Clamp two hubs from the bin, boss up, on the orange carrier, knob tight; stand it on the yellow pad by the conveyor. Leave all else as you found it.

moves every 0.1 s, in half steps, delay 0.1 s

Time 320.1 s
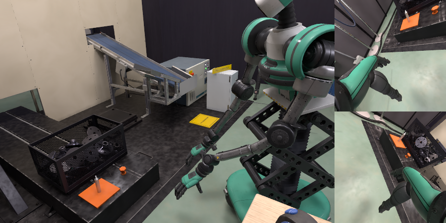C525 R531738556500600499400500492096t515488623i521606624m504606625r487607622l472604602e597617562 L511713471499600500600501509096t515512623i521394624m504394625r487393622l472396602e597616440

hold
R495488496 L497486495
R487466494500498500500 L496466486500502500500
R478440492500496500500 L492444475500504500500
R472420487500494500500 L490424468500506500500
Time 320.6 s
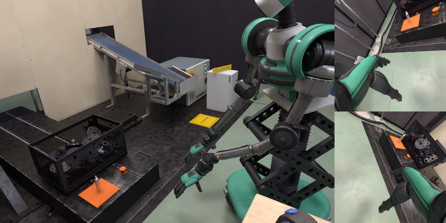C525 R529733556500600499400500491096t515488623i521606624m504606625r487607622l472604602e601617564 L510708469499600500600501508096t515512623i521394624m504394625r487393622l472396602e599616437

R469406484500494500500 L486410464500508500500
R466400482500494500500 L485404461501508498500
R461398481500494500500 L485400459501508498500e506486431
R461396481500494500500 L485398459500508500500e500482432
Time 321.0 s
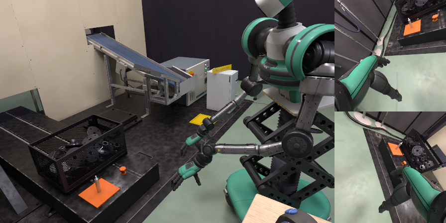C525 R524716553500600500401500487096t515488623i521606624m504606625r487607622l472604602e612615572 L508692462499600500600501503096t515512623i521394624m504394625r487393622l472396602e604616424

R461396481500494500500 L485398459498508499500
R461396481500492500500 L484398457500508497500
R460396482500492500500 L484398457501508498500
R463396482500494500500 L484398457500508500500
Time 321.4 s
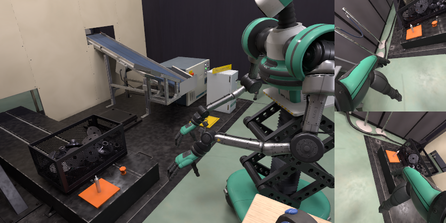C525 R514691548500600500402500482096t515488623i521606624m504606625r487607622l472604602e613613578 L505668453500600500600500497096t515512623i521394624m504394625r487393622l472396602e604612411

R463396482499494502500 L482398456500508500500
R463396482498494499500 L482398456501506498500
R462396483498494499500 L484398457501506498500
R460396482500494500500 L484398457498508499500
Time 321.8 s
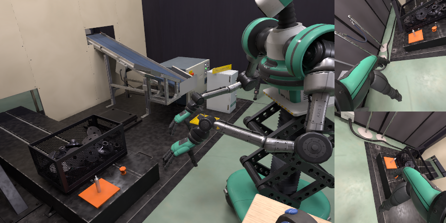C525 R507669545500600500403500477096t515488623i521606624m504606625r487607622l472604602e609611583 L501646444499600500600501491096t515512623i521394624m504394625r487393622l472396602e601607401

R462398483500494500500 L484400460498508499500
R463396482500492500500 L485406461500506500500
R463396482500492500500 L487416466501506498500e476466472
R463396482500494500500 L489428470501506498500
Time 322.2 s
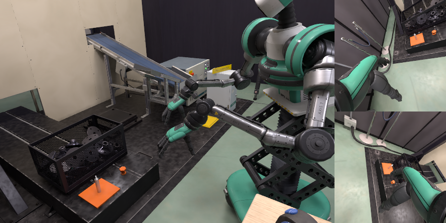C525 R499647541500600500404500472096t515488623i521606624m504606625r487607622l472604602e599609585 L498626435499600500599501486096t515512623i521394624m504394625r487393622l472396602e596600395

R463398482498494499500 L491444477500504500500
R465404483498494499500 L494458482500502500500
R468414486500496500500 L496474489
R473426488500496500500 L498488496
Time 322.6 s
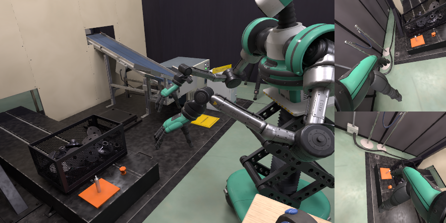C525 R491626537500600500405500468096t515488623i521606624m504606625r487607622l472604602e586606584 L497615431500600500599500483096t515512623i521394624m504394625r487393622l472396602e593595391

R479442490500496500500
R485456493
R491472495500498500500
hold
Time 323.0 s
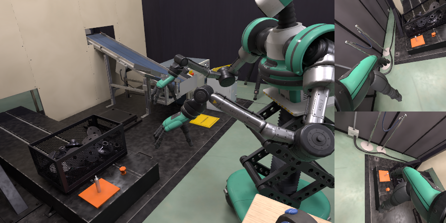C525 R487615535500600500406500466096t515488623i521606624m504606625r487607622l472604602e577602582 L496614431500600500599500483096t515512623i521394624m504394625r487393622l472396602e592594391

hold
hold
R500504500 L500504500
R500516500e497516503 L500516500e498518499
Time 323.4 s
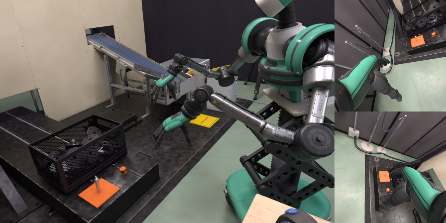C525 R487614535500600500406500465096t515488623i521606624m504606625r487607622l472604602e576602582 L496614431500600500599500483096t515512623i521394624m504394625r487393622l472396602e592594391

R500532500e495532506 L500532500e496536499
R500546500500500497500e492548506 L500546500500502497500e493552496
R497550500e492552506 L498552499e493554496
R500558500e495556506 L500558500e495558496
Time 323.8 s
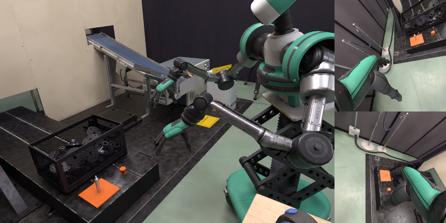C525 R487622535501600500406501465096t515488623i521606624m504606625r487607622l472604602e575608583 L496622431501600500598499483096t515512623i521394624m504394625r487393622l472396602e592601391

R500552500e494554508 L500552500e495556496
R500546500e492552506 L500544500e492554494
R500540500500500500500e489552507 L500540500e491552495
R500538500e488552505 L500540500501500498500e490552494
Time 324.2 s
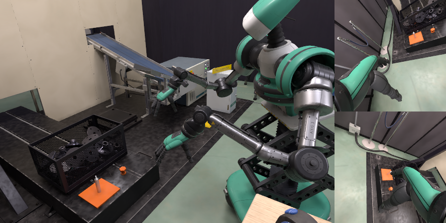C525 R487634535501600500406501465096t515488623i521606624m504606625r487607622l472604602e574619584 L496633431501600500598499483096t515512623i521394624m504394625r487393622l472396602e591613389

R500538500e488552505 L500540500e490552494
R500540500e488552505 L500540500e490552494
R500540500e488552505 L500538500e490554494
R500540500e486552507 L500538500e490554494
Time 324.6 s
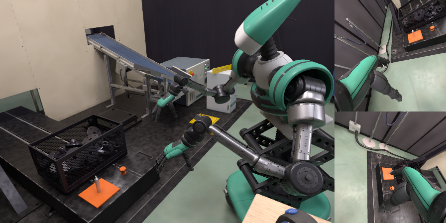C525 R487642535501600500406501465096t515488623i521606624m504606625r487607622l472604602e572631586 L496643431501600500598499483096t515512623i521394624m504394625r487393622l472396602e589624388

R500540500e486552507 L500540500e488554492
R500538500e486554507 L502538501e488554492
R502534501e485552508 L500534500e486552491
R502528501e482550509 L500530500499500502500e485552490
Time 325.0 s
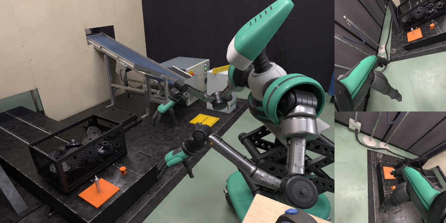C525 R487650535501600500406501465096t515488623i521606624m504606625r487607622l472604602e569642587 L497650431501600501598499483096t515512623i521394624m504394625r487393622l472396602e587636387

R500518500499500502500e475548508 L500520500e481550492
Re481528507 L501504498500500503500e485530493
R500496500 L500496500
R503492500500500503500
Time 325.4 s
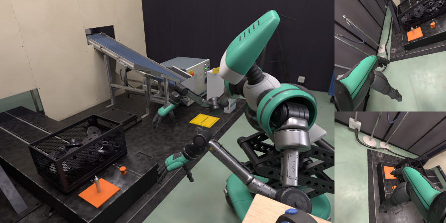C525 R487654535501600500406500465096t515488623i521606624m504606625r487607622l472604602e565651589 L496654430500600500598500483096t515512623i521394624m504394625r487393622l472396602e583646385

hold
hold
L500504500
hold
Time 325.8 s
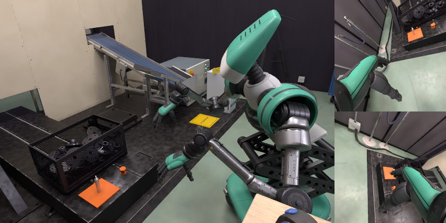C525 R487654535500600500406499466096t515488623i521606624m504606625r487607622l472604602e565651589 L496654431500600500598500483096t515512623i521394624m504394625r487393622l472396602e583645385

B502500500
B505499499
B508499498
B510498498
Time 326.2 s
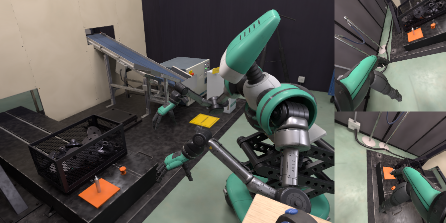C525 R486653536499600500406499466096t515488623i521606624m504606625r487607622l472604602e565651589 L495654431500600500598500482096t515512623i521394624m504394625r487393622l472396602e582645385

B512498498
R500500500 B514498498
B516498497
B519497496
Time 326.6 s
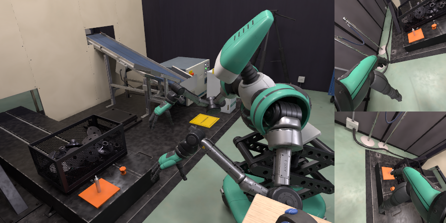C525 R481654537500600500406499466096t515488623i521606624m504606625r487607622l472604602e560651590 L489654432500600500598500482096t515512623i521394624m504394625r487393622l472396602e577645386

B522496496
B524496496
B525496495
B527496495
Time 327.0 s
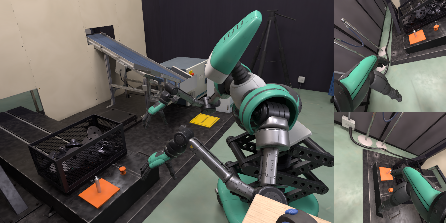C525 R472654540500600500405500467096t515488623i521606624m504606625r487607622l472604602e552651592 L479654435500600500598500481096t515512623i521394624m504394625r487393622l472396602e566645387

B529495495
B531495494
B533495493
B534494494
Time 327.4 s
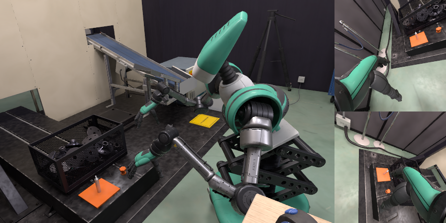C525 R460654543500600500405500469096t515488623i521606624m504606625r487607622l472604602e542651594 L465654438500600500598500479096t515512623i521394624m504394625r487393622l472396602e552645389

B535494494
B537494493
B538494493
B539494493
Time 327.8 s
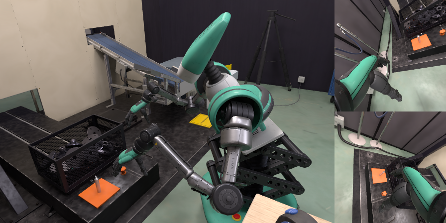C525 R445654548500600500404499471096t515488623i521606624m504606625r487607622l472604602e528651597 L449654443500600500597500477096t515512623i521394624m504394625r487393622l472396602e535645392

B540493492
B540493492
B540493493
B541494493
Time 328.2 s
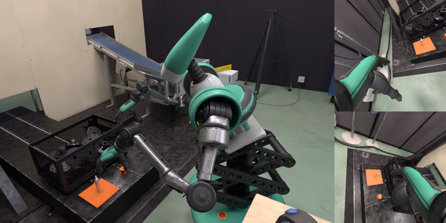C525 R429654554500600500404500473096t515488623i521606624m504606625r487607622l472604602e514651600 L431654449500600500597500475096t515512623i521394624m504394625r487393622l472396602e516645395

B542493492
B542493492
B541493492
B541494492
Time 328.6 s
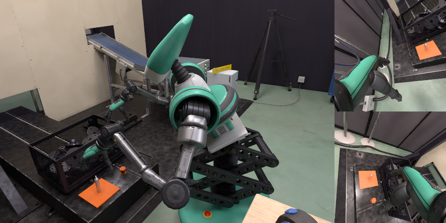C525 R413654560500600500403500475096t515488623i521606624m504606625r487607622l472604602e498651605 L412654454500600500596500473096t515512623i521394624m504394625r487393622l472396602e496645399

B540493493
B540493493
B539493493
B539494493
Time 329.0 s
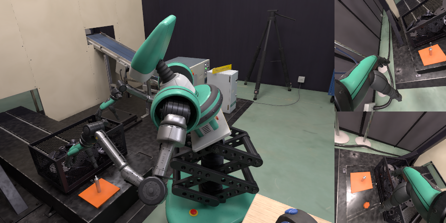C525 R397654566500600500403500477096t515488623i521606624m504606625r487607622l472604602e483651609 L394654461500600500596500470096t515512623i521394624m504394625r487393622l472396602e477645404

B537494493
B536494493
B535494493
B534495494
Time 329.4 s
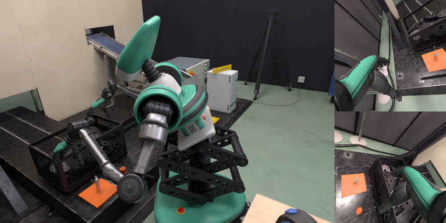C525 R383654572500600500402500479096t515488623i521606624m504606625r487607622l472604602e470651613 L377654467500600500595500469096t515512623i521394624m504394625r487393622l472396602e459645409

B532495494
B531495494
B529495495
B527496495
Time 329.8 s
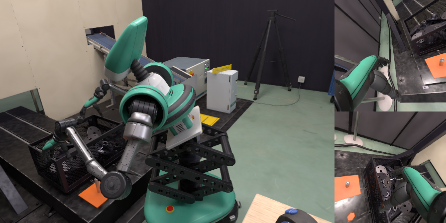C525 R371654577500600500402500481096t515488623i521606624m504606625r487607622l472604602e458651617 L363654473500600500594500467096t515512623i521394624m504394625r487393622l472396602e443645413

B524496495
B523497496
B521497497
B519496497
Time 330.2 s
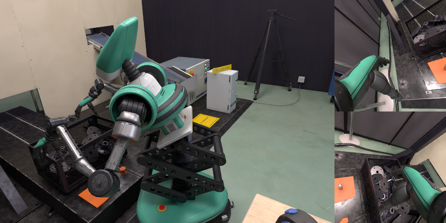C525 R363654581500600500402500482096t515488623i521606624m504606625r487607622l472604602e449651620 L354654476500600500594500466096t515512623i521394624m504394625r487393622l472396602e431645416

B517496497
B515497498
B512498498
B509499499
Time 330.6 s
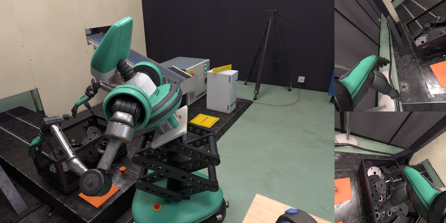C525 R356653584500600500401500483096t515488623i521606624m504606625r487607622l472604602e444651623 L346654479500600501594500465096t515512623i521394624m504394625r487393622l472396602e423645419

B507499499
B505499499
hold
hold
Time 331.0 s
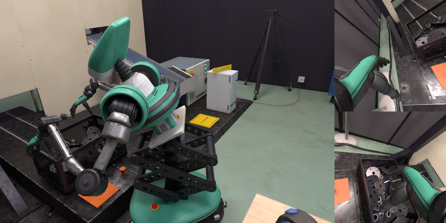C525 R353653585500600500401500484096t515488623i521606624m504606625r487607622l472604602e441651624 L343653480500600500593500464096t515512623i521394624m504394625r487393622l472396602e418645421

hold
hold
hold
L497502503
Ri499500500m500491500r500498500
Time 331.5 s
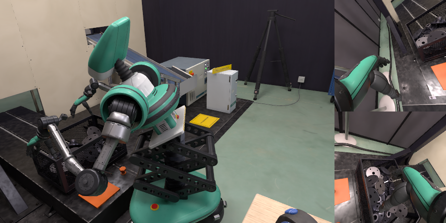C525 R353653585500600500401500484096t515488623i521606624m504606625r487607622l472604602e441651624 L343653481500600500593500464096t515512623i521394624m504394625r487393622l472396602e418645421

Ri497500500m500470494r500475500l501490505
Ri495500500m501447474r501445484l504460505
Ri495500500m502448453r502440459l507438484
Rm502469457r503460446l506447457
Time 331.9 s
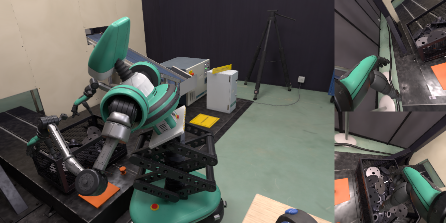C525 R354653585499600500401499484081t515488623i517605624m505563611r488566615l474579610e441651624 L343653481500600500593500464096t515512623i521394624m504394625r487393622l472396602e418645421

Rm501490474r502486464l503474456
Rl500497472
Rr500500498l500500493
Rm500500499r500501496l500501496
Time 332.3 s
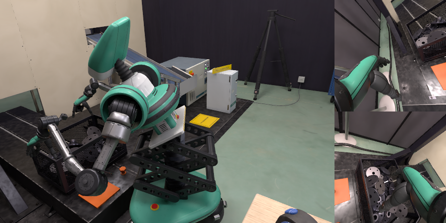C525 R354653585499600500401499484072t515488623i515605624m506544575r490540570l478539562e441651624 L343653481500600500593500464096t515512623i521394624m504394625r487393622l472396602e418645421

hold
Rr500500498l501500498 Li501500500r500511501l500502501
Rr500500499l501500499 Li502500500m501500500r500542494l502524507
Lm502500500r502564467l506554496
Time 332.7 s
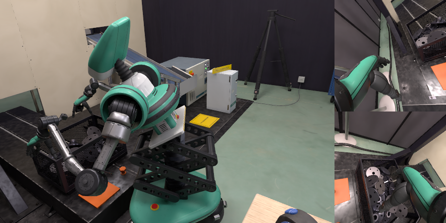C525 R354653585499600500401499484072t515488623i515605624m506544574r490540567l479539560e441651624 L343653481500600500593500464096t515512623i522394624m504394625r487400622l472397603e418645421

Li502500500m502500500r503552448l507562468
Lr502523454l504539454
Lr501504475l502512462
hold
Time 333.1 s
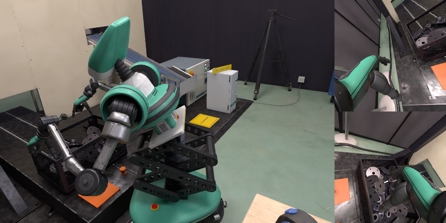C525 R354653585499600500401499484072t515488623i515605624m506544574r490540566l479539560e441651624 L343653480500600500593500465096t515512623i524395624m506394625r490459571l478462570e418645421

Lr500501497
Lr500500498l500500498
Rt500502501i500494502 Lt500498500i500504501m500502500
R494512500503494497500t500507502i500487502 L497502503504496495500t500493501i500510501m500507500
R488524495505488494500t500512501i500484501 L496500505508490491500t500489501i500514501m500512500
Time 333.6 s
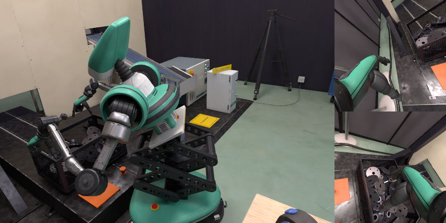C525 R354653585499600500401499484071t515488623i515604624m506544574r490540566l479539560e441651624 L343653481500600500593500464096t515512623i524395625m506394625r490460566l478461560e418645421

R482538490508480491500t500513501i500488500 L495498506510486485500t500485501i500512500m500512500
R480548486510474488500t500510500i500498500 L495498506514482480500t500488500i500511500m500512500
R476554485514470486500i500499500 L495496506517478477500t500490500i500504500m500511500
R475556484514466486500 L495496506518476476500i500504500m500505500
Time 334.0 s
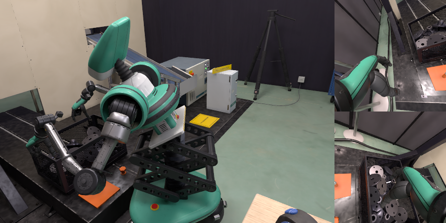C525 R351660583506600506405507471050t515502626i515589626m506544574r490540566l479539560e437650623 L343652481509599509596493473072t515496624i524411626m506408625r490460566l478461560e415646424

R474558481513466485500t500501498 L495496506519476474500i500500499m501500500
R474560481513466485500t500501500i500493500m500500499r500500499 L495498506519476474500t500491500i500505500m500502500r500500499l501500499
R473558482514466486500t500499500i500499500m501500500r499500500 L495498506518476476500t500499500i500501500m500501500r500499500l501500500
R475558484514468486500t500501500i500501500 L496498507518476476500m500503500e501492490
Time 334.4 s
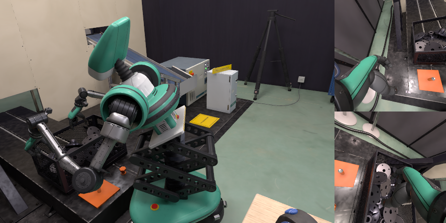C525 R346671579514597519416522450046t515505625i515587625m506544574r490540566l479539560e429649620 L343651483524594525597478488061t515490624i524415625m506413625r490460566l478461560e412648428

R476558482514468486500 L496498507519476477500r500500501e501486480
R476558482514466486500 L496496505521476476500e504482474
R474558481513466485500m499500500r501500500 L496498505519476474500
R474556481513468485500 L495498506518478476500e507492485
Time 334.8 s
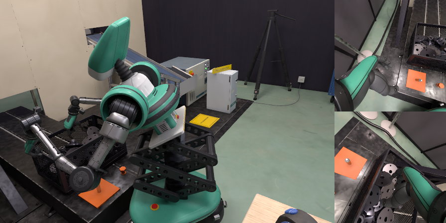C525 R341683576518593533434536434045t515506625i515588625m507544574r489540566l479539560e420647615 L343650485534584543593462501059t515490624i524416625m506416625r490460566l479461560e410646427

R477558481514468486500 L496500507519478477500e511488481
R477558481513466488500 L498498506521476476500e513494485
R477558481513466488500 L498498506519476474500
R476556482513468488500 L499500507519476474500e514496483
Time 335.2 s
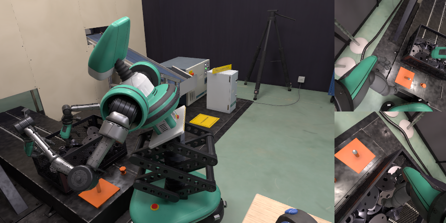C525 R336694572518586547456550425045t515506625i515588625m506544574r490540566l479539560e410645606 L343648486539570560583446509060t515490624i524416625m506416625r490460566l479461560e410644426

R479548485512474489500 L499500507518476476500
R483540489509478489500 L499500504518476476500
R486534491506482492500 L499500507519476474500
R488526492504486495500 L499500507521476476500
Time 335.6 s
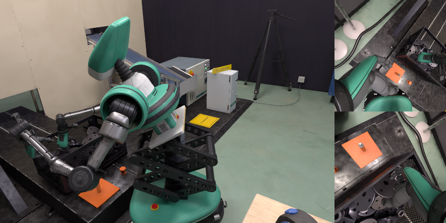C525 R332704569515580558477560423045t515506625i515588625m506544574r490540566l479539560e402642595 L343647488538553576570430514060t515490624i524416625m506416625r490460566l479461560e411644425

R494516495503492497500 L499500507519478477500
L499498507518478476500
L501500508519476474500
L501500508519476474500
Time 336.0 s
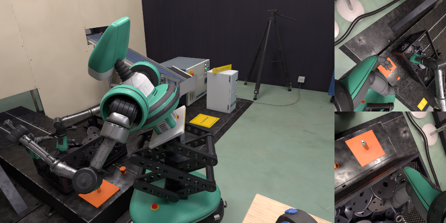C525 R331707568513578561483562424045t515506625i515588625m506544574r490540566l479539560e400640590 L343646489533537587556418514060t515490624i524416625m506416625r490460566l479461560e413647427

L501500508518476476500
L501500508518478476500
L502500507519478477500
L501500508521476476500
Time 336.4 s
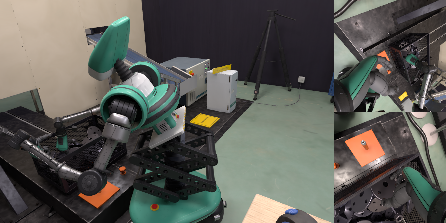C525 R331706568513578561483562423045t515506625i515588625m506544574r490540566l479539560e400640591 L344644491520517596535407509060t515490624i524416625m506416625r490460566l479461560e416651429

R497506500 L502500510519476474500
L502498510518476476500
L502498510518478476500
L502498510521478476500
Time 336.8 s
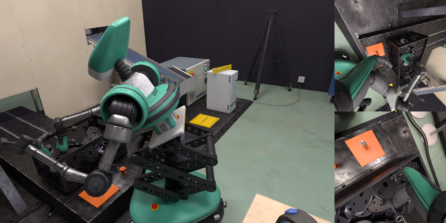C525 R331707568513578561483562423045t515506625i515588625m506544574r490540566l479539560e400640590 L344643493504501600517401500060t515490624i524416625m506416625r490460566l479461560e421655432

L504500511519478477500
L502500510517478477500
L502500510515480479500
L501500508514482483500
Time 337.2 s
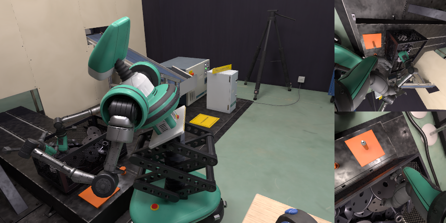C525 R331707568513578561483562423045t515506625i515588625m506544574r490540566l479539560e400640590 L344641494487488598501401488060t515490624i524416625m506416625r490460566l479461560e426658435

L501500508512488486500
L500500506508492491500
L499502504504494493500
hold
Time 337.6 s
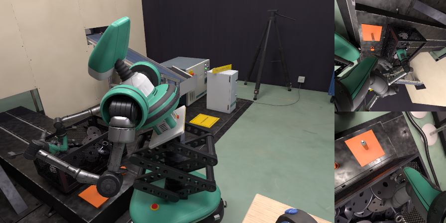C525 R331707568513578561483562423045t515506625i515588625m506544574r490540566l479539560e400640590 L344640495476482595492403479060t515490624i524416625m506416625r490460566l479461560e430661437

L497502503500500500500
hold
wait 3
R496506502 L496506505
R495508503
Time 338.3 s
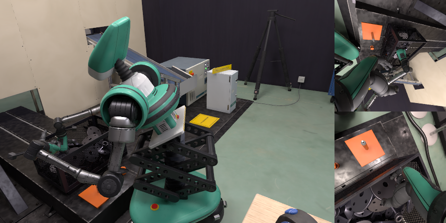C525 R331707568513578561483562423045t515506625i515588625m506544574r490540566l479539560e400640590 L344640495474481595491403478060t515490624i524416625m506416625r490460566l479461560e430661437

R496506502
hold
hold
R498518514499498502500
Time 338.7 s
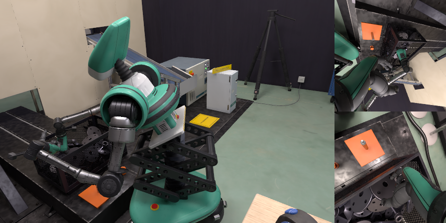C525 R330707568513578561483562423045t515506625i515588625m506544574r490540566l479539560e400640590 L344641496474481595491403478060t515490624i524416625m506416625r490460566l479461560e430661437

R500534528496498502500
R499544538
R499544538496498502500
R498538533
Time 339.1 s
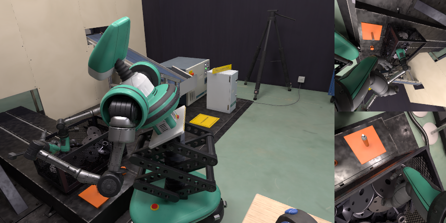C525 R330713574512580559483560422045t515506625i515588625m506544574r490540566l479539560e401641592 L344641496474481595491403478060t515490624i524416625m506416625r490460566l479461560e430661437

R498532530
R498526524
R498526521
R498524521
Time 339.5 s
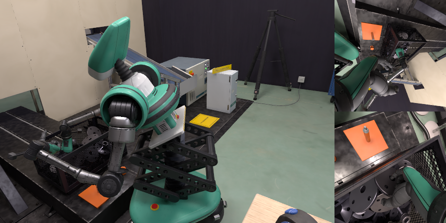C525 R331719580511580559483560421045t515506625i515588625m506544574r490540566l479539560e402642592 L344641496474481595491403478060t515490624i524416625m506416625r490460566l479461560e430661437

R497522519
R495516512
R498512509
R498510509
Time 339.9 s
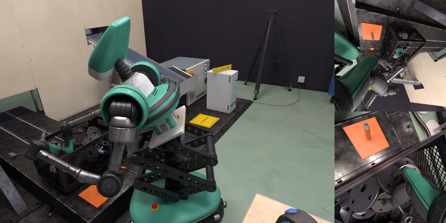C525 R330721581510580559483559421045t515506625i515588625m506544572r490540566l479539560e402642592 L344641495474481595492403478060t515490624i524416625m506416625r490460566l479461560e430661437

Rt500501500i500498500
Rt500503500i500495500
hold
Rt500503500i500495500
Rt500503500i500495500
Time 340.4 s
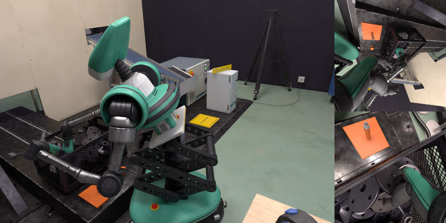C525 R330721582510580559483559421041t515508625i515584625m506544572r490540566l479539560e402642592 L344641495474481595491403478060t515490624i524416625m506416625r490460566l479461560e430661437

Rt500503500i500495500
Rt500503500i500495500
Rt500503500i500495500
Rt500504500i500495500
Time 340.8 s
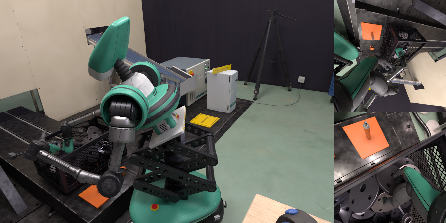C525 R330721582510580559483559421034t515511625i515577626m506544572r490540566l479539560e402642592 L344641495474481595491403478060t515490624i524416625m506416625r490460566l479461560e430661437

Rt500504500i500499500
Rt500504500
Rt500505500
Rt500505500
Rt500505500
Rt500505500
Rt500504499i500494499
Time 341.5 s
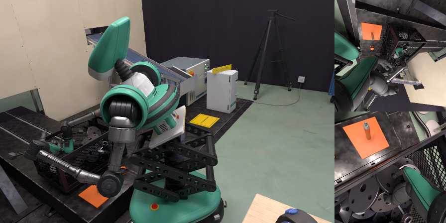C525 R330721582510580559483559421025t515520625i515577626m506544572r490540566l479539560e402642592 L344641495474481595491403478060t515490624i524416625m506416625r490460566l479461560e430661437

Rt501515497i502482497m500499500r500500498l500500498
Rt502526492i503471492m500500497r500500497
Rt502529491i504469490l501500497
Ri504468490m500500497r500500497
Rt501523493i505468489m500500497r500500497l501500497
Rt501522494i505468490
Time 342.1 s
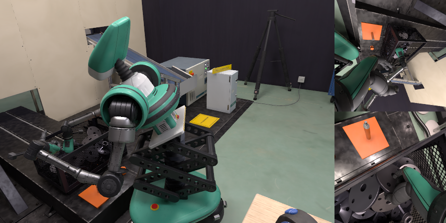C525 R330722582510581558483559421017t516527622i514575625m506544568r491540563l479539557e402642592 L344641496474481595491403478060t515490624i524416625m506416625r490460566l479461560e430661437

Rm500500497r499500497l500500498
Rr499500497l500500498
hold
Rm500500498r500501497l500501498e492490509
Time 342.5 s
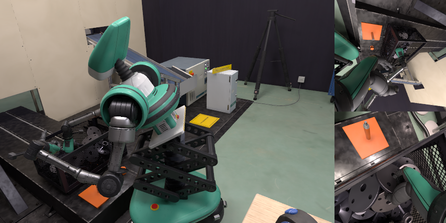C525 R330722582510581557483558420017t516528622i514574625m506545565r490540560l479539554e402642593 L344641496474481595491403478060t515490624i524416625m506416625r490460566l479461560e430661437

R497508503e487480515
Re487478515
Rt500522494i505468489r500501499l500501499e488480511
Re487478510
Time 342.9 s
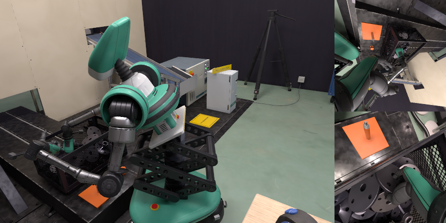C525 R330722582510581557483558421017t516527622i514574625m506545564r490541557l479540552e400639595 L344641496474481595491403478060t515490624i524416625m506416625r490460566l479461560e430661437

Re487476510
R497506503r500502499l500501499e488476505
R492500504e488480498
R486494504
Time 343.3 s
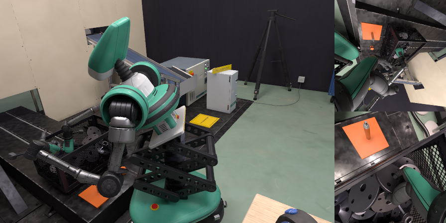C525 R330722582510581557483558421017t515527622i514574625m506545564r490542556l478541551e398635597 L344641496474481595491403478060t515490624i524416625m506416625r490460566l479461560e430661437

R482490503
R480484502t500519494i505469490r499500500
R477480502
R476476501t502515496
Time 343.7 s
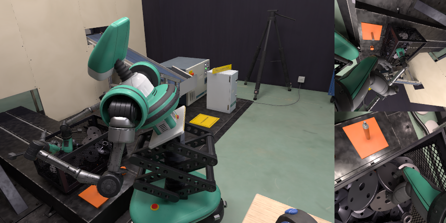C525 R329721582511581558484559421013t514532622i515576625m506545563r490543556l478542551e396634595 L344641496474481595491403478060t515490624i524416625m506416625r490460566l479461560e430661437

R474472499t504516495
R471464497
R469452497
R468430494
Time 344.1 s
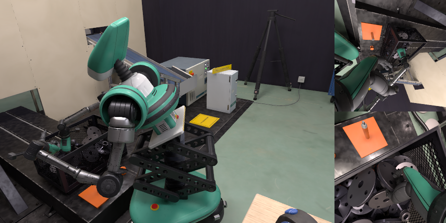C525 R326718583512580559484560422009t515537620i516576625m506545563r490543556l478542551e395632592 L343641496474481595491403478060t515490624i524416625m506416625r490460566l479461560e430661437

R474418496497500503500
R476406498
R482404500
R484410500
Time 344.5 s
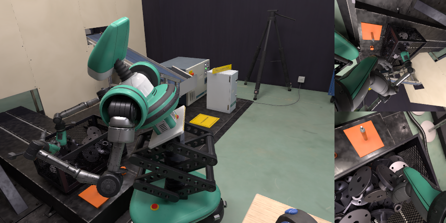C525 R323704583511580559484561422005t516539620i515573625m506545561r490543556l478542551e393627597 L343641496474481595491403478060t515490624i524416625m506416625r490460566l479461560e430661437

R486412498i504473492
R490412497497504497500e492462519
R501416490495512490500e489462507
R511426483494520485500e488466495
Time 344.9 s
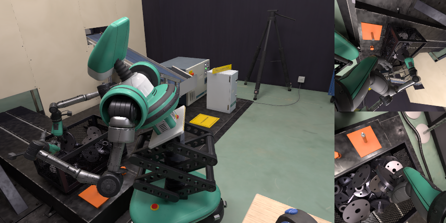C525 R321687583512580559483560422004t517540620i516571625m506546561r490543556l478542551e393621602 L343641496474481595491403478060t515490624i524416625m506416625r490460566l479461560e430661437

R521444476494526479500e486474486
R525458474494530476500e487476481
R526470475492532475500e488482480
R522472477491532477500i503472491e491486482
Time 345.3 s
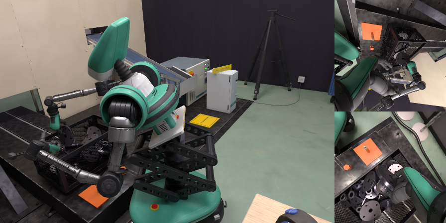C525 R325676579529579554479561423004t517540620i516571625m506546561r490543556l478542551e390616600 L344641496474481595491403478060t515490624i524416625m506416625r490460566l479461560e430661437

R519476477488532477500e493492484
R515480479487532478500e496494486
R513480482483532480500e498496493
R511480483480530480500e503496497
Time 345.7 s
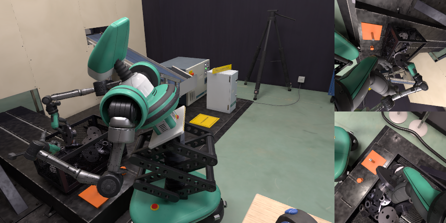C525 R332672574556574538470561426004t517540620i514571625m506546561r490543556l478542551e389615597 L343641496474481595491403478060t515490624i524416625m506416625r490460566l479461560e430661437

R509482484479530482500e502500501
R504484485477530483500e504504508
R502484488476530485500e508508515
R502482488476530485500e512508520
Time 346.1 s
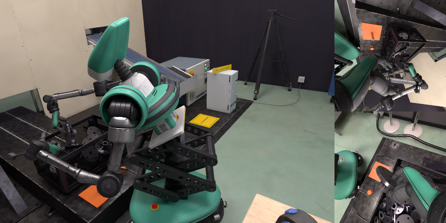C525 R335669569572568514462555426004t517540620i514571625m506546561r490543556l478542551e389616596 L344641496474481595491403478060t515490624i524416625m506416625r490460566l479461560e430661437

R502482488475530487500e515514529
R501486490473530488500e521518534
R499486492474530491500e525526539
R499484492474530491500t499511496e529528543
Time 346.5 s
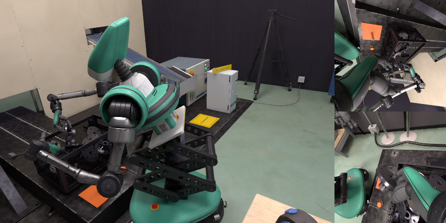C525 R337666566578561487451548427004t517540620i514571625m506546560r490543556l478542551e391619601 L344641496474481595491403478060t515490624i524416625m506416625r490460566l479461560e430661437

R499484492472530492500e533532544
R496486492473530495500e539532544
R495486493471530497500e543536539
R495484493470532498500e544540537
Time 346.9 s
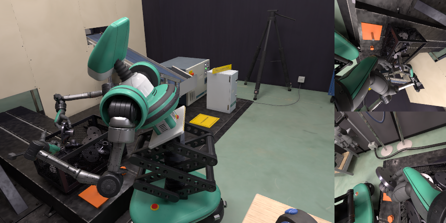C525 R337664563576551460438539432004t516539620i514571625m506546560r490543556l478542551e397625609 L344641496474481595491403478060t515490624i524416625m506416625r490460566l479461560e430661437

R494486492470532501500e548540536
R492486494471530504500e550538534
R492486494471530504500e551536530
R492486494471532504500e552536525
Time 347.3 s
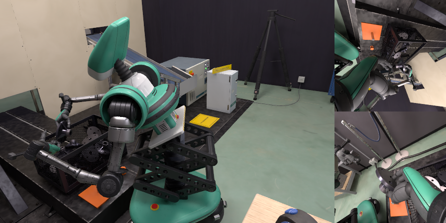C525 R336661560564541435424528441005t516538620i514570625m506546560r490543556l478542551e406633615 L344641496474481595491403478060t515490624i524416625m506416625r490460566l479461560e430661437

R492484494471532507500e553536521
R492484494471532507500e554536520
R496486492472530508500e555536515
R498486490472530508500e558536512
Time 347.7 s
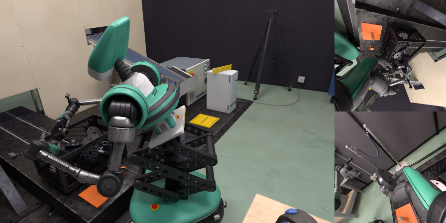C525 R334659557546528416411516457005t516537620i514570624m506545560r490543556l478542551e416641619 L344641496474481595491403478060t515490624i524416625m506416625r490460566l479461560e430661437

R502482486474532509500e562536508
R504482485475532511500e564536505
R507478482476532513500i504476492e564536499
R511480481477532515500e565536492
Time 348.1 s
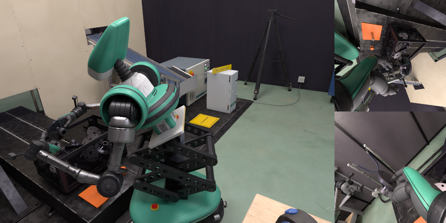C525 R334656554524515404403506476006t516537620i515569624m506545560r490543556l478542551e428648621 L343641496474481595491403478060t515490624i524416625m506416625r490460566l479461560e430661437

R515480476479534516500e565536485
R516478475480534517500e565536476
R518476473481534516500
R519474471483532517500 L500500506
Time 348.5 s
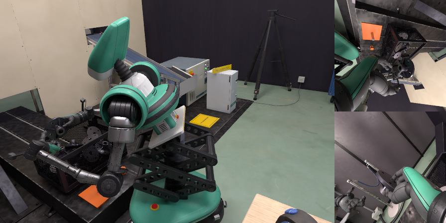C525 R335652549499502400400495501005t516537620i515568624m506545560r490543556l478542551e442656618 L344641496474481595491403478060t515490624i524416625m506416625r490460566l479461560e430661437

R521474468486534517500 L503500524
R521472466486534517500 L506500542
R521470463487534515500 L507498553
R520468464490532515500 L506498555
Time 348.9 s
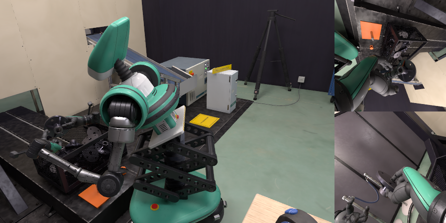C525 R338648544474491404404488527005t516536620i515566624m506546560r490543556l478542551e454663607 L344641500474481595491403478060t515490624i524416625m506416625r490460566l479461560e430661439

R520472467493528515500 L505500546
R516474472495524512500t500515495i504480493e539518410 L506500534
R512478476495518509500e529510425 L503500518
R510482482496512507500e522504440
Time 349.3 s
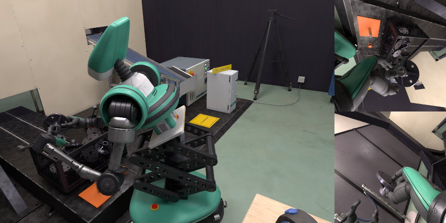C525 R341643538454484412414483548005t515536620i515566624m506546560r490543556l478542551e464668590 L345641509474481595491403478060t515490624i524416625m506416625r490460566l479461560e429663442

Re512502461
Re506500481
R500494500499500504500e501500493
Re500500494
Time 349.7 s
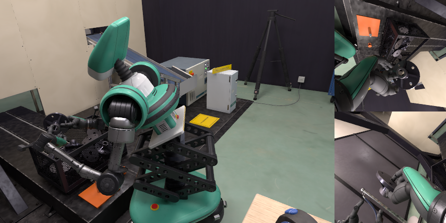C525 R342642536450482415417483553005t515536620i515566624m506546560r490543556l478542551e467669582 L345641510474481595491403478060t515490624i524416625m506416625r490460566l479461560e429663442

hold
hold
hold
R503492500
R503490500 L502498501
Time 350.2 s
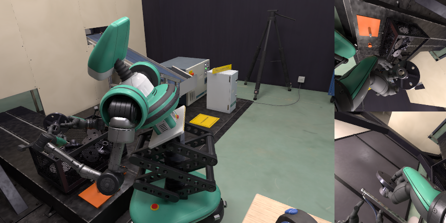C525 R342642536450481416417483553005t515536620i515566624m506546560r490543556l478542551e467669582 L345641510474481595491403478060t515490624i524416625m506416625r490460566l479461560e429663442

hold
hold
hold
L487508518507500498500
L475514536513500498500
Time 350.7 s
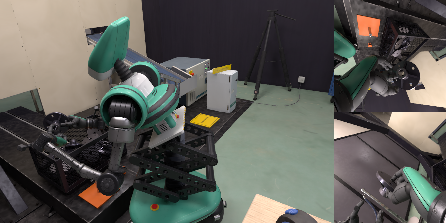C525 R342641536450481416417483553005t515536620i515566624m506546560r490543556l478542551e467669583 L345640510474481595491403478060t515490624i524416625m506416625r490460566l479461560e429663442

L473514545513500498500
L475512545510500498500
L481506541
L489504541
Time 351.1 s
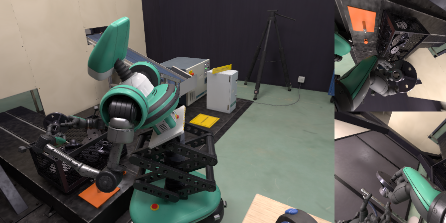C525 R342641536450481416417483553005t515536620i515566624m506546560r490543556l478542551e467669583 L340642518474474593489405470060t515490624i524416625m506416625r490460566l479461560e425664448

Rt501516494 L490500539
L492500540
L492500538
L493500533
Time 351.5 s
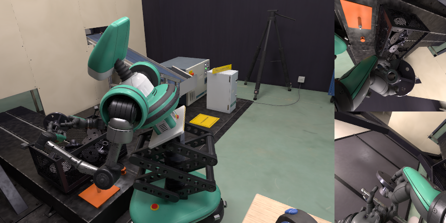C525 R342641536450481416417482553005t516536620i515566624m506545560r490543556l478542551e467669583 L338643526474473593489405470060t515490624i524416625m506416625r490460566l479461560e422664452

Rt502514496i504478492 L496500520
L499500507
hold
Lt500497500i500503500m500503500
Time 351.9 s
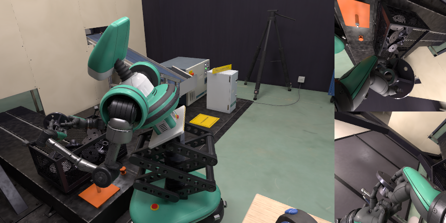C525 R342641536450481416417483553005t516536620i515566624m506546560r490543556l478542551e467669583 L337642530474473593489405470060t515490624i524416625m506416625r490460566l479461560e421664455

Lt500495500i500505500m500505500
Lt500495500i500505500m500505500
Lt500495500i500505500m500505500
Lt500496500i500505500m500505500
Lt500496500i500505500m500505500
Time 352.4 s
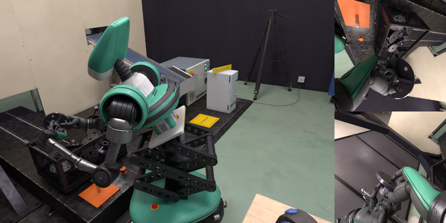C525 R342641536450481416417482553005t516535621i515566624m506546560r490543556l478542551e467669583 L337643530474473593489405470049t515485624i524421625m506421625r490460566l479461560e421664455

Lt500501500i500505500m500505500
Lt500496499i500502499m500502499
Lt501483497i499507499m500507498r500500498l500500498
L500500503t502470493i499512498m499512496r500500497l500500497
Lt503468491i498514497m499515495
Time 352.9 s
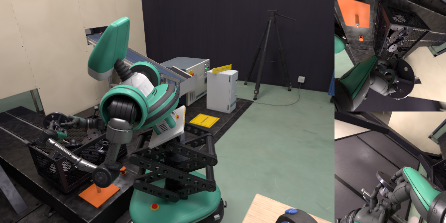C525 R342641535450481416417482553006t516535621i515565624m506546560r490543556l478542551e467669583 L337643530474473593489405470044t515484624i524425625m506425625r490460566l479461560e421664455

Lt502469492i498516497m500517495r500500497l501500497
Li498517496r500500497
Ll501499498
Lt502469491r500500497l500500498
R502500501t501512496i503484494m500500502
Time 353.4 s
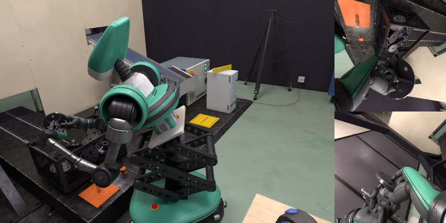C525 R342641536450481416417482553006t516535621i515565624m506546560r490543556l478542550e467669583 L337643530474474593489405470041t516482624i524426625m506425625r490460561l479460555e420664455

Rt500504499i501494499m500500501 Lr500499497l500500498
Rt500499500i500501500
Rt500499500 L499496502
R502498501t500499500i500502500 Lr499499498l500499498
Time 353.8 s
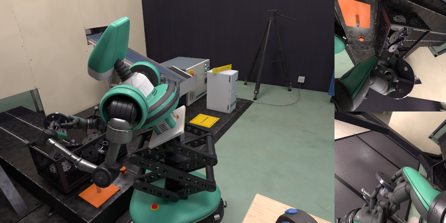C525 R342641536450481416417482553009t516533621i515567625m506546560r490543556l478542550e467669582 L337643530474474593489405470041t516481624i524426625m506425625r490459558l479460553e421664455

Rt500499500i500502500
Rt500492501i500506500m500500502r500499502l500499501
Rt499482503i500515501m500498505r501497504l501498505 Lr500498499l500499499
Rt500473502i501523500m500497512r500499505l500499504
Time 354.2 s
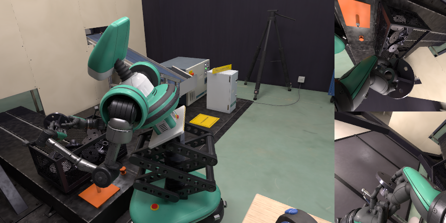C525 R342641536450481416417482553016t516527622i514571624m506546561r490542557l478541551e467669581 L337643530474474593489405470041t516480624i524425625m506424625r490459556l478459551e420664455

Rt499475502i501530499m500498514r500499504l501498506
Ri503533497m500500513r500501505
Ri503520498m500501509l501499504 L503496505t500474492i497521495m499518494
Rt500498500i500497501m500501506r500500502 Lt500475492i497522496m499519494
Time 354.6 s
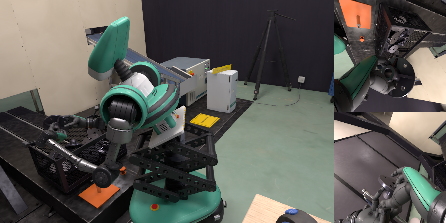C525 R342641536450481416417481553058t515501624i516604623m506544576r490541563l479539558e467669582 L337644530474475593488405471039t518475623i525420625m506422626r490457556l478458551e421664454

Ri499489502r500500502
Ri499490502m500500503r500499501l500500501
R500504503m500499501r500499501 L499490504
R500504506m500498500r500499501 L499488504
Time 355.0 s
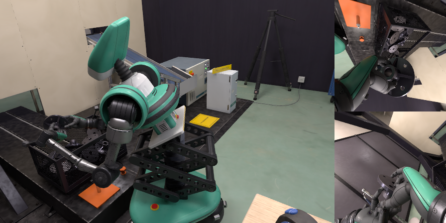C525 R342641536450481416417481553056t515499624i515595625m506544581r490541565l479539559e467669581 L337644530474475593488405471039t518474623i526419626m505421626r490457556l478458551e421664454

R500504506r500499501 L499486504
R500506506m500499498
R501506508 L500490503
R499506510m500500498
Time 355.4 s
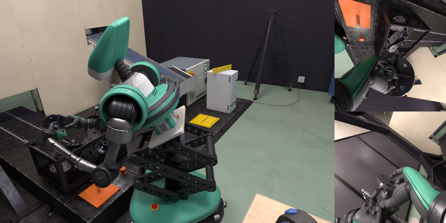C525 R342641537450481415417481553055t515499624i515594625m506543580r490540566l479539560e467669581 L337642530474475593489405471039t518474623i526418626m505421626r490457556l478458551e420663454

R499504510m500500495
R501504508m500501495
R501504508
R501504508
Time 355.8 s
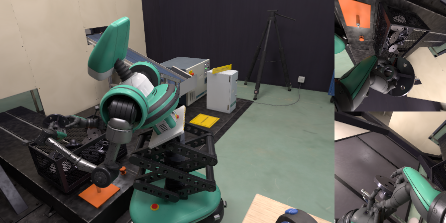C525 R342642539450481416417481553055t515499624i515594625m506544575r490540566l479539560e467669581 L337642530474474593489405471039t518473623i526418626m505421626r490457556l478458551e420663454

R501504508
R502504510e501500511
R499504510
R502504510
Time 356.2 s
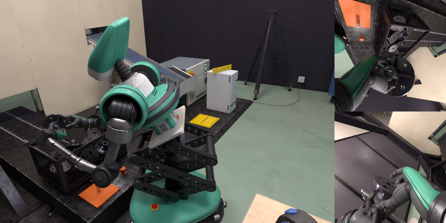C525 R342642540450481416417481553055t515499624i515594625m506544574r490540566l479539560e468669582 L337642530474474593489405471039t518473623i526418626m505421626r490457556l478458551e420664454

R512506513 L497492497
R522508521 L493490489
R519508537 L494490476
R511508549t500503500i500497500 L499496467
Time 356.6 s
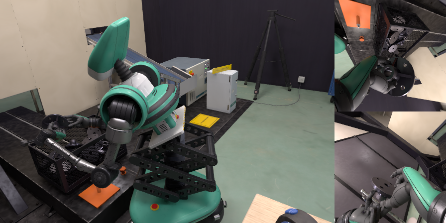C525 R345643544450481416417481553055t515499624i515594625m506544574r490540566l479539560e470668583 L336642528474474593489405471039t518473623i526418626m505421626r490457556l478458551e420663454

R505518556500500494500t500506500i500495500 L507504464
R505532559499502489500i500495500 L514520468500504503500
R515556544498504480500t500505500i500495500 L521544481499506504500
R526580522499504470500t500505500i500495500 L526568494498508506500
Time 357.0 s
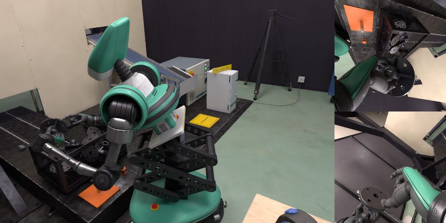C525 R346648555448484416417486554047t515505624i515590625m506544574r490540566l479539560e474667589 L338645521476475594489405472039t518473623i526418626m505421626r490457556l478458551e422663450

R532592511498506465500 L528578500498508506500
R535592508498506465500t501514500i501487500m500500498r500501498l500500498 L529576503498508506500
R535594508498506465500t500503500i500497500m500499500r500501500l501500500 L529578503496510505500
R533594507500506463500t500499500i500501500m500500501e507462582 L529578503496510505500
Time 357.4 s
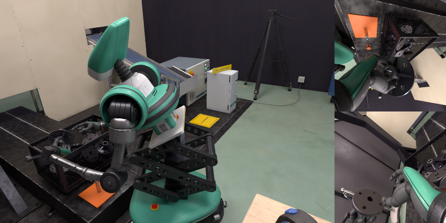C525 R353667557442496418418508557034t515513624i516580626m506544573r490540565l478539559e481662599 L344662520482477596491404475039t518473623i526418626m505421626r490457556l478458551e430665448

R532594509500506463500r500500501l500500501e494462581 L529578503496508505500
R533594510500506463500 L530576505498508506500
R533594510498506465500 L529576503498508506500
R532594509498506465500 L529576503496508505500
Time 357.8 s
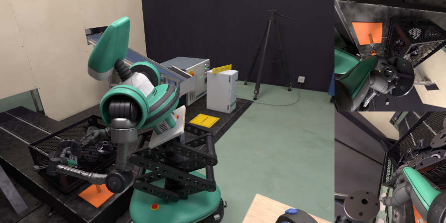C525 R360688559440511421426530561040t515510624i515584625m506544575r490541566l479539560e481655613 L350680520489480597493402479039t518473623i526418626m505421626r490457556l478458551e436666448

R530592507500506463500 L529576503496508505500
R532592509500506463500 L529578503496510505500
R531592510500506463500 L529576503496508505500
R532594509498504462500 L529576503496508505500
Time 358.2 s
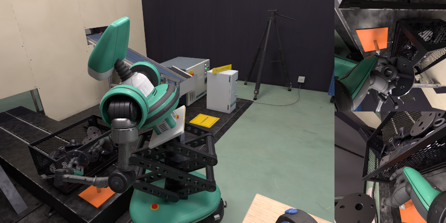C525 R366708560441526424440549563040t515509624i515584625m506544575r490541566l478539560e476651622 L356698520496483599495402483039t518473623i526418626m505421626r490457556l478458551e439667449

R530592507498504462500 L529576503496508505500
R529590509498506465500 L527576502496508505500
R525580505500504469500e453498512 L527568502497508503500
R520568501499502473500e424484528 L524560502497508503500
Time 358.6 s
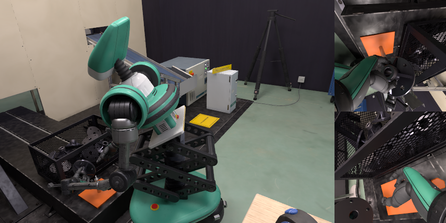C525 R373727562447540425457563564040t515509624i515584625m506544575r490541566l478539560e468651625 L363715520502487599497401487039t518473623i526418626m505421626r490457556l478458551e439667451

R517558504499504476500e401470534 L520552504497506503500
R516550509500504479500e393464527 L519550503497506503500
R515546507500502482500e391464515 L517546501497506503500
R512540505500502484500e394466502 L514542502497504503500
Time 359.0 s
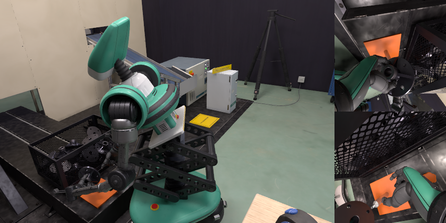C525 R377738562451547426468569565040t515509624i515584625m506544575r490541566l478539560e450646631 L367726521507489599498401489039t518473623i526418626m505421626r490457556l478458551e438668453

R509534505500502487500e401468493 L513534503
R506522505499500492500e432476490 L509518502502502501500
R503512503
L499496502
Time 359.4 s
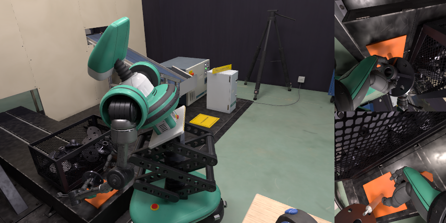C525 R379745564454551427476572565040t515509624i515584625m506544575r490541566l478539560e431640630 L370734521510491599499400491039t517473623i526418626m505420626r490457556l478458551e436668455

hold
hold
hold
hold
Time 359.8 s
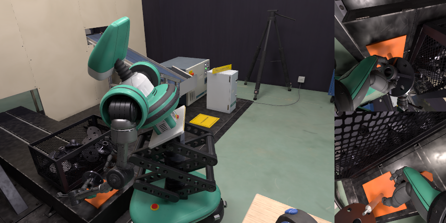C525 R379745563455551427476572565040t515509624i515584625m506544575r490541566l478539560e431640630 L370734521510491599499400491039t517473623i526418626m505421626r490457556l478458551e435668456

R498504499
hold
R500504500
hold
hold
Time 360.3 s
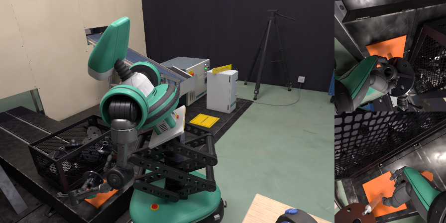C525 R379745563455551427476572565040t515509624i515584625m506544575r490541566l478539560e430640630 L370734521510491599499400491039t517473623i526418626m505421626r490457556l478458551e435668456

Rt501500500i500501500
Rt520508501i500514498m500500509r500499503
Rt546534492i503531493m498515536r499501521l501498507
Rt554558475i507545482m497562550r495532550l495513535
Rt533573458i508541478m498604520r493585542l485552543
Rt496568455i508524483m500590495r493602509l479580519
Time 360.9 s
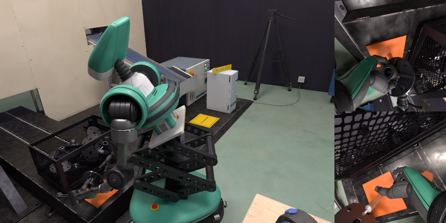C525 R379745563455551427476572565034t559537619i518614619m504559612r489542590l480538571e430640630 L370734521510491599499400491039t517473623i526418626m505421626r490457556l478458551e435668456

Rt483543470i505511491l485567496
Rt487516489i503505495m501513489r500521488l493528489
Rt496498503i496488511m500494504r501499500l499507495
Rt497483512i491456525m499450519r501470516l501489506
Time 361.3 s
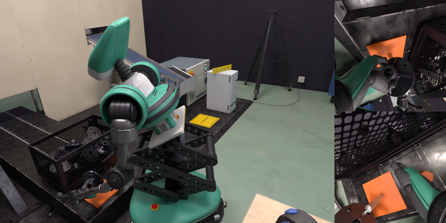C525 R379745563455551427476572565026t559603574i526639601m504648607r482641602l460615593e431640630 L370734521510491599499400491039t517473623i526418626m505421626r490457556l478458551e435668456

Rt488469514i492425525m500407499r504424506l509456510
Rt475458507i496425512m502410466r507408469l517427486
Rt469457497i499452500m504445450r506433451l515438463
Rt477471493m502484466l513469461
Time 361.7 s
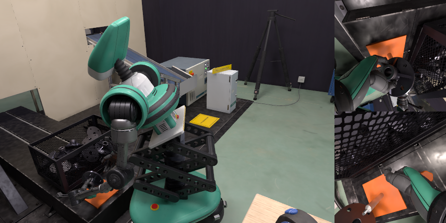C525 R379745563455551427476572565000t546575588i517572629m504560609r487564611l465569602e430640630 L370734521510491599499400491039t517473623i526418626m505421626r490457556l478458551e435668456

Rt487486495l506495479
Rt493497495i500498499m500500496r500499494l501499494
Rt497499498r500501496l500500496 L499494502499500502500
R496506499502494504500t498499498m500500499l500501497 L500492503494498500500
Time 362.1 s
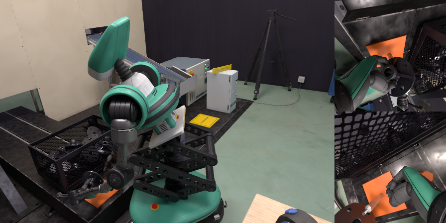C525 R379745563455551427476572565000t523545583i517549625m506544575r490539569l478538563e430640630 L370734521510491599499400491039t517473623i526418626m505421626r490457556l478458551e435668456

R493508496502488510500 L502490504490496502500
R492510494503482515500 L503488505487494502500
R489510491502480520500t499501499i500502501 L503486505487494502500
R488510492503478521500i500502501 L503486505492496501500
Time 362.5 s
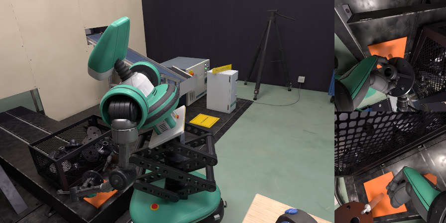C525 R378746562458550424466569564000t522543582i517546624m506544574r490541566l478539560e431642629 L370733521507499600500400499039t517473623i526418626m505421626r490457556l478458551e439668453

R488510492503476521500 L502488510492496501500
R488512492503476521500 L501488524485498503500
R489512491503480518500 L505488538476500503500
R491510492503484515500 L504486542471502504500
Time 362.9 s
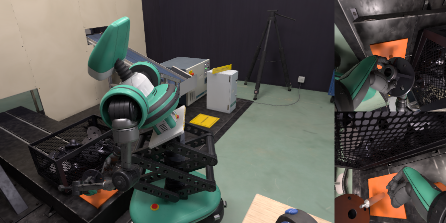C525 R375748560464546419446561558000t521544581i518548625m506544574r490541566l478539560e434646626 L371732523504510599501400510039t517473623i526418626m505421626r490457556l478458551e443668452

R493508489501486511500 L503486537468500504500
R496506481501490508500 L501488530466500506500
R495504478500494506500 L501490524465500504500
R497502476 L499492520465500504500
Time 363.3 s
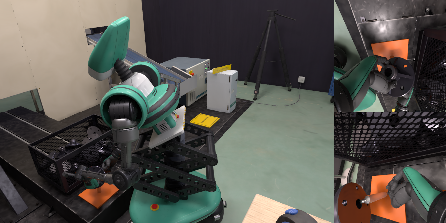C525 R374749556469544416435555553000t521544581i518548625m506544574r490541566l478539560e434649623 L372732530504534594504406534039t517473623i526418626m505421626r490457556l478458551e442668454

R500502479 L499494517466500506500
L500498516466500506500e476500506
L501498514466500503500e463498500
R499504502 L501500514466500503500e458496504
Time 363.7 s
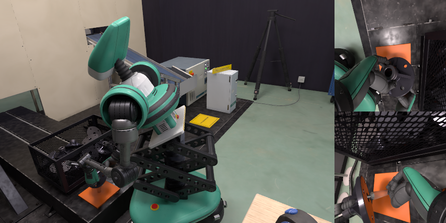C525 R374748552469544416434554552000t521544581i518548625m506544574r490541566l478539560e434650622 L372732534502557582506418557039t517474623i526418626m505421626r490457556l478458551e438668459

L501502514466502506500e461494509
L502504513468510510500e470496511
L504504511471516512500e480498514
L504506511471518512500e484500516
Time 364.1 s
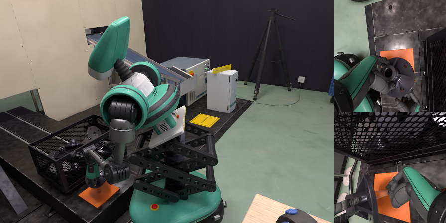C525 R374748552469544416434554552000t521544581i518548625m506544574r490541566l478539560e434650622 L372732536500576565511436576039t517475624i526420626m505422625r490457556l478458551e430667462

L504506511471518512500t502474491i497521496m501518495e486498517
L504508511471520512500e486498520
L504508511471520512500e488496521
L504510511473520511500e488496524
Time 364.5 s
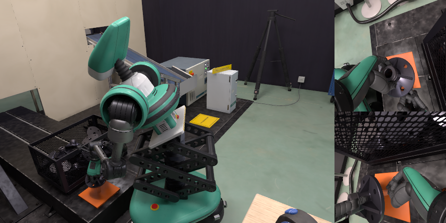C525 R374748552469544416434554552000t521544581i518548625m506544574r490541566l478539560e434650622 L372733537499588547527455585039t516476624i526420626m505422625r490457556l478458551e426667468

L502510513473520511500e488496527
L504510514471520510500e488496529
L506506515471520510500e490496531
Rt501499500 L507508514471520510500e488494529
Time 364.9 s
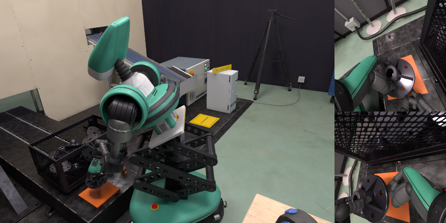C525 R374749553469544416434554552000t520545580i518548625m506544574r490541566l478539560e434650622 L373735538496596527541477588039t517475624i526420626m505423626r490457556l478458551e422665476

L506510515471522507500e483490530
Ri500496499 L504514517471522507500e476486537
Ri500495499 L503526515473518504500t502483495i498514498m501511497e481484539
Ri501491497 L502522513483510501500t501497500i500504500m500502500e491490523
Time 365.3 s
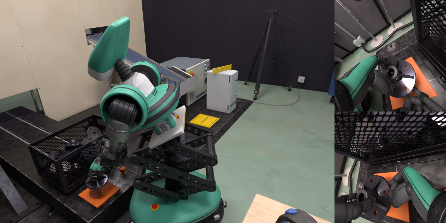C525 R375749553469544416435555552000t521544580i516555626m506544574r490541566l478539560e434650622 L373737539493600506554499584037t517474623i525419626m505423626r490457556l478458551e418662484

Ri502489497 Lt501503501i500501500m500499500
Ri502487496 Lt500504501i500501500m500499500
Ri502486496 Lt500505501i500501500m501500500
R494498495i502485495 Lt500504500i500501500m501500499
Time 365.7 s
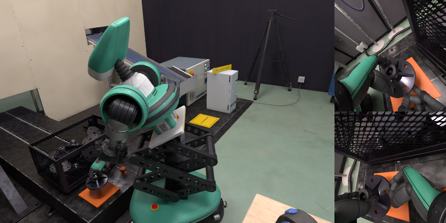C525 R375749553469544416435555552000t521544580i516556627m506544574r490541566l478539560e434650622 L373739540491600500557505582043t517475624i525414626m504419626r490457556l478458551e417660489

Ri503485495 Lt500510500i500498500m501497499r500501502l500501501
Ri503484495 Lt499515501i499494500m502493499r500503503l501503503
Ri503484495 Li498494500m503493499r500502506l501502505
Lt499508500i498495499r500501504
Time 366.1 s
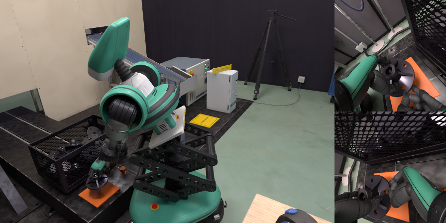C525 R375749553469544416435555552000t521544580i516554626m506544574r490541566l478539560e434650622 L373739541491600500557505582058t516485624i525410626m505413626r490458558l478460552e417660490

R494500495i502486495 Li499501499m502498499r500500503
R495514496i502486495 L500504497i500503500m501500500r500500502l500499503
R497528495 L498496499m500502500r500500502e489502475
R498536493i501488495 L498480499500502500500i500503500m499504500r500500502l500500503e479498466
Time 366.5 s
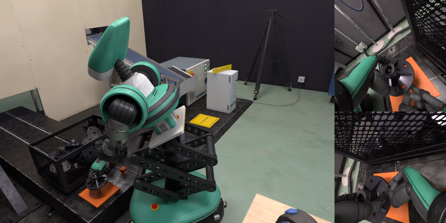C525 R374751553469544416435555553000t521544580i518548625m506544574r490541566l478539560e434651621 L374739541492600500558505582069t515492624i524408625m507409625r490460562l479461556e417660489

R498542493 L500466497500504500500i500504500m499504500r500500502e472498455
R496540492 L496458492498508499500i500504500r500500502e474500447
R496540492t500501500 L496454486498514499500r500500502e478502439
R495536490i501493497 L496452481500522497500e477500428
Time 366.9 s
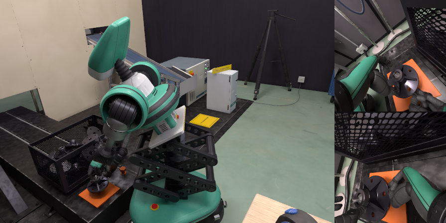C525 R374757554469544416435555552000t521544580i518544623m506544574r490541566l478539560e434655615 L374733540491600500559505580065t515492624i524412625m507412625r490460564l478461559e412659484

R494532500 L498456475498528496500
R496526502 L496464473497528497500
R495520506i501494497 L495472478498524499500
R498516512 L496480483498520499500
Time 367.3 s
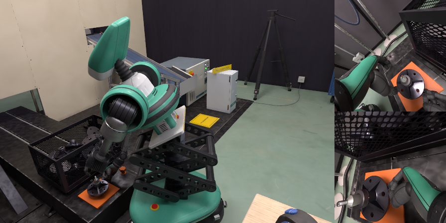C525 R374764553469544416434554552000t521544580i518544623m506543573r490541566l478539560e432658608 L373722535493600501574505567064t515492624i524413625m506413625r490460566l478461559e408659471

R500514518m501501502 L496488489498514499500
R501514524i500498499m501503504 L498496496
R501514530i500497499m501504505
R503512539m500505506
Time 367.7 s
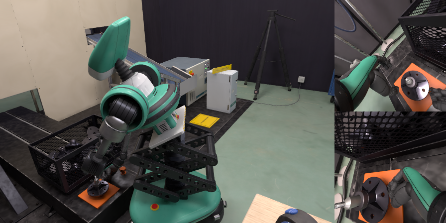C525 R373764554469544416434554552000t521544580i518545624m506540570r490541566l478539560e432658607 L373718531494600501580505559064t515492624i524413625m506413625r490460566l478461559e406657465

R504506551501502498500m500506507
R502486547506500500500i500496499m500504505e509474552
R497462537513500500500i500502501m500499500e510462569
R495444530520500501500m500498498e508450577
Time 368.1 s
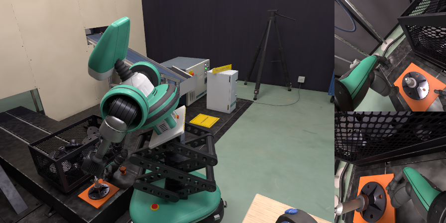C525 R374764562469547417434552554000t521544580i518544623m506545576r490541566l478539560e433656613 L373719532494600501580505559064t515492624i524413625m506413625r490460566l478461559e406658465

R498436521524500499500e500444571
R499440517524498499500i499502501e491442558
R501446517524498499500
R501460514518500500500
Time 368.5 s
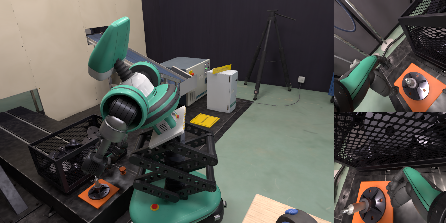C525 R374752566468558425435544562000t521544580i518546624m506543575r490541566l478539560e433645626 L373718532494600501580505559064t515492624i524413625m506413625r490460566l478461559e406658465

R499472510514500499500
R500486506
hold
R499504502
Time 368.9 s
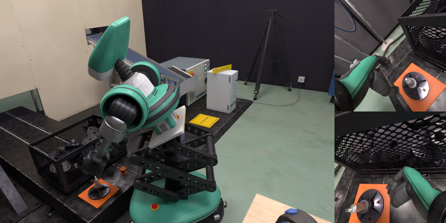C525 R374743569469568433435536567000t521545580i517548624m506543574r490541566l478539560e432639631 L373718532494600501580505559064t515492624i524413625m506413625r490460566l478461559e406658465

hold
hold
hold
L496504502
R499506502 L496506502
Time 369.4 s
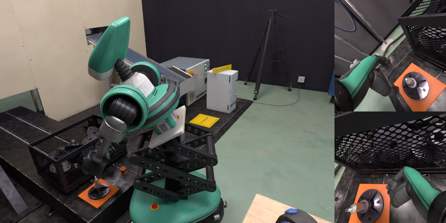C525 R374743569469568433435536566000t521545580i517548624m506543574r490541566l478539560e432639631 L373718532494600501580505559064t515492624i524413625m506413625r490460566l478461559e406658465

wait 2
L499504502
hold
Rt500500502i500503501
Rt499500513i498516504
Rt497485535i497536504
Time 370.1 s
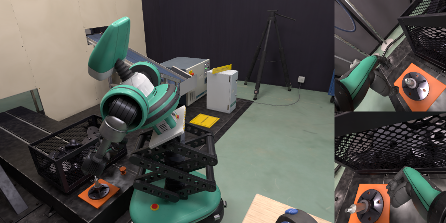C525 R374744569469568433434536566000t521545581i517549625m506543574r490541566l478539560e432639631 L373719532494600501580505559064t515492624i524413625m506413625r490460566l478461559e406658465

Rt495457542i498543501
Rt495446529i500539497l501500500
Rt497457509i501526495
hold
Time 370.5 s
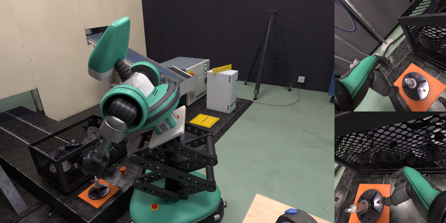C525 R374744569469568433434536566054t516501626i515596627m506543574r490541566l478539560e432639631 L373719532494600501580505559064t515492624i524413625m506413625r490460566l478461559e406658465

Rt500493498i500506498
hold
Rt500498500
hold
R498500496497498500500t500510501i500496501 L497500500503500497500t500499500
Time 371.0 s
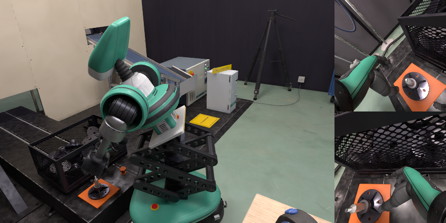C525 R374744569469568433434536566071t515488623i515603624m506543574r490541566l479539560e432639631 L373719532494600501580505559064t515492624i524413625m506413625r490460566l478461559e406658465

R497492485493492499500t500512502i500490501 L494490495508496496500t500493500i500504500m500503500r500500499
R498480472488488498500t500514501i500488500 L489480488514492493500t500499500i500501500m500500501r500501500
R495470459481482497500i500492499 L484470481522488490500t500492500i500504500m500504500r500500499
R497462451475478495500t500505499i500499499 L481464479526486488500t500502500i500501500m500501500r500500501e499488433
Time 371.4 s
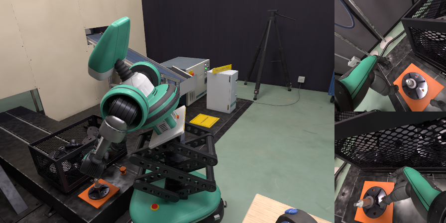C525 R374740565474563427431540560051t515501626i515591626m506543574r490541566l479539560e432638632 L371715530497600508578497563059t515489624i524415625m506414625r490460566l478461559e406657462

R500456445474474494500t500503498i500497500 L481458476529484488500i500501500
R503450447475472495500t500502500i500490500m500500499r500500499l500500499 L479456475530484486500i500499500
R509448450477470493500t499500500i500498500m500501500 L479456475531484485500
R513448451477468493500t500501500i500501500m500501500 L479456475531484485500
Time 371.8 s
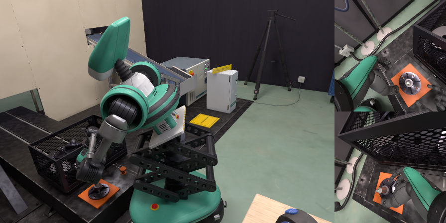C525 R375729553492550414423552537044t516505625i515585625m506543574r490541566l478539560e431635634 L368705525505595530569476568059t515490624i524416625m506416625r490460566l478461559e406655450

R516450456480468493500t500501500i500504500m500500501l501500500 L479456475530484486500
R519448461484466491500 L479458475530484486500e516482438
R521448468485464490500r500500501 L479458475530484486500e518480439
R522452474488464490500e471462504 L479458475530484486500e522480443
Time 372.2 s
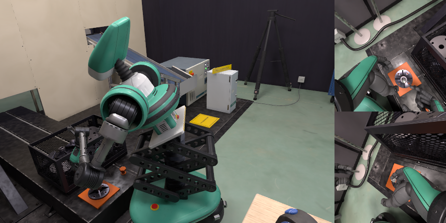C525 R380716543516538409420560511045t515506625i515588625m506544575r490540566l479539559e428630636 L364695521509585551557453567060t515490624i524416625m506416625r490460566l478461559e409653439

R524454481492464491500 L479456475530484486500
R523456488496464492500 L481458476531484485500
R519460496501462493500 L481458476531484485500
R516466503506462492500 L481460476530484486500
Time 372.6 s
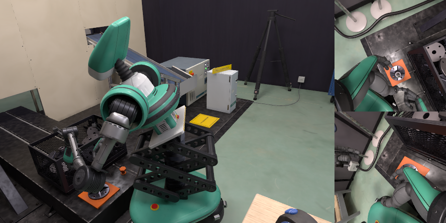C525 R386705539541532415425565488045t515506625i515588625m506544575r490540566l479539559e424623637 L360685516510570570544433561060t515490624i524416625m506416625r490460566l478461559e412650431

R510470513511464493500 L479458475530484486500
R500474521515466494500 L481458476531484485500
R490478528521468494500 L480458478533484486500
R477482536527470496500 L480460478532482487500
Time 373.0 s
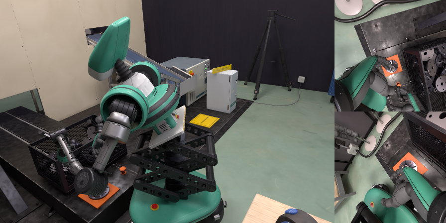C525 R389698542562537431432569476045t515506625i515588625m506544575r490540566l479539559e417614637 L356674511507552585529417548060t515490624i524416625m506416625r490460566l478461559e416647424

R464486540530474499500e461454481 L482460477530484486500e531482463
R451486545533480502500 L482460477530484486500
R439486548536486504500 L481458479530484486500
R426484550536492507500e468464476 L481458479530484486500
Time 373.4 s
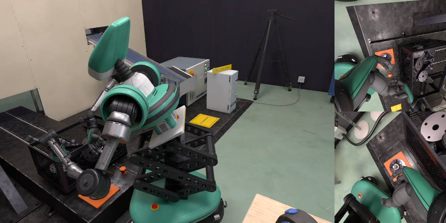C525 R382694552572549452436575481045t515506625i515588625m506544575r490540566l479539559e410606633 L353664506500531595516406530060t515490624i524416625m506416625r490460566l478461559e421645419

R416482550538498508500 L481460479533484486500
R411480550536504510500 L481460479533484486500
R407476547535508511500 L481460479530484486500
R406472546535512511500 L483460480530484486500
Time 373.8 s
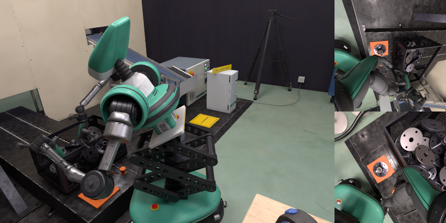C525 R365690563569564467432573501045t515506625i515588625m506544575r490540566l479539559e405599629 L349654501491509599503400509060t515490624i524416625m506416625r490460566l478461559e425645417

R407470545534516513500e473472470 L484462481530484486500
R410470542531518513500e476474469 L484466484527486489500
R413470541530520515500e474470465 L486470488523488491500
R417466540528522516500e477462462 L489476491518490491500
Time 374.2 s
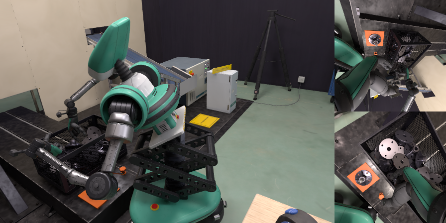C525 R346684572560577476428564526045t515506625i515588625m506544575r490540566l479539559e399594623 L345645497480490597494401488060t515490624i524416625m506416625r490460566l478461559e428647417

R422466539527520518500 L492484494514494493500
R424466540526518519500e485478471 L493488496511496496500
R428470541527518520500e484486473
R432482537526518519500e483490470 L496502502
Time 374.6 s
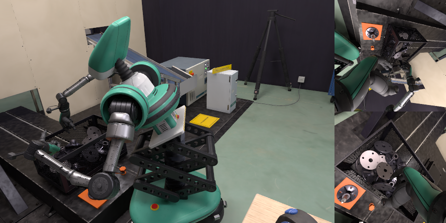C525 R330676581546587484426547548045t515506625i515588625m506544575r490540566l479539559e395590616 L344640495475481595491403478060t515490624i524416625m506416625r490460566l478461559e430647418

R446514530521514515500
R463554522514508509500
R481590513506504505500e487552478
R494610508e491562479
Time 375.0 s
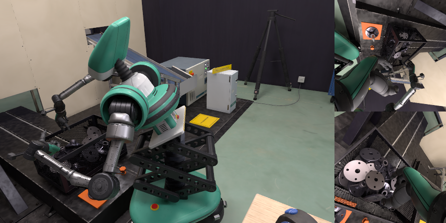C525 R319681587537593493427534560045t515506625i515588625m506544575r490540566l479539559e392593610 L344640495475481595491403478060t515490624i524416625m506416625r490460566l478461559e430648418

R499614507e492560475
R499602504498500499500e495552469
R500590503e496546471
R499574502e498536475
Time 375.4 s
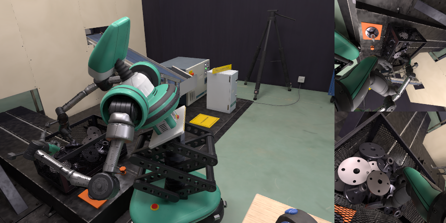C525 R319702588537593492428534560045t515506625i515588625m506544575r490540566l479539559e390607605 L344640495475481595491403478060t515490624i524416625m506416625r490460566l478461559e430648418

R497556503e501526480
R497540503e502516486
R496522502e500502494
Re499492502
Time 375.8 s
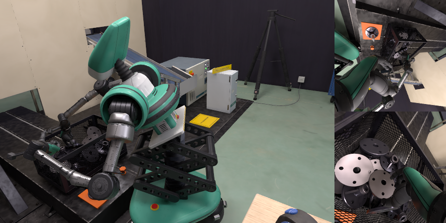C525 R320712589537593492428534560045t515506625i515588625m506544575r490540566l479539559e390616600 L344640495475481595491403478060t515490624i524416625m506416625r490460566l478461559e430648418

hold
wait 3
R494506500
R494506500
hold
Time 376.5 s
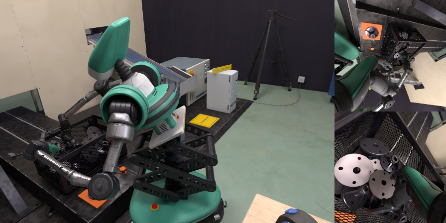C525 R319712589537593492428534560045t515506625i515588625m506544575r490540566l479539559e390616599 L344640495475481595491403478060t515490624i524416625m506416625r490460566l478461559e430648418

hold
R504524498497500500500
R513542498
R518554497
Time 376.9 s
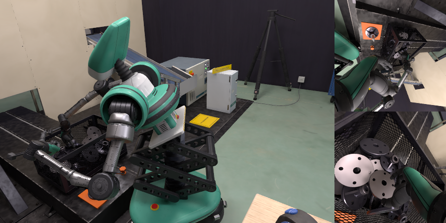C525 R320713589537593491428534560045t515506625i515588625m506544575r490540566l479539559e390617599 L344640495475481595491403478060t515490624i524416625m506416625r490460566l478461559e430648418

R518552497498500499500
R517548496
R514542496
R511536496
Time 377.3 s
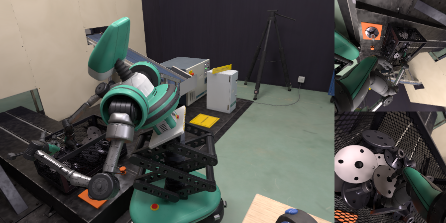C525 R324723588537592490428535560045t515506625i515588625m506544575r490540566l479539559e392623598 L344640495475481595491403478060t515490624i524416625m506416625r490460566l478461559e430648418

R508532496
R508528496
R508528496
R503520500
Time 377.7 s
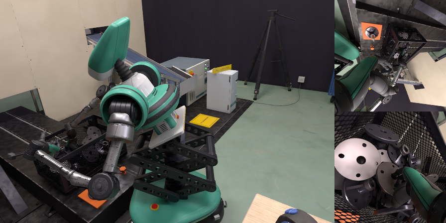C525 R327729587537592490428535560045t515506625i515588625m506544575r490540566l479539559e393626597 L344640495475481595491403478060t515490624i524416625m506416625r490460566l478461559e430648418

hold
hold
Rt500501500i500497500
Rt500504500i500494500
hold
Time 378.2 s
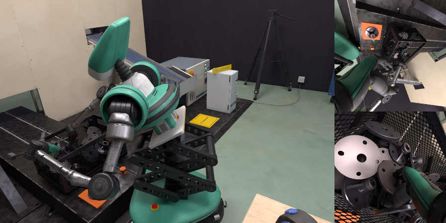C525 R328731587537592490428535560044t515506625i515587625m506544575r490540566l479539559e393627597 L344640495475481595491403478060t515490624i524416625m506416625r490460566l478461559e430648418

Ri500495500
Rt500503500i500499500
Rt500503500
Rt500503500
Rt500503500
Rt500503500
Rt500504500
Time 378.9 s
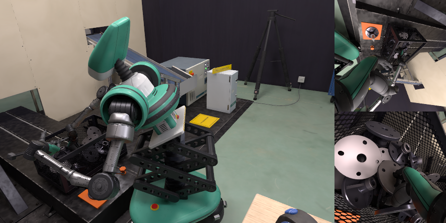C525 R328731587537592491428535560036t515513625i515583625m506544575r490540566l479539559e393627597 L344640495475481595491403478060t515490624i524416625m506416625r490460566l478461559e430648418

hold
Rt500503500
Rt500503500
Rt500503500
Rt500504500
Rt500504500
Rt500504500
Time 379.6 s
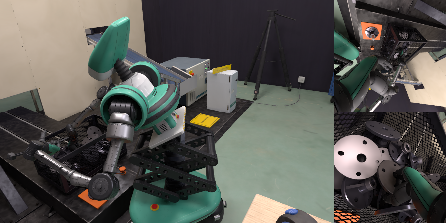C525 R328731587537592490428535560030t515519625i515583625m506544575r490540566l479539559e393627597 L344640495475481595491403478060t515490624i524416625m506416625r490460566l478461559e430648418

Rt500504500
Rt500504500
Rt500504500
Rt500504500
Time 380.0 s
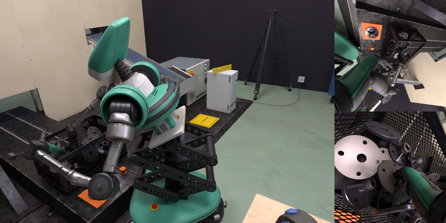C525 R328731587537592490428535560025t515524625i515583625m506544575r490540566l479539559e393627597 L344640495475481595491403478060t515490624i524416625m506416625r490460566l478461559e430648418

Rt500499500
Rt501510497i501487499m500500498r500500498l500500499
Rt502521493i502475496m500500497r500500497l500500498
Rt503530489i503467493l501500497
R496504499497500500500t502526491m500500497r500500497
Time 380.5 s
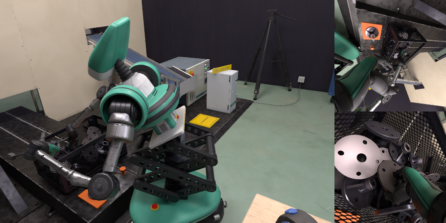C525 R328731587537592491428535560018t516529623i515581625m506544572r490540564l479539558e393627597 L344640495475481595491403478060t515490624i524416625m506416625r490460566l478461559e430648418

Rm500500497r500500497l501501497
R496504502498500499500t501522492i504467492m500500497
Rm500500497r500500497l500500498
R496504502497500497500m500500497r500500497l500500498
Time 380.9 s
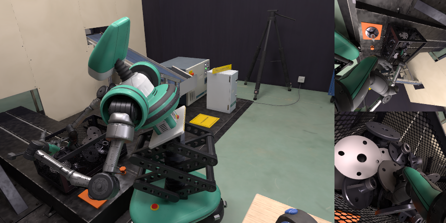C525 R328731586536593491427534560016t516531622i515581625m506544569r490540561l479540555e393627597 L344640495475481595491403478060t515490624i524416625m506416625r490460566l478461559e430648418

R496500502492500491500
R499494502489500485500m500500497r500501497l500501498
R504490501484500481500t500522493i504468493m500500497l500501498
R513488500483500480500
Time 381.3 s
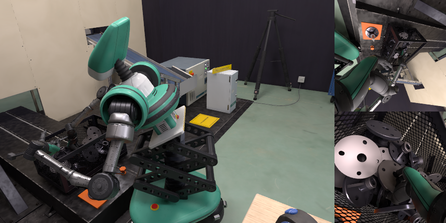C525 R328730587540591488429539558016t517531622i515582625m506544566r490540558l479540553e393627596 L344640495475481595491403478060t515490624i524416625m506416625r490460566l478461559e430648418

R517490499483500480500
R517492499486502483500i503466492m500501498r499501499l500501499
R511490499490502487500e495482509
R505486497492502491500e494476510
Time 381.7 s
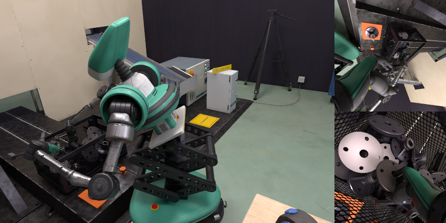C525 R331726586549585480433552554018t514530623i516582625m506545564r490541557l478541551e394627598 L344640495475481595491403478060t515490624i524416625m506416625r490460566l478461559e430648418

R501484496t504523492i503467492r500502499e494476510
R500482494t503520493i502467492e493478515
R494478492498502496500t503517494e491476514
R491474492e491472514
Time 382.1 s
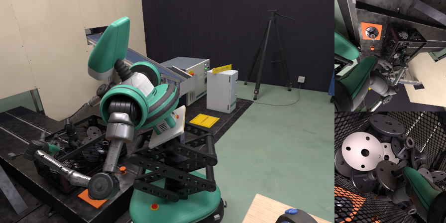C525 R332723585552583478435555552013t515536621i516582625m506545563r490543556l478542551e393624599 L344641495475481595491403478060t515490624i524416625m506416625r490460566l478461559e430648418

R490470494e493468515
R484458494t502515494i503477494e493460518
R484442494
R485424496
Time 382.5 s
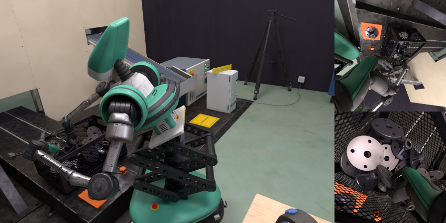C525 R331717583553582477436556553004t517542619i516574625m506546561r490543556l478542551e392621601 L344640495475481595491403478060t515490624i524416625m506416625r490460566l478461559e430648418

R487414500t501512496i501475494
R490410502
R495414503e503438534
R496414502e504440529
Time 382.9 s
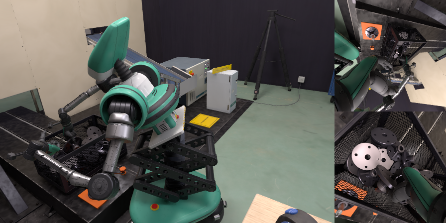C525 R330703583553582477436556553004t517542619i516575625m506546561r490543556l478542551e392611608 L344640495475481595491403478060t515490624i524416625m506416625r490460566l478461559e430648418

R496414502e505442525
R496414502497502503500e506442526
R498418493490504505500e514448533
R502424486481506507500e520460541
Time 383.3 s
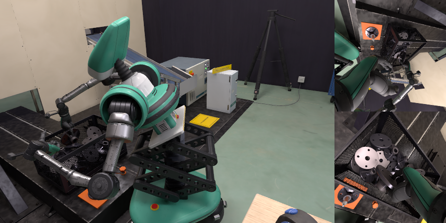C525 R330684583552582476436556553004t517542620i516575625m506546561r490543556l478542551e394601614 L344641495475481595491403478060t515490624i524416625m506416625r490460566l478461559e430648418

R505436475473510511500e529470546
R506448474467514514500e531478547
R509456471466514516500e537484547
R510460469467514517500t499512495i503475493e538490545
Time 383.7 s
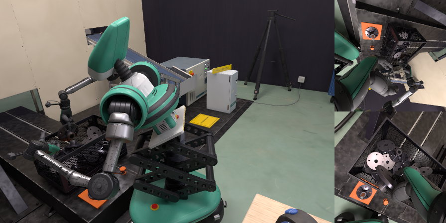C525 R332673576544578455436562546004t517542620i515575625m506546561r490543556l478542551e400596623 L344641495475481595491403478060t515490624i524416625m506416625r490460566l478461559e430648418

R509460468466516518500e542490543
R510460469468516520500e542494541
R512460471469516521500e543494539
R511460468471518522500e543496536
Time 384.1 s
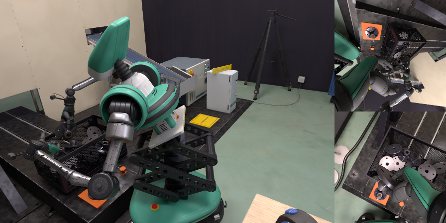C525 R334665568528570434433564539004t517542620i514575625m506546561r490543556l478542551e408596632 L344641495475481595491403478060t515490624i524416625m506416625r490460566l478461559e430648418

R511460468471518525500e541496532
R511458468472518526500e538494527
R513458466474518528500e537494524
R514460465474518528500e533496520
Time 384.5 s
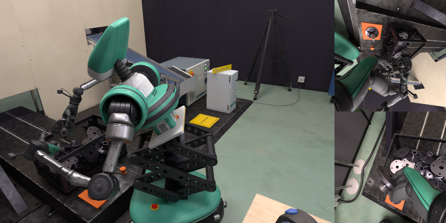C525 R336658560508558419428560536004t517542620i514575625m506546561r490543556l478542551e417597639 L344641495475481595491403478060t515490624i524416625m506416625r490460566l478461559e430648418

R515458463475518529500
R514458462477518530500t498512495 L500502506
R515454460479518532500 L502498523
R516456459480518533500 L506500542
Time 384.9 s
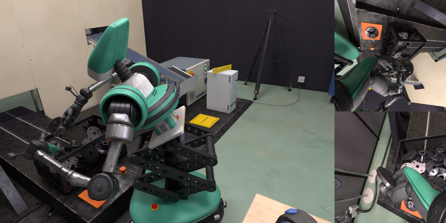C525 R338650551487544411422551537005t516541620i514575625m506546560r490543556l478542551e424598643 L344641496475481595491403478060t515490624i524416625m506416625r490460566l478461559e430648418

R515454458482516534500 L508500556500498500500
R514456459483516533500 L506502558
R511458465487514531500e497560485 L506500549
R510462469491512526500e496562483 L506500536
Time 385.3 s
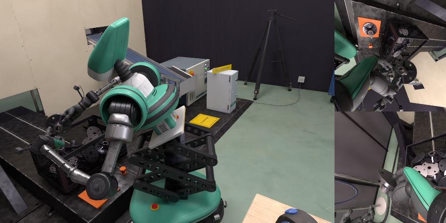C525 R341642542468528409418539541006t514540620i514575625m506546560r490543556l478542551e427606644 L345640507474481595491403478060t515490624i524416625m506416625r490460566l478461559e428650421

R507468477492510522500 L503500521
R503476484493508518500
R501482493497504513500t500515494
hold
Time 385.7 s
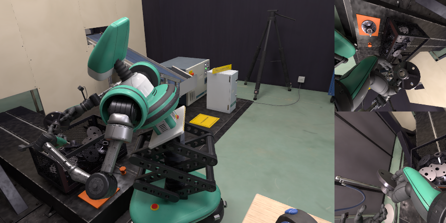C525 R342637537460519411416532545006t514539620i514575625m506546560r490543556l478542551e427615642 L345640510474481595491403478060t515490624i524416625m506416625r490460566l478461559e426651422

hold
hold
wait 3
L503498503
hold
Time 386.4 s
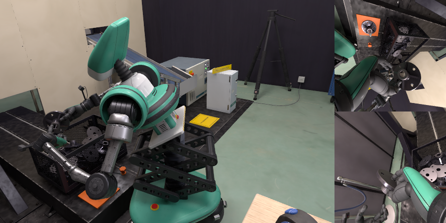C525 R342636537459519411416531545006t513539620i514575625m506546560r490544556l478542551e427616642 L345640510474481595491403478060t515490624i524416625m506416625r490460566l478461559e426651422

L500500503
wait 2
L490504518504500498500
L479508534511498496500
L473512545514498496500
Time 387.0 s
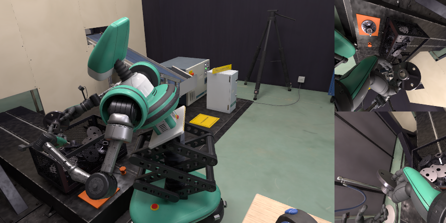C525 R342636537459519411416531545006t513539620i514575625m506546560r490544555l478542551e427616642 L345640511474480594491403477060t515490624i524416625m506416625r490460566l478461559e426651423

L474510546514498496500
L478506544511498496500
L484504541
L489502538
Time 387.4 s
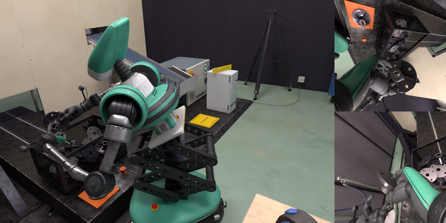C525 R342636537459519411416531545006t513539620i514575625m506546560r490544555l478542551e427616642 L339642520472472592488406468060t515490624i524416625m506416625r490460566l478461559e421655432

L490500536
L493500536
L493500536
L493500533
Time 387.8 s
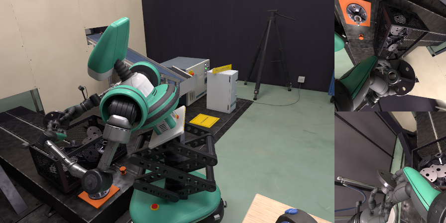C525 R342636537459519411416531545006t513539620i514575625m506546560r490544555l478542551e427616642 L337642528472471592488406467060t515490624i524416625m506416625r490460566l478461559e417656436

L494498529
L496500517
hold
L500500503
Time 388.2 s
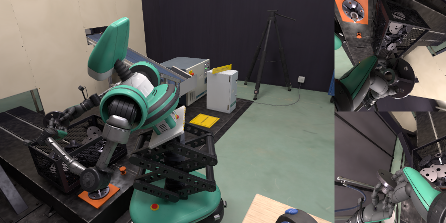C525 R342636537459519411416531545006t513539620i514575625m506546560r490544555l478542551e427616642 L336641533472472592488406467060t515490624i524416625m506416625r490460566l478461559e415657440

Lt500497500i500503500m500503500
Lt500494500i500505500m500505500
Li500505500
Lt500495500i500505500m500505500
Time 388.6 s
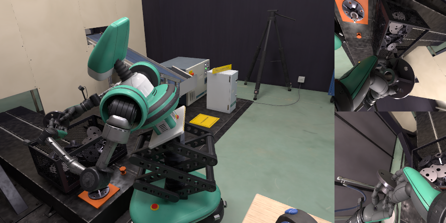C525 R342636537459519411416531545006t513539620i514575625m506546560r490544555l478542551e427616642 L336641533472472592488406467055t515488624i524418625m506418625r490460566l478461559e414657440

Lt500496500i500505500m500505500
Lt500496500i500505500m500505500
Lt500501500i500505500m500505500
Lt500495500i500503500m500502500r500500499
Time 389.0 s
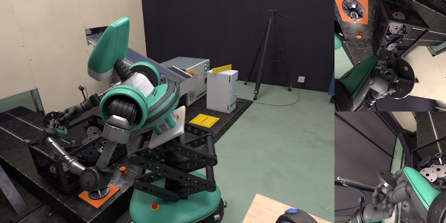C525 R342636537459519411416531545006t513539620i514575625m506546560r490544555l478542551e427616642 L336641533472472592488406467046t515484624i524423625m506423625r490460566l478461559e414657440

Lt501482497i499508499m500507498r500500497l501500498
Lt502470492i498512497m500511496
Lt502468491i498515496m499514495r500500497l501500497
Lt503468491i498518496m499516495r500500497
Lt503470491r500500497l500500498
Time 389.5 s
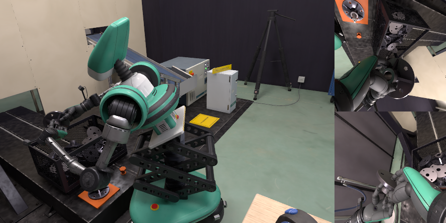C525 R342636537459519411416531545007t513539620i514575625m506546560r490544555l478542551e427616642 L336641533472472592488406467041t515481624i524424625m506424625r490460563l479461557e414657440

Lr500500497l500500498
Lr500500497l500500498
R499500502t501513495i504481496m500500502
Rt500504499i501493500m500500501 Lr500499497l500499498
R500500503t500499500i500501500e498514493
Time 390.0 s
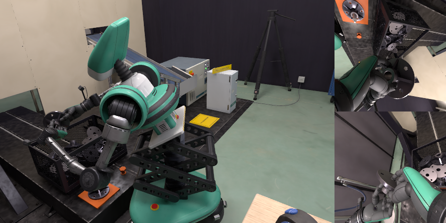C525 R342637537459519411416531545007t513539620i514575625m506546560r490544555l478542550e427616642 L336642533472472592488406468041t515480624i524425625m505425625r490460559l479460554e414657440

R500498506t500499500i500501500e500516494 L500496503
R499498510t500499500i500500499e501512496 L500492503m501517495r499499499l500499498
R498502512t500499500i501500500e500510497 L500492503
R498502512t500489502i501503500m500500502r500499502l500499501e500510497 L500488503t501472492i497520495r500499499
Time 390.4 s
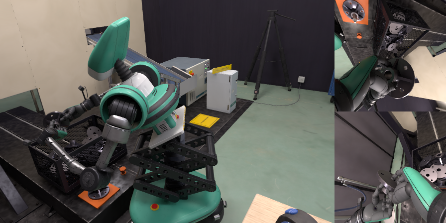C525 R342637538460518410416531544012t513536620i513580625m506546560r490544555l478542551e428618641 L336642533472472592487406468040t516479624i524423626m505424625r490459557l478459552e414656440

R498504512t502475503i502509500m500498507r500496504l501498505e500510497
R498504512t502469503i502516500m500499508r500499505l500499504e503510497 Lt500474493i497522495m499519494r500498499
R500506513t502474502i503520499m500498509r500497505l501498504e501510496 L500488503t500477493i497525495m499521493
R500508513i501510500m500499507r500500506l500499504e500510497 Lt501475492i497523496m500520494
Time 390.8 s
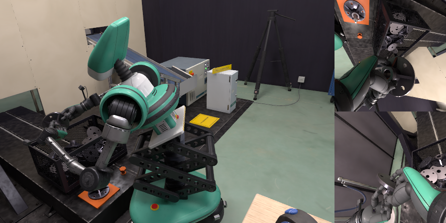C525 R341636540459518410415530544037t514515624i515589625m506544566r490541559l478540554e430619642 L336642533471473592487406468040t517475624i525419626m506421626r490458556l478459551e414656440

R498508512i500499500m500499505r500499505l501499504e500510497
R498504512t500498500i499493501m500500503e501508496 L497492503
R498502512t500499500e501508496
R498504512r500500501l500500501e500510497
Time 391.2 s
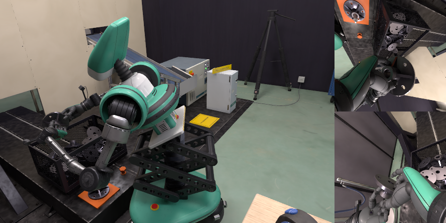C525 R340637542459518411416530545055t515500624i515596625m506543573r490540565l479539559e432620642 L336641533471473592487406468039t519474624i525419626m506421626r490457556l478459551e414656440

R498506512e500510497 Lt498476492
R501504511e501508498
R511496515500500500500e512504502 L495494496
R520490522e520498507 L495498488
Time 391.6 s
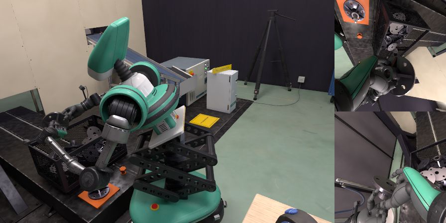C525 R340638544459518411416530545055t515499624i515594626m506543574r490540566l479539559e434621643 L336641533471473592487406468039t519474624i525418626m506421626r490457556l478459551e414656440

R517488535 L497500476
R508494549t500503500i500499500 L500498469
R506506558501500496500t500505500i500493500 L507506464503502503500
R511526559501502490500t500505500i500490500 L516524466502504504500
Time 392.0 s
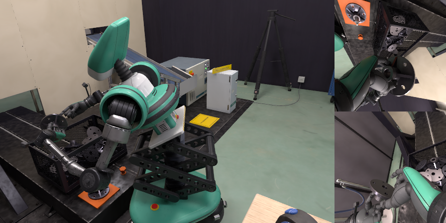C525 R343636551459519411416530545054t515500624i515594626m506543574r490540566l479539559e441617646 L335642528471473592487406468039t519474624i525418626m506421626r490457556l478459551e415656437

R525556542501506483500t500505500 L522550477499506504500
R539582522502508479500t500505500i500497499 L525566492498508506500
R543596511502508479500t500501500i500501500 L528576500498508506500
R538602508503506481500t500509500i500493500m500500499r500500499l500500499 L530576502498508506500
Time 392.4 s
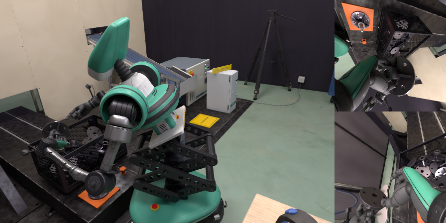C525 R348646559458524412421539548043t515506624i515584626m506543574r490540566l479539559e447613648 L339652522476474593488405470039t519474623i525418626m506421626r490457556l478459551e422657434

R532604506503504484500t500502500i500499500m500500501r500501500l501500500 L530576499496510507500
R530604505503504487500t500506500i500494500m500500499r500500499 L531576500495510506500
R529606503502504488500t500498500i500503500m500500501r500500501l500500501e518558481 L531576500496510505500
R527606505502504488500i500503500e528568476 L530574502496510505500
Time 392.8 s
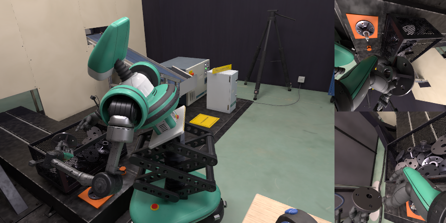C525 R355668560458531415428547552037t515511624i515582625m506543574r490541566l479539559e450619647 L346670522483477596490404475040t518474623i525418626m506421626r490457556l478459551e428659434

R529606506502506488500e533570470 L528576500495510506500
R527604505502506488500t500499500e537568466 L531578500495508506500
R527606505502504488500e539568460 L530576499498508506500
R526606506502504488500e535562459 L530574499498510506500
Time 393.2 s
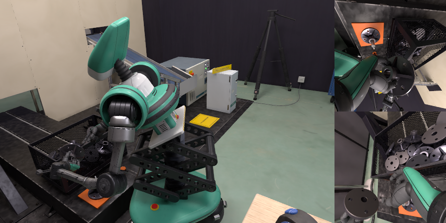C525 R361690561458535416434552555040t515509624i515584626m506543575r490540566l478539560e456633641 L352687521491480598492402480040t518474623i525418626m506421626r490457556l478459551e432661436

R526606506503504487500 L528576500496510505500
R527604505503504487500 L528576500495508506500
R527606505502504488500 L531576500495508506500
R527606505502506488500 L531576500496510505500
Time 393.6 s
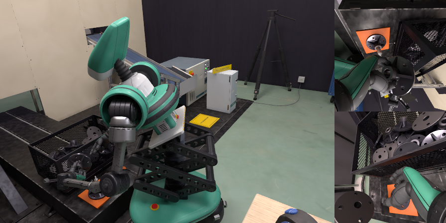C525 R366712562460540418441557557040t515509624i515584625m506543575r490540566l478539560e461643634 L359705521498484599495402483040t518474623i525418626m506421626r490457556l478459551e434663439

R525600505502506488500 L530578499496510505500
R525594505502504488500e502530467 L528576500496508505500
R522582505501502490500 L527568499496508505500
R517568504502502491500 L524560499496508505500
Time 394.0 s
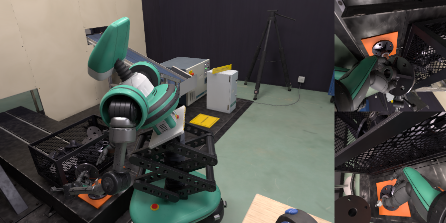C525 R372733563460544420447561559040t515509624i515584625m506543575r490540566l478539560e462651626 L365722520505487599497401488040t517474623i525418626m506420626r490457556l478459551e434664443

R512552502502502494500 L518548500496506505500
R509538502501502496500 L514534502497504503500
R506520502 L506514502
R502508501
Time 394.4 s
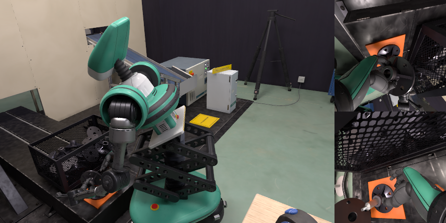C525 R375745564461546420451563560040t515509624i515584625m506543575r490540566l478539560e462655621 L370734520510491599499400491040t517474623i525418626m506420626r490457556l478459551e432665448

hold
L500496500
hold
hold
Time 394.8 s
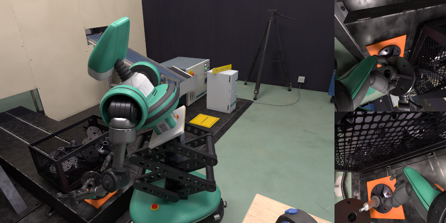C525 R375746564461547421451563561040t515509624i515584625m506543575r490540566l478539560e462655621 L370734520510491599499400491040t517474623i525418626m506420626r490457556l478459551e432665448

R499500502
R500500500
hold
hold
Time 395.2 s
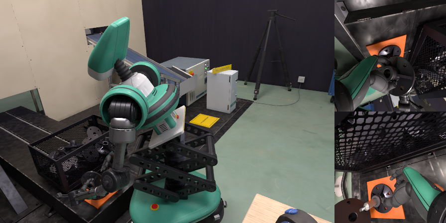C525 R375745563461547421451563561040t515509624i515584625m506543575r490540566l478539560e462655621 L370734520510491599499400491040t517474623i525418626m506420626r490457556l478459551e432665448

R499502502
hold
Rt505502501i500504500m500500501
Rt530519499i502519497m500499515r500499504l501500501
Rt551542486i506537489m498529545r498509534l500500514
Rt550564468i508548477m497582544r493551553l492523540
Rt521572455i509538476m499603515r493594533l481564537
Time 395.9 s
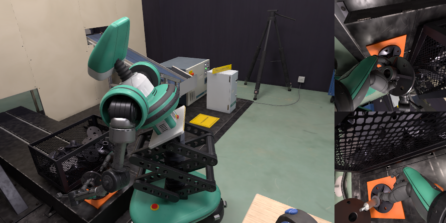C525 R375745564461547421451563561034t544525624i517603623m506544594r490539575l479538563e462655621 L370734520510491599499400491040t517474623i525418626m506420626r490457556l478459551e432665448

Rt490559460i507521484m501579487r494595498l480578513
Rt481534477i504509491r498559477
Rt491510493i500500501m500507494l496522488
Rt497495505i494478518m499479512r500496503l500504497
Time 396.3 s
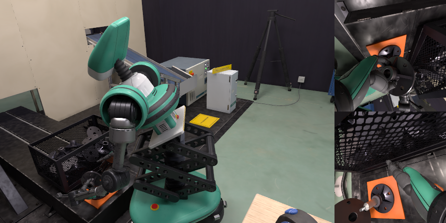C525 R375745564461547421451563561029t561600576i526641599m505647609r482639603l459612595e462655621 L370734520510491599499400491040t517474623i525418626m506420626r490457556l478459551e432665448

Rt495479512i490444530m499431515r503451521l502483509
Rt484466513i492419523m501403482r506409502l512441507
Rt472456503i497430508m503422455r507410464l516427482
Rt471462495i500460498m502463454r505446451l514444461
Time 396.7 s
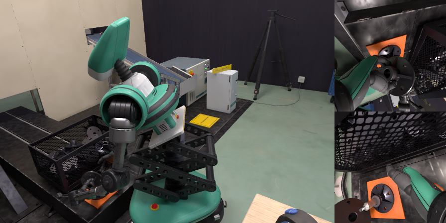C525 R375745564461547421451563561000t552585587i517592628m504580622r485594620l463595602e462655621 L370734520510491599499400491040t517474623i525418626m506420626r490457556l478459551e432665448

Ri500488498l508479463
Ri500496499m500499492l504496484
Ri500497499r500500494l501500494
R501504498497502497500t498498499i501496499r500500495l501500496 L499494502500502500500
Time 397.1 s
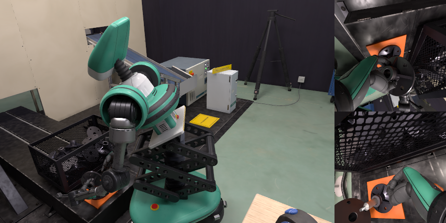C525 R375745564461547421451563561000t524547582i516553626m506544576r490540571l477539563e462655621 L370734520510491599499400491040t517474623i525418626m506420626r490457556l478459551e432665448

R505506491494508492500i501497499 L497490503497506500500
R507510485489512488500t498498499 L496488505493508502500
R510512479485516487500 L495486506493508502500
R508512478483518486500 L496488505493508502500
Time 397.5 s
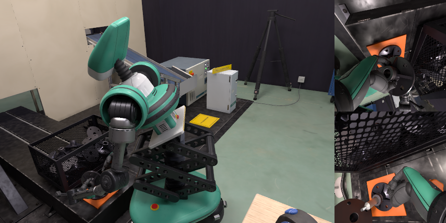C525 R376746562460546421456566560000t522545581i517549625m506544574r490540566l478539559e461656620 L370734520513494599499400494040t517474623i525418626m506420626r490457556l478459551e431665447

R509512477486516486500e514512480 L497488503496508502500
R502508476489512488500e516514475 L500488513492506501500
R499506473492508491500e516516472 L501490530482504503500
R496504471494504495500e511514475 L502486541473500504500
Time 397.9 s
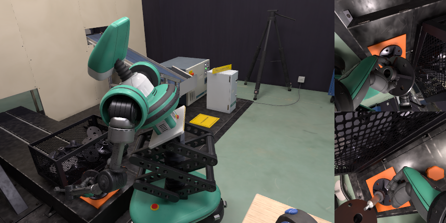C525 R378748557455541421471577557000t521544581i518548625m506544574r490540566l478539559e463658617 L370732521519502598500400502040t517474623i525418626m506420626r490457556l478459551e429664446

R495502472e507512477 L503486539468500504500
R494500479e506510481 L503486534465500504500
R496500489e508506488 L501488530465500504500
Re508504494 L501492524463500503500
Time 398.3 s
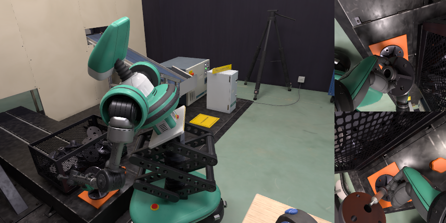C525 R377747551454540421474579555000t521544581i518548625m506544574r490540566l478539559e463660613 L370731529519526595503403526040t517474623i525418626m506420626r490457556l478459551e427663445

L500494518463500503500
L500496516465500504500
L500498516465500504500
L501498514464502506500
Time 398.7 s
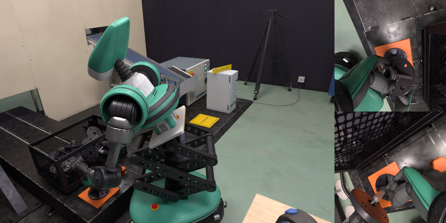C525 R377747551454540421474579555000t521544581i518548625m506544574r490540566l478539559e463661612 L371732532518551584505414551040t517474624i525418626m506420626r490457556l478459551e423663449

L501500514464504506500
L500500513467508508500e475496526
L501500511470514514500e479494522
L502502510471518515500t501474491i497522496m500519494e483496520
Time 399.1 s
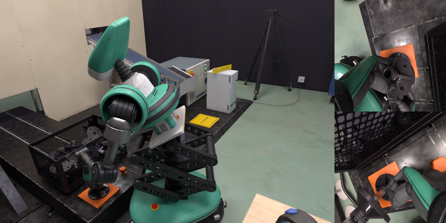C525 R377747551454540421474579555000t521544581i518548625m506544574r490540566l478539559e463661612 L371732534516572567511431572040t517475624i525419626m506421626r490457556l478459551e418663457

L502502513471520515500e483496523
L501504511471520515500e484496525
L502504513471522512500e487496528
L504506511471522512500e487496531
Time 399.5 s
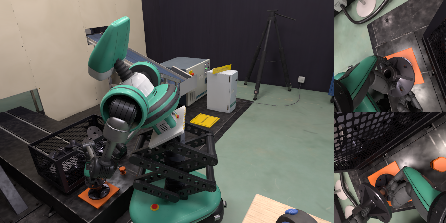C525 R377747551454540421474579555000t521544581i518548625m506544574r490540566l478539559e463660612 L371733536514587548528450582040t516476624i525420626m505422626r490457556l478459551e413662464

L504506511471522512500e489496532
L504502514471520512500e490494533
L504504514471522512500e490496536
L505508512470522511500e495494537
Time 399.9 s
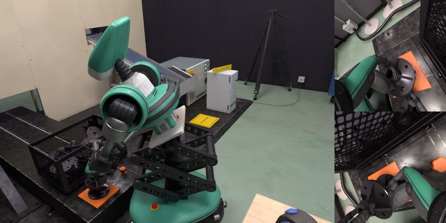C525 R377747551454540421474579555000t521544580i518548625m506544574r490540566l478539559e463660612 L371734537512595529542469585039t516475624i525420626m506422626r490457556l478459551e411660473

Ri500498500 L505508512470524511500e495492540
Ri500495498 L507512514469524508500e491486545
Ri500494498 L506516515469522505500e493486552
Ri501494498 L504526514475516502500t501487497i499511499m500509498e501490545
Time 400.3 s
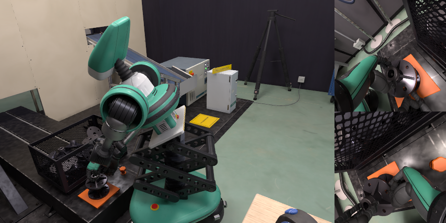C525 R377748551454541421475579555000t521544580i516554626m506544574r490540566l478539559e463660612 L372736538505600503558495581038t516475624i525420626m505423626r490457556l478459551e409657484

Ri501493498 Lt500501500i500501500m501500500e503498521
Lt502502500i501500500m501499500
Ri501492498 L500512506500504500500t502504501i500500499m501500500
Ri501491497 Lt501504500i499500500m501502499
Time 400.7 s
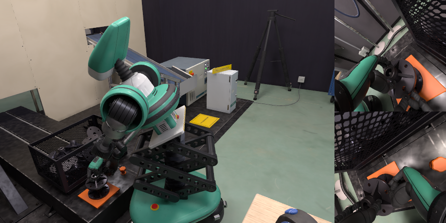C525 R377748551454541421475579555000t521544580i516553626m506544574r490540566l478539559e463661612 L372738539503600491563505577042t515475623i525417626m505418626r490457556l478459551e410655492

Ri502490497 L503508503t500504500i500499500m500501499
Ri501491497 Lt500512500i499494500m501496499r500502503l500500502
Ri502490497 Lt500514501i499491500m501494499r500503504l500501503
Ri502488496 Lt499512501i498491500m502494499r500502507l501502506
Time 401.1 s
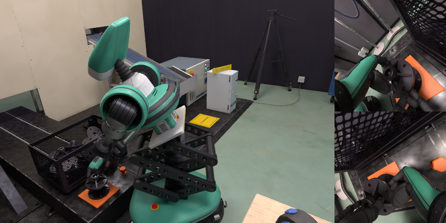C525 R377748551454540421475579555000t521544580i516554626m506544574r490540566l478539559e463661612 L372738540502600492564505577052t516481624i525414626m505414626r490457556l478459551e410655492

Ri502487496 Li499498499r500501505l500501504
R498506499503500500500i502487495 Li500503500m501501500
R498518499510500498500 L500504500498500499500i500506500m500504500r500500502l500500502
R498528496514500496500i503485495 L500492500i500505500m500505500r500500502
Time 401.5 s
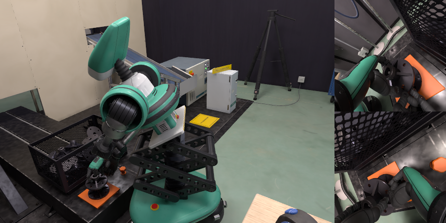C525 R377748551454541421475579556000t521544580i517552626m506544574r490540566l478539559e463661612 L373739540503600491564505576069t515492625i523408625m507409625r490460563l478460556e410655492

R500532494517500496500i502490496 L498476499i500504500r500500502
R500534497514500496500i502491496 L497464495500504500500r500500502l501500502
R500530497511500496500i500493497 L496456492501510498500
R498522499i501494498 L496454486501516498500
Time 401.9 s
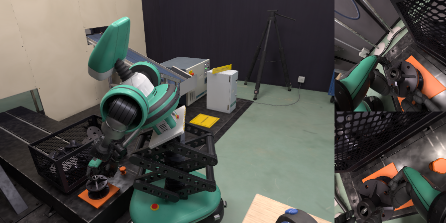C525 R377755551455550426476574563000t521544580i518544623m506544574r490540566l478539559e462664606 L373733539503600491565505576064t515493625i524413625m507414625r490460565l478460558e408656488

R500516503 L497454479501522498500
R504512508e502500501 L496458473501524498500e472492421
R504508514t500501500i501494497 L496464473501524498500e472488424
R506508518i501494497 L498474477501522498500e479488435
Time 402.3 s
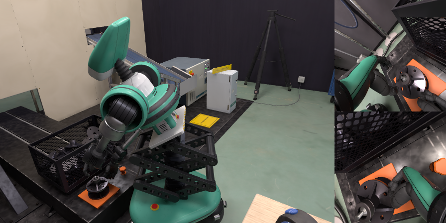C525 R377758552456551427477572565000t521543581i518543623m506544574r490540566l478539559e461664604 L372723535502600493576503565064t515493625i524413626m507414625r490460566l479460559e403655475

R504506519i500496498 L499482483501518498500
R506506524i499500500 L498490490500512500500
R508504531i499505502
R510492535504500498500i499506502 L497502500500500500500
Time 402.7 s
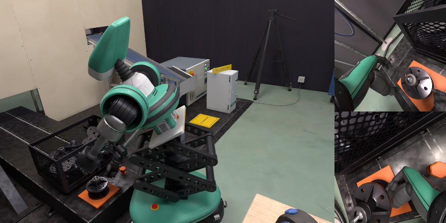C525 R378758555456552427477572565000t521544581i519540621m506544574r490540566l478539559e462663607 L372718531501600493584502555064t515493625i524413626m507414625r490460566l479460559e400653467

R508470533514500496500
R507450529521500494500
R503434524525500492500e524480531
R503432518526500494500e515482526
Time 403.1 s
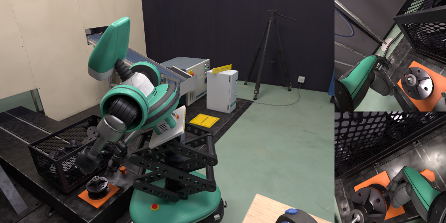C525 R380752562457559432479567571000t521544581i518545623m506544574r490540566l478539559e466660613 L372718531501600494584502555064t515493625i524413626m507414625r490460566l479460559e400653466

R501440517524500494500e510488519
R500454513519500496500e505492510
R499468510515500494500
R500480506510500498500
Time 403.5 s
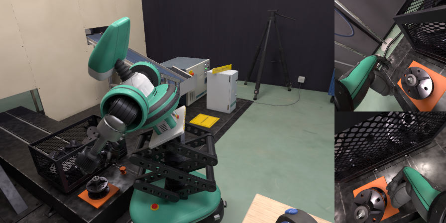C525 R381739566460572443482554582000t521544581i518545623m506544574r490540566l478539559e468657618 L372718531501600494584502555064t515493625i524413626m507414625r490460566l479460559e400653466

R500494503
hold
hold
hold
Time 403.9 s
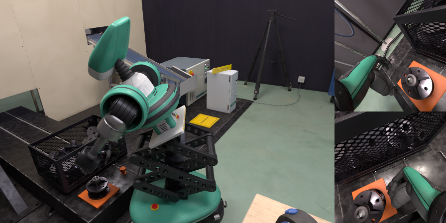C525 R381736567461575446482551584000t521544581i518545623m506544574r490540566l478539559e468656618 L372718531501600494584502555064t515493625i524413626m507414625r490460566l479460559e400653466

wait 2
L499504502
R498506499 L497506500
hold
L499504502
R499502502
Ri499505502
Rt500501508i499513504m500500504
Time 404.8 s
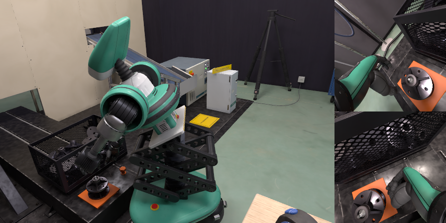C525 R381737567461575446482551584000t521544581i518545623m506544574r490540566l478539559e468657618 L372718530501600494584502555064t515493625i524413626m507414625r490460566l479460559e400653466

Rt498493528i498525505m499502521
Rt496469542i503543503m499522542
Rt495450534i504543499m500555545l501500500
Rt496451516i505534497m501553529
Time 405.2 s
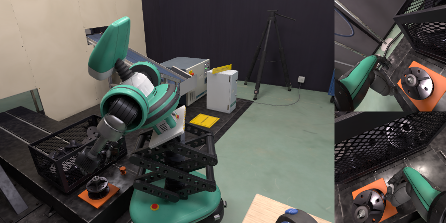C525 R381737567461575446482551584020t518529616i517576629m505552607r490540566l478539559e468657618 L372718530501600494584502555064t515493625i524413626m507414625r490460566l479460559e400653466

Rt498473502i503521495m501537509
Rt500488498i504513496m501519500
Rt500495499
hold
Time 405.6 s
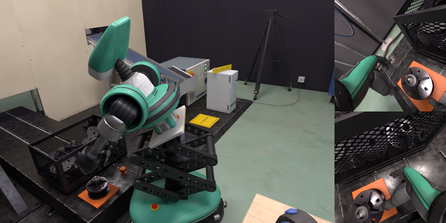C525 R381737567461575446482551584096t515490624i522600626m506603625r490540566l478539559e468657618 L372718531501600494584502555064t515493625i524413626m507414625r490460566l479460559e400653466

hold
R502506504503492500500t500502500i500502499m500498500 L498504490500508500500
R505506507507484501500t500507501i500496499m500492500 L497502476500516500500
R508506509510476503500t500512501i500492499m500488500 L494502464501524498500
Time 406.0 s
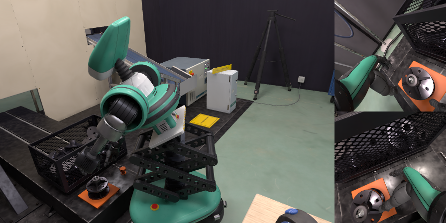C525 R382737567463576446479550584096t515489623i524600626m506605625r490540566l478539559e468656618 L371718529501600493586502552064t515493625i524413626m507414625r490460566l479460559e400653465

R509506511512472505500t500515501i500492499m500488500 L496502455501530498500
R509508511513468506500t500514500i500491499m500488500 L496502449503534500500
R511508512515466504500t500506500i500494500m500489500 L494502445503536500500e496462402
R511508512515464504500t500506500i500494500m500495500 L495504444503536497500e498456404
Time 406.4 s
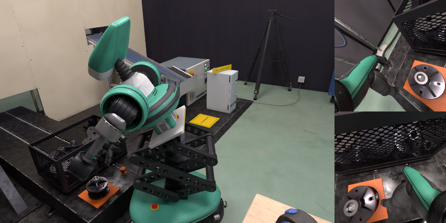C525 R384738569471580447459541582069t515505624i523589625m506590625r490540566l478539559e467653622 L371718519500600495595502531064t515493625i524413626m507414625r490460566l479460559e398649451

R511508512515464504500i500499500m501500500 L495502444503536497500
R511508512515464504500t500509500i500497500m500499500r500500499 L495502444501538498500
R512508510515464504500t500501500m500498500r501500500e492480522 L494502442501538498500
R512510510515466504500t500505500i500496500m500496500e490482521 L494502442503536500500
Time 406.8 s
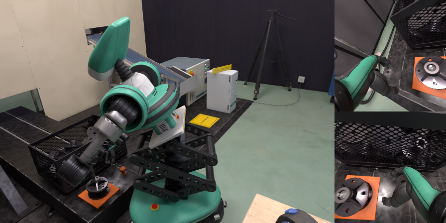C525 R387739571482585450438530572060t515512624i523586625m507586625r490540566l478539559e466650627 L370718507500600496600500504064t515493625i524413626m507414625r490460566l479460559e399641433

R511508512513466506500t500497500i500499500m500499500 L495502444504536498500
R512508510513464506500 L495502444503536497500
R511508509515464504500r499500500 L495500444501536498500
R511510512515464504500 L493500447503534500500e536444442
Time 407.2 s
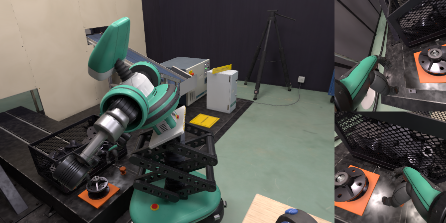C525 R390740573490589455422521558058t515511624i523584625m507584625r491540566l479539559e464646631 L369717496500600497598500481064t515493625i524413626m507414625r490460566l479460559e403630418

R511510512515466504500 L494502451504532498500e534446450
R512508510515466504500 L495502456503528500500
R514508509515464504500 L497502463501524498500
R512508510513464506500 L495502472501518498500
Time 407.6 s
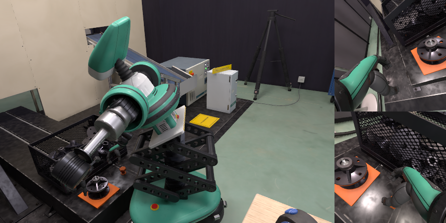C525 R393741576498594465407512535060t515509624i523584625m506585625r490540566l479539559e463643634 L368717484499600499590500456064t515493625i524414626m507414625r490460566l479460559e409621409

R512510510513466506500 L496502481501512498500
R514510512515466504500 L498502490500506500500
R514508509515464504500 L498500499500502500500
R512508510515464504500 L499502502
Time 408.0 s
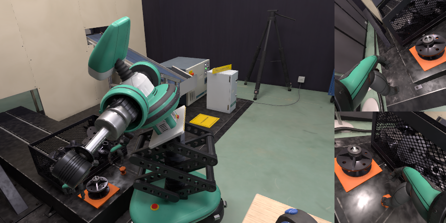C525 R396743578502597475401505511060t515509624i523584625m506585625r490540566l479539559e462640636 L368717481500600500586500449064t515493625i524414626m507414625r490460566l479460559e412617406

R512510510515466504500
R514510509513466506500e488486511
R514508509513464506500
R512508510515466504500
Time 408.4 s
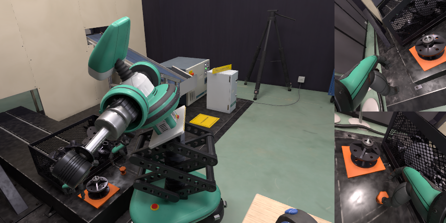C525 R399744581503599487401501485060t515509624i523584625m506585625r490540566l479539559e460638638 L368717481500600500586500449064t515493625i524414626m507414625r490460566l479460559e412617406

R512508510515468504500
R511510509512472505500
R510508506509476502500
R506506505506482502500
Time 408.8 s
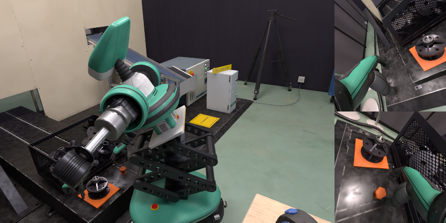C525 R402745583502600497407500464060t515509624i523584625m506585625r490540566l479539559e458636640 L368717481500600500586500449064t515493625i524414626m507414625r490460566l479460559e412617406

R505506504504486501500
hold
hold
hold
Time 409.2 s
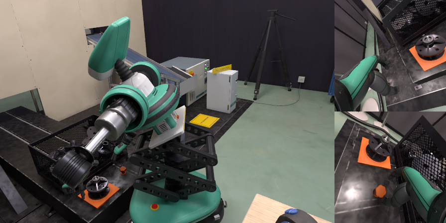C525 R403745583501600500410501456060t515509624i523584625m506585625r490540566l479539559e458635640 L368717481500600500586500449064t515493625i524414626m507414625r490460566l479460559e412617406

R500520503499494502500
R502540504500488503500
R503552503502486501500
R503552505500486500500
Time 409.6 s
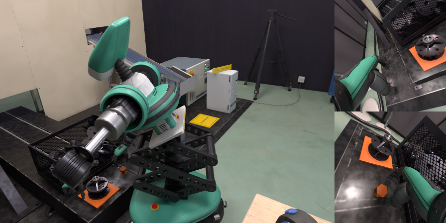C525 R403750584500600500413500451060t515509624i523584625m506585625r490540566l479539559e458637639 L368717481500600500586500449064t515493625i524413626m507414625r490460566l479460559e412617406

R502546504500490500500
R503540503
R500534500500498500500
R499528502
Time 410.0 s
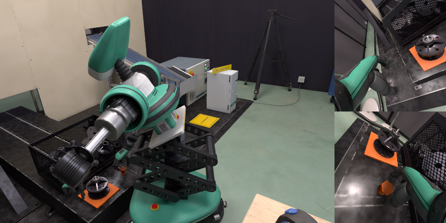C525 R403759584500600500416500446060t515509624i523584625m506585625r490540566l479539559e459643634 L368717481500600500586500449064t515493625i524413626m507414625r490460566l479460559e412617406

R499518502
hold
hold
Rt500503500i500497500m500497500
Rt500506500i500495500m500495500
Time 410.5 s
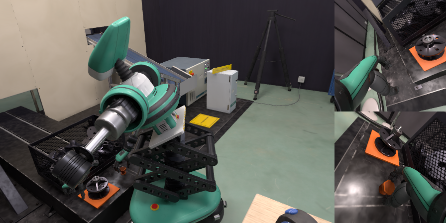C525 R403761584500600500416500446060t515509624i523584625m506585625r490540566l479539559e459646631 L368717481500600500586500449064t515493625i524414626m507414625r490460566l479460559e412617406

Ri500495500m500495500
Rt500505500i500495500m500495500
Rt500504500i500495500m500495500
Rt500504500i500495500m500495500
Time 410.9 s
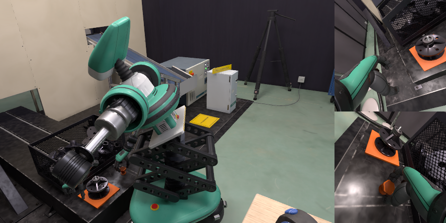C525 R403761584500600500416500446048t515516624i523578625m506579625r490540566l479539559e459646631 L368717481500600500586500449064t515493625i524414626m507414625r490460566l479460559e412617406

Rt500504500i500496500m500495500
Rt500499500i500496500m500495500
Rt500505499i500498500m500498499
Rt501518497i499493499m500493498r500501498l500500498
Rt502531492i499489497m499489496r500500497l501500497
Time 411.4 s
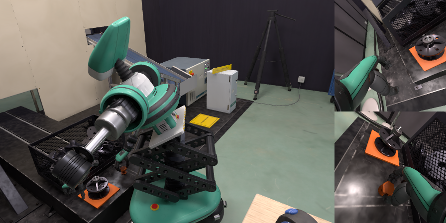C525 R403761584500600500416500446043t515516624i524573625m506574625r490540566l479539559e459646632 L368717481500600500586500449064t515493625i524413626m507414625r490460566l479460559e412617406

Rt502531491i499486496m499486495
Rt503531491i499484496m499484495r500500497l501501497
Rm500483495r500500497
Rl500500498
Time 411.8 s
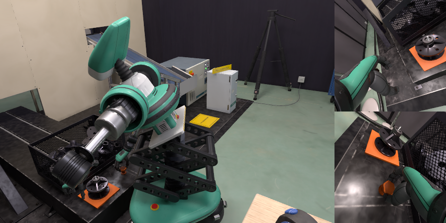C525 R403761584500600501416500446039t515520624i524573625m506574625r490540563l479539556e459646631 L368717481500600500586500449064t515493625i524414626m507414625r490460566l479460559e412617406

Rm500484495r500500497l500500498
hold
R500500500r500501497l500501498
R497482497499500502500
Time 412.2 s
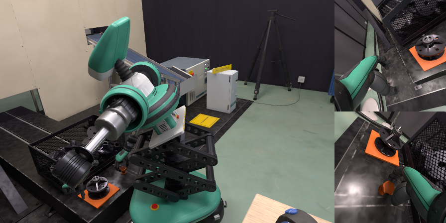C525 R403761584500600501416500446039t515520624i524573625m506574625r490540559l479540553e459646631 L368717481500600500586500449064t515493625i524414626m507414625r490460566l479460559e412617406

R491460489499498502500
R481442473498492499500r500501499l500501499
R469432456498486499500
R461428444498480499500
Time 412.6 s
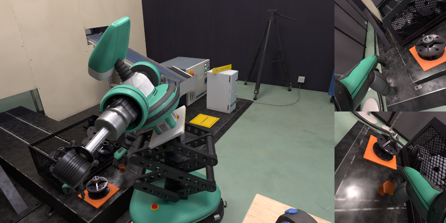C525 R401753581499600500417499444039t515520624i524573625m507574625r490541558l478541552e455640636 L368717481500600500586500449064t515493625i524414626m507414625r490460566l479460559e412617406

R455430433500474500500r500501499l500501499
R450430429500472500500e408458503
R450430426498472499500e403458494
R449432428498472499500e405456485
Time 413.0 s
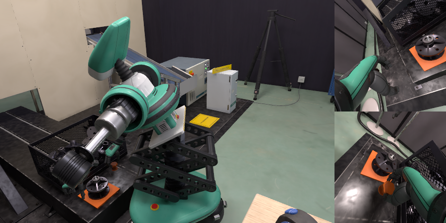C525 R392737567499600500428499430039t515520624i524573625m507574625r490542556l478542551e439632639 L368717481500600500586500449064t515493625i524414626m507414625r490460566l479460559e412617406

R448434425498472499500e403454473
R447448421500470500500e393454456
R447466421500468500500e387456438
R450488432501470498500e398462429
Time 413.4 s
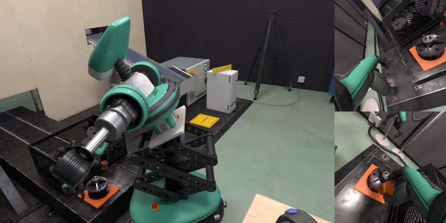C525 R382723551499600499444499417039t515520624i524573625m507574625r490542556l478542551e419622634 L368717481500600500586500449064t515493625i524414626m507414625r490460566l479460559e412617406

R458502444498474499500e416468426
R468510457498480499500e438478434
R476510469500486500500e457486448
R487508484t504531491i497485497r499501499e478492471
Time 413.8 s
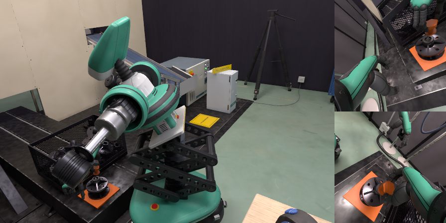C525 R373722539500600500461500408039t515520624i524573625m507574625r490542556l478542551e401616620 L368717481500600500586500449064t515493625i524413626m507414625r490460566l479460559e412617406

Re492498491
hold
hold
R500508500
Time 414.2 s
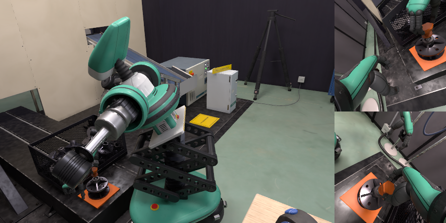C525 R372723537500600500464500407039t516520624i523573625m506574625r489543556l478542551e398615616 L368717481500600500586500449064t515493625i524414626m507414625r490460566l479460559e412617406

R501514498
R501518498
R500516500
R499516502
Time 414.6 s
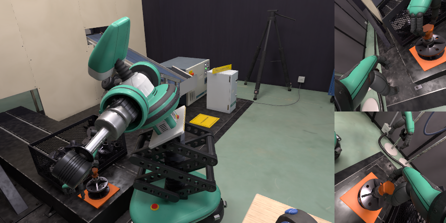C525 R372725537500600500464500407039t516520624i523573625m506574625r489543556l478542551e398617616 L368717481500600500586500449064t515493625i524414626m507414625r490460566l479460559e412617406

R499516502
R499516502
R499516502
hold
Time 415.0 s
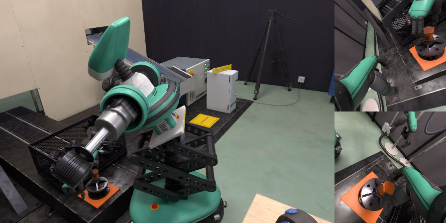C525 R372727537500600500464500407039t516520624i523573625m506573625r489543556l478542551e398619615 L368717481500600500586500449064t515493625i524414626m507414625r490460566l479460559e412617406

hold
R501506498498522499500
R501506498498550499500
R502506501498576499500t503532490i499485496e606608542
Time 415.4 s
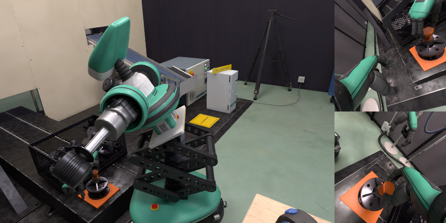C525 R372728537500600500459500409039t515519624i523572625m506573625r489543556l478542551e401622617 L368717481500600500586500449064t515493625i524414626m507414625r490460566l479460559e412617406

R500506503500592500500
R499506504500600503500e581592488
R499506504500602503500
R499506504499602502500e538570446 L499502502
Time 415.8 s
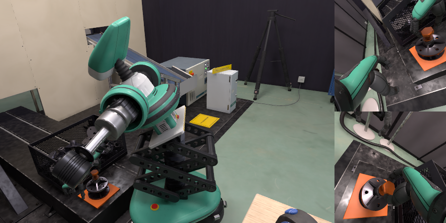C525 R372728536501600500414500449038t514520624i524573625m506574625r489543556l478542551e420642622 L368717481500600500586500449064t515493625i524413626m507414625r490460566l479460559e412617406

R500506503499602502500
R500506503502602501500e519560419
R502506504500604500500
R502506504500602500500e509546403
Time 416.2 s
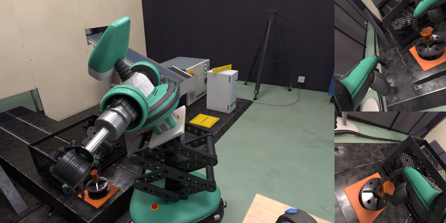C525 R372728536500600499402500520038t515520624i524573625m507574625r489543556l478542551e427655610 L368717481500600500586500449064t515493625i524414626m507414625r490460566l479460559e412617406

R502506504501600498500
R503506503501586498500
R505506504501566498500t503523494i498488497m499488496
R503506505501538498500t501508499i499496499m500496499
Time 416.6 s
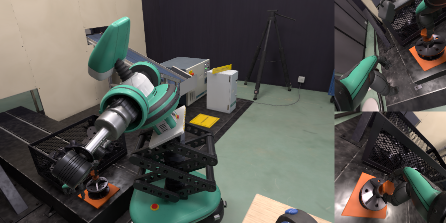C525 R372728536499600498438501578038t516520624i524573625m507574625r489543556l478542551e429663592 L368717481500600500586500449064t515493625i524414626m507414625r490460566l479460559e412617406

Rt499500500i500501500m500501500
R499506507t498499500
R498506509t498499500i500501500m500502500
R495506512t498499500i500502500m500503500
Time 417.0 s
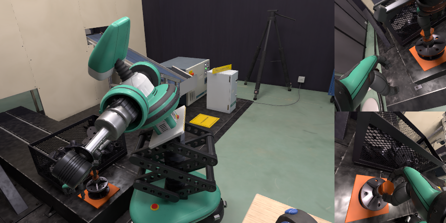C525 R372728537500600499452501587043t518518624i524575625m507575625r489543556l478542551e430664587 L368717481500600500586500449064t515493625i524414626m507414625r490460566l479460559e412617406

R494504513t498496499i500506500m500506500r500499501l500499501e490496502
R493504515t497495499i500506500m500506500r500499502l501498505
R490504515i500505500r500498506l500499503
R478504510502496501500r500499504l501498505
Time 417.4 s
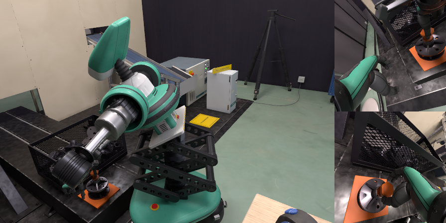C525 R371728539500600499452501588056t517509624i524580625m507580625r490542557l478541552e429663588 L368717481500600500586500449064t515493625i524413626m507414625r490460566l479460559e412617406

R468504507502494501500t498504500l500500503
R463504513500492500500t500507501r501498503
R464504524500492500500t501510501r501498503l501500502
R473504535502492501500t500514500l501500502
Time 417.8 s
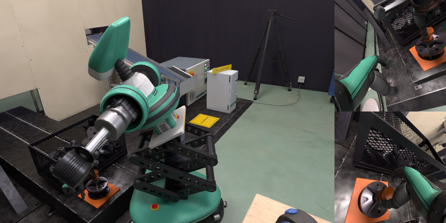C525 R366729539500600499448501585065t514502624i524582625m507582625r490540561l478540557e427662588 L368717481500600500586500449064t515493625i524414626m507414625r490460566l479460559e412617406

R486506541503492500500t497518500r500501503l501499502
R502506541503492500500t492521500
R517508538501492498500t487518499
R533510526501490498500t484510499
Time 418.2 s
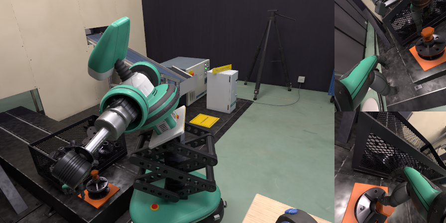C525 R362728545499600499445500583054t528513624i524582625m507582625r490540565l479540559e426661593 L368717481500600500586500449064t515493625i524413626m507414625r490460566l479460559e412617406

R538508508501488498500t486499500e515500523
R533508492501488498500t490492501e508502509
R528508479500490500500t494488501e505504497
R519506469498490499500t498486501
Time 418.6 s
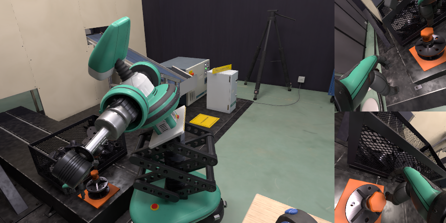C525 R369729548499600500440500580041t510526623i524582625m507582625r490540566l479539559e430661599 L368717481500600500586500449064t515493625i524413626m507414625r490460566l479460559e412617406

R506502465500492500500t501487501
R490502465500492500500t503488501
R479502469499492502500t506491501
R470502477499492502500t509496501
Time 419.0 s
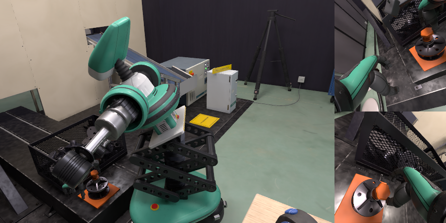C525 R371729542500600500435500576056t504511623i524582625m507582625r490540566l479539559e430662596 L368717481500600500586500449064t515493625i524413626m507414625r490460566l479460559e412617406

R462502489500492500500t512501501
R461502503500492500500t514506501
R463502519500494500500t512511501
R473504532500494500500t506514500
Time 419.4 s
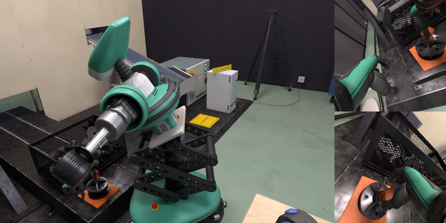C525 R365729538500600500430500572068t515499624i524582625m507582625r490540566l479539559e426661593 L368717481500600500586500449064t515493625i524414626m507414625r490460566l479460559e412617406

R486504538502492501500t499516500
R500504540502492501500t493516500e503490534
R514506536500492500500t489512500
R529508525498490499500t486504500
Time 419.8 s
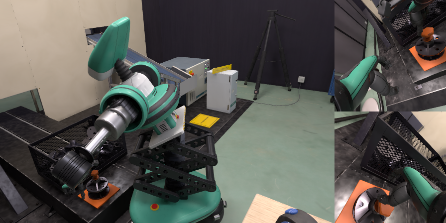C525 R361729544499600500427499569052t531515623i524582625m507582625r490540566l479539559e426659597 L368717481500600500586500449064t515493625i524414626m507414625r490460566l479460559e412617406

R536510510500488497500t485496501
R536510494501488498500t487489502
R532510480500490500500t489484502
R523508467500490500500t495480502
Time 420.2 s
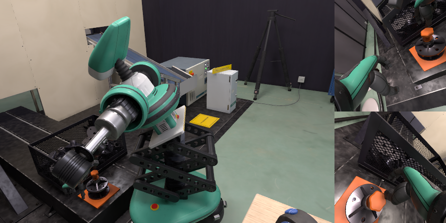C525 R367729547499600500423499564039t514529622i524582625m507582625r490540566l479539559e429659604 L368717481500600500586500449064t515493625i524414626m507414625r490460566l479460559e412617407

R508504460500490500500t500481501
R493504462500492500500t504486500
R480502468500492500500t507492500
R470502477500492500500t510498501e474496475
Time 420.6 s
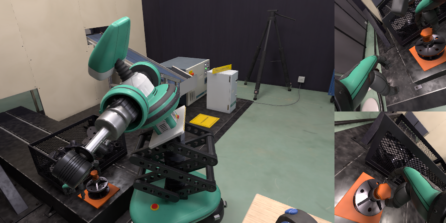C525 R369729540500600500419500559061t505506623i524582625m507582625r490540566l479539559e429660600 L368717481500600500586500449064t515493625i524414626m507414625r490460566l479460559e412617406

R465502489500492500500t509503501
R462502505499494502500t509507501
R466504518499494502500t506511501
R476504532500492500500t502514500
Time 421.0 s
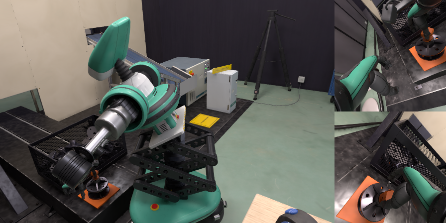C525 R364729537500600500416500555068t515499624i524582625m507582625r490540566l479539559e425659597 L368717481500600500586500449064t515493625i524414626m507414625r490460566l479460559e412617406

R486504538501492498500t497516500
R500506540503492500500t491516500
R515508539503492500500t486512500
R531508529501490498500t483503500
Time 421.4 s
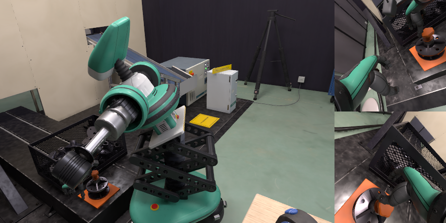C525 R360729542499600499414499551051t531516623i524582625m507582625r490540566l479539559e425658601 L368717481500600500586500449064t515493625i524414626m507414625r490460566l479460559e412617406

R538510514498488499500t484494501
R538510495498488499500t486487501
R535510480501490498500t492483502e503504497
R524510468500492500500t498481502
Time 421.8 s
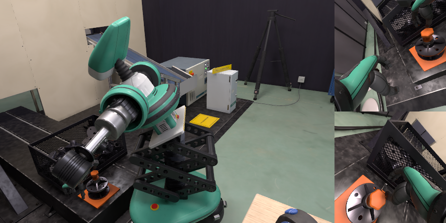C525 R365729546499600499411499545040t510527622i524582625m507582625r490540566l479539559e429657608 L368717481500600500586500449064t515493625i524413626m507414625r490460566l479460559e412617407

R510506464500492500500t502484501
R495504462498492499500t505489501
R483502467498492499500t508495501
R473502477499492502500t511500501
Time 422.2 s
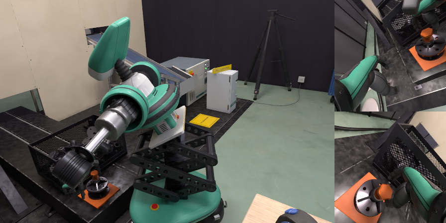C525 R368730539499600500408499540062t504506623i524582625m507582625r490540566l479539559e428658605 L368717481500600500586500449064t515493625i524414626m507414625r490460566l479460559e412617406

R466502487499492502500t513505501
R463502503500494500500t511510501
R465502517500494500500t506513501
R473504529502492501500t500515500
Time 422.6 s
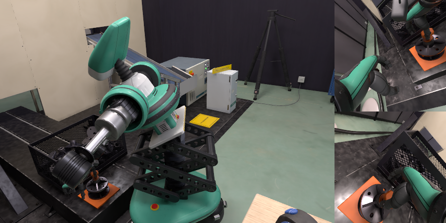C525 R363730535500600499406500535068t520499624i524582625m507582625r490540566l479539559e425658601 L368717481500600500586500449064t515493625i524413626m507414625r490460566l479460559e412617406

R483504538502492501500t497516500e495486525
R499506541502492501500t493514500e501486533
R516508537501490498500t488506500
R531510526500490497500t487498501
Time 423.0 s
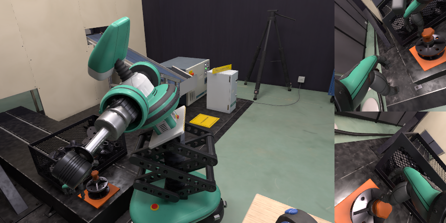C525 R359729540498600499405498530047t530520623i524582625m507582625r490540566l479539559e424655606 L368717481500600500586500449064t515493625i524414626m507414625r490460566l479460559e412617406

R537510515500490497500t486490501
R529510506t485484502
R517512499t489478502
R508510496500498500500t495478501
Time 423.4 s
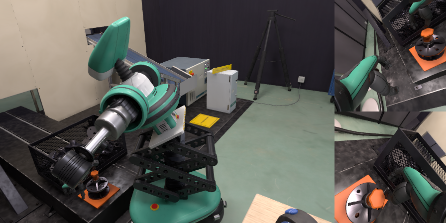C525 R363729545499600500403499526040t512527622i524582625m507582625r490540566l479539559e427654611 L368717481500600500586500449064t515493625i524413626m507414625r490460566l479460559e412617406

Rt500482500
Rt504489500
R501502498t506494500
R511502491500498500500t508498501
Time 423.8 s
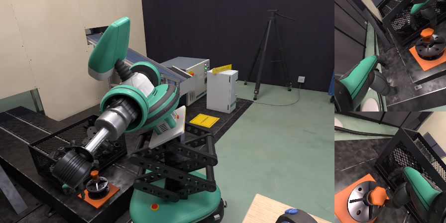C525 R365730544499600500403499525062t506505623i524582625m507582625r490540566l479539559e427654611 L368717481500600500586500449064t515493625i524414626m507414625r490460566l479460559e412617406

R521504481500494500500t508501501
R525504471500492500500t509504501
R524504465498492499500t508506501
R522504477t505507500
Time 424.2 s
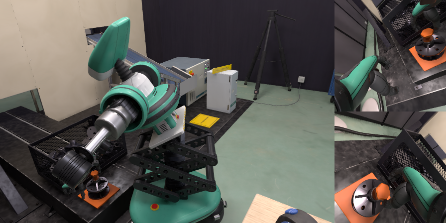C525 R368730540499600500402499521064t513503624i524582625m507582625r490540566l479539559e428655610 L368717481500600500586500449064t515493625i524414626m507414625r490460566l479460559e412617406

R521504491t501506500e499504492
R511504499t498504500
hold
R500504500500500500500
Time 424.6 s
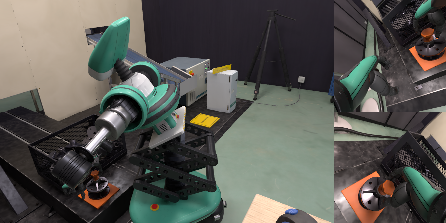C525 R372730537499600499402499519056t517511624i524582625m507582625r490540566l479539559e428656610 L368717481500600500586500449064t515493625i524414626m507414625r490460566l479460559e412617406

hold
R500504500500494500500
R499504502500458500500
R499504502500420500500e479456553
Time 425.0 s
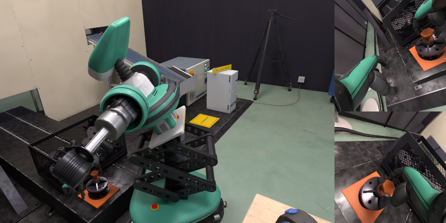C525 R372730537499600499402499518055t516512624i524582625m507582625r490540566l479539559e428656610 L368717481500600500586500449064t515493625i524413626m507414625r490460566l479460559e412617406

R499504504501400498500
R500502503501396498500e456434546
R500502500500394500500
R499502502498400499500e415414507
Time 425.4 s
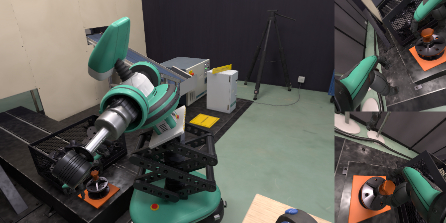C525 R372730537499600501411500454055t515512624i524582625m507582625r490540566l479539559e423645621 L368717481500600500586500449064t515493625i524413626m507414625r490460566l479460559e412617406

R492502506498424499500
R485502508498454499500
R489502507498478499500
hold
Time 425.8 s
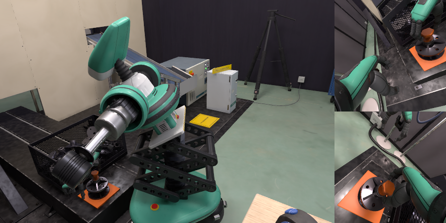C525 R372730537498600500447499415055t515512624i524582625m507582625r490540566l479539559e408630620 L368717481500600500586500449064t515493625i524413626m507414625r490460566l479460559e412617406

hold
R497504500t500502500i500497500m500497500
Rt500505500i500495500m500495500
hold
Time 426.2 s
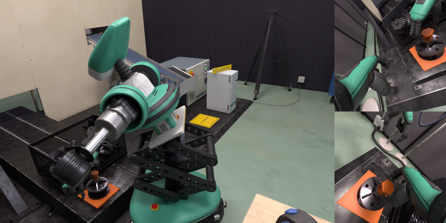C525 R371730537499600499452499413055t515512624i524582625m507582625r490540566l479539559e406628620 L368717481500600500586500449064t515493625i524414626m507414625r490460566l479460559e412617406

Rt499504500i500495500m500495500
Rt499504500i500495500m500495500
Rt500504500i500495500m500495500
Rt500504500i499500500m500495500
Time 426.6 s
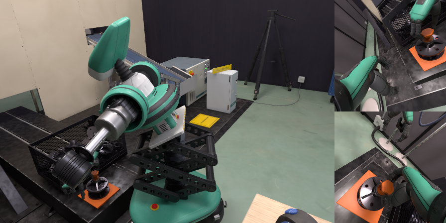C525 R371730537499600499451499413044t515517624i524575625m507575625r490540566l479539559e406628619 L368717481500600500586500449064t515493625i524414626m507414625r490460566l479460559e412617406

Rt500499500m500495500
Rt500506499i499496499m500497499
Rt501519496i499489498m499492497r500501498l500500498
Rt503531492i499484497m499487495r500500497
Rt503532491i499484497m499486495l501500497
Rt504532490i498483496m500485495r500500497
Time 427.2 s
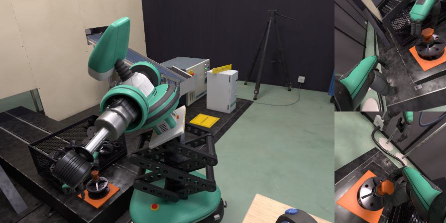C525 R371730537499600499451499413039t514519624i524574625m506572625r490541564l479539558e406628619 L368717481500600500586500449064t515493625i524414626m507414625r490460566l479460559e412617406

Ri498483496r500500497l501501498
Rl500500498
Rr500500497l500500498
hold
R500504500500502500500r500501497l500501498
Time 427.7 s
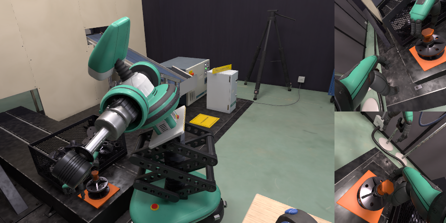C525 R371730537499600499451499413038t515520624i524574625m507572625r491540560l479540554e406628620 L368717481500600500586500449064t515493625i524414626m507414625r490460566l479460559e412617406

R500504500500516500500
R502504501498530499500
R500504503498538499500r499501498l500501498
R500504503500540500500
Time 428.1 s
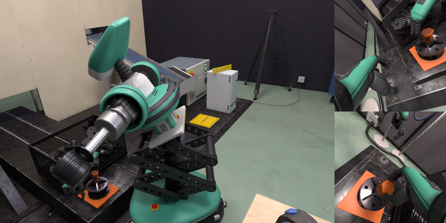C525 R371730537499600499440499420038t513520624i524573625m507572625r491541558l479541552e411632622 L368717481500600500586500449064t515493625i524414626m507414625r490460566l479460559e412617406

R500504503500542500500e541540501
R500504503500542500500t508531491r500502499
R500504503500542500500
R500504503500542500500
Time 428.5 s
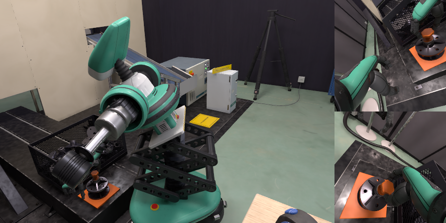C525 R371730537499600499421499438038t513520624i524573625m507572625r490542556l478542551e420640623 L368717481500600500586500449064t515493625i524413626m507414625r490460566l479460559e412617406

R502504504500542500500
R503504503500542500500
R502504501500540500500e512526476
R502504501500540500500
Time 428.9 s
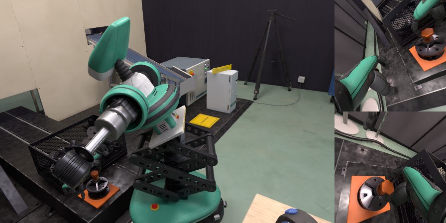C525 R371730538499600499405499467038t514520624i524574625m507572625r490543556l478542551e426647620 L368717481500600500586500449064t515493625i524414626m507414625r490460566l479460559e412617406

R503504503500542500500
R503504503500542500500
R503504503501540498500t508531490m498484494
R503504503501542498500e503524466
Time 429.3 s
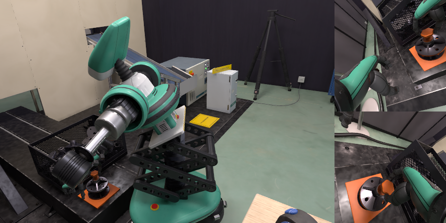C525 R372730538499600499400499492038t512520624i525573625m507573625r490543556l478542551e429652616 L368717481500600500586500449064t515493625i524414626m507414625r490460566l479460559e412617406

R503504503500542500500t511531491i497482496
R503502503500540500500
R502502501501532498500
R500504503501522498500t513530491i495481495
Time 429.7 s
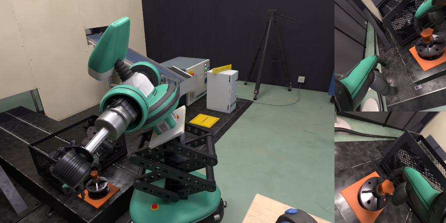C525 R372730538499600499403499523036t511522624i527574626m505572625r490543556l478542551e430656610 L368717481500600500586500449064t515493625i524414626m507414625r490460566l479460559e412617406

R500504503500518500500
R502504504500516500500t516530491i495480495
R500504503501516498500
R499502502500498500500
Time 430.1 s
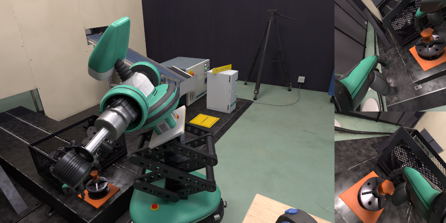C525 R372730538498600499405499532036t510522624i527574626m505572625r490543556l478542551e431658607 L368717481500600500586500449064t515493625i524413626m507414625r490460566l479460559e412617406

Rt517530490i494480494
hold
hold
hold
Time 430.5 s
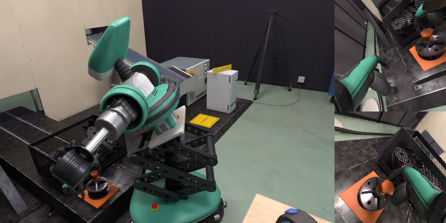C525 R372730538498600499404499529036t512521624i525574626m505571625r490543556l478542551e431658608 L368717481500600500586500449064t515493625i524414626m507414625r490460566l479460559e412617406

R500502500500514500500t516531490m501486495
R500502500500522500500
R500502500498526499500
R501502498498528499500
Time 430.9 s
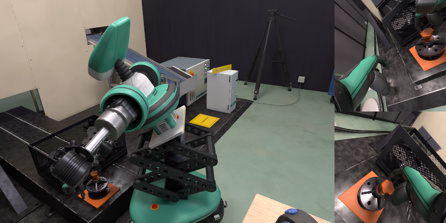C525 R372730538498600499407499537037t512521624i525574625m505571625r490543556l478542551e432659606 L368717481500600500586500449064t515493625i524414626m507414625r490460566l479460559e412617406

R501504498500528500500
R501504498500528500500t519532489i495479494
R501502496497522500500
R498502496497514500500
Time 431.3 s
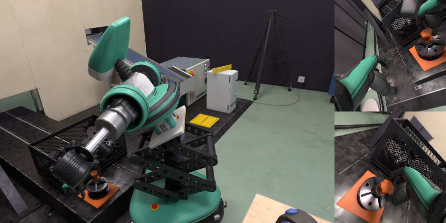C525 R373730538498600499415499553036t512521624i523574625m506569624r490543556l478542551e433661601 L368717481500600500586500449064t515493625i524414626m507414625r490460566l479460559e412617406

R498502496500512500500e491504479
R498502493500512500500
R498502493500510500500
R498502493497512500500
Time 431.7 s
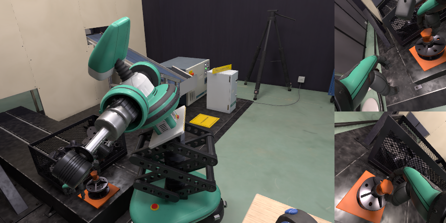C525 R373730538499600500419499558035t512521624i523574625m506569624r490543556l478542551e432662600 L368717481500600500586500449064t515493625i524413626m507414625r490460566l479460559e412617406

R498502493497518500500
R498502493497524500500
R498502493499526502500
R498502493499526502500
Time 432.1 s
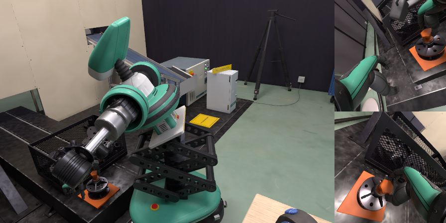C525 R373730538499600499425500566035t511522624i523574625m506569624r490543556l478542551e433663597 L368717481500600500586500449064t515493625i524414626m507414625r490460566l479460559e412617406

hold
R495502493498508499500m500489496
hold
hold
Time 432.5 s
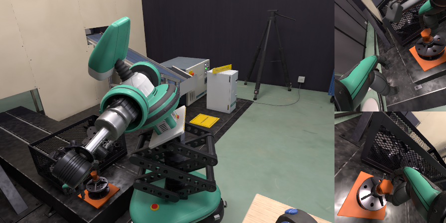C525 R373730538499600500432500573034t510522624i523574625m506568624r490543556l478542551e433664594 L368717481500600500586500449064t515493625i524413626m507414625r490460566l479460559e412617406

R499504502500500500500
hold
Rm500491497 L499502502
hold
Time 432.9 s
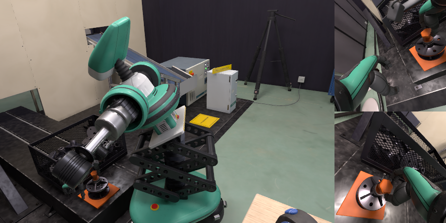C525 R373730539499600500431499572033t513522624i523574625m506566624r490543556l478542551e433664594 L368717481500600500586500449064t515493625i524414626m507414625r490460566l479460559e412617406

R499504502500500500500
hold
Rm500494498
hold
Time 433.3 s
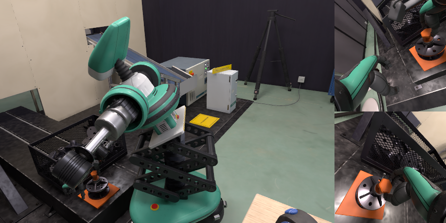C525 R374730539500600500430499572031t517523624i522573625m506563623r490543556l478542551e434664595 L368717481500600500586500449064t515493625i524414626m507414625r490460566l479460559e412617406

Rm500498500
hold
R491502495499500502500t507517496i499488498m500499500
R488502490497494503500t501501500i500499500m500500499
R485502487497482503500t500499500i500501500m500501499
R488500487496472502500t501499500i501501500m500501500
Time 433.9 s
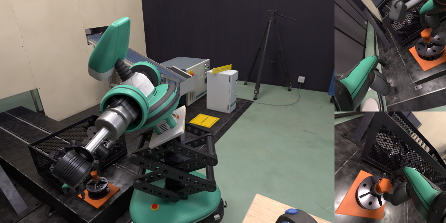C525 R374730539499600500428499570033t516522624i521575625m506564623r490543556l478542551e434663595 L368717481500600500586500449064t515493625i524414626m507414625r490460566l479460559e412617406

R491500489496464502500t502499500i501501500m501502500
R493500489499462502500t502499500i500502500m501502500
R492500488499460502500t501492500i500508500m501513501r500499502l500498502
R490500487496458502500t499491500i501511500m502519502r500498506l500498505e485484527
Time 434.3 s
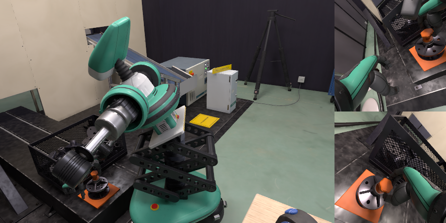C525 R374730539499600500416499554036t517520624i522577625m505565623r490543556l478542551e434662601 L368717481500600500586500449064t515493625i524414626m507414625r490460566l479460559e412617406

R492500488496464502500i502509500m502521502r500498504l500499504
Rt499497500i502502500m502511501r500497504l500500502
Ri501497500m500501501r500498504l501500504
Rt499500500i500495500m500496500l501499504
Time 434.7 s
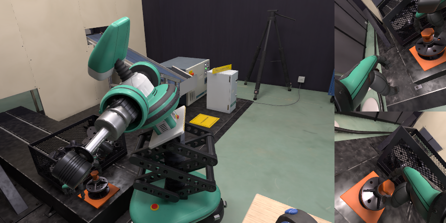C525 R372730537498600498406499534061t516511624i524587626m507587625r490540561l478540555e432659606 L368717481500600500586500449064t515493625i524413626m507414625r490460566l479460559e412617406

Ri500496500m500495500l501499504
Rm500497500r500500502l500500502
Rr500501501
Rr500501501
R499502504r500501501
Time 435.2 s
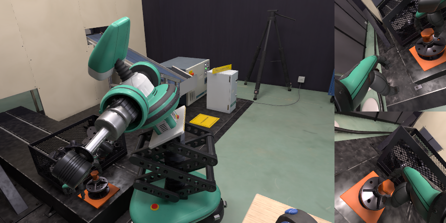C525 R373730537498600498406499534056t515511624i524582626m507582625r490539565l479539559e432659606 L368717481500600500586500449064t515493625i524414626m507414625r490460566l479460559e412617406

hold
R499504502
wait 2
R499502502500502500500
R499502504500506500500t500502500i500498500m500498500
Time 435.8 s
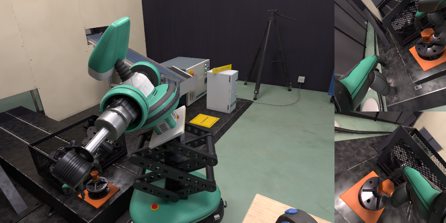C525 R372730537498600498406499534056t515511624i524582626m506582625r490540566l479539560e432659606 L368717481500600500586500449064t515493625i524414626m507414625r490460566l479460559e412617406

Rt500505500i500495500m500495500
Rm500495500
R499504502t500505500i500495500m500495500
Rt500504500i500495500m500495500
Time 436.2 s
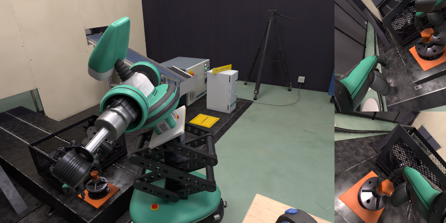C525 R372730538498600498407499536048t515515624i524578626m506578625r490540566l479539560e432659606 L368717481500600500586500449064t515493625i524414626m507414625r490460566l479460559e412617406

Rt500504500i500499500m500495500
Rt500503500m500495500
Rt500500501m500499500
Rt500509499i499493499m500495498r500500499l500500499
Rt501521495i499487497m499489496r500500497l500500497
Rt503531490i499483496m499484494l501500497
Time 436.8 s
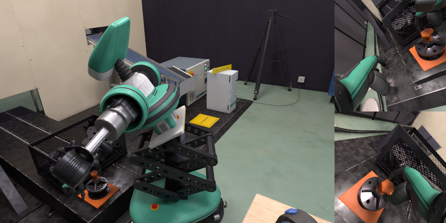C525 R372730538498600498407499536040t515520625i524576625m506573625r490540565l479539559e432659606 L368717481500600500586500449064t515493625i524414626m507414625r490460566l479460559e412617406

Rt503529491r500500497
Rt503530491i498482497m500484495r500500497l501501498
Ri498482496l501500498
Rr500500497l500500498
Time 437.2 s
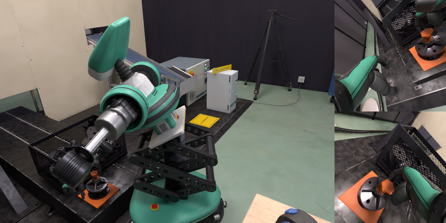C525 R372730538498600498407499536037t515521624i524575625m506572625r490540562l479540556e432659606 L368717481500600500586500449064t515493625i524413626m507414625r490460566l479460559e412617406

R500504500500502500500r500500497l500500498
R500504500498508499500
R500502500498514499500r500501497l500501498
R500502500500518500500
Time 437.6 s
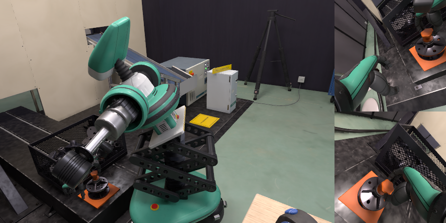C525 R372730538498600498408499540037t514521624i525574625m506572625r491540559l479540553e432659605 L368717481500600500586500449064t515493625i524413626m507414625r490460566l479460559e412617406

R500504500500520500500
R500504500501520498500t507530491r499501499l500501499
R502502501500520497500
R502502501498520499500
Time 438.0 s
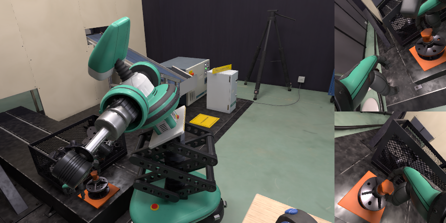C525 R372730538498600499414499552037t510522624i526574625m506572625r490541557l479541552e433661601 L368717481500600500586500449064t515493625i524414626m507414625r490460566l479460559e412617406

R502504501500520500500t511529491r500502499l500501499
R502502501500522500500e495506475
R502502501500522500500t514529491i495482496m499484494
hold
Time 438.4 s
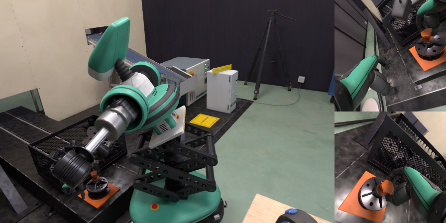C525 R372730537498600498421500561036t509522624i527574625m507572625r490543556l478542551e433663598 L368717481500600500586500449064t515493625i524413626m507414625r490460566l479460559e412617406

R500502503500508497500t517529491
hold
Rt518530490i494481495
hold
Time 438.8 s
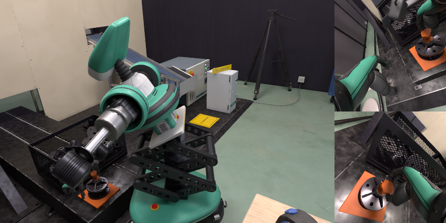C525 R372730537499600498424500565035t508522624i527574625m506572625r490543556l478542551e433663596 L368717481500600500586500449064t515493625i524414626m507414625r490460566l479460559e412617406

R500502503500510500500t519530490
R500502503500516500500
R502502501500520500500t521530490m500485495
R497502497498520499500
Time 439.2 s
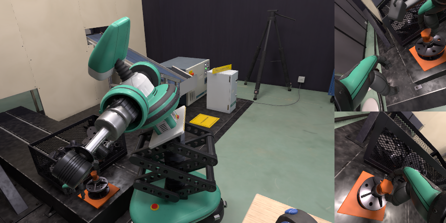C525 R373730538499600499428500569034t511522624i524574625m506569624r490543556l478542551e433663596 L368717481500600500586500449064t515493625i524414626m507414625r490460566l479460559e412617406

R495502496498520499500
R495502496499518502500
R494502495499512502500t518530489m499489496
hold
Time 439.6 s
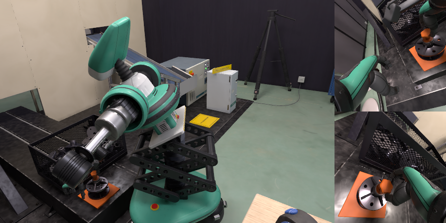C525 R373730538499600499436500577033t512523624i524574625m506568624r490543556l478542551e434664593 L368717481500600500586500449064t515493625i524414626m507414625r490460566l479460559e412617406

hold
R491502495499492502500t511517496i497489498m500495499
R490502494499480502500t501501500i500499500m501500500
R490502494499476502500t500499500i500501500m501501500
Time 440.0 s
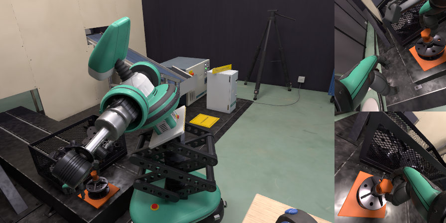C525 R373730538499600499433500574033t512523624i524575625m505567624r490543556l478542551e434664593 L368717481500600500586500449064t515493625i524413626m507414625r490460566l479460559e412617406

R489502491497474500500t500499500i501501500m501502500
R489502491497472500500t500498500i500501500m501503500e487490515
R492502494499476502500t501498500i500502500m501501500
R495500496499484502500t503492500i500508500m501508500r500499502l500499501
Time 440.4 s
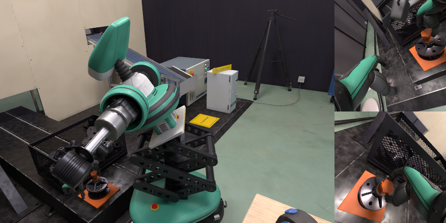C525 R372730538499600499420500560040t510519624i524577626m505572625r490543556l478542551e433663597 L368717481500600500586500449064t515493625i524414626m507414625r490460566l479460559e412617406

Rt505488500i500510500m501513500r500498506l501498505
R497502497t504490501i500506500m501514500r500498504l501497505
R497506500t502496501i500501500m501507500r500497504l500499504
R499514502500496500500t500501500i500498500m500501500r500498504l500500503
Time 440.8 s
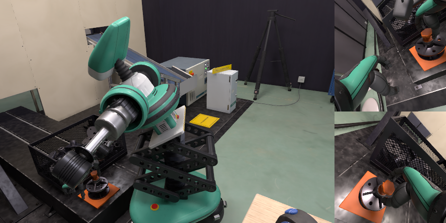C525 R372730537499600498417500556062t515508624i524586626m506585625r490541560l479540555e432662599 L368717481500600500586500449064t515493625i524414626m507414625r490460566l479460559e412617406

R499524502500492500500t500502500m500497500l500500503
R500528503500490500500l500500502
R499524502500490500500r500500502
R499516502l501500501
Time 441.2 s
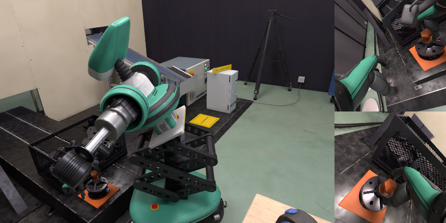C525 R372734537499600498414500552059t515510624i524584626m506584625r490539564l478540558e433662599 L368717481500600500586500449064t515493625i524413626m507414625r490460566l479460559e412617406

Rr500501501
R500504500498498499500r500501501
Rt500503500i500497500m500497500l500499501
Rt500505500i500495500m500495500
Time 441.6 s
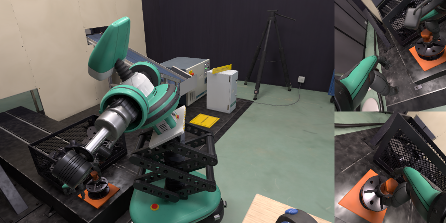C525 R372735537499600498413500550059t515510624i524584626m506583625r490540566l479540559e433662599 L368717481500600500586500449064t515493625i524413626m507414625r490460566l479460559e412617406

hold
Rt500504500i500495500m500495500
Rt500504500i500495500m500495500
Rt500504500i500494500m500495500
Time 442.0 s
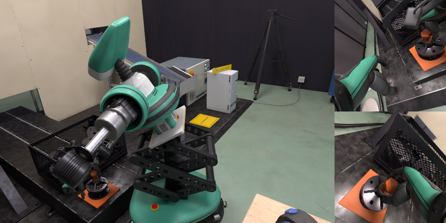C525 R372735537499600498413500550049t515514624i524579626m506578625r490540566l479539560e433662599 L368717481500600500586500449064t515493625i524414626m507414625r490460566l479460559e412617406

Rt500504500i500494500m500495500
Rt500504500i500494500m500495500
Rt500504500i500494500m500496500
Rt500504500i500494500m500496500
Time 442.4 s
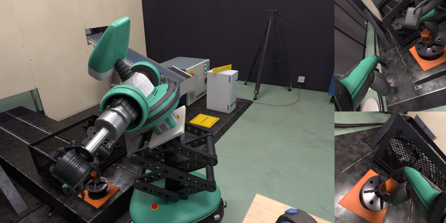C525 R372735537499600498413500550036t515520625i524570626m506571625r490540566l479539560e433662599 L368717481500600500586500449064t515493625i524414626m507414625r490460566l479460559e412617406

Rt500505500i500494500m500496500
Rt500505500i499499500m500496501
Rt500500499m500495500
Rt500499500m500495500
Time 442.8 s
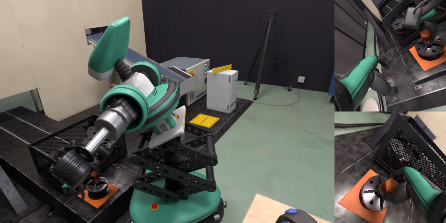C525 R372735537499600498413500550030t515522625i524568626m506566626r490540566l479539560e433662599 L368717481500600500586500449064t515493625i524414626m507414625r490460566l479460559e412617406

Rm500494500
Rm500495500
Rm500495500
Rt501513497i500492498m500495497r500500499l500500499
Rt502525493i499487496m499490494r500500497l501500497
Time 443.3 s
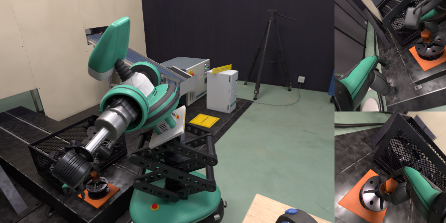C525 R372735537499600498413500550029t515521625i523568626m506561626r490540566l479539560e433662599 L368717481500600500586500449064t515493625i524414626m507414625r490460566l479460559e412617406

Rt503533489i498483495m499486492
Rt503530490r500500497
Rr500500497l501500497
hold
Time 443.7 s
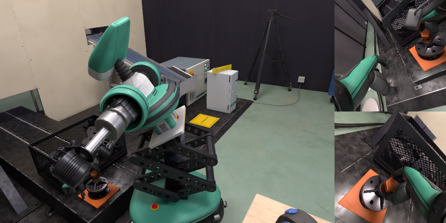C525 R372735537499600498413500550022t515526623i524565625m506560624r490540563l479539557e433662599 L368717481500600500586500449064t515493625i524414626m507414625r490460566l479460559e412617406

Rr500500497
Rr500500497l500500498
hold
hold
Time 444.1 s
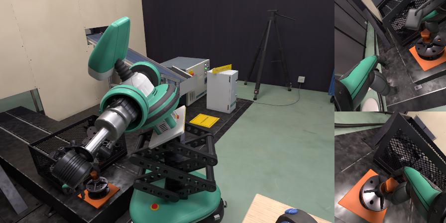C525 R372735537499600499413500550022t515526624i524565625m506560624r491540559l479539554e433662599 L368717481500600500586500449064t515493625i524414626m507414625r490460566l479460559e412617406

R497494500r499501498l500501498
R497488500
R497478500
R497468500
R497456500t503529490r500502499l500501499
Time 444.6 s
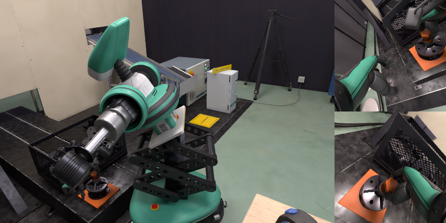C525 R372735537500600499413500549023t515525624i524566625m506560625r490540557l479540552e433662600 L368717481500600500586500449064t515493625i524413626m507414625r490460566l479460559e412617406

R497446500e491492511
R496438507e492488519
R502440520
R509450536499502504500
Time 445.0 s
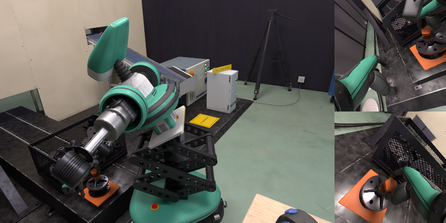C525 R373730538501600499413501550024t515525624i524567626m506560625r490542556l478541551e433661602 L367717481500600500586500449064t515493625i524413626m507414625r490460566l479460559e412617406

R515458547
R519464552
R517466551
R517466545e512478542
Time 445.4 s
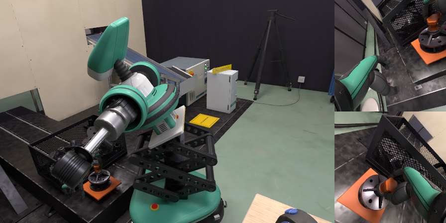C525 R376726548499600499414500550024t516525624i524567626m506560625r490542556l478541551e437658612 L367717481500600500586500449064t515493625i524413626m507414625r490460566l479460559e412617406

R513466537499502502500e509478536
R510466529
R508468522
R507470516
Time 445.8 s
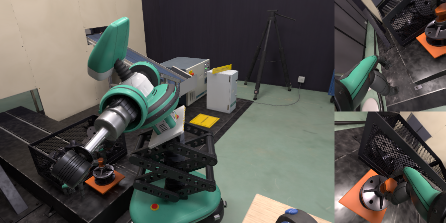C525 R379725557500600499414500551024t516525624i524567626m506560625r490542556l478541551e440654619 L367717481500600500586500449064t515493625i524414626m507414625r490460566l479460559e412617406

R505472512
hold
hold
hold
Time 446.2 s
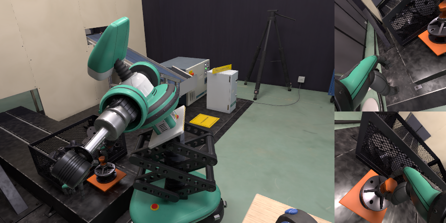C525 R381724560500600499414500551024t516525624i524567626m506560625r490542556l478541551e442652622 L367717481500600500586500449064t515493625i524414626m507414625r490460566l479460559e412617406

hold
hold
B498497494
B494491482
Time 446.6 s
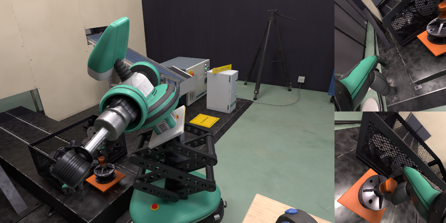C525 R380724560500600498414501551024t516525624i524567626m506560625r490542556l478541551e442652622 L367717481500600500586500449064t515493625i524413626m507414625r490460566l479460559e412617406

B489484469
B484477457
B480472446
B477469436
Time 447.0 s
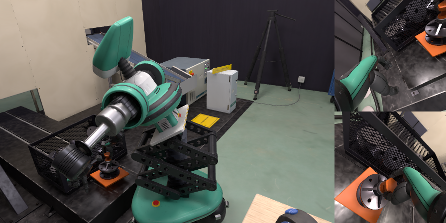C525 R387724571500600498418501557024t516525624i524567626m506560625r490542556l478541551e455653631 L369717493500600500582500443064t515493625i524414626m507414625r490460566l479460559e408617418

B474466429
B472463425
R501466493 B471461423
B470462422
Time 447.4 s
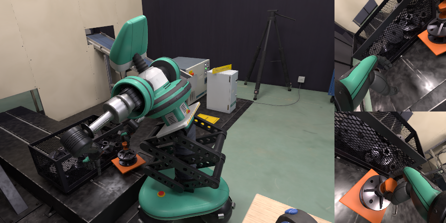C525 R415725607500600499432501573024t516524624i524567626m506559624r490542556l478541551e490653648 L380718534500600499568499427064t515493625i524414626m507414625r490460566l479460559e402617449

B470463424
B472465429
B476468436
B480473445
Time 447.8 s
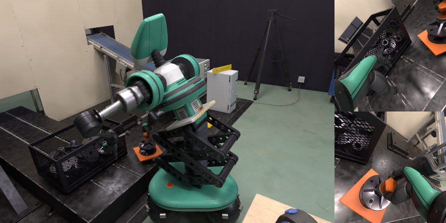C525 R450725634499600499450501587024t516524624i524567626m506559624r490542556l478541551e533653658 L400718571500600499550499414064t515493625i524413626m507414625r490460566l479460559e403617483

B484478456
B488484468
B493490481
B498494493
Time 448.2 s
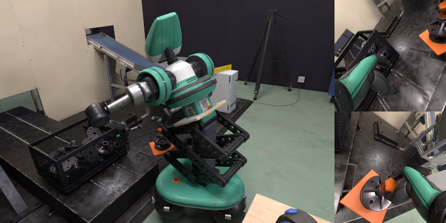C525 R474725647499600499462501592024t516524624i524567626m506559624r490542556l478541551e559653659 L416717591500600499538499408064t515493625i524413626m507414625r490460566l479460559e407617503

B503487500
B506475501
B506468500
B505473499
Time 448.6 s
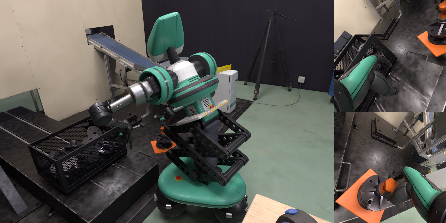C525 R478725651499600499463501593024t516525624i524567626m506560625r490542556l478541551e564653664 L420718597500600500537500407064t515493625i524414626m507414625r490460566l479460559e411617510

B503486500
hold
B500499501
B500498501
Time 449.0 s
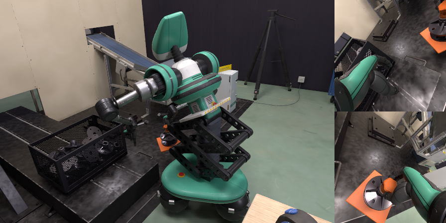C525 R484725659500600499463501593026t516524624i525569626m505560625r490542556l478541551e569653670 L424718604500600499537499407064t515493625i524413626m507414625r490460566l479460559e415617516

B501496500
B501495499
B501494500
B501494500
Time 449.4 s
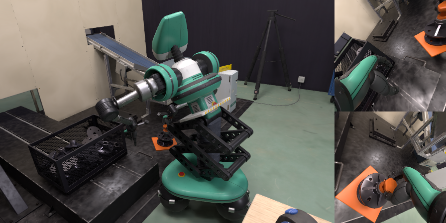C525 R483725659499600498463501593025t516524624i525568626m506560625r490542556l478541551e569653671 L425718605500600500537500407064t515493625i524413626m507414625r490460566l479460559e415617517

B501493500
B502492500
B502492500
B502491500
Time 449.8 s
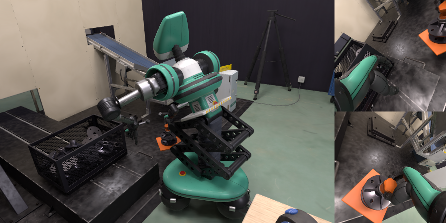C525 R485725662499600498463501593025t516524624i525569626m506560625r490542556l478541551e571653674 L427718608500600500537500407064t515493625i524414626m507414625r490460566l479460559e417617520

B502490500
B502490500
B502490500
B502489500
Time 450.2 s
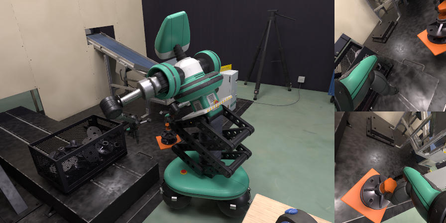C525 R487725666499600498463501593025t515524624i525568626m506560625r490542556l478541551e573653677 L429718611500600500537500407064t515493625i524414626m507414625r490460566l479460559e419617523

B502489500
B502489500
B502489500
B502489500
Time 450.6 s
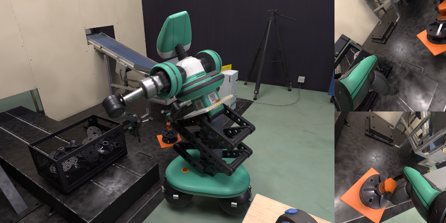C525 R490725670499600498463501593025t516524624i525568626m506560625r490542556l478541551e575653681 L431718615500600500537500407064t515493625i524414626m507414625r490460566l479460559e422617527

B502490500
B502491500
B502491500
B501491500
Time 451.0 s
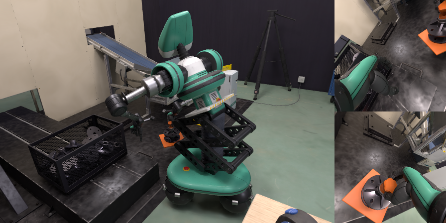C525 R492725673499600498463501593026t515524624i525569626m506560625r490542556l478541551e578653685 L434718619500600499537500407064t515493625i524414626m507414625r490460566l479460559e424617531

B501492500
B501493500
B502493500
B501494500
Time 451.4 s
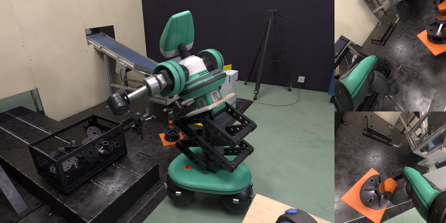C525 R494725676499600498463501593026t515524624i525568626m506560625r490542556l478541551e580653688 L436718622500600500537500407064t515493625i524414626m507414625r490460566l479460559e426617534

B501495500
B501497500
B501498500
hold
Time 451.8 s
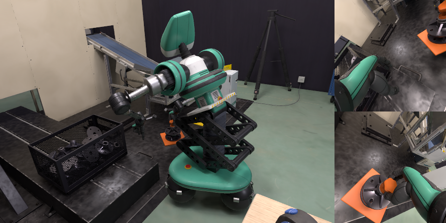C525 R495725678499600498463501593026t515524624i525568626m506560625r490542556l478541551e581653690 L437717623500600500537500407064t515493625i524414626m507414625r490460566l479460559e427617536

hold
B500499500
hold
hold
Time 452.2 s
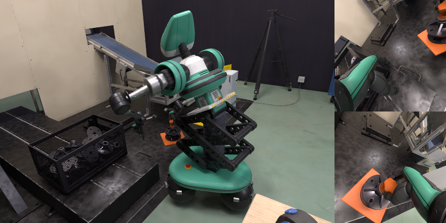C525 R495725678499600498463501593026t515524624i525568626m506560625r490542556l478541551e581653690 L437718624500600500537500407064t515493625i524414626m507414625r490460566l479460559e427617536

B500499500
B500498500
B500498500
B500497500
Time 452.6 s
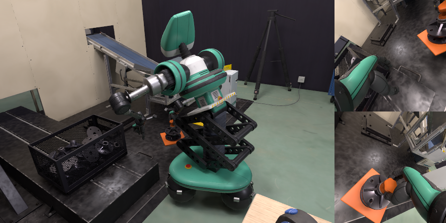C525 R496725679499600498463501593026t515524624i525568626m506560625r490542556l478541551e581653690 L437718624500600500537500407064t515493625i524413626m507414625r490460566l479460559e428617536

B501497500
B501497500
B501497500
B500496500
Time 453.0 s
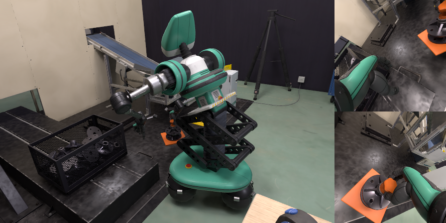C525 R496725680499600498463501593026t515524624i525568626m506560625r490542556l478541551e582653691 L438718625500600500537500407064t515493625i524413626m507414625r490460566l479460559e428617537

B501496500
B501496500
B501496500
B501495500
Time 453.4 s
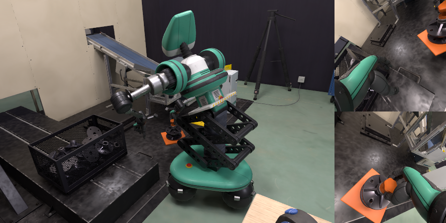C525 R497725681499600498463501593026t515524624i525568626m506560625r490542556l478541551e583653693 L439718627500600500537500407064t515493625i524413626m507414625r490460566l479460559e429617539

B501495500
B501495500
B501495500
B501495500
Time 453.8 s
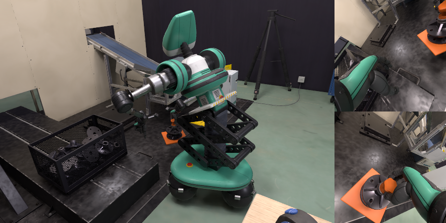C525 R498725683499600498463501593026t515524624i525568626m506560625r490542556l478541551e584653695 L440718628500600500537500407064t515493625i524413626m507414625r490460566l479460559e430617541

B501495500
B501494500
B501494500
B501495499
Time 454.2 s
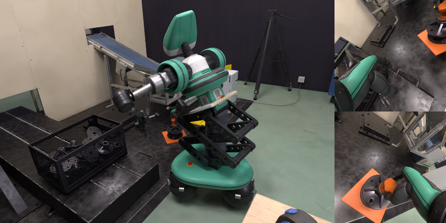C525 R499725685499600498463501593026t515524624i525568626m506560625r490542556l478541551e585653696 L441718630500600500537500407064t515493625i524413626m507414625r490460566l479460559e432617542

B501495499
B501494500
B501494501
B501495500
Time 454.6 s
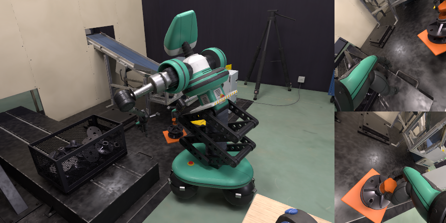C525 R501725687499600498463501593026t515524624i525568626m506560625r490542556l478541551e587653698 L443718632500600500537500407064t515493625i524414626m507414625r490460566l479460559e433617545

B501495500
B501495500
B501495500
B501495500
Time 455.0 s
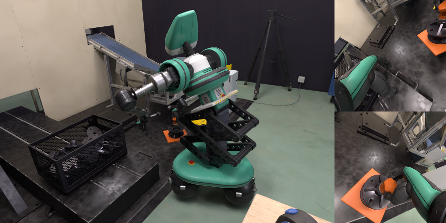C525 R502725689499600498463501593026t515524624i525568626m506560625r490542556l478541551e588653700 L444718634500600500537500407064t515493625i524414626m507414625r490460566l479460559e434617546

B501495500
B501496500
B500496500
B500496500
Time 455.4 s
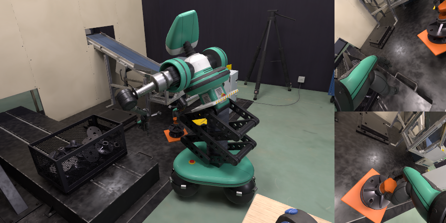C525 R503725691499600498463501593026t515524624i525568626m506560625r490542556l478541551e589653702 L445718636500600499537500407064t515493625i524413626m507414625r490460566l479460559e435617548

B501496500
B501497500
B501497500
B500497500
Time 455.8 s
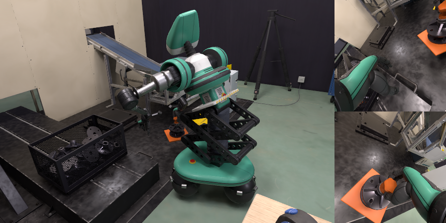C525 R504725692499600498463501593026t515524624i525568626m506560625r490542556l478541551e590653703 L446718637500600500537500407064t515493625i524414626m507414625r490460566l479460559e436617549

hold
B500498500
hold
B501499500
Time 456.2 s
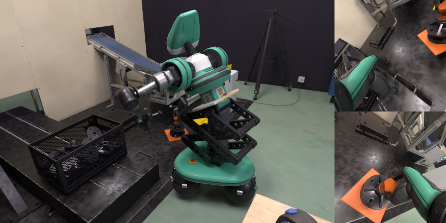C525 R505725693499600498463501593026t515524624i525568626m506560625r490542556l478541551e591653704 L446718638500600500537500407064t515493625i524414626m507414625r490460566l479460559e437617550

hold
B500499500
B500497500
B502489500
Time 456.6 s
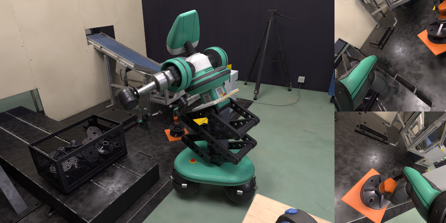C525 R505725693499600498463501593026t515524624i525568626m506560625r490542556l478541551e591653705 L446718638500600500537500407064t515493625i524414626m507414625r490460566l479460559e437617551

B504478500
B505473500
B504480499
hold
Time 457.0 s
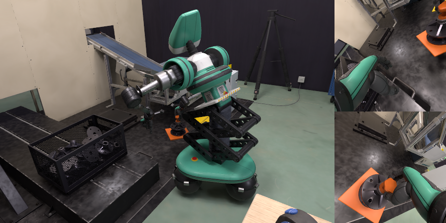C525 R509725699499600498463502593026t515524624i525568626m506560625r490542556l478541551e595653711 L451718645500600499537500407064t515493625i524413626m507414625r490460566l479460559e441617557

B500499500
B500499501
B501497501
B501495500
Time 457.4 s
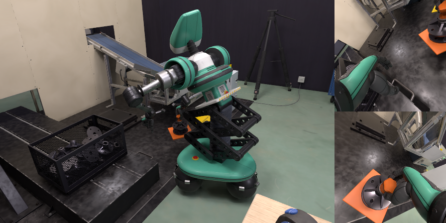C525 R511725701499600498463501593026t515523624i525569626m506560625r490542556l478541551e596653713 L452718647500600500537500407064t515493625i524414626m507414625r490460566l479460559e442617559

B501494499
B501494499
B501494500
B501493500
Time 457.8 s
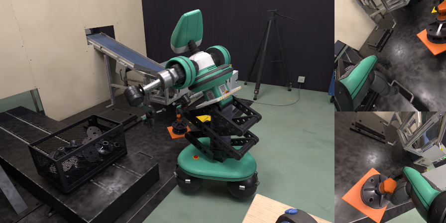C525 R512725704499600498463501593026t515523624i525569626m506560625r490542556l478541551e597653715 L453718649500600500537500407064t515493625i524414626m507414625r490460566l479460559e443617561

B502492500
B502491500
B502490500
B502490500
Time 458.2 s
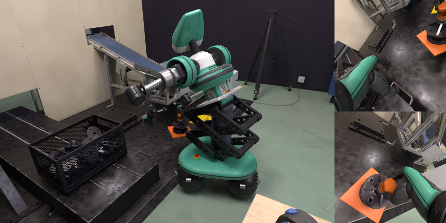C525 R513725706499600498463502593026t515523624i525569626m506560625r490542556l478541551e599653718 L455718652500600500537500407064t515493625i524413626m507414625r490460566l479460559e445617564

B502490500
B502489500
B502489500
B502489500
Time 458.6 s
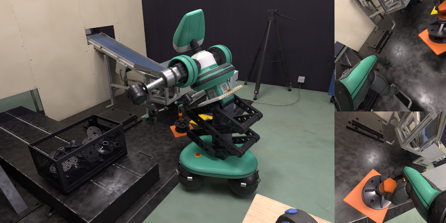C525 R516725710499600498463501593026t515523624i525569626m506560625r490542556l478541551e602653722 L457718656500600500537500407064t515493625i524414626m507414625r490460566l479460559e448617568

B502489500
B502490500
B502490500
B502490500
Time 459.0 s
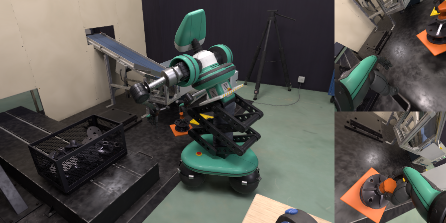C525 R518725714499600498463501593026t515523624i525569626m506560625r490542556l478541551e604653725 L460718659500600500537500407064t515493625i524413626m507414625r490460566l479460559e450617572

B502490500
B502491500
B502492500
B501492500
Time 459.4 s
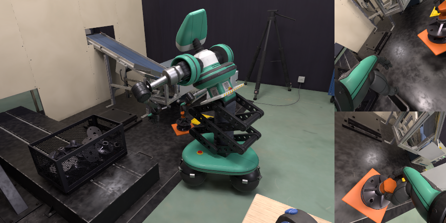C525 R521725718499600498463501593026t515523624i525569626m506560625r490542556l478541551e606653729 L462718663500600500537500407064t515493625i524414626m507414625r490460566l479460559e452617575

B501493500
B501494500
B501495500
B501496500
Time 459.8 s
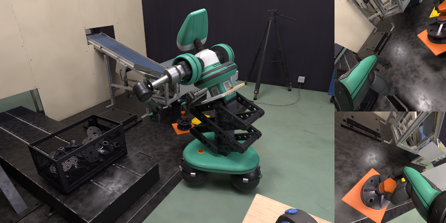C525 R522725720499600498463501593026t515523624i525569626m506560625r490542556l478541551e608653731 L464718666500600500537500407064t515493625i524414626m507414625r490460566l479460559e454617578

B501497500
hold
B500499500
hold
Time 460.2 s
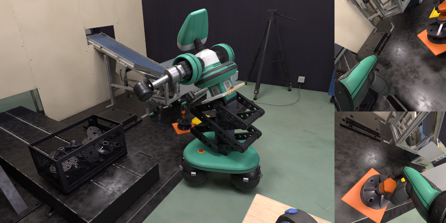C525 R523725721499600498463501593026t515523624i525569626m506560625r490542556l478541551e609653733 L465718667500600499537500407064t515493625i524414626m507414625r490460566l479460559e455617579

hold
B500499500
hold
B500498500
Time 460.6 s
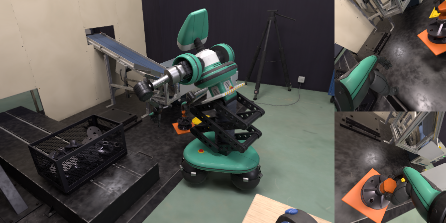C525 R523725721499600498463501593026t515523624i525569626m506560625r490542556l478541551e609653733 L465718667500600500537500407064t515493625i524414626m507414625r490460566l479460559e455617579

hold
B501498500
B501497500
B501497500
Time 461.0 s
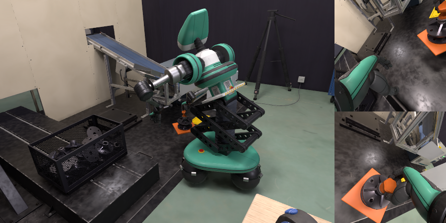C525 R524725722499600498463501593026t515523624i525569626m506560625r490542556l478541551e609653733 L465718668500600500537500407064t515493625i524414626m507414625r490460566l479460559e455617580

B500497500
B500496500
B501496500
B501496500
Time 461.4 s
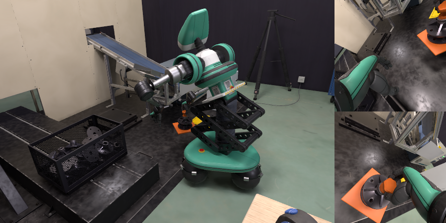C525 R524725723499600498463501593026t515523624i525569626m506560625r490542556l478541551e610653735 L466718669500600500537500407064t515493625i524414626m507414625r490460566l479460559e456617581

B501496500
B501495500
B501495500
B501495500
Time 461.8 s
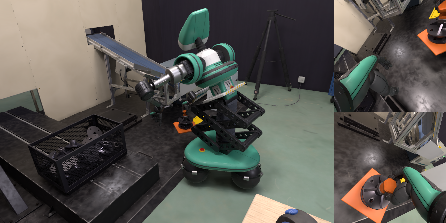C525 R525725725499600498463501593026t515523624i525569626m506560625r490542556l478541551e611653736 L467718670500600500537500407064t515493625i524414626m507414625r490460566l479460559e457617583

B501495500
B501495500
B501495500
B501495500
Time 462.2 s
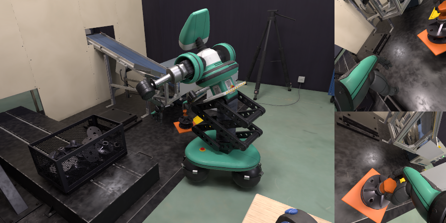C525 R527725727499600498463501593026t515523624i525569626m506560625r490542556l478541551e612653738 L468718672500600500537500407064t515493625i524413626m507414625r490460566l479460559e458617584

B501495500
B501494500
B501494500
B501494500
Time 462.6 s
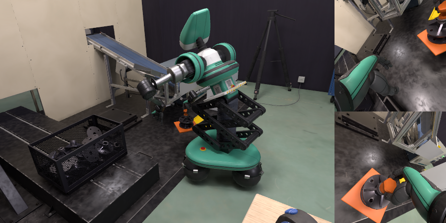C525 R528725728499600498463501593026t515523624i525569626m506560625r490542556l478541551e614653740 L469718674500600500537500407064t515493625i524414626m507414625r490460566l479460559e459617586

B501495500
B501495500
B501495500
B501495500
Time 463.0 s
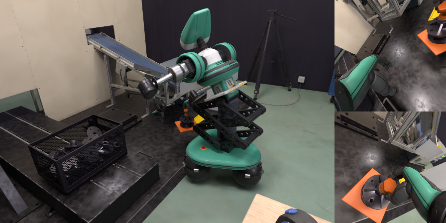C525 R529725731499600498463501593026t515523624i525569626m506560625r490542556l478541551e615653742 L471718676500600500537500407064t515493625i524413626m507414625r490460566l479460559e461617588

B501495500
B501495500
B501495500
B501495500
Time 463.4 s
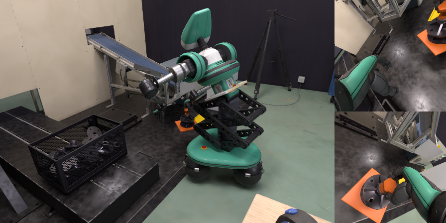C525 R530725732499600498463501593026t515523624i525569626m506560625r490542556l478541551e616653744 L472718678500600500537500407064t515493625i524414626m507414625r490460566l479460559e462617590

B501496500
B501496500
B500496500
B500496500
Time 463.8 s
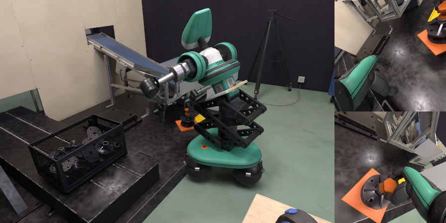C525 R531725734499600498463501593026t515523624i525569626m506560625r490542556l478541551e617653745 L473718680500600500537500407064t515493625i524414626m507414625r490460566l479460559e463617592

B501497500
B501497500
hold
B500498500
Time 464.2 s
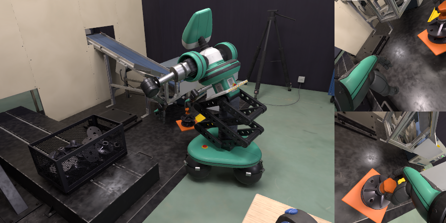C525 R532725735499600498463501593026t515523624i525569626m506560625r490542556l478541551e618653747 L474718681500600500537500407064t515493625i524413626m507414625r490460566l479460559e464617593

hold
B500498500
hold
hold
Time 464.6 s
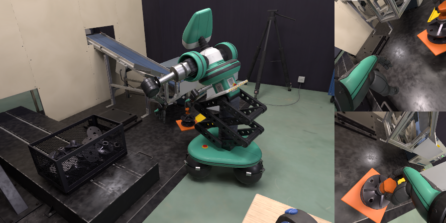C525 R533725736499600498463501593026t515523624i525569626m506560625r490542556l478541551e618653747 L474718681500600500537500407064t515493625i524414626m507414625r490460566l479460559e464617594

hold
B502494500
B504482500
B506471500
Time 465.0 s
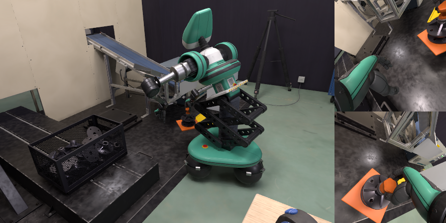C525 R533725736499600498463501593026t515523624i525569626m506560625r490542556l478541551e619653748 L474718682500600500537500407064t515493625i524414626m507414625r490460566l479460559e465617594

B505470499
B503482499
hold
B500499501
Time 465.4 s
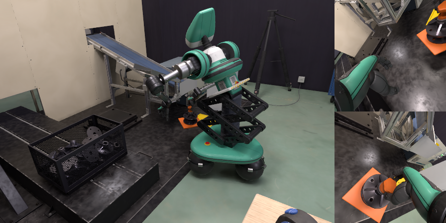C525 R539725747499600498464501593026t515523625i525569626m506560625r490542556l478541551e625653757 L481717692500600499537499407064t515493625i524413626m507414625r490460566l479460559e470617604

B501498501
B501496500
B501495500
B501495500
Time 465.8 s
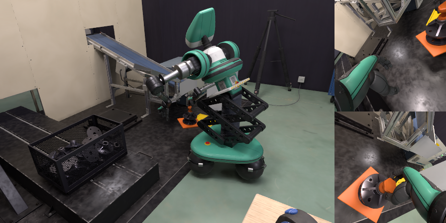C525 R539725746499600497463502593027t515523625i525569626m506561626r490542556l478541551e625653758 L481718692500600500537500407064t515493625i524413626m507414625r490460566l479460559e471617604

B501494499
B501493499
B501492500
B502492501
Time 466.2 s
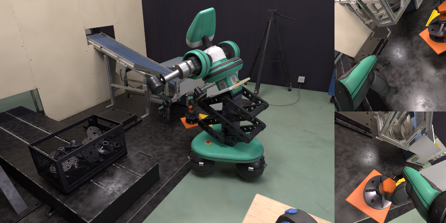C525 R541725749500600498464502593027t514523625i525570627m506560625r490542556l478541551e627653760 L482718694500600500537500407064t515493625i524413626m507414625r490460566l479460559e472617607

B502491501
B502491500
B502490499
B502490500
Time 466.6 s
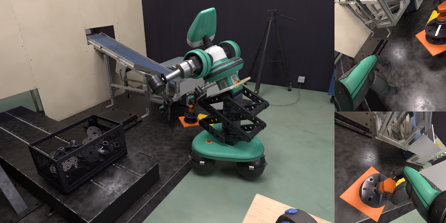C525 R542725752499600498463502593027t515523625i525569626m506560625r490542556l478541551e628653763 L484718697500600500537500407064t515493625i524414626m507414625r490460566l479460559e474617610

B502489500
B502489500
B502489500
B502489500
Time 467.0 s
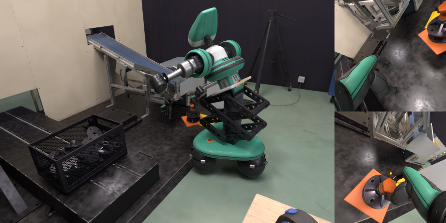C525 R546725756499600498464502593027t514523625i525570626m506560625r490542556l478541551e631653767 L487718701500600500537500407064t515493625i524413626m507414625r490460566l479460559e477617614

B502490500
B502490500
B502490500
B502490500
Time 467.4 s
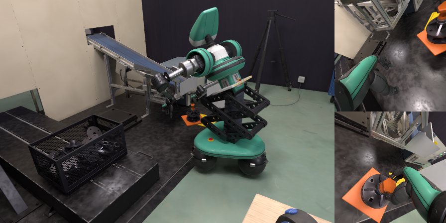C525 R548725759499600498463502593027t515523625i525570626m506560625r490542556l478541551e633653771 L489718705500600500537500407064t515493625i524414626m507414625r490460566l479460559e479617617

B502491500
B501492500
B501493500
B501493500
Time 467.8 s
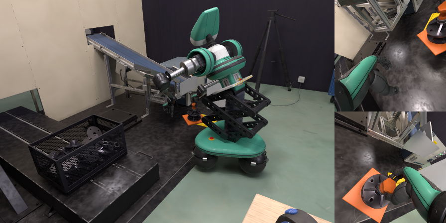C525 R550725763499600498463502593027t515523625i525570626m506560625r490542556l478541551e636653774 L491718708500600499537499407064t515493625i524413626m507414625r490460566l479460559e481617621

B501494500
B501495500
B501496500
B501497500
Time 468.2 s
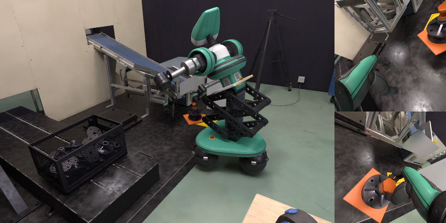C525 R551725765499600498463502593027t515523625i525570626m506560625r490542556l478541551e637653776 L493718711500600499537500407064t515493625i524414626m507414625r490460566l479460559e483617623

hold
hold
hold
B500499500
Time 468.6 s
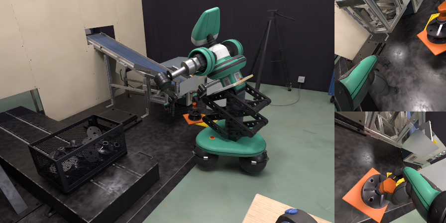C525 R552725766499600498463502593027t515523625i525570626m506560625r490542556l478541551e637653777 L493718711500600499537500407064t515493625i524414626m507414625r490460566l479460559e483617623

hold
B500499500
B500498500
hold
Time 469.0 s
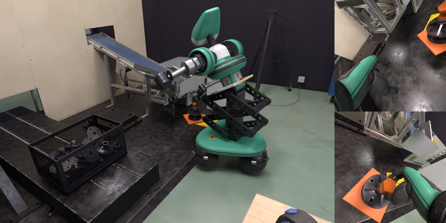C525 R552725766499600498463502593027t515523625i525570626m506560625r490542556l478541551e638653777 L493718712500600500537500407064t515493625i524414626m507414625r490460566l479460559e483617624

B501498500
B501497500
B501497500
B500497500
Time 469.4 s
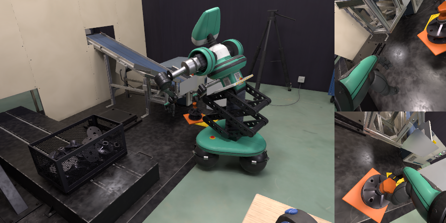C525 R552725767499600498463502593027t515523625i525570626m506560625r490542556l478541551e638653778 L494718712500600500537500407064t515493625i524414626m507414625r490460566l479460559e484617625

B500496500
B501496500
B501496500
B501496500
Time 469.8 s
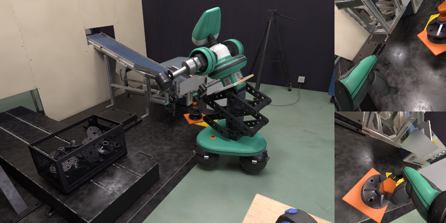C525 R553725768499600498463502593027t515523625i525570626m506560625r490542556l478541551e639653779 L495717714500600500537500407064t515493625i524414626m507414625r490460566l479460559e485617626

B501495500
B501495500
B501495500
B501495500
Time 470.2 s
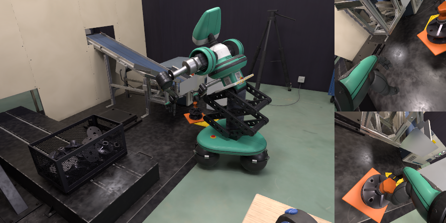C525 R554725770499600498463502593027t515523625i525570626m506560625r490542556l478541551e640653781 L496718715500600500537500407064t515493625i524414626m507414625r490460566l479460559e486617628

B501495500
B501495500
B501495500
B501494500
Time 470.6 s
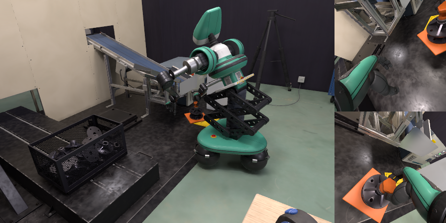C525 R555725772499600498463502593027t515523625i525570626m506560625r490542556l478541551e641653783 L497718717500600500537500407064t515493625i524414626m507414625r490460566l479460559e487617629

B501494500
B501494500
B501495500
B501495500
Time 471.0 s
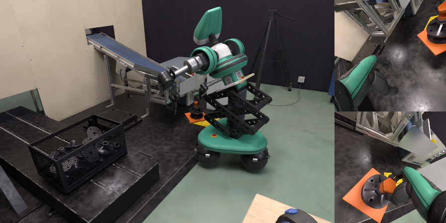C525 R557725774499600498463502593027t515523625i525570626m506560625r490542556l478541551e643653785 L498718719500600500537500407064t515493625i524414626m507414625r490460566l479460559e488617631

B501495500
B501494500
B501495500
B501495500
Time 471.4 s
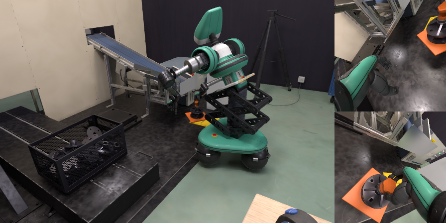C525 R558725776499600498463502593027t515523625i525570626m506560625r490542556l478541551e644653787 L499718721500600500537500407064t515493625i524414626m507414625r490460566l479460559e489617633

B501495499
B501495500
B501496500
B501496500
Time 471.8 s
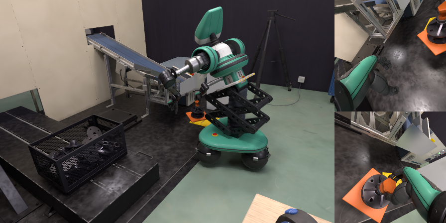C525 R559725777499600498464502593027t515523625i525570626m506560625r490542556l478541551e645653789 L501718723500600500537500407064t515493625i524414626m507414625r490460566l479460559e491617635

B501496500
B500496500
B500496500
B501497500
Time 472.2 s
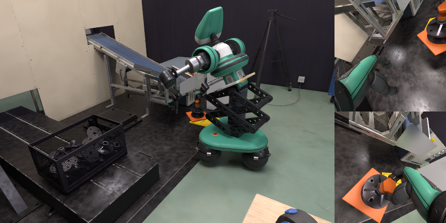C525 R560725779499600498463502593027t515523625i525570626m506560625r490542556l478541551e646653790 L501718724500600500537500407064t515493625i524413626m507414625r490460566l479460559e491617637

B501497500
hold
B500498500
hold
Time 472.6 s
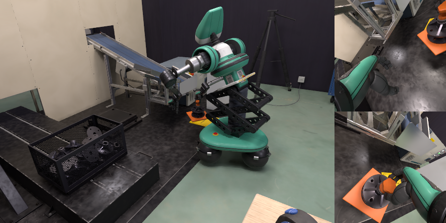C525 R561725780499600498463502593027t515523625i525570626m506560625r490542556l478541551e647653791 L502718726500600499537499407064t515493625i524414626m507414625r490460566l479460559e492617638

B500498500
hold
hold
B501499500
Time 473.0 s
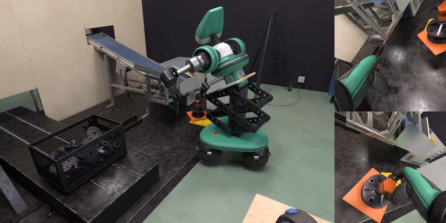C525 R561725780499600498463502593027t515523625i525570626m506560625r490542556l478541551e647653792 L503718726500600500537500407064t515493625i524414626m507414625r490460566l479460559e493617638

B502491500
B504478500
B506467500
B507466500
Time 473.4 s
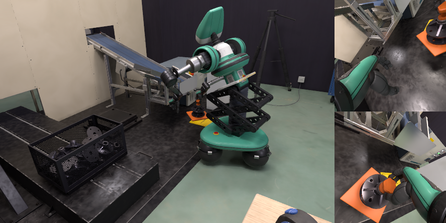C525 R563725783499600498463502593027t515523625i525570626m506561626r490542556l478541551e649653795 L505718729500600500537500407064t515493625i524414626m507414625r490460566l479460559e495617642

B505476500
hold
hold
B500499500
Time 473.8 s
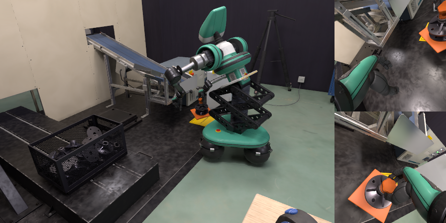C525 R570725794500600498464501593027t514523625i525570627m505560625r490542556l478541551e655653804 L511718739500600499537499407064t515493625i524413626m507414625r490460566l479460559e500617651

B500497500
B501496500
B501495500
B501494499
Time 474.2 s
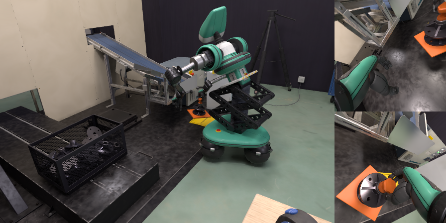C525 R569725793499600497463502593028t515523625i525570626m506561626r490542556l478541551e655653804 L511718739500600499537500407064t515493625i524414626m507414625r490460566l479460559e501617651

B501493499
B501493500
B502492501
B502491500
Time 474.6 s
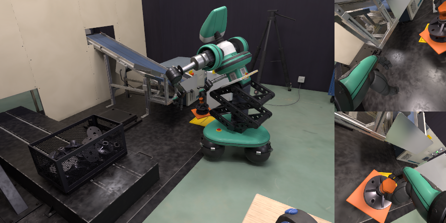C525 R572725796500600498464502593027t514523625i525570627m506560625r490542556l478541551e657653807 L513718742500600499537500407064t515493625i524413626m507414625r490460566l479460559e502617654

B502490500
B502490500
B502490500
B502490500
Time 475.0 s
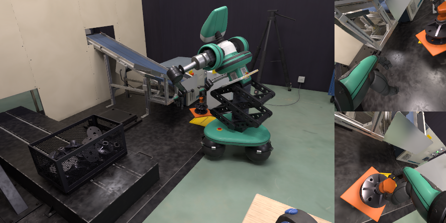C525 R573725799499600498463502593028t515523625i525570626m506561626r490542556l478541551e659653810 L515718745500600500537500407064t515493625i524414626m507414625r490460566l479460559e505617657

B502489500
B502489500
B502489500
B502490500
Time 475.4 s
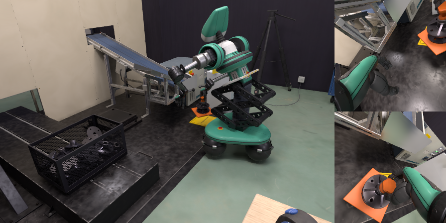C525 R576725803499600498464502593028t514523625i525570627m506560625r490542556l478541551e662653814 L517718749500600500537500407064t515493625i524413626m507414625r490460566l479460559e507617661

B502490500
B502490500
B502490500
B502491500
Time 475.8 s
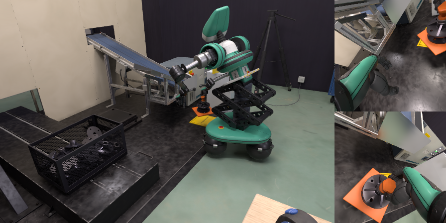C525 R578725807499600498464502593028t515523625i525570627m506560625r490542556l478541551e664653818 L520718752500600500537500407064t515493625i524414626m507414625r490460566l479460559e509617665

B501491500
B501492500
B501493500
B501494500
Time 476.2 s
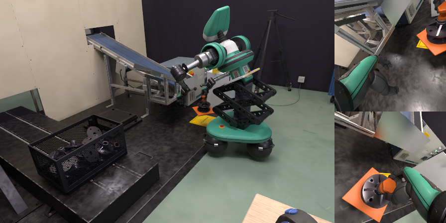C525 R580725810499600498464502593028t515523625i525570627m506560625r490542556l478541551e666653821 L522718756500600500537500407064t515493625i524414626m507414625r490460566l479460559e512617668

B501495500
B501496500
B501497500
B501498500
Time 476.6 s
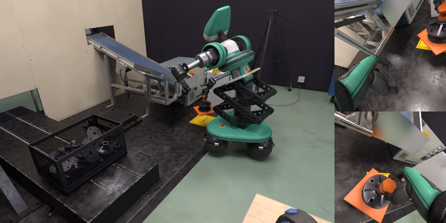C525 R582725812499600498464502593028t515523625i525570627m506560625r490542556l478541551e667653823 L523718758500600500537500407064t515493625i524413626m507414625r490460566l479460559e513617670

hold
hold
B500499500
hold
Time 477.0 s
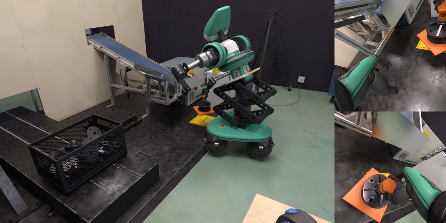C525 R582725812499600498464502593028t515523625i525570627m506560625r490542556l478541551e668653824 L523718758500600500537500407064t515493625i524414626m507414625r490460566l479460559e513617670

hold
B500499500
B500498500
B500497500
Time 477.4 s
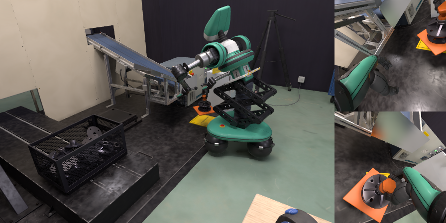C525 R582725813499600498464502593028t515523625i525570627m506560625r490542556l478541551e668653824 L523718758500600500537500407064t515493625i524414626m507414625r490460566l479460559e513617671

B501497500
B501497500
B501497500
B500497500
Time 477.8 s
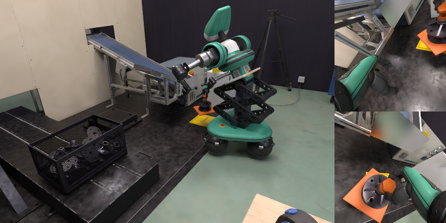C525 R583725814499600498464502593028t515523625i525570627m506560625r490542556l478541551e669653825 L524718759500600500537500407064t515493625i524414626m507414625r490460566l479460559e514617672

B500496500
B501496500
B501496500
B501496499
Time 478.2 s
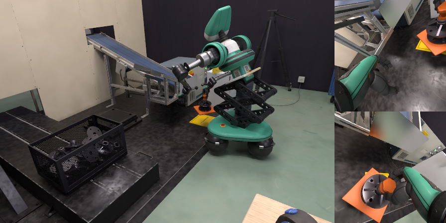C525 R584725815499600498464502593028t515523625i525570627m506560625r490542556l478541551e669653826 L525718761500600500537500407064t515493625i524413626m507414625r490460566l479460559e515617673

B501495500
B501495500
B501495500
B501495500
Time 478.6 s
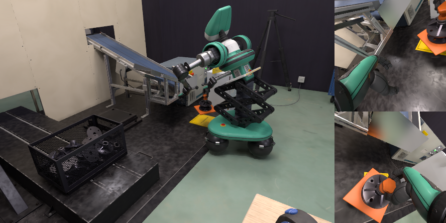C525 R585725817499600498464502593028t515523625i525570627m506560625r490542556l478541551e671653828 L526718762500600500537500407064t515493625i524414626m507414625r490460566l479460559e516617675

B501494500
B501494500
B501495500
B501495500
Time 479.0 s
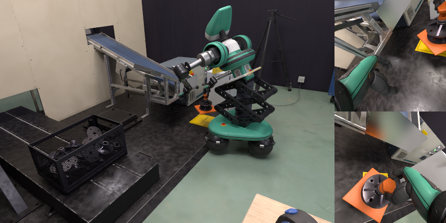C525 R586725819499600498464502593028t515523625i525570627m506560625r490542556l478541551e672653830 L527718765500600500537500407064t515493625i524413626m507414625r490460566l479460559e517617677

B501494500
B501494500
B501495500
B501495500
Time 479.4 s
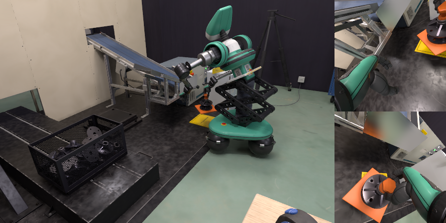C525 R587725821499600498464502593028t515523625i525570627m506560625r490542556l478541551e673653832 L529718767500600499537500407064t515493625i524413626m507414625r490460566l479460559e518617679

B501495500
B501495500
B501495500
B501495500
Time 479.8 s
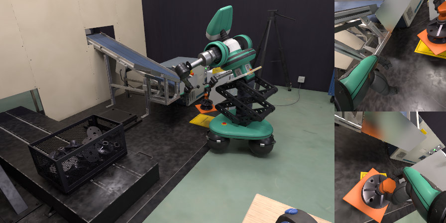C525 R589725823499600498464502593028t515523625i525570627m506560625r490542556l478541551e674653834 L530718768500600500537500407064t515493625i524414626m507414625r490460566l479460559e520617681

B501495500
B501495500
B501495500
B501496500
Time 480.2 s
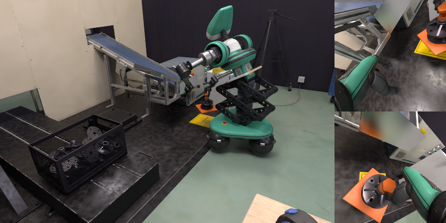C525 R590725824499600498464502593028t515523625i525570627m506560625r490542556l478541551e676653835 L531718770500600500537500407064t515493625i524414626m507414625r490460566l479460559e521617682

B500497500
B500497500
B501497500
B501497500
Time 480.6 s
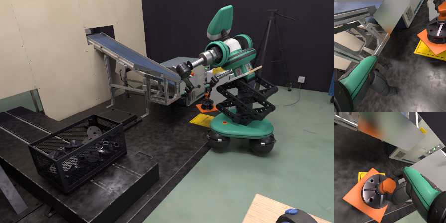C525 R591725826499600498464502593028t515523625i525570627m506560625r490542556l478541551e676653837 L532718771500600500537500407064t515493625i524414626m507414625r490460566l479460559e522617684

B500497500
B500497500
hold
B501499500
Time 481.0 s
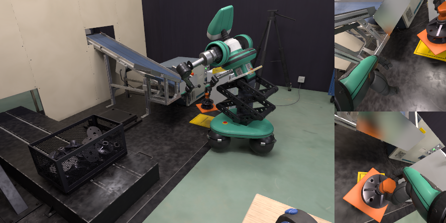C525 R591725827499600498464502593028t515523625i525570627m506560625r490542556l478541551e677653838 L533718772500600500537500407064t515493625i524414626m507414625r490460566l479460559e522617685

hold
B500499500
hold
B501494500
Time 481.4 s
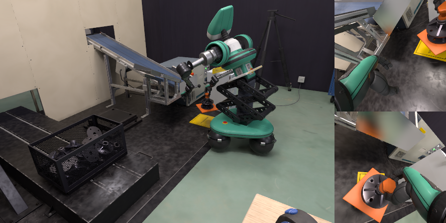C525 R591725827499600498464502593028t515523625i525570627m506560625r490542556l478541551e677653838 L533718773500600499537499407064t515493625i524414626m507414625r490460566l479460559e522617685

B503483500
B505472500
B506470499
B505478499
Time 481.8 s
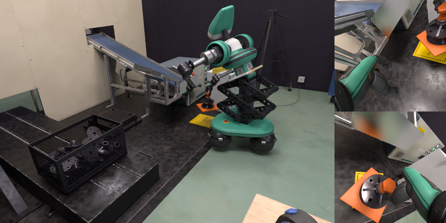C525 R595725832499600497463502593028t515523625i525570627m506561626r490542556l478541551e681653844 L536718778500600500537500407064t515493625i524414626m507414625r490460566l479460559e526617690

hold
hold
hold
hold
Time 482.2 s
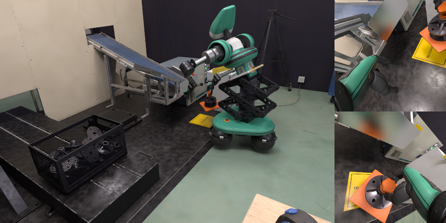C525 R599725838500600499464501593028t514523625i525571627m506560625r490542556l478541551e684653848 L539718783500600499536499407064t515493625i524414626m507414625r490460566l479460559e529617696

hold
hold
hold
hold
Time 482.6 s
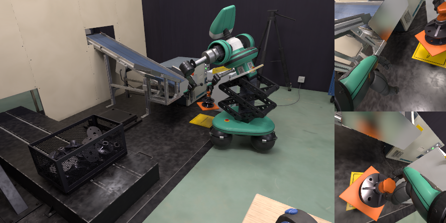C525 R598725837499600498464502593028t515523625i525570627m506561626r490542556l478541551e684653848 L539718783500600500536500407064t515493625i524414626m507414625r490460566l479460559e529617695

hold
hold
R501496498502500501500
hold
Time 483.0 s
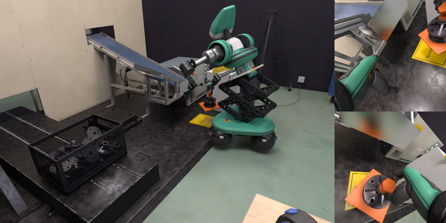C525 R599725838499600498464502593028t514523625i525570627m506560625r490542556l478541551e684653848 L539718783500600500536500407064t515493625i524414626m507414625r490460566l479460559e529617696

hold
hold
hold
R496466499503500503500
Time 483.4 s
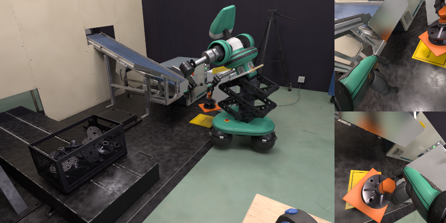C525 R599729838500600497464503593028t514522625i525571627m506560626r490542556l478541551e684653848 L539718783500600500536500407064t515493625i524414626m507414625r490460566l479460559e529617695

hold
R495468496
hold
hold
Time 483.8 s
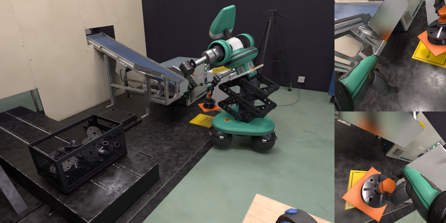C525 R599728838500600497464503593028t515523625i525570627m506561626r490542556l478541551e684654848 L539718783500600500536500407064t515493625i524414626m507414625r490460566l479460559e529617696

hold
hold
hold
hold
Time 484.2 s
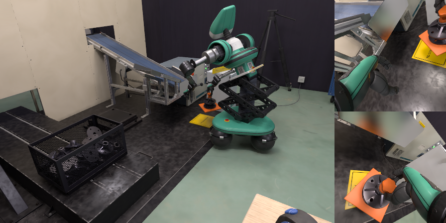C525 R599729838500600497464503593028t514523625i525571627m506560626r490542556l478541551e684653848 L539718783500600500536500407064t515493625i524414626m507414625r490460566l479460559e529617696

R496470499
R497474500503498503500
R497476503
R496478505503496503500
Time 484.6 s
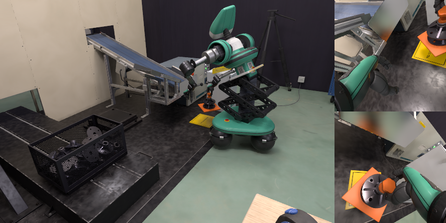C525 R599729838500600497464503593028t515523625i525571627m506561626r490542556l478541551e684654848 L539718783500600500536500407064t515493625i524414626m507414625r490460566l479460559e529617695

R495482506503496503500
R495484506503494503500
R492486506503494503500
R492488509503494503500
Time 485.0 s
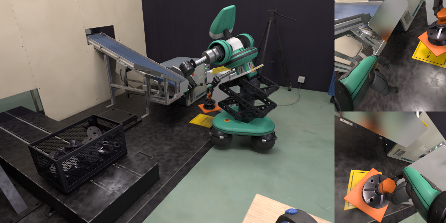C525 R598732839500600497461503592028t515523625i525571627m506560626r490542556l478541551e684654848 L539718783500600500536500407064t515493625i524413626m507414625r490460566l479460559e529617696

R491490511503492503500
R491494514504492501500
R491496516504492501500
R490498518503490503500
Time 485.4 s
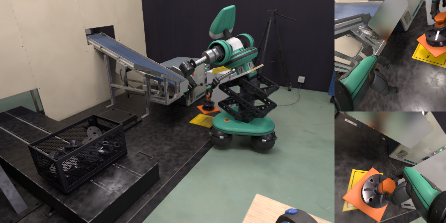C525 R596736841501600497456503590028t515523625i525571627m506561626r490542556l478541551e682654848 L539718783500600500536500407064t515493625i524413626m507414625r490460566l479460559e529617695

R487500518503488503500e494492513
R487502518505488504500e492492512
R487506518505488504500
R486508520503488503500
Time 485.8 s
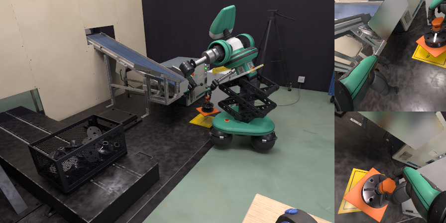C525 R595743845501600497449503586028t515522625i525571627m506561626r490542556l478541551e680654848 L539718783500600499536500407064t515493625i524414626m507414625r490460566l479460559e529617695

R488506521503486503500
R490502518503486503500
R491498514503484503500
R492494509503484503500
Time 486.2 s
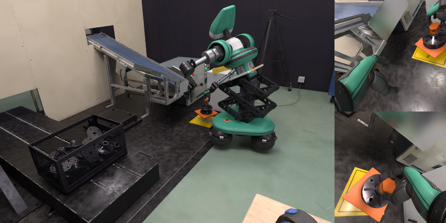C525 R592751849501600497441503581028t515523625i525571627m506561626r490542556l478541551e677655848 L539718783500600499536499407064t515493625i524413626m507414625r490460566l479460559e529617695

R494490508502484504500
R493488505502484504500
R496486505503484503500
R497486503503484503500
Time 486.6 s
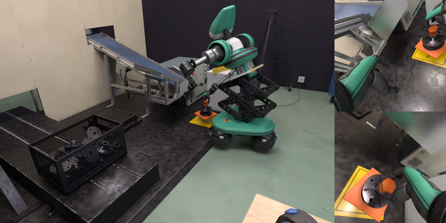C525 R591756850501600497432503573028t515523625i525571627m506561626r490542556l478541551e675655848 L539718783500600499536500407064t515493625i524414626m507414625r490460566l479460559e529617695

R497484503503484503500
R499482502503486503500
R496480502502486504500e504486517
R496480502502488504500
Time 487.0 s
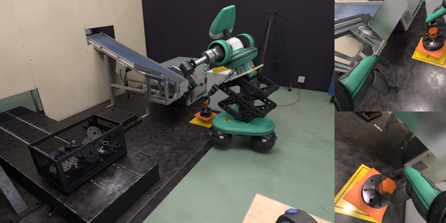C525 R592759850502600497424503564028t515522625i525571627m506561626r490542556l478541551e674655848 L539718783500600499536499407064t515493625i524414626m507414625r490460566l479460559e529617695

R496480502502488504500
R497480500503488503500
R497478503503490503500
R496478502503492503500
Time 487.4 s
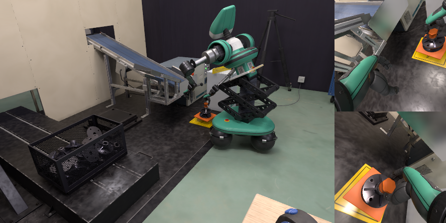C525 R591762850502600497418503557028t515523625i525571627m506561626r490542556l478541551e673654849 L539718783500600499536500407064t515493625i524413626m507414625r490460566l479460559e529617696

R496478505502492504500
R496476502502492504500
R496476502503492503500
R497476500503494503500
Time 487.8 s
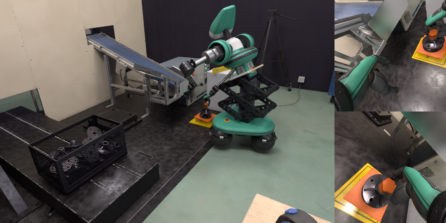C525 R591764851502600497415503552028t515522625i525571627m506561626r490542556l478541551e672654848 L539718783500600499536500407064t515493625i524414626m507414625r490460566l479460559e529617696

R499480502502496504500
R496482502502496504500
R496484502
R496486502
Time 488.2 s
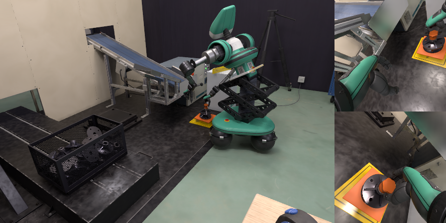C525 R591766850502600498413503548028t515522625i525571627m506561626r490542556l478541551e671655848 L539718783500600499536500407064t515493625i524414626m507414625r490460566l479460559e529617696

R495486503
R492484504
R490482505
R489482507
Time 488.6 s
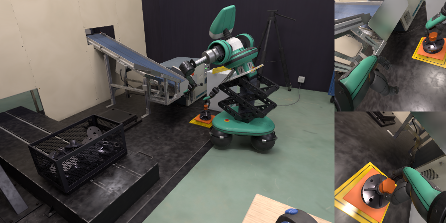C525 R591769850502600498412503548028t515522625i525571627m506561626r490542556l478541551e669657845 L539718783500600499536499407064t515493625i524413626m507414625r490460566l479460559e529617696

R489482507
R491482508
R490484505
R492488504
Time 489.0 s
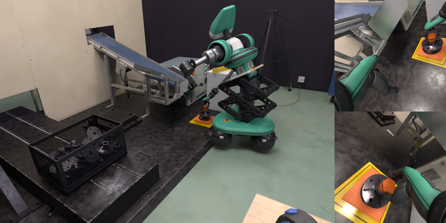C525 R589771852502600498412503548028t514523625i525571627m506561626r490542556l478541551e666658844 L539718783500600500536500407064t515493625i524414626m507414625r490460566l479460559e529617696

R493490499
R495490496
R498494496
R502498494
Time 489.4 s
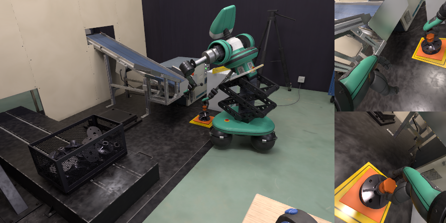C525 R588773853502600498413503549028t513524624i525571627m506562626r490542556l478541551e663659842 L539718783500600500536500407064t515493625i524414626m507414625r490460566l479460559e529617696

R504500493502498501500
R505504491
R506506492
R506508492
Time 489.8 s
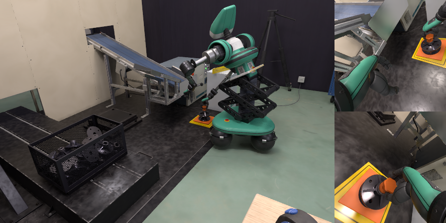C525 R587774853502600498412502548026t512525624i525570626m506561625r490542556l478541551e661659840 L540718783500600500536500407064t515493625i524414626m507414625r490460566l479460559e529617696

Rt506530489m500487494r500501499l500501500
hold
Ri497483495m500490496
hold
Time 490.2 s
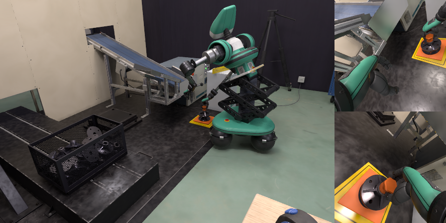C525 R587774853501600498412501548023t512525623i524568626m506559624r490543556l478542551e661660839 L540718783500600500536500407064t515493625i524413626m507414625r490460566l479460559e529617696

R500500500500500500500
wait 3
Rt506527492i498488496m500493497
Rt502511498i499495499m500497499
Rt500499500i500501500m500501500 L500498500
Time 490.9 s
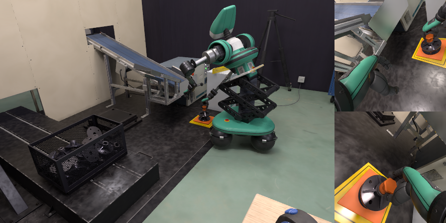C525 R586774854500600498412501548024t512524623i524567625m506558624r490543556l478542551e661660839 L540717783500600500536500407064t515493625i524414626m507414625r490460566l479460559e529617696

hold
Rt501500500i500502500m500502500
Rt501501500i500503500m500502500
Rt501499500i500505500m500505500r500500501
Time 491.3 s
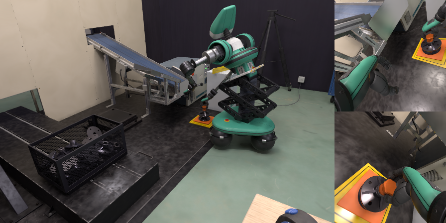C525 R585774854500600498412501548031t511518624i524568625m506560624r490543556l478542551e661660839 L539717783500600500536500407064t515493625i524413626m507414625r490460566l479460559e529617696

Rt503494500i500510500m500515500r500499502l500499501
Rt505488500i500514500m500525500r500498506l501498505
Rt506484500i500513500m500524500r500499504l500498504
Rt503491500m500513500r500497505l501498506
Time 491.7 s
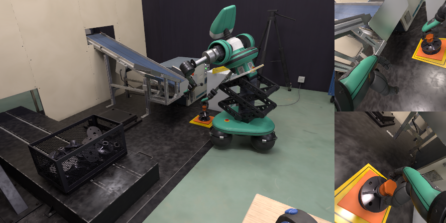C525 R585774853500600498412501548055t514510624i524581625m506579625r490541559l478540554e661660839 L540717783500600500536500407064t515493625i524414626m507414625r490460566l479460559e529617696

Rt500499500r500498504
R504498501t499504500m500499501l501500504
R505486497r500500502l500500502
R507472495r500501502
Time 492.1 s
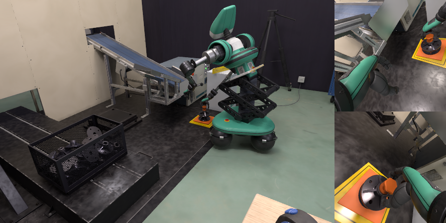C525 R587774853501600498412501548066t515506624i524586625m506587625r490539564l479539559e661660839 L540717783500600500536500407064t515493625i524413626m507414625r490460566l479460559e529617696

R507460495
R503452497
R501440498
R503428497
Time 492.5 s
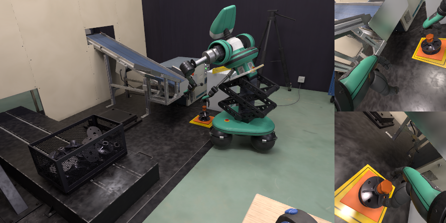C525 R588765852501600498412501548065t515506624i524586625m506586626r490540566l478539559e668656846 L540717783500600500536500407064t515493625i524414626m507414625r490460566l479460559e529617696

R505414494e538456551
R506404492e537452549
R508404494e535452543
R505410494e531458534
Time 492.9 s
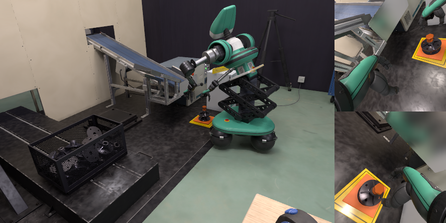C525 R589746851501600499412501548065t515507624i524586625m506586626r490540566l478539559e676648855 L539717783500600500536500407064t515493625i524414626m507414625r490460566l479460559e529617696

R504422495e525464526
R504436495e520470520
R503448497e516476516
R503462497
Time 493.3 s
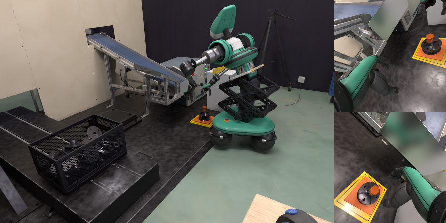C525 R590731850501600498412501548065t515507624i524586625m506586626r490540566l478539559e682640861 L539717783500600500536500407064t515493625i524413626m507414625r490460566l479460559e529617696

R501478498
hold
hold
hold
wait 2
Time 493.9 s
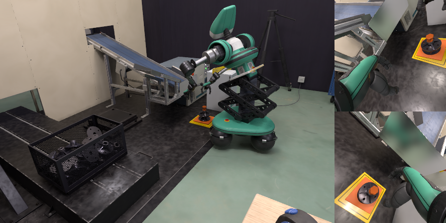C525 R590727850501600498412502548065t515507624i524586625m506586626r490540566l478539559e684638863 L540717783500600500536500407064t515493625i524414626m507414625r490460566l479460559e529617696

R500498500
R500494500
hold
hold
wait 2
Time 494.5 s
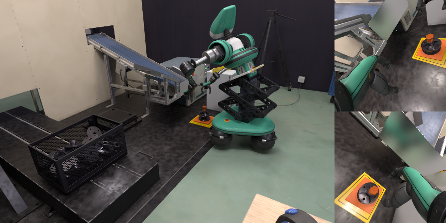C525 R590727850501600498412502548065t515507624i524586625m506586626r490540566l478539559e684638863 L540717783500600500536500407064t515493625i524414626m507414625r490460566l479460559e529617696

hold
hold
hold
hold
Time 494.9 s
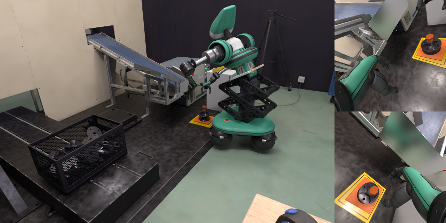C525 R590727850501600498412502548065t515507624i524586625m506586626r490540566l478539559e684638863 L540717783500600500536500407064t515493625i524413626m507414625r490460566l479460559e529617696

hold
hold
hold
hold
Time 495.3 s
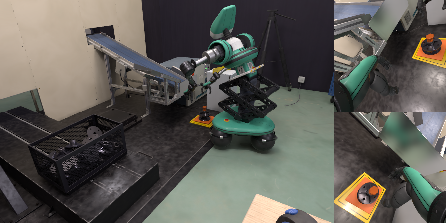C525 R590727850501600498412502548065t515507624i524586625m506586626r490540566l478539559e684638863 L540717783500600500536500407064t515493625i524414626m507414625r490460566l479460559e529617696

done
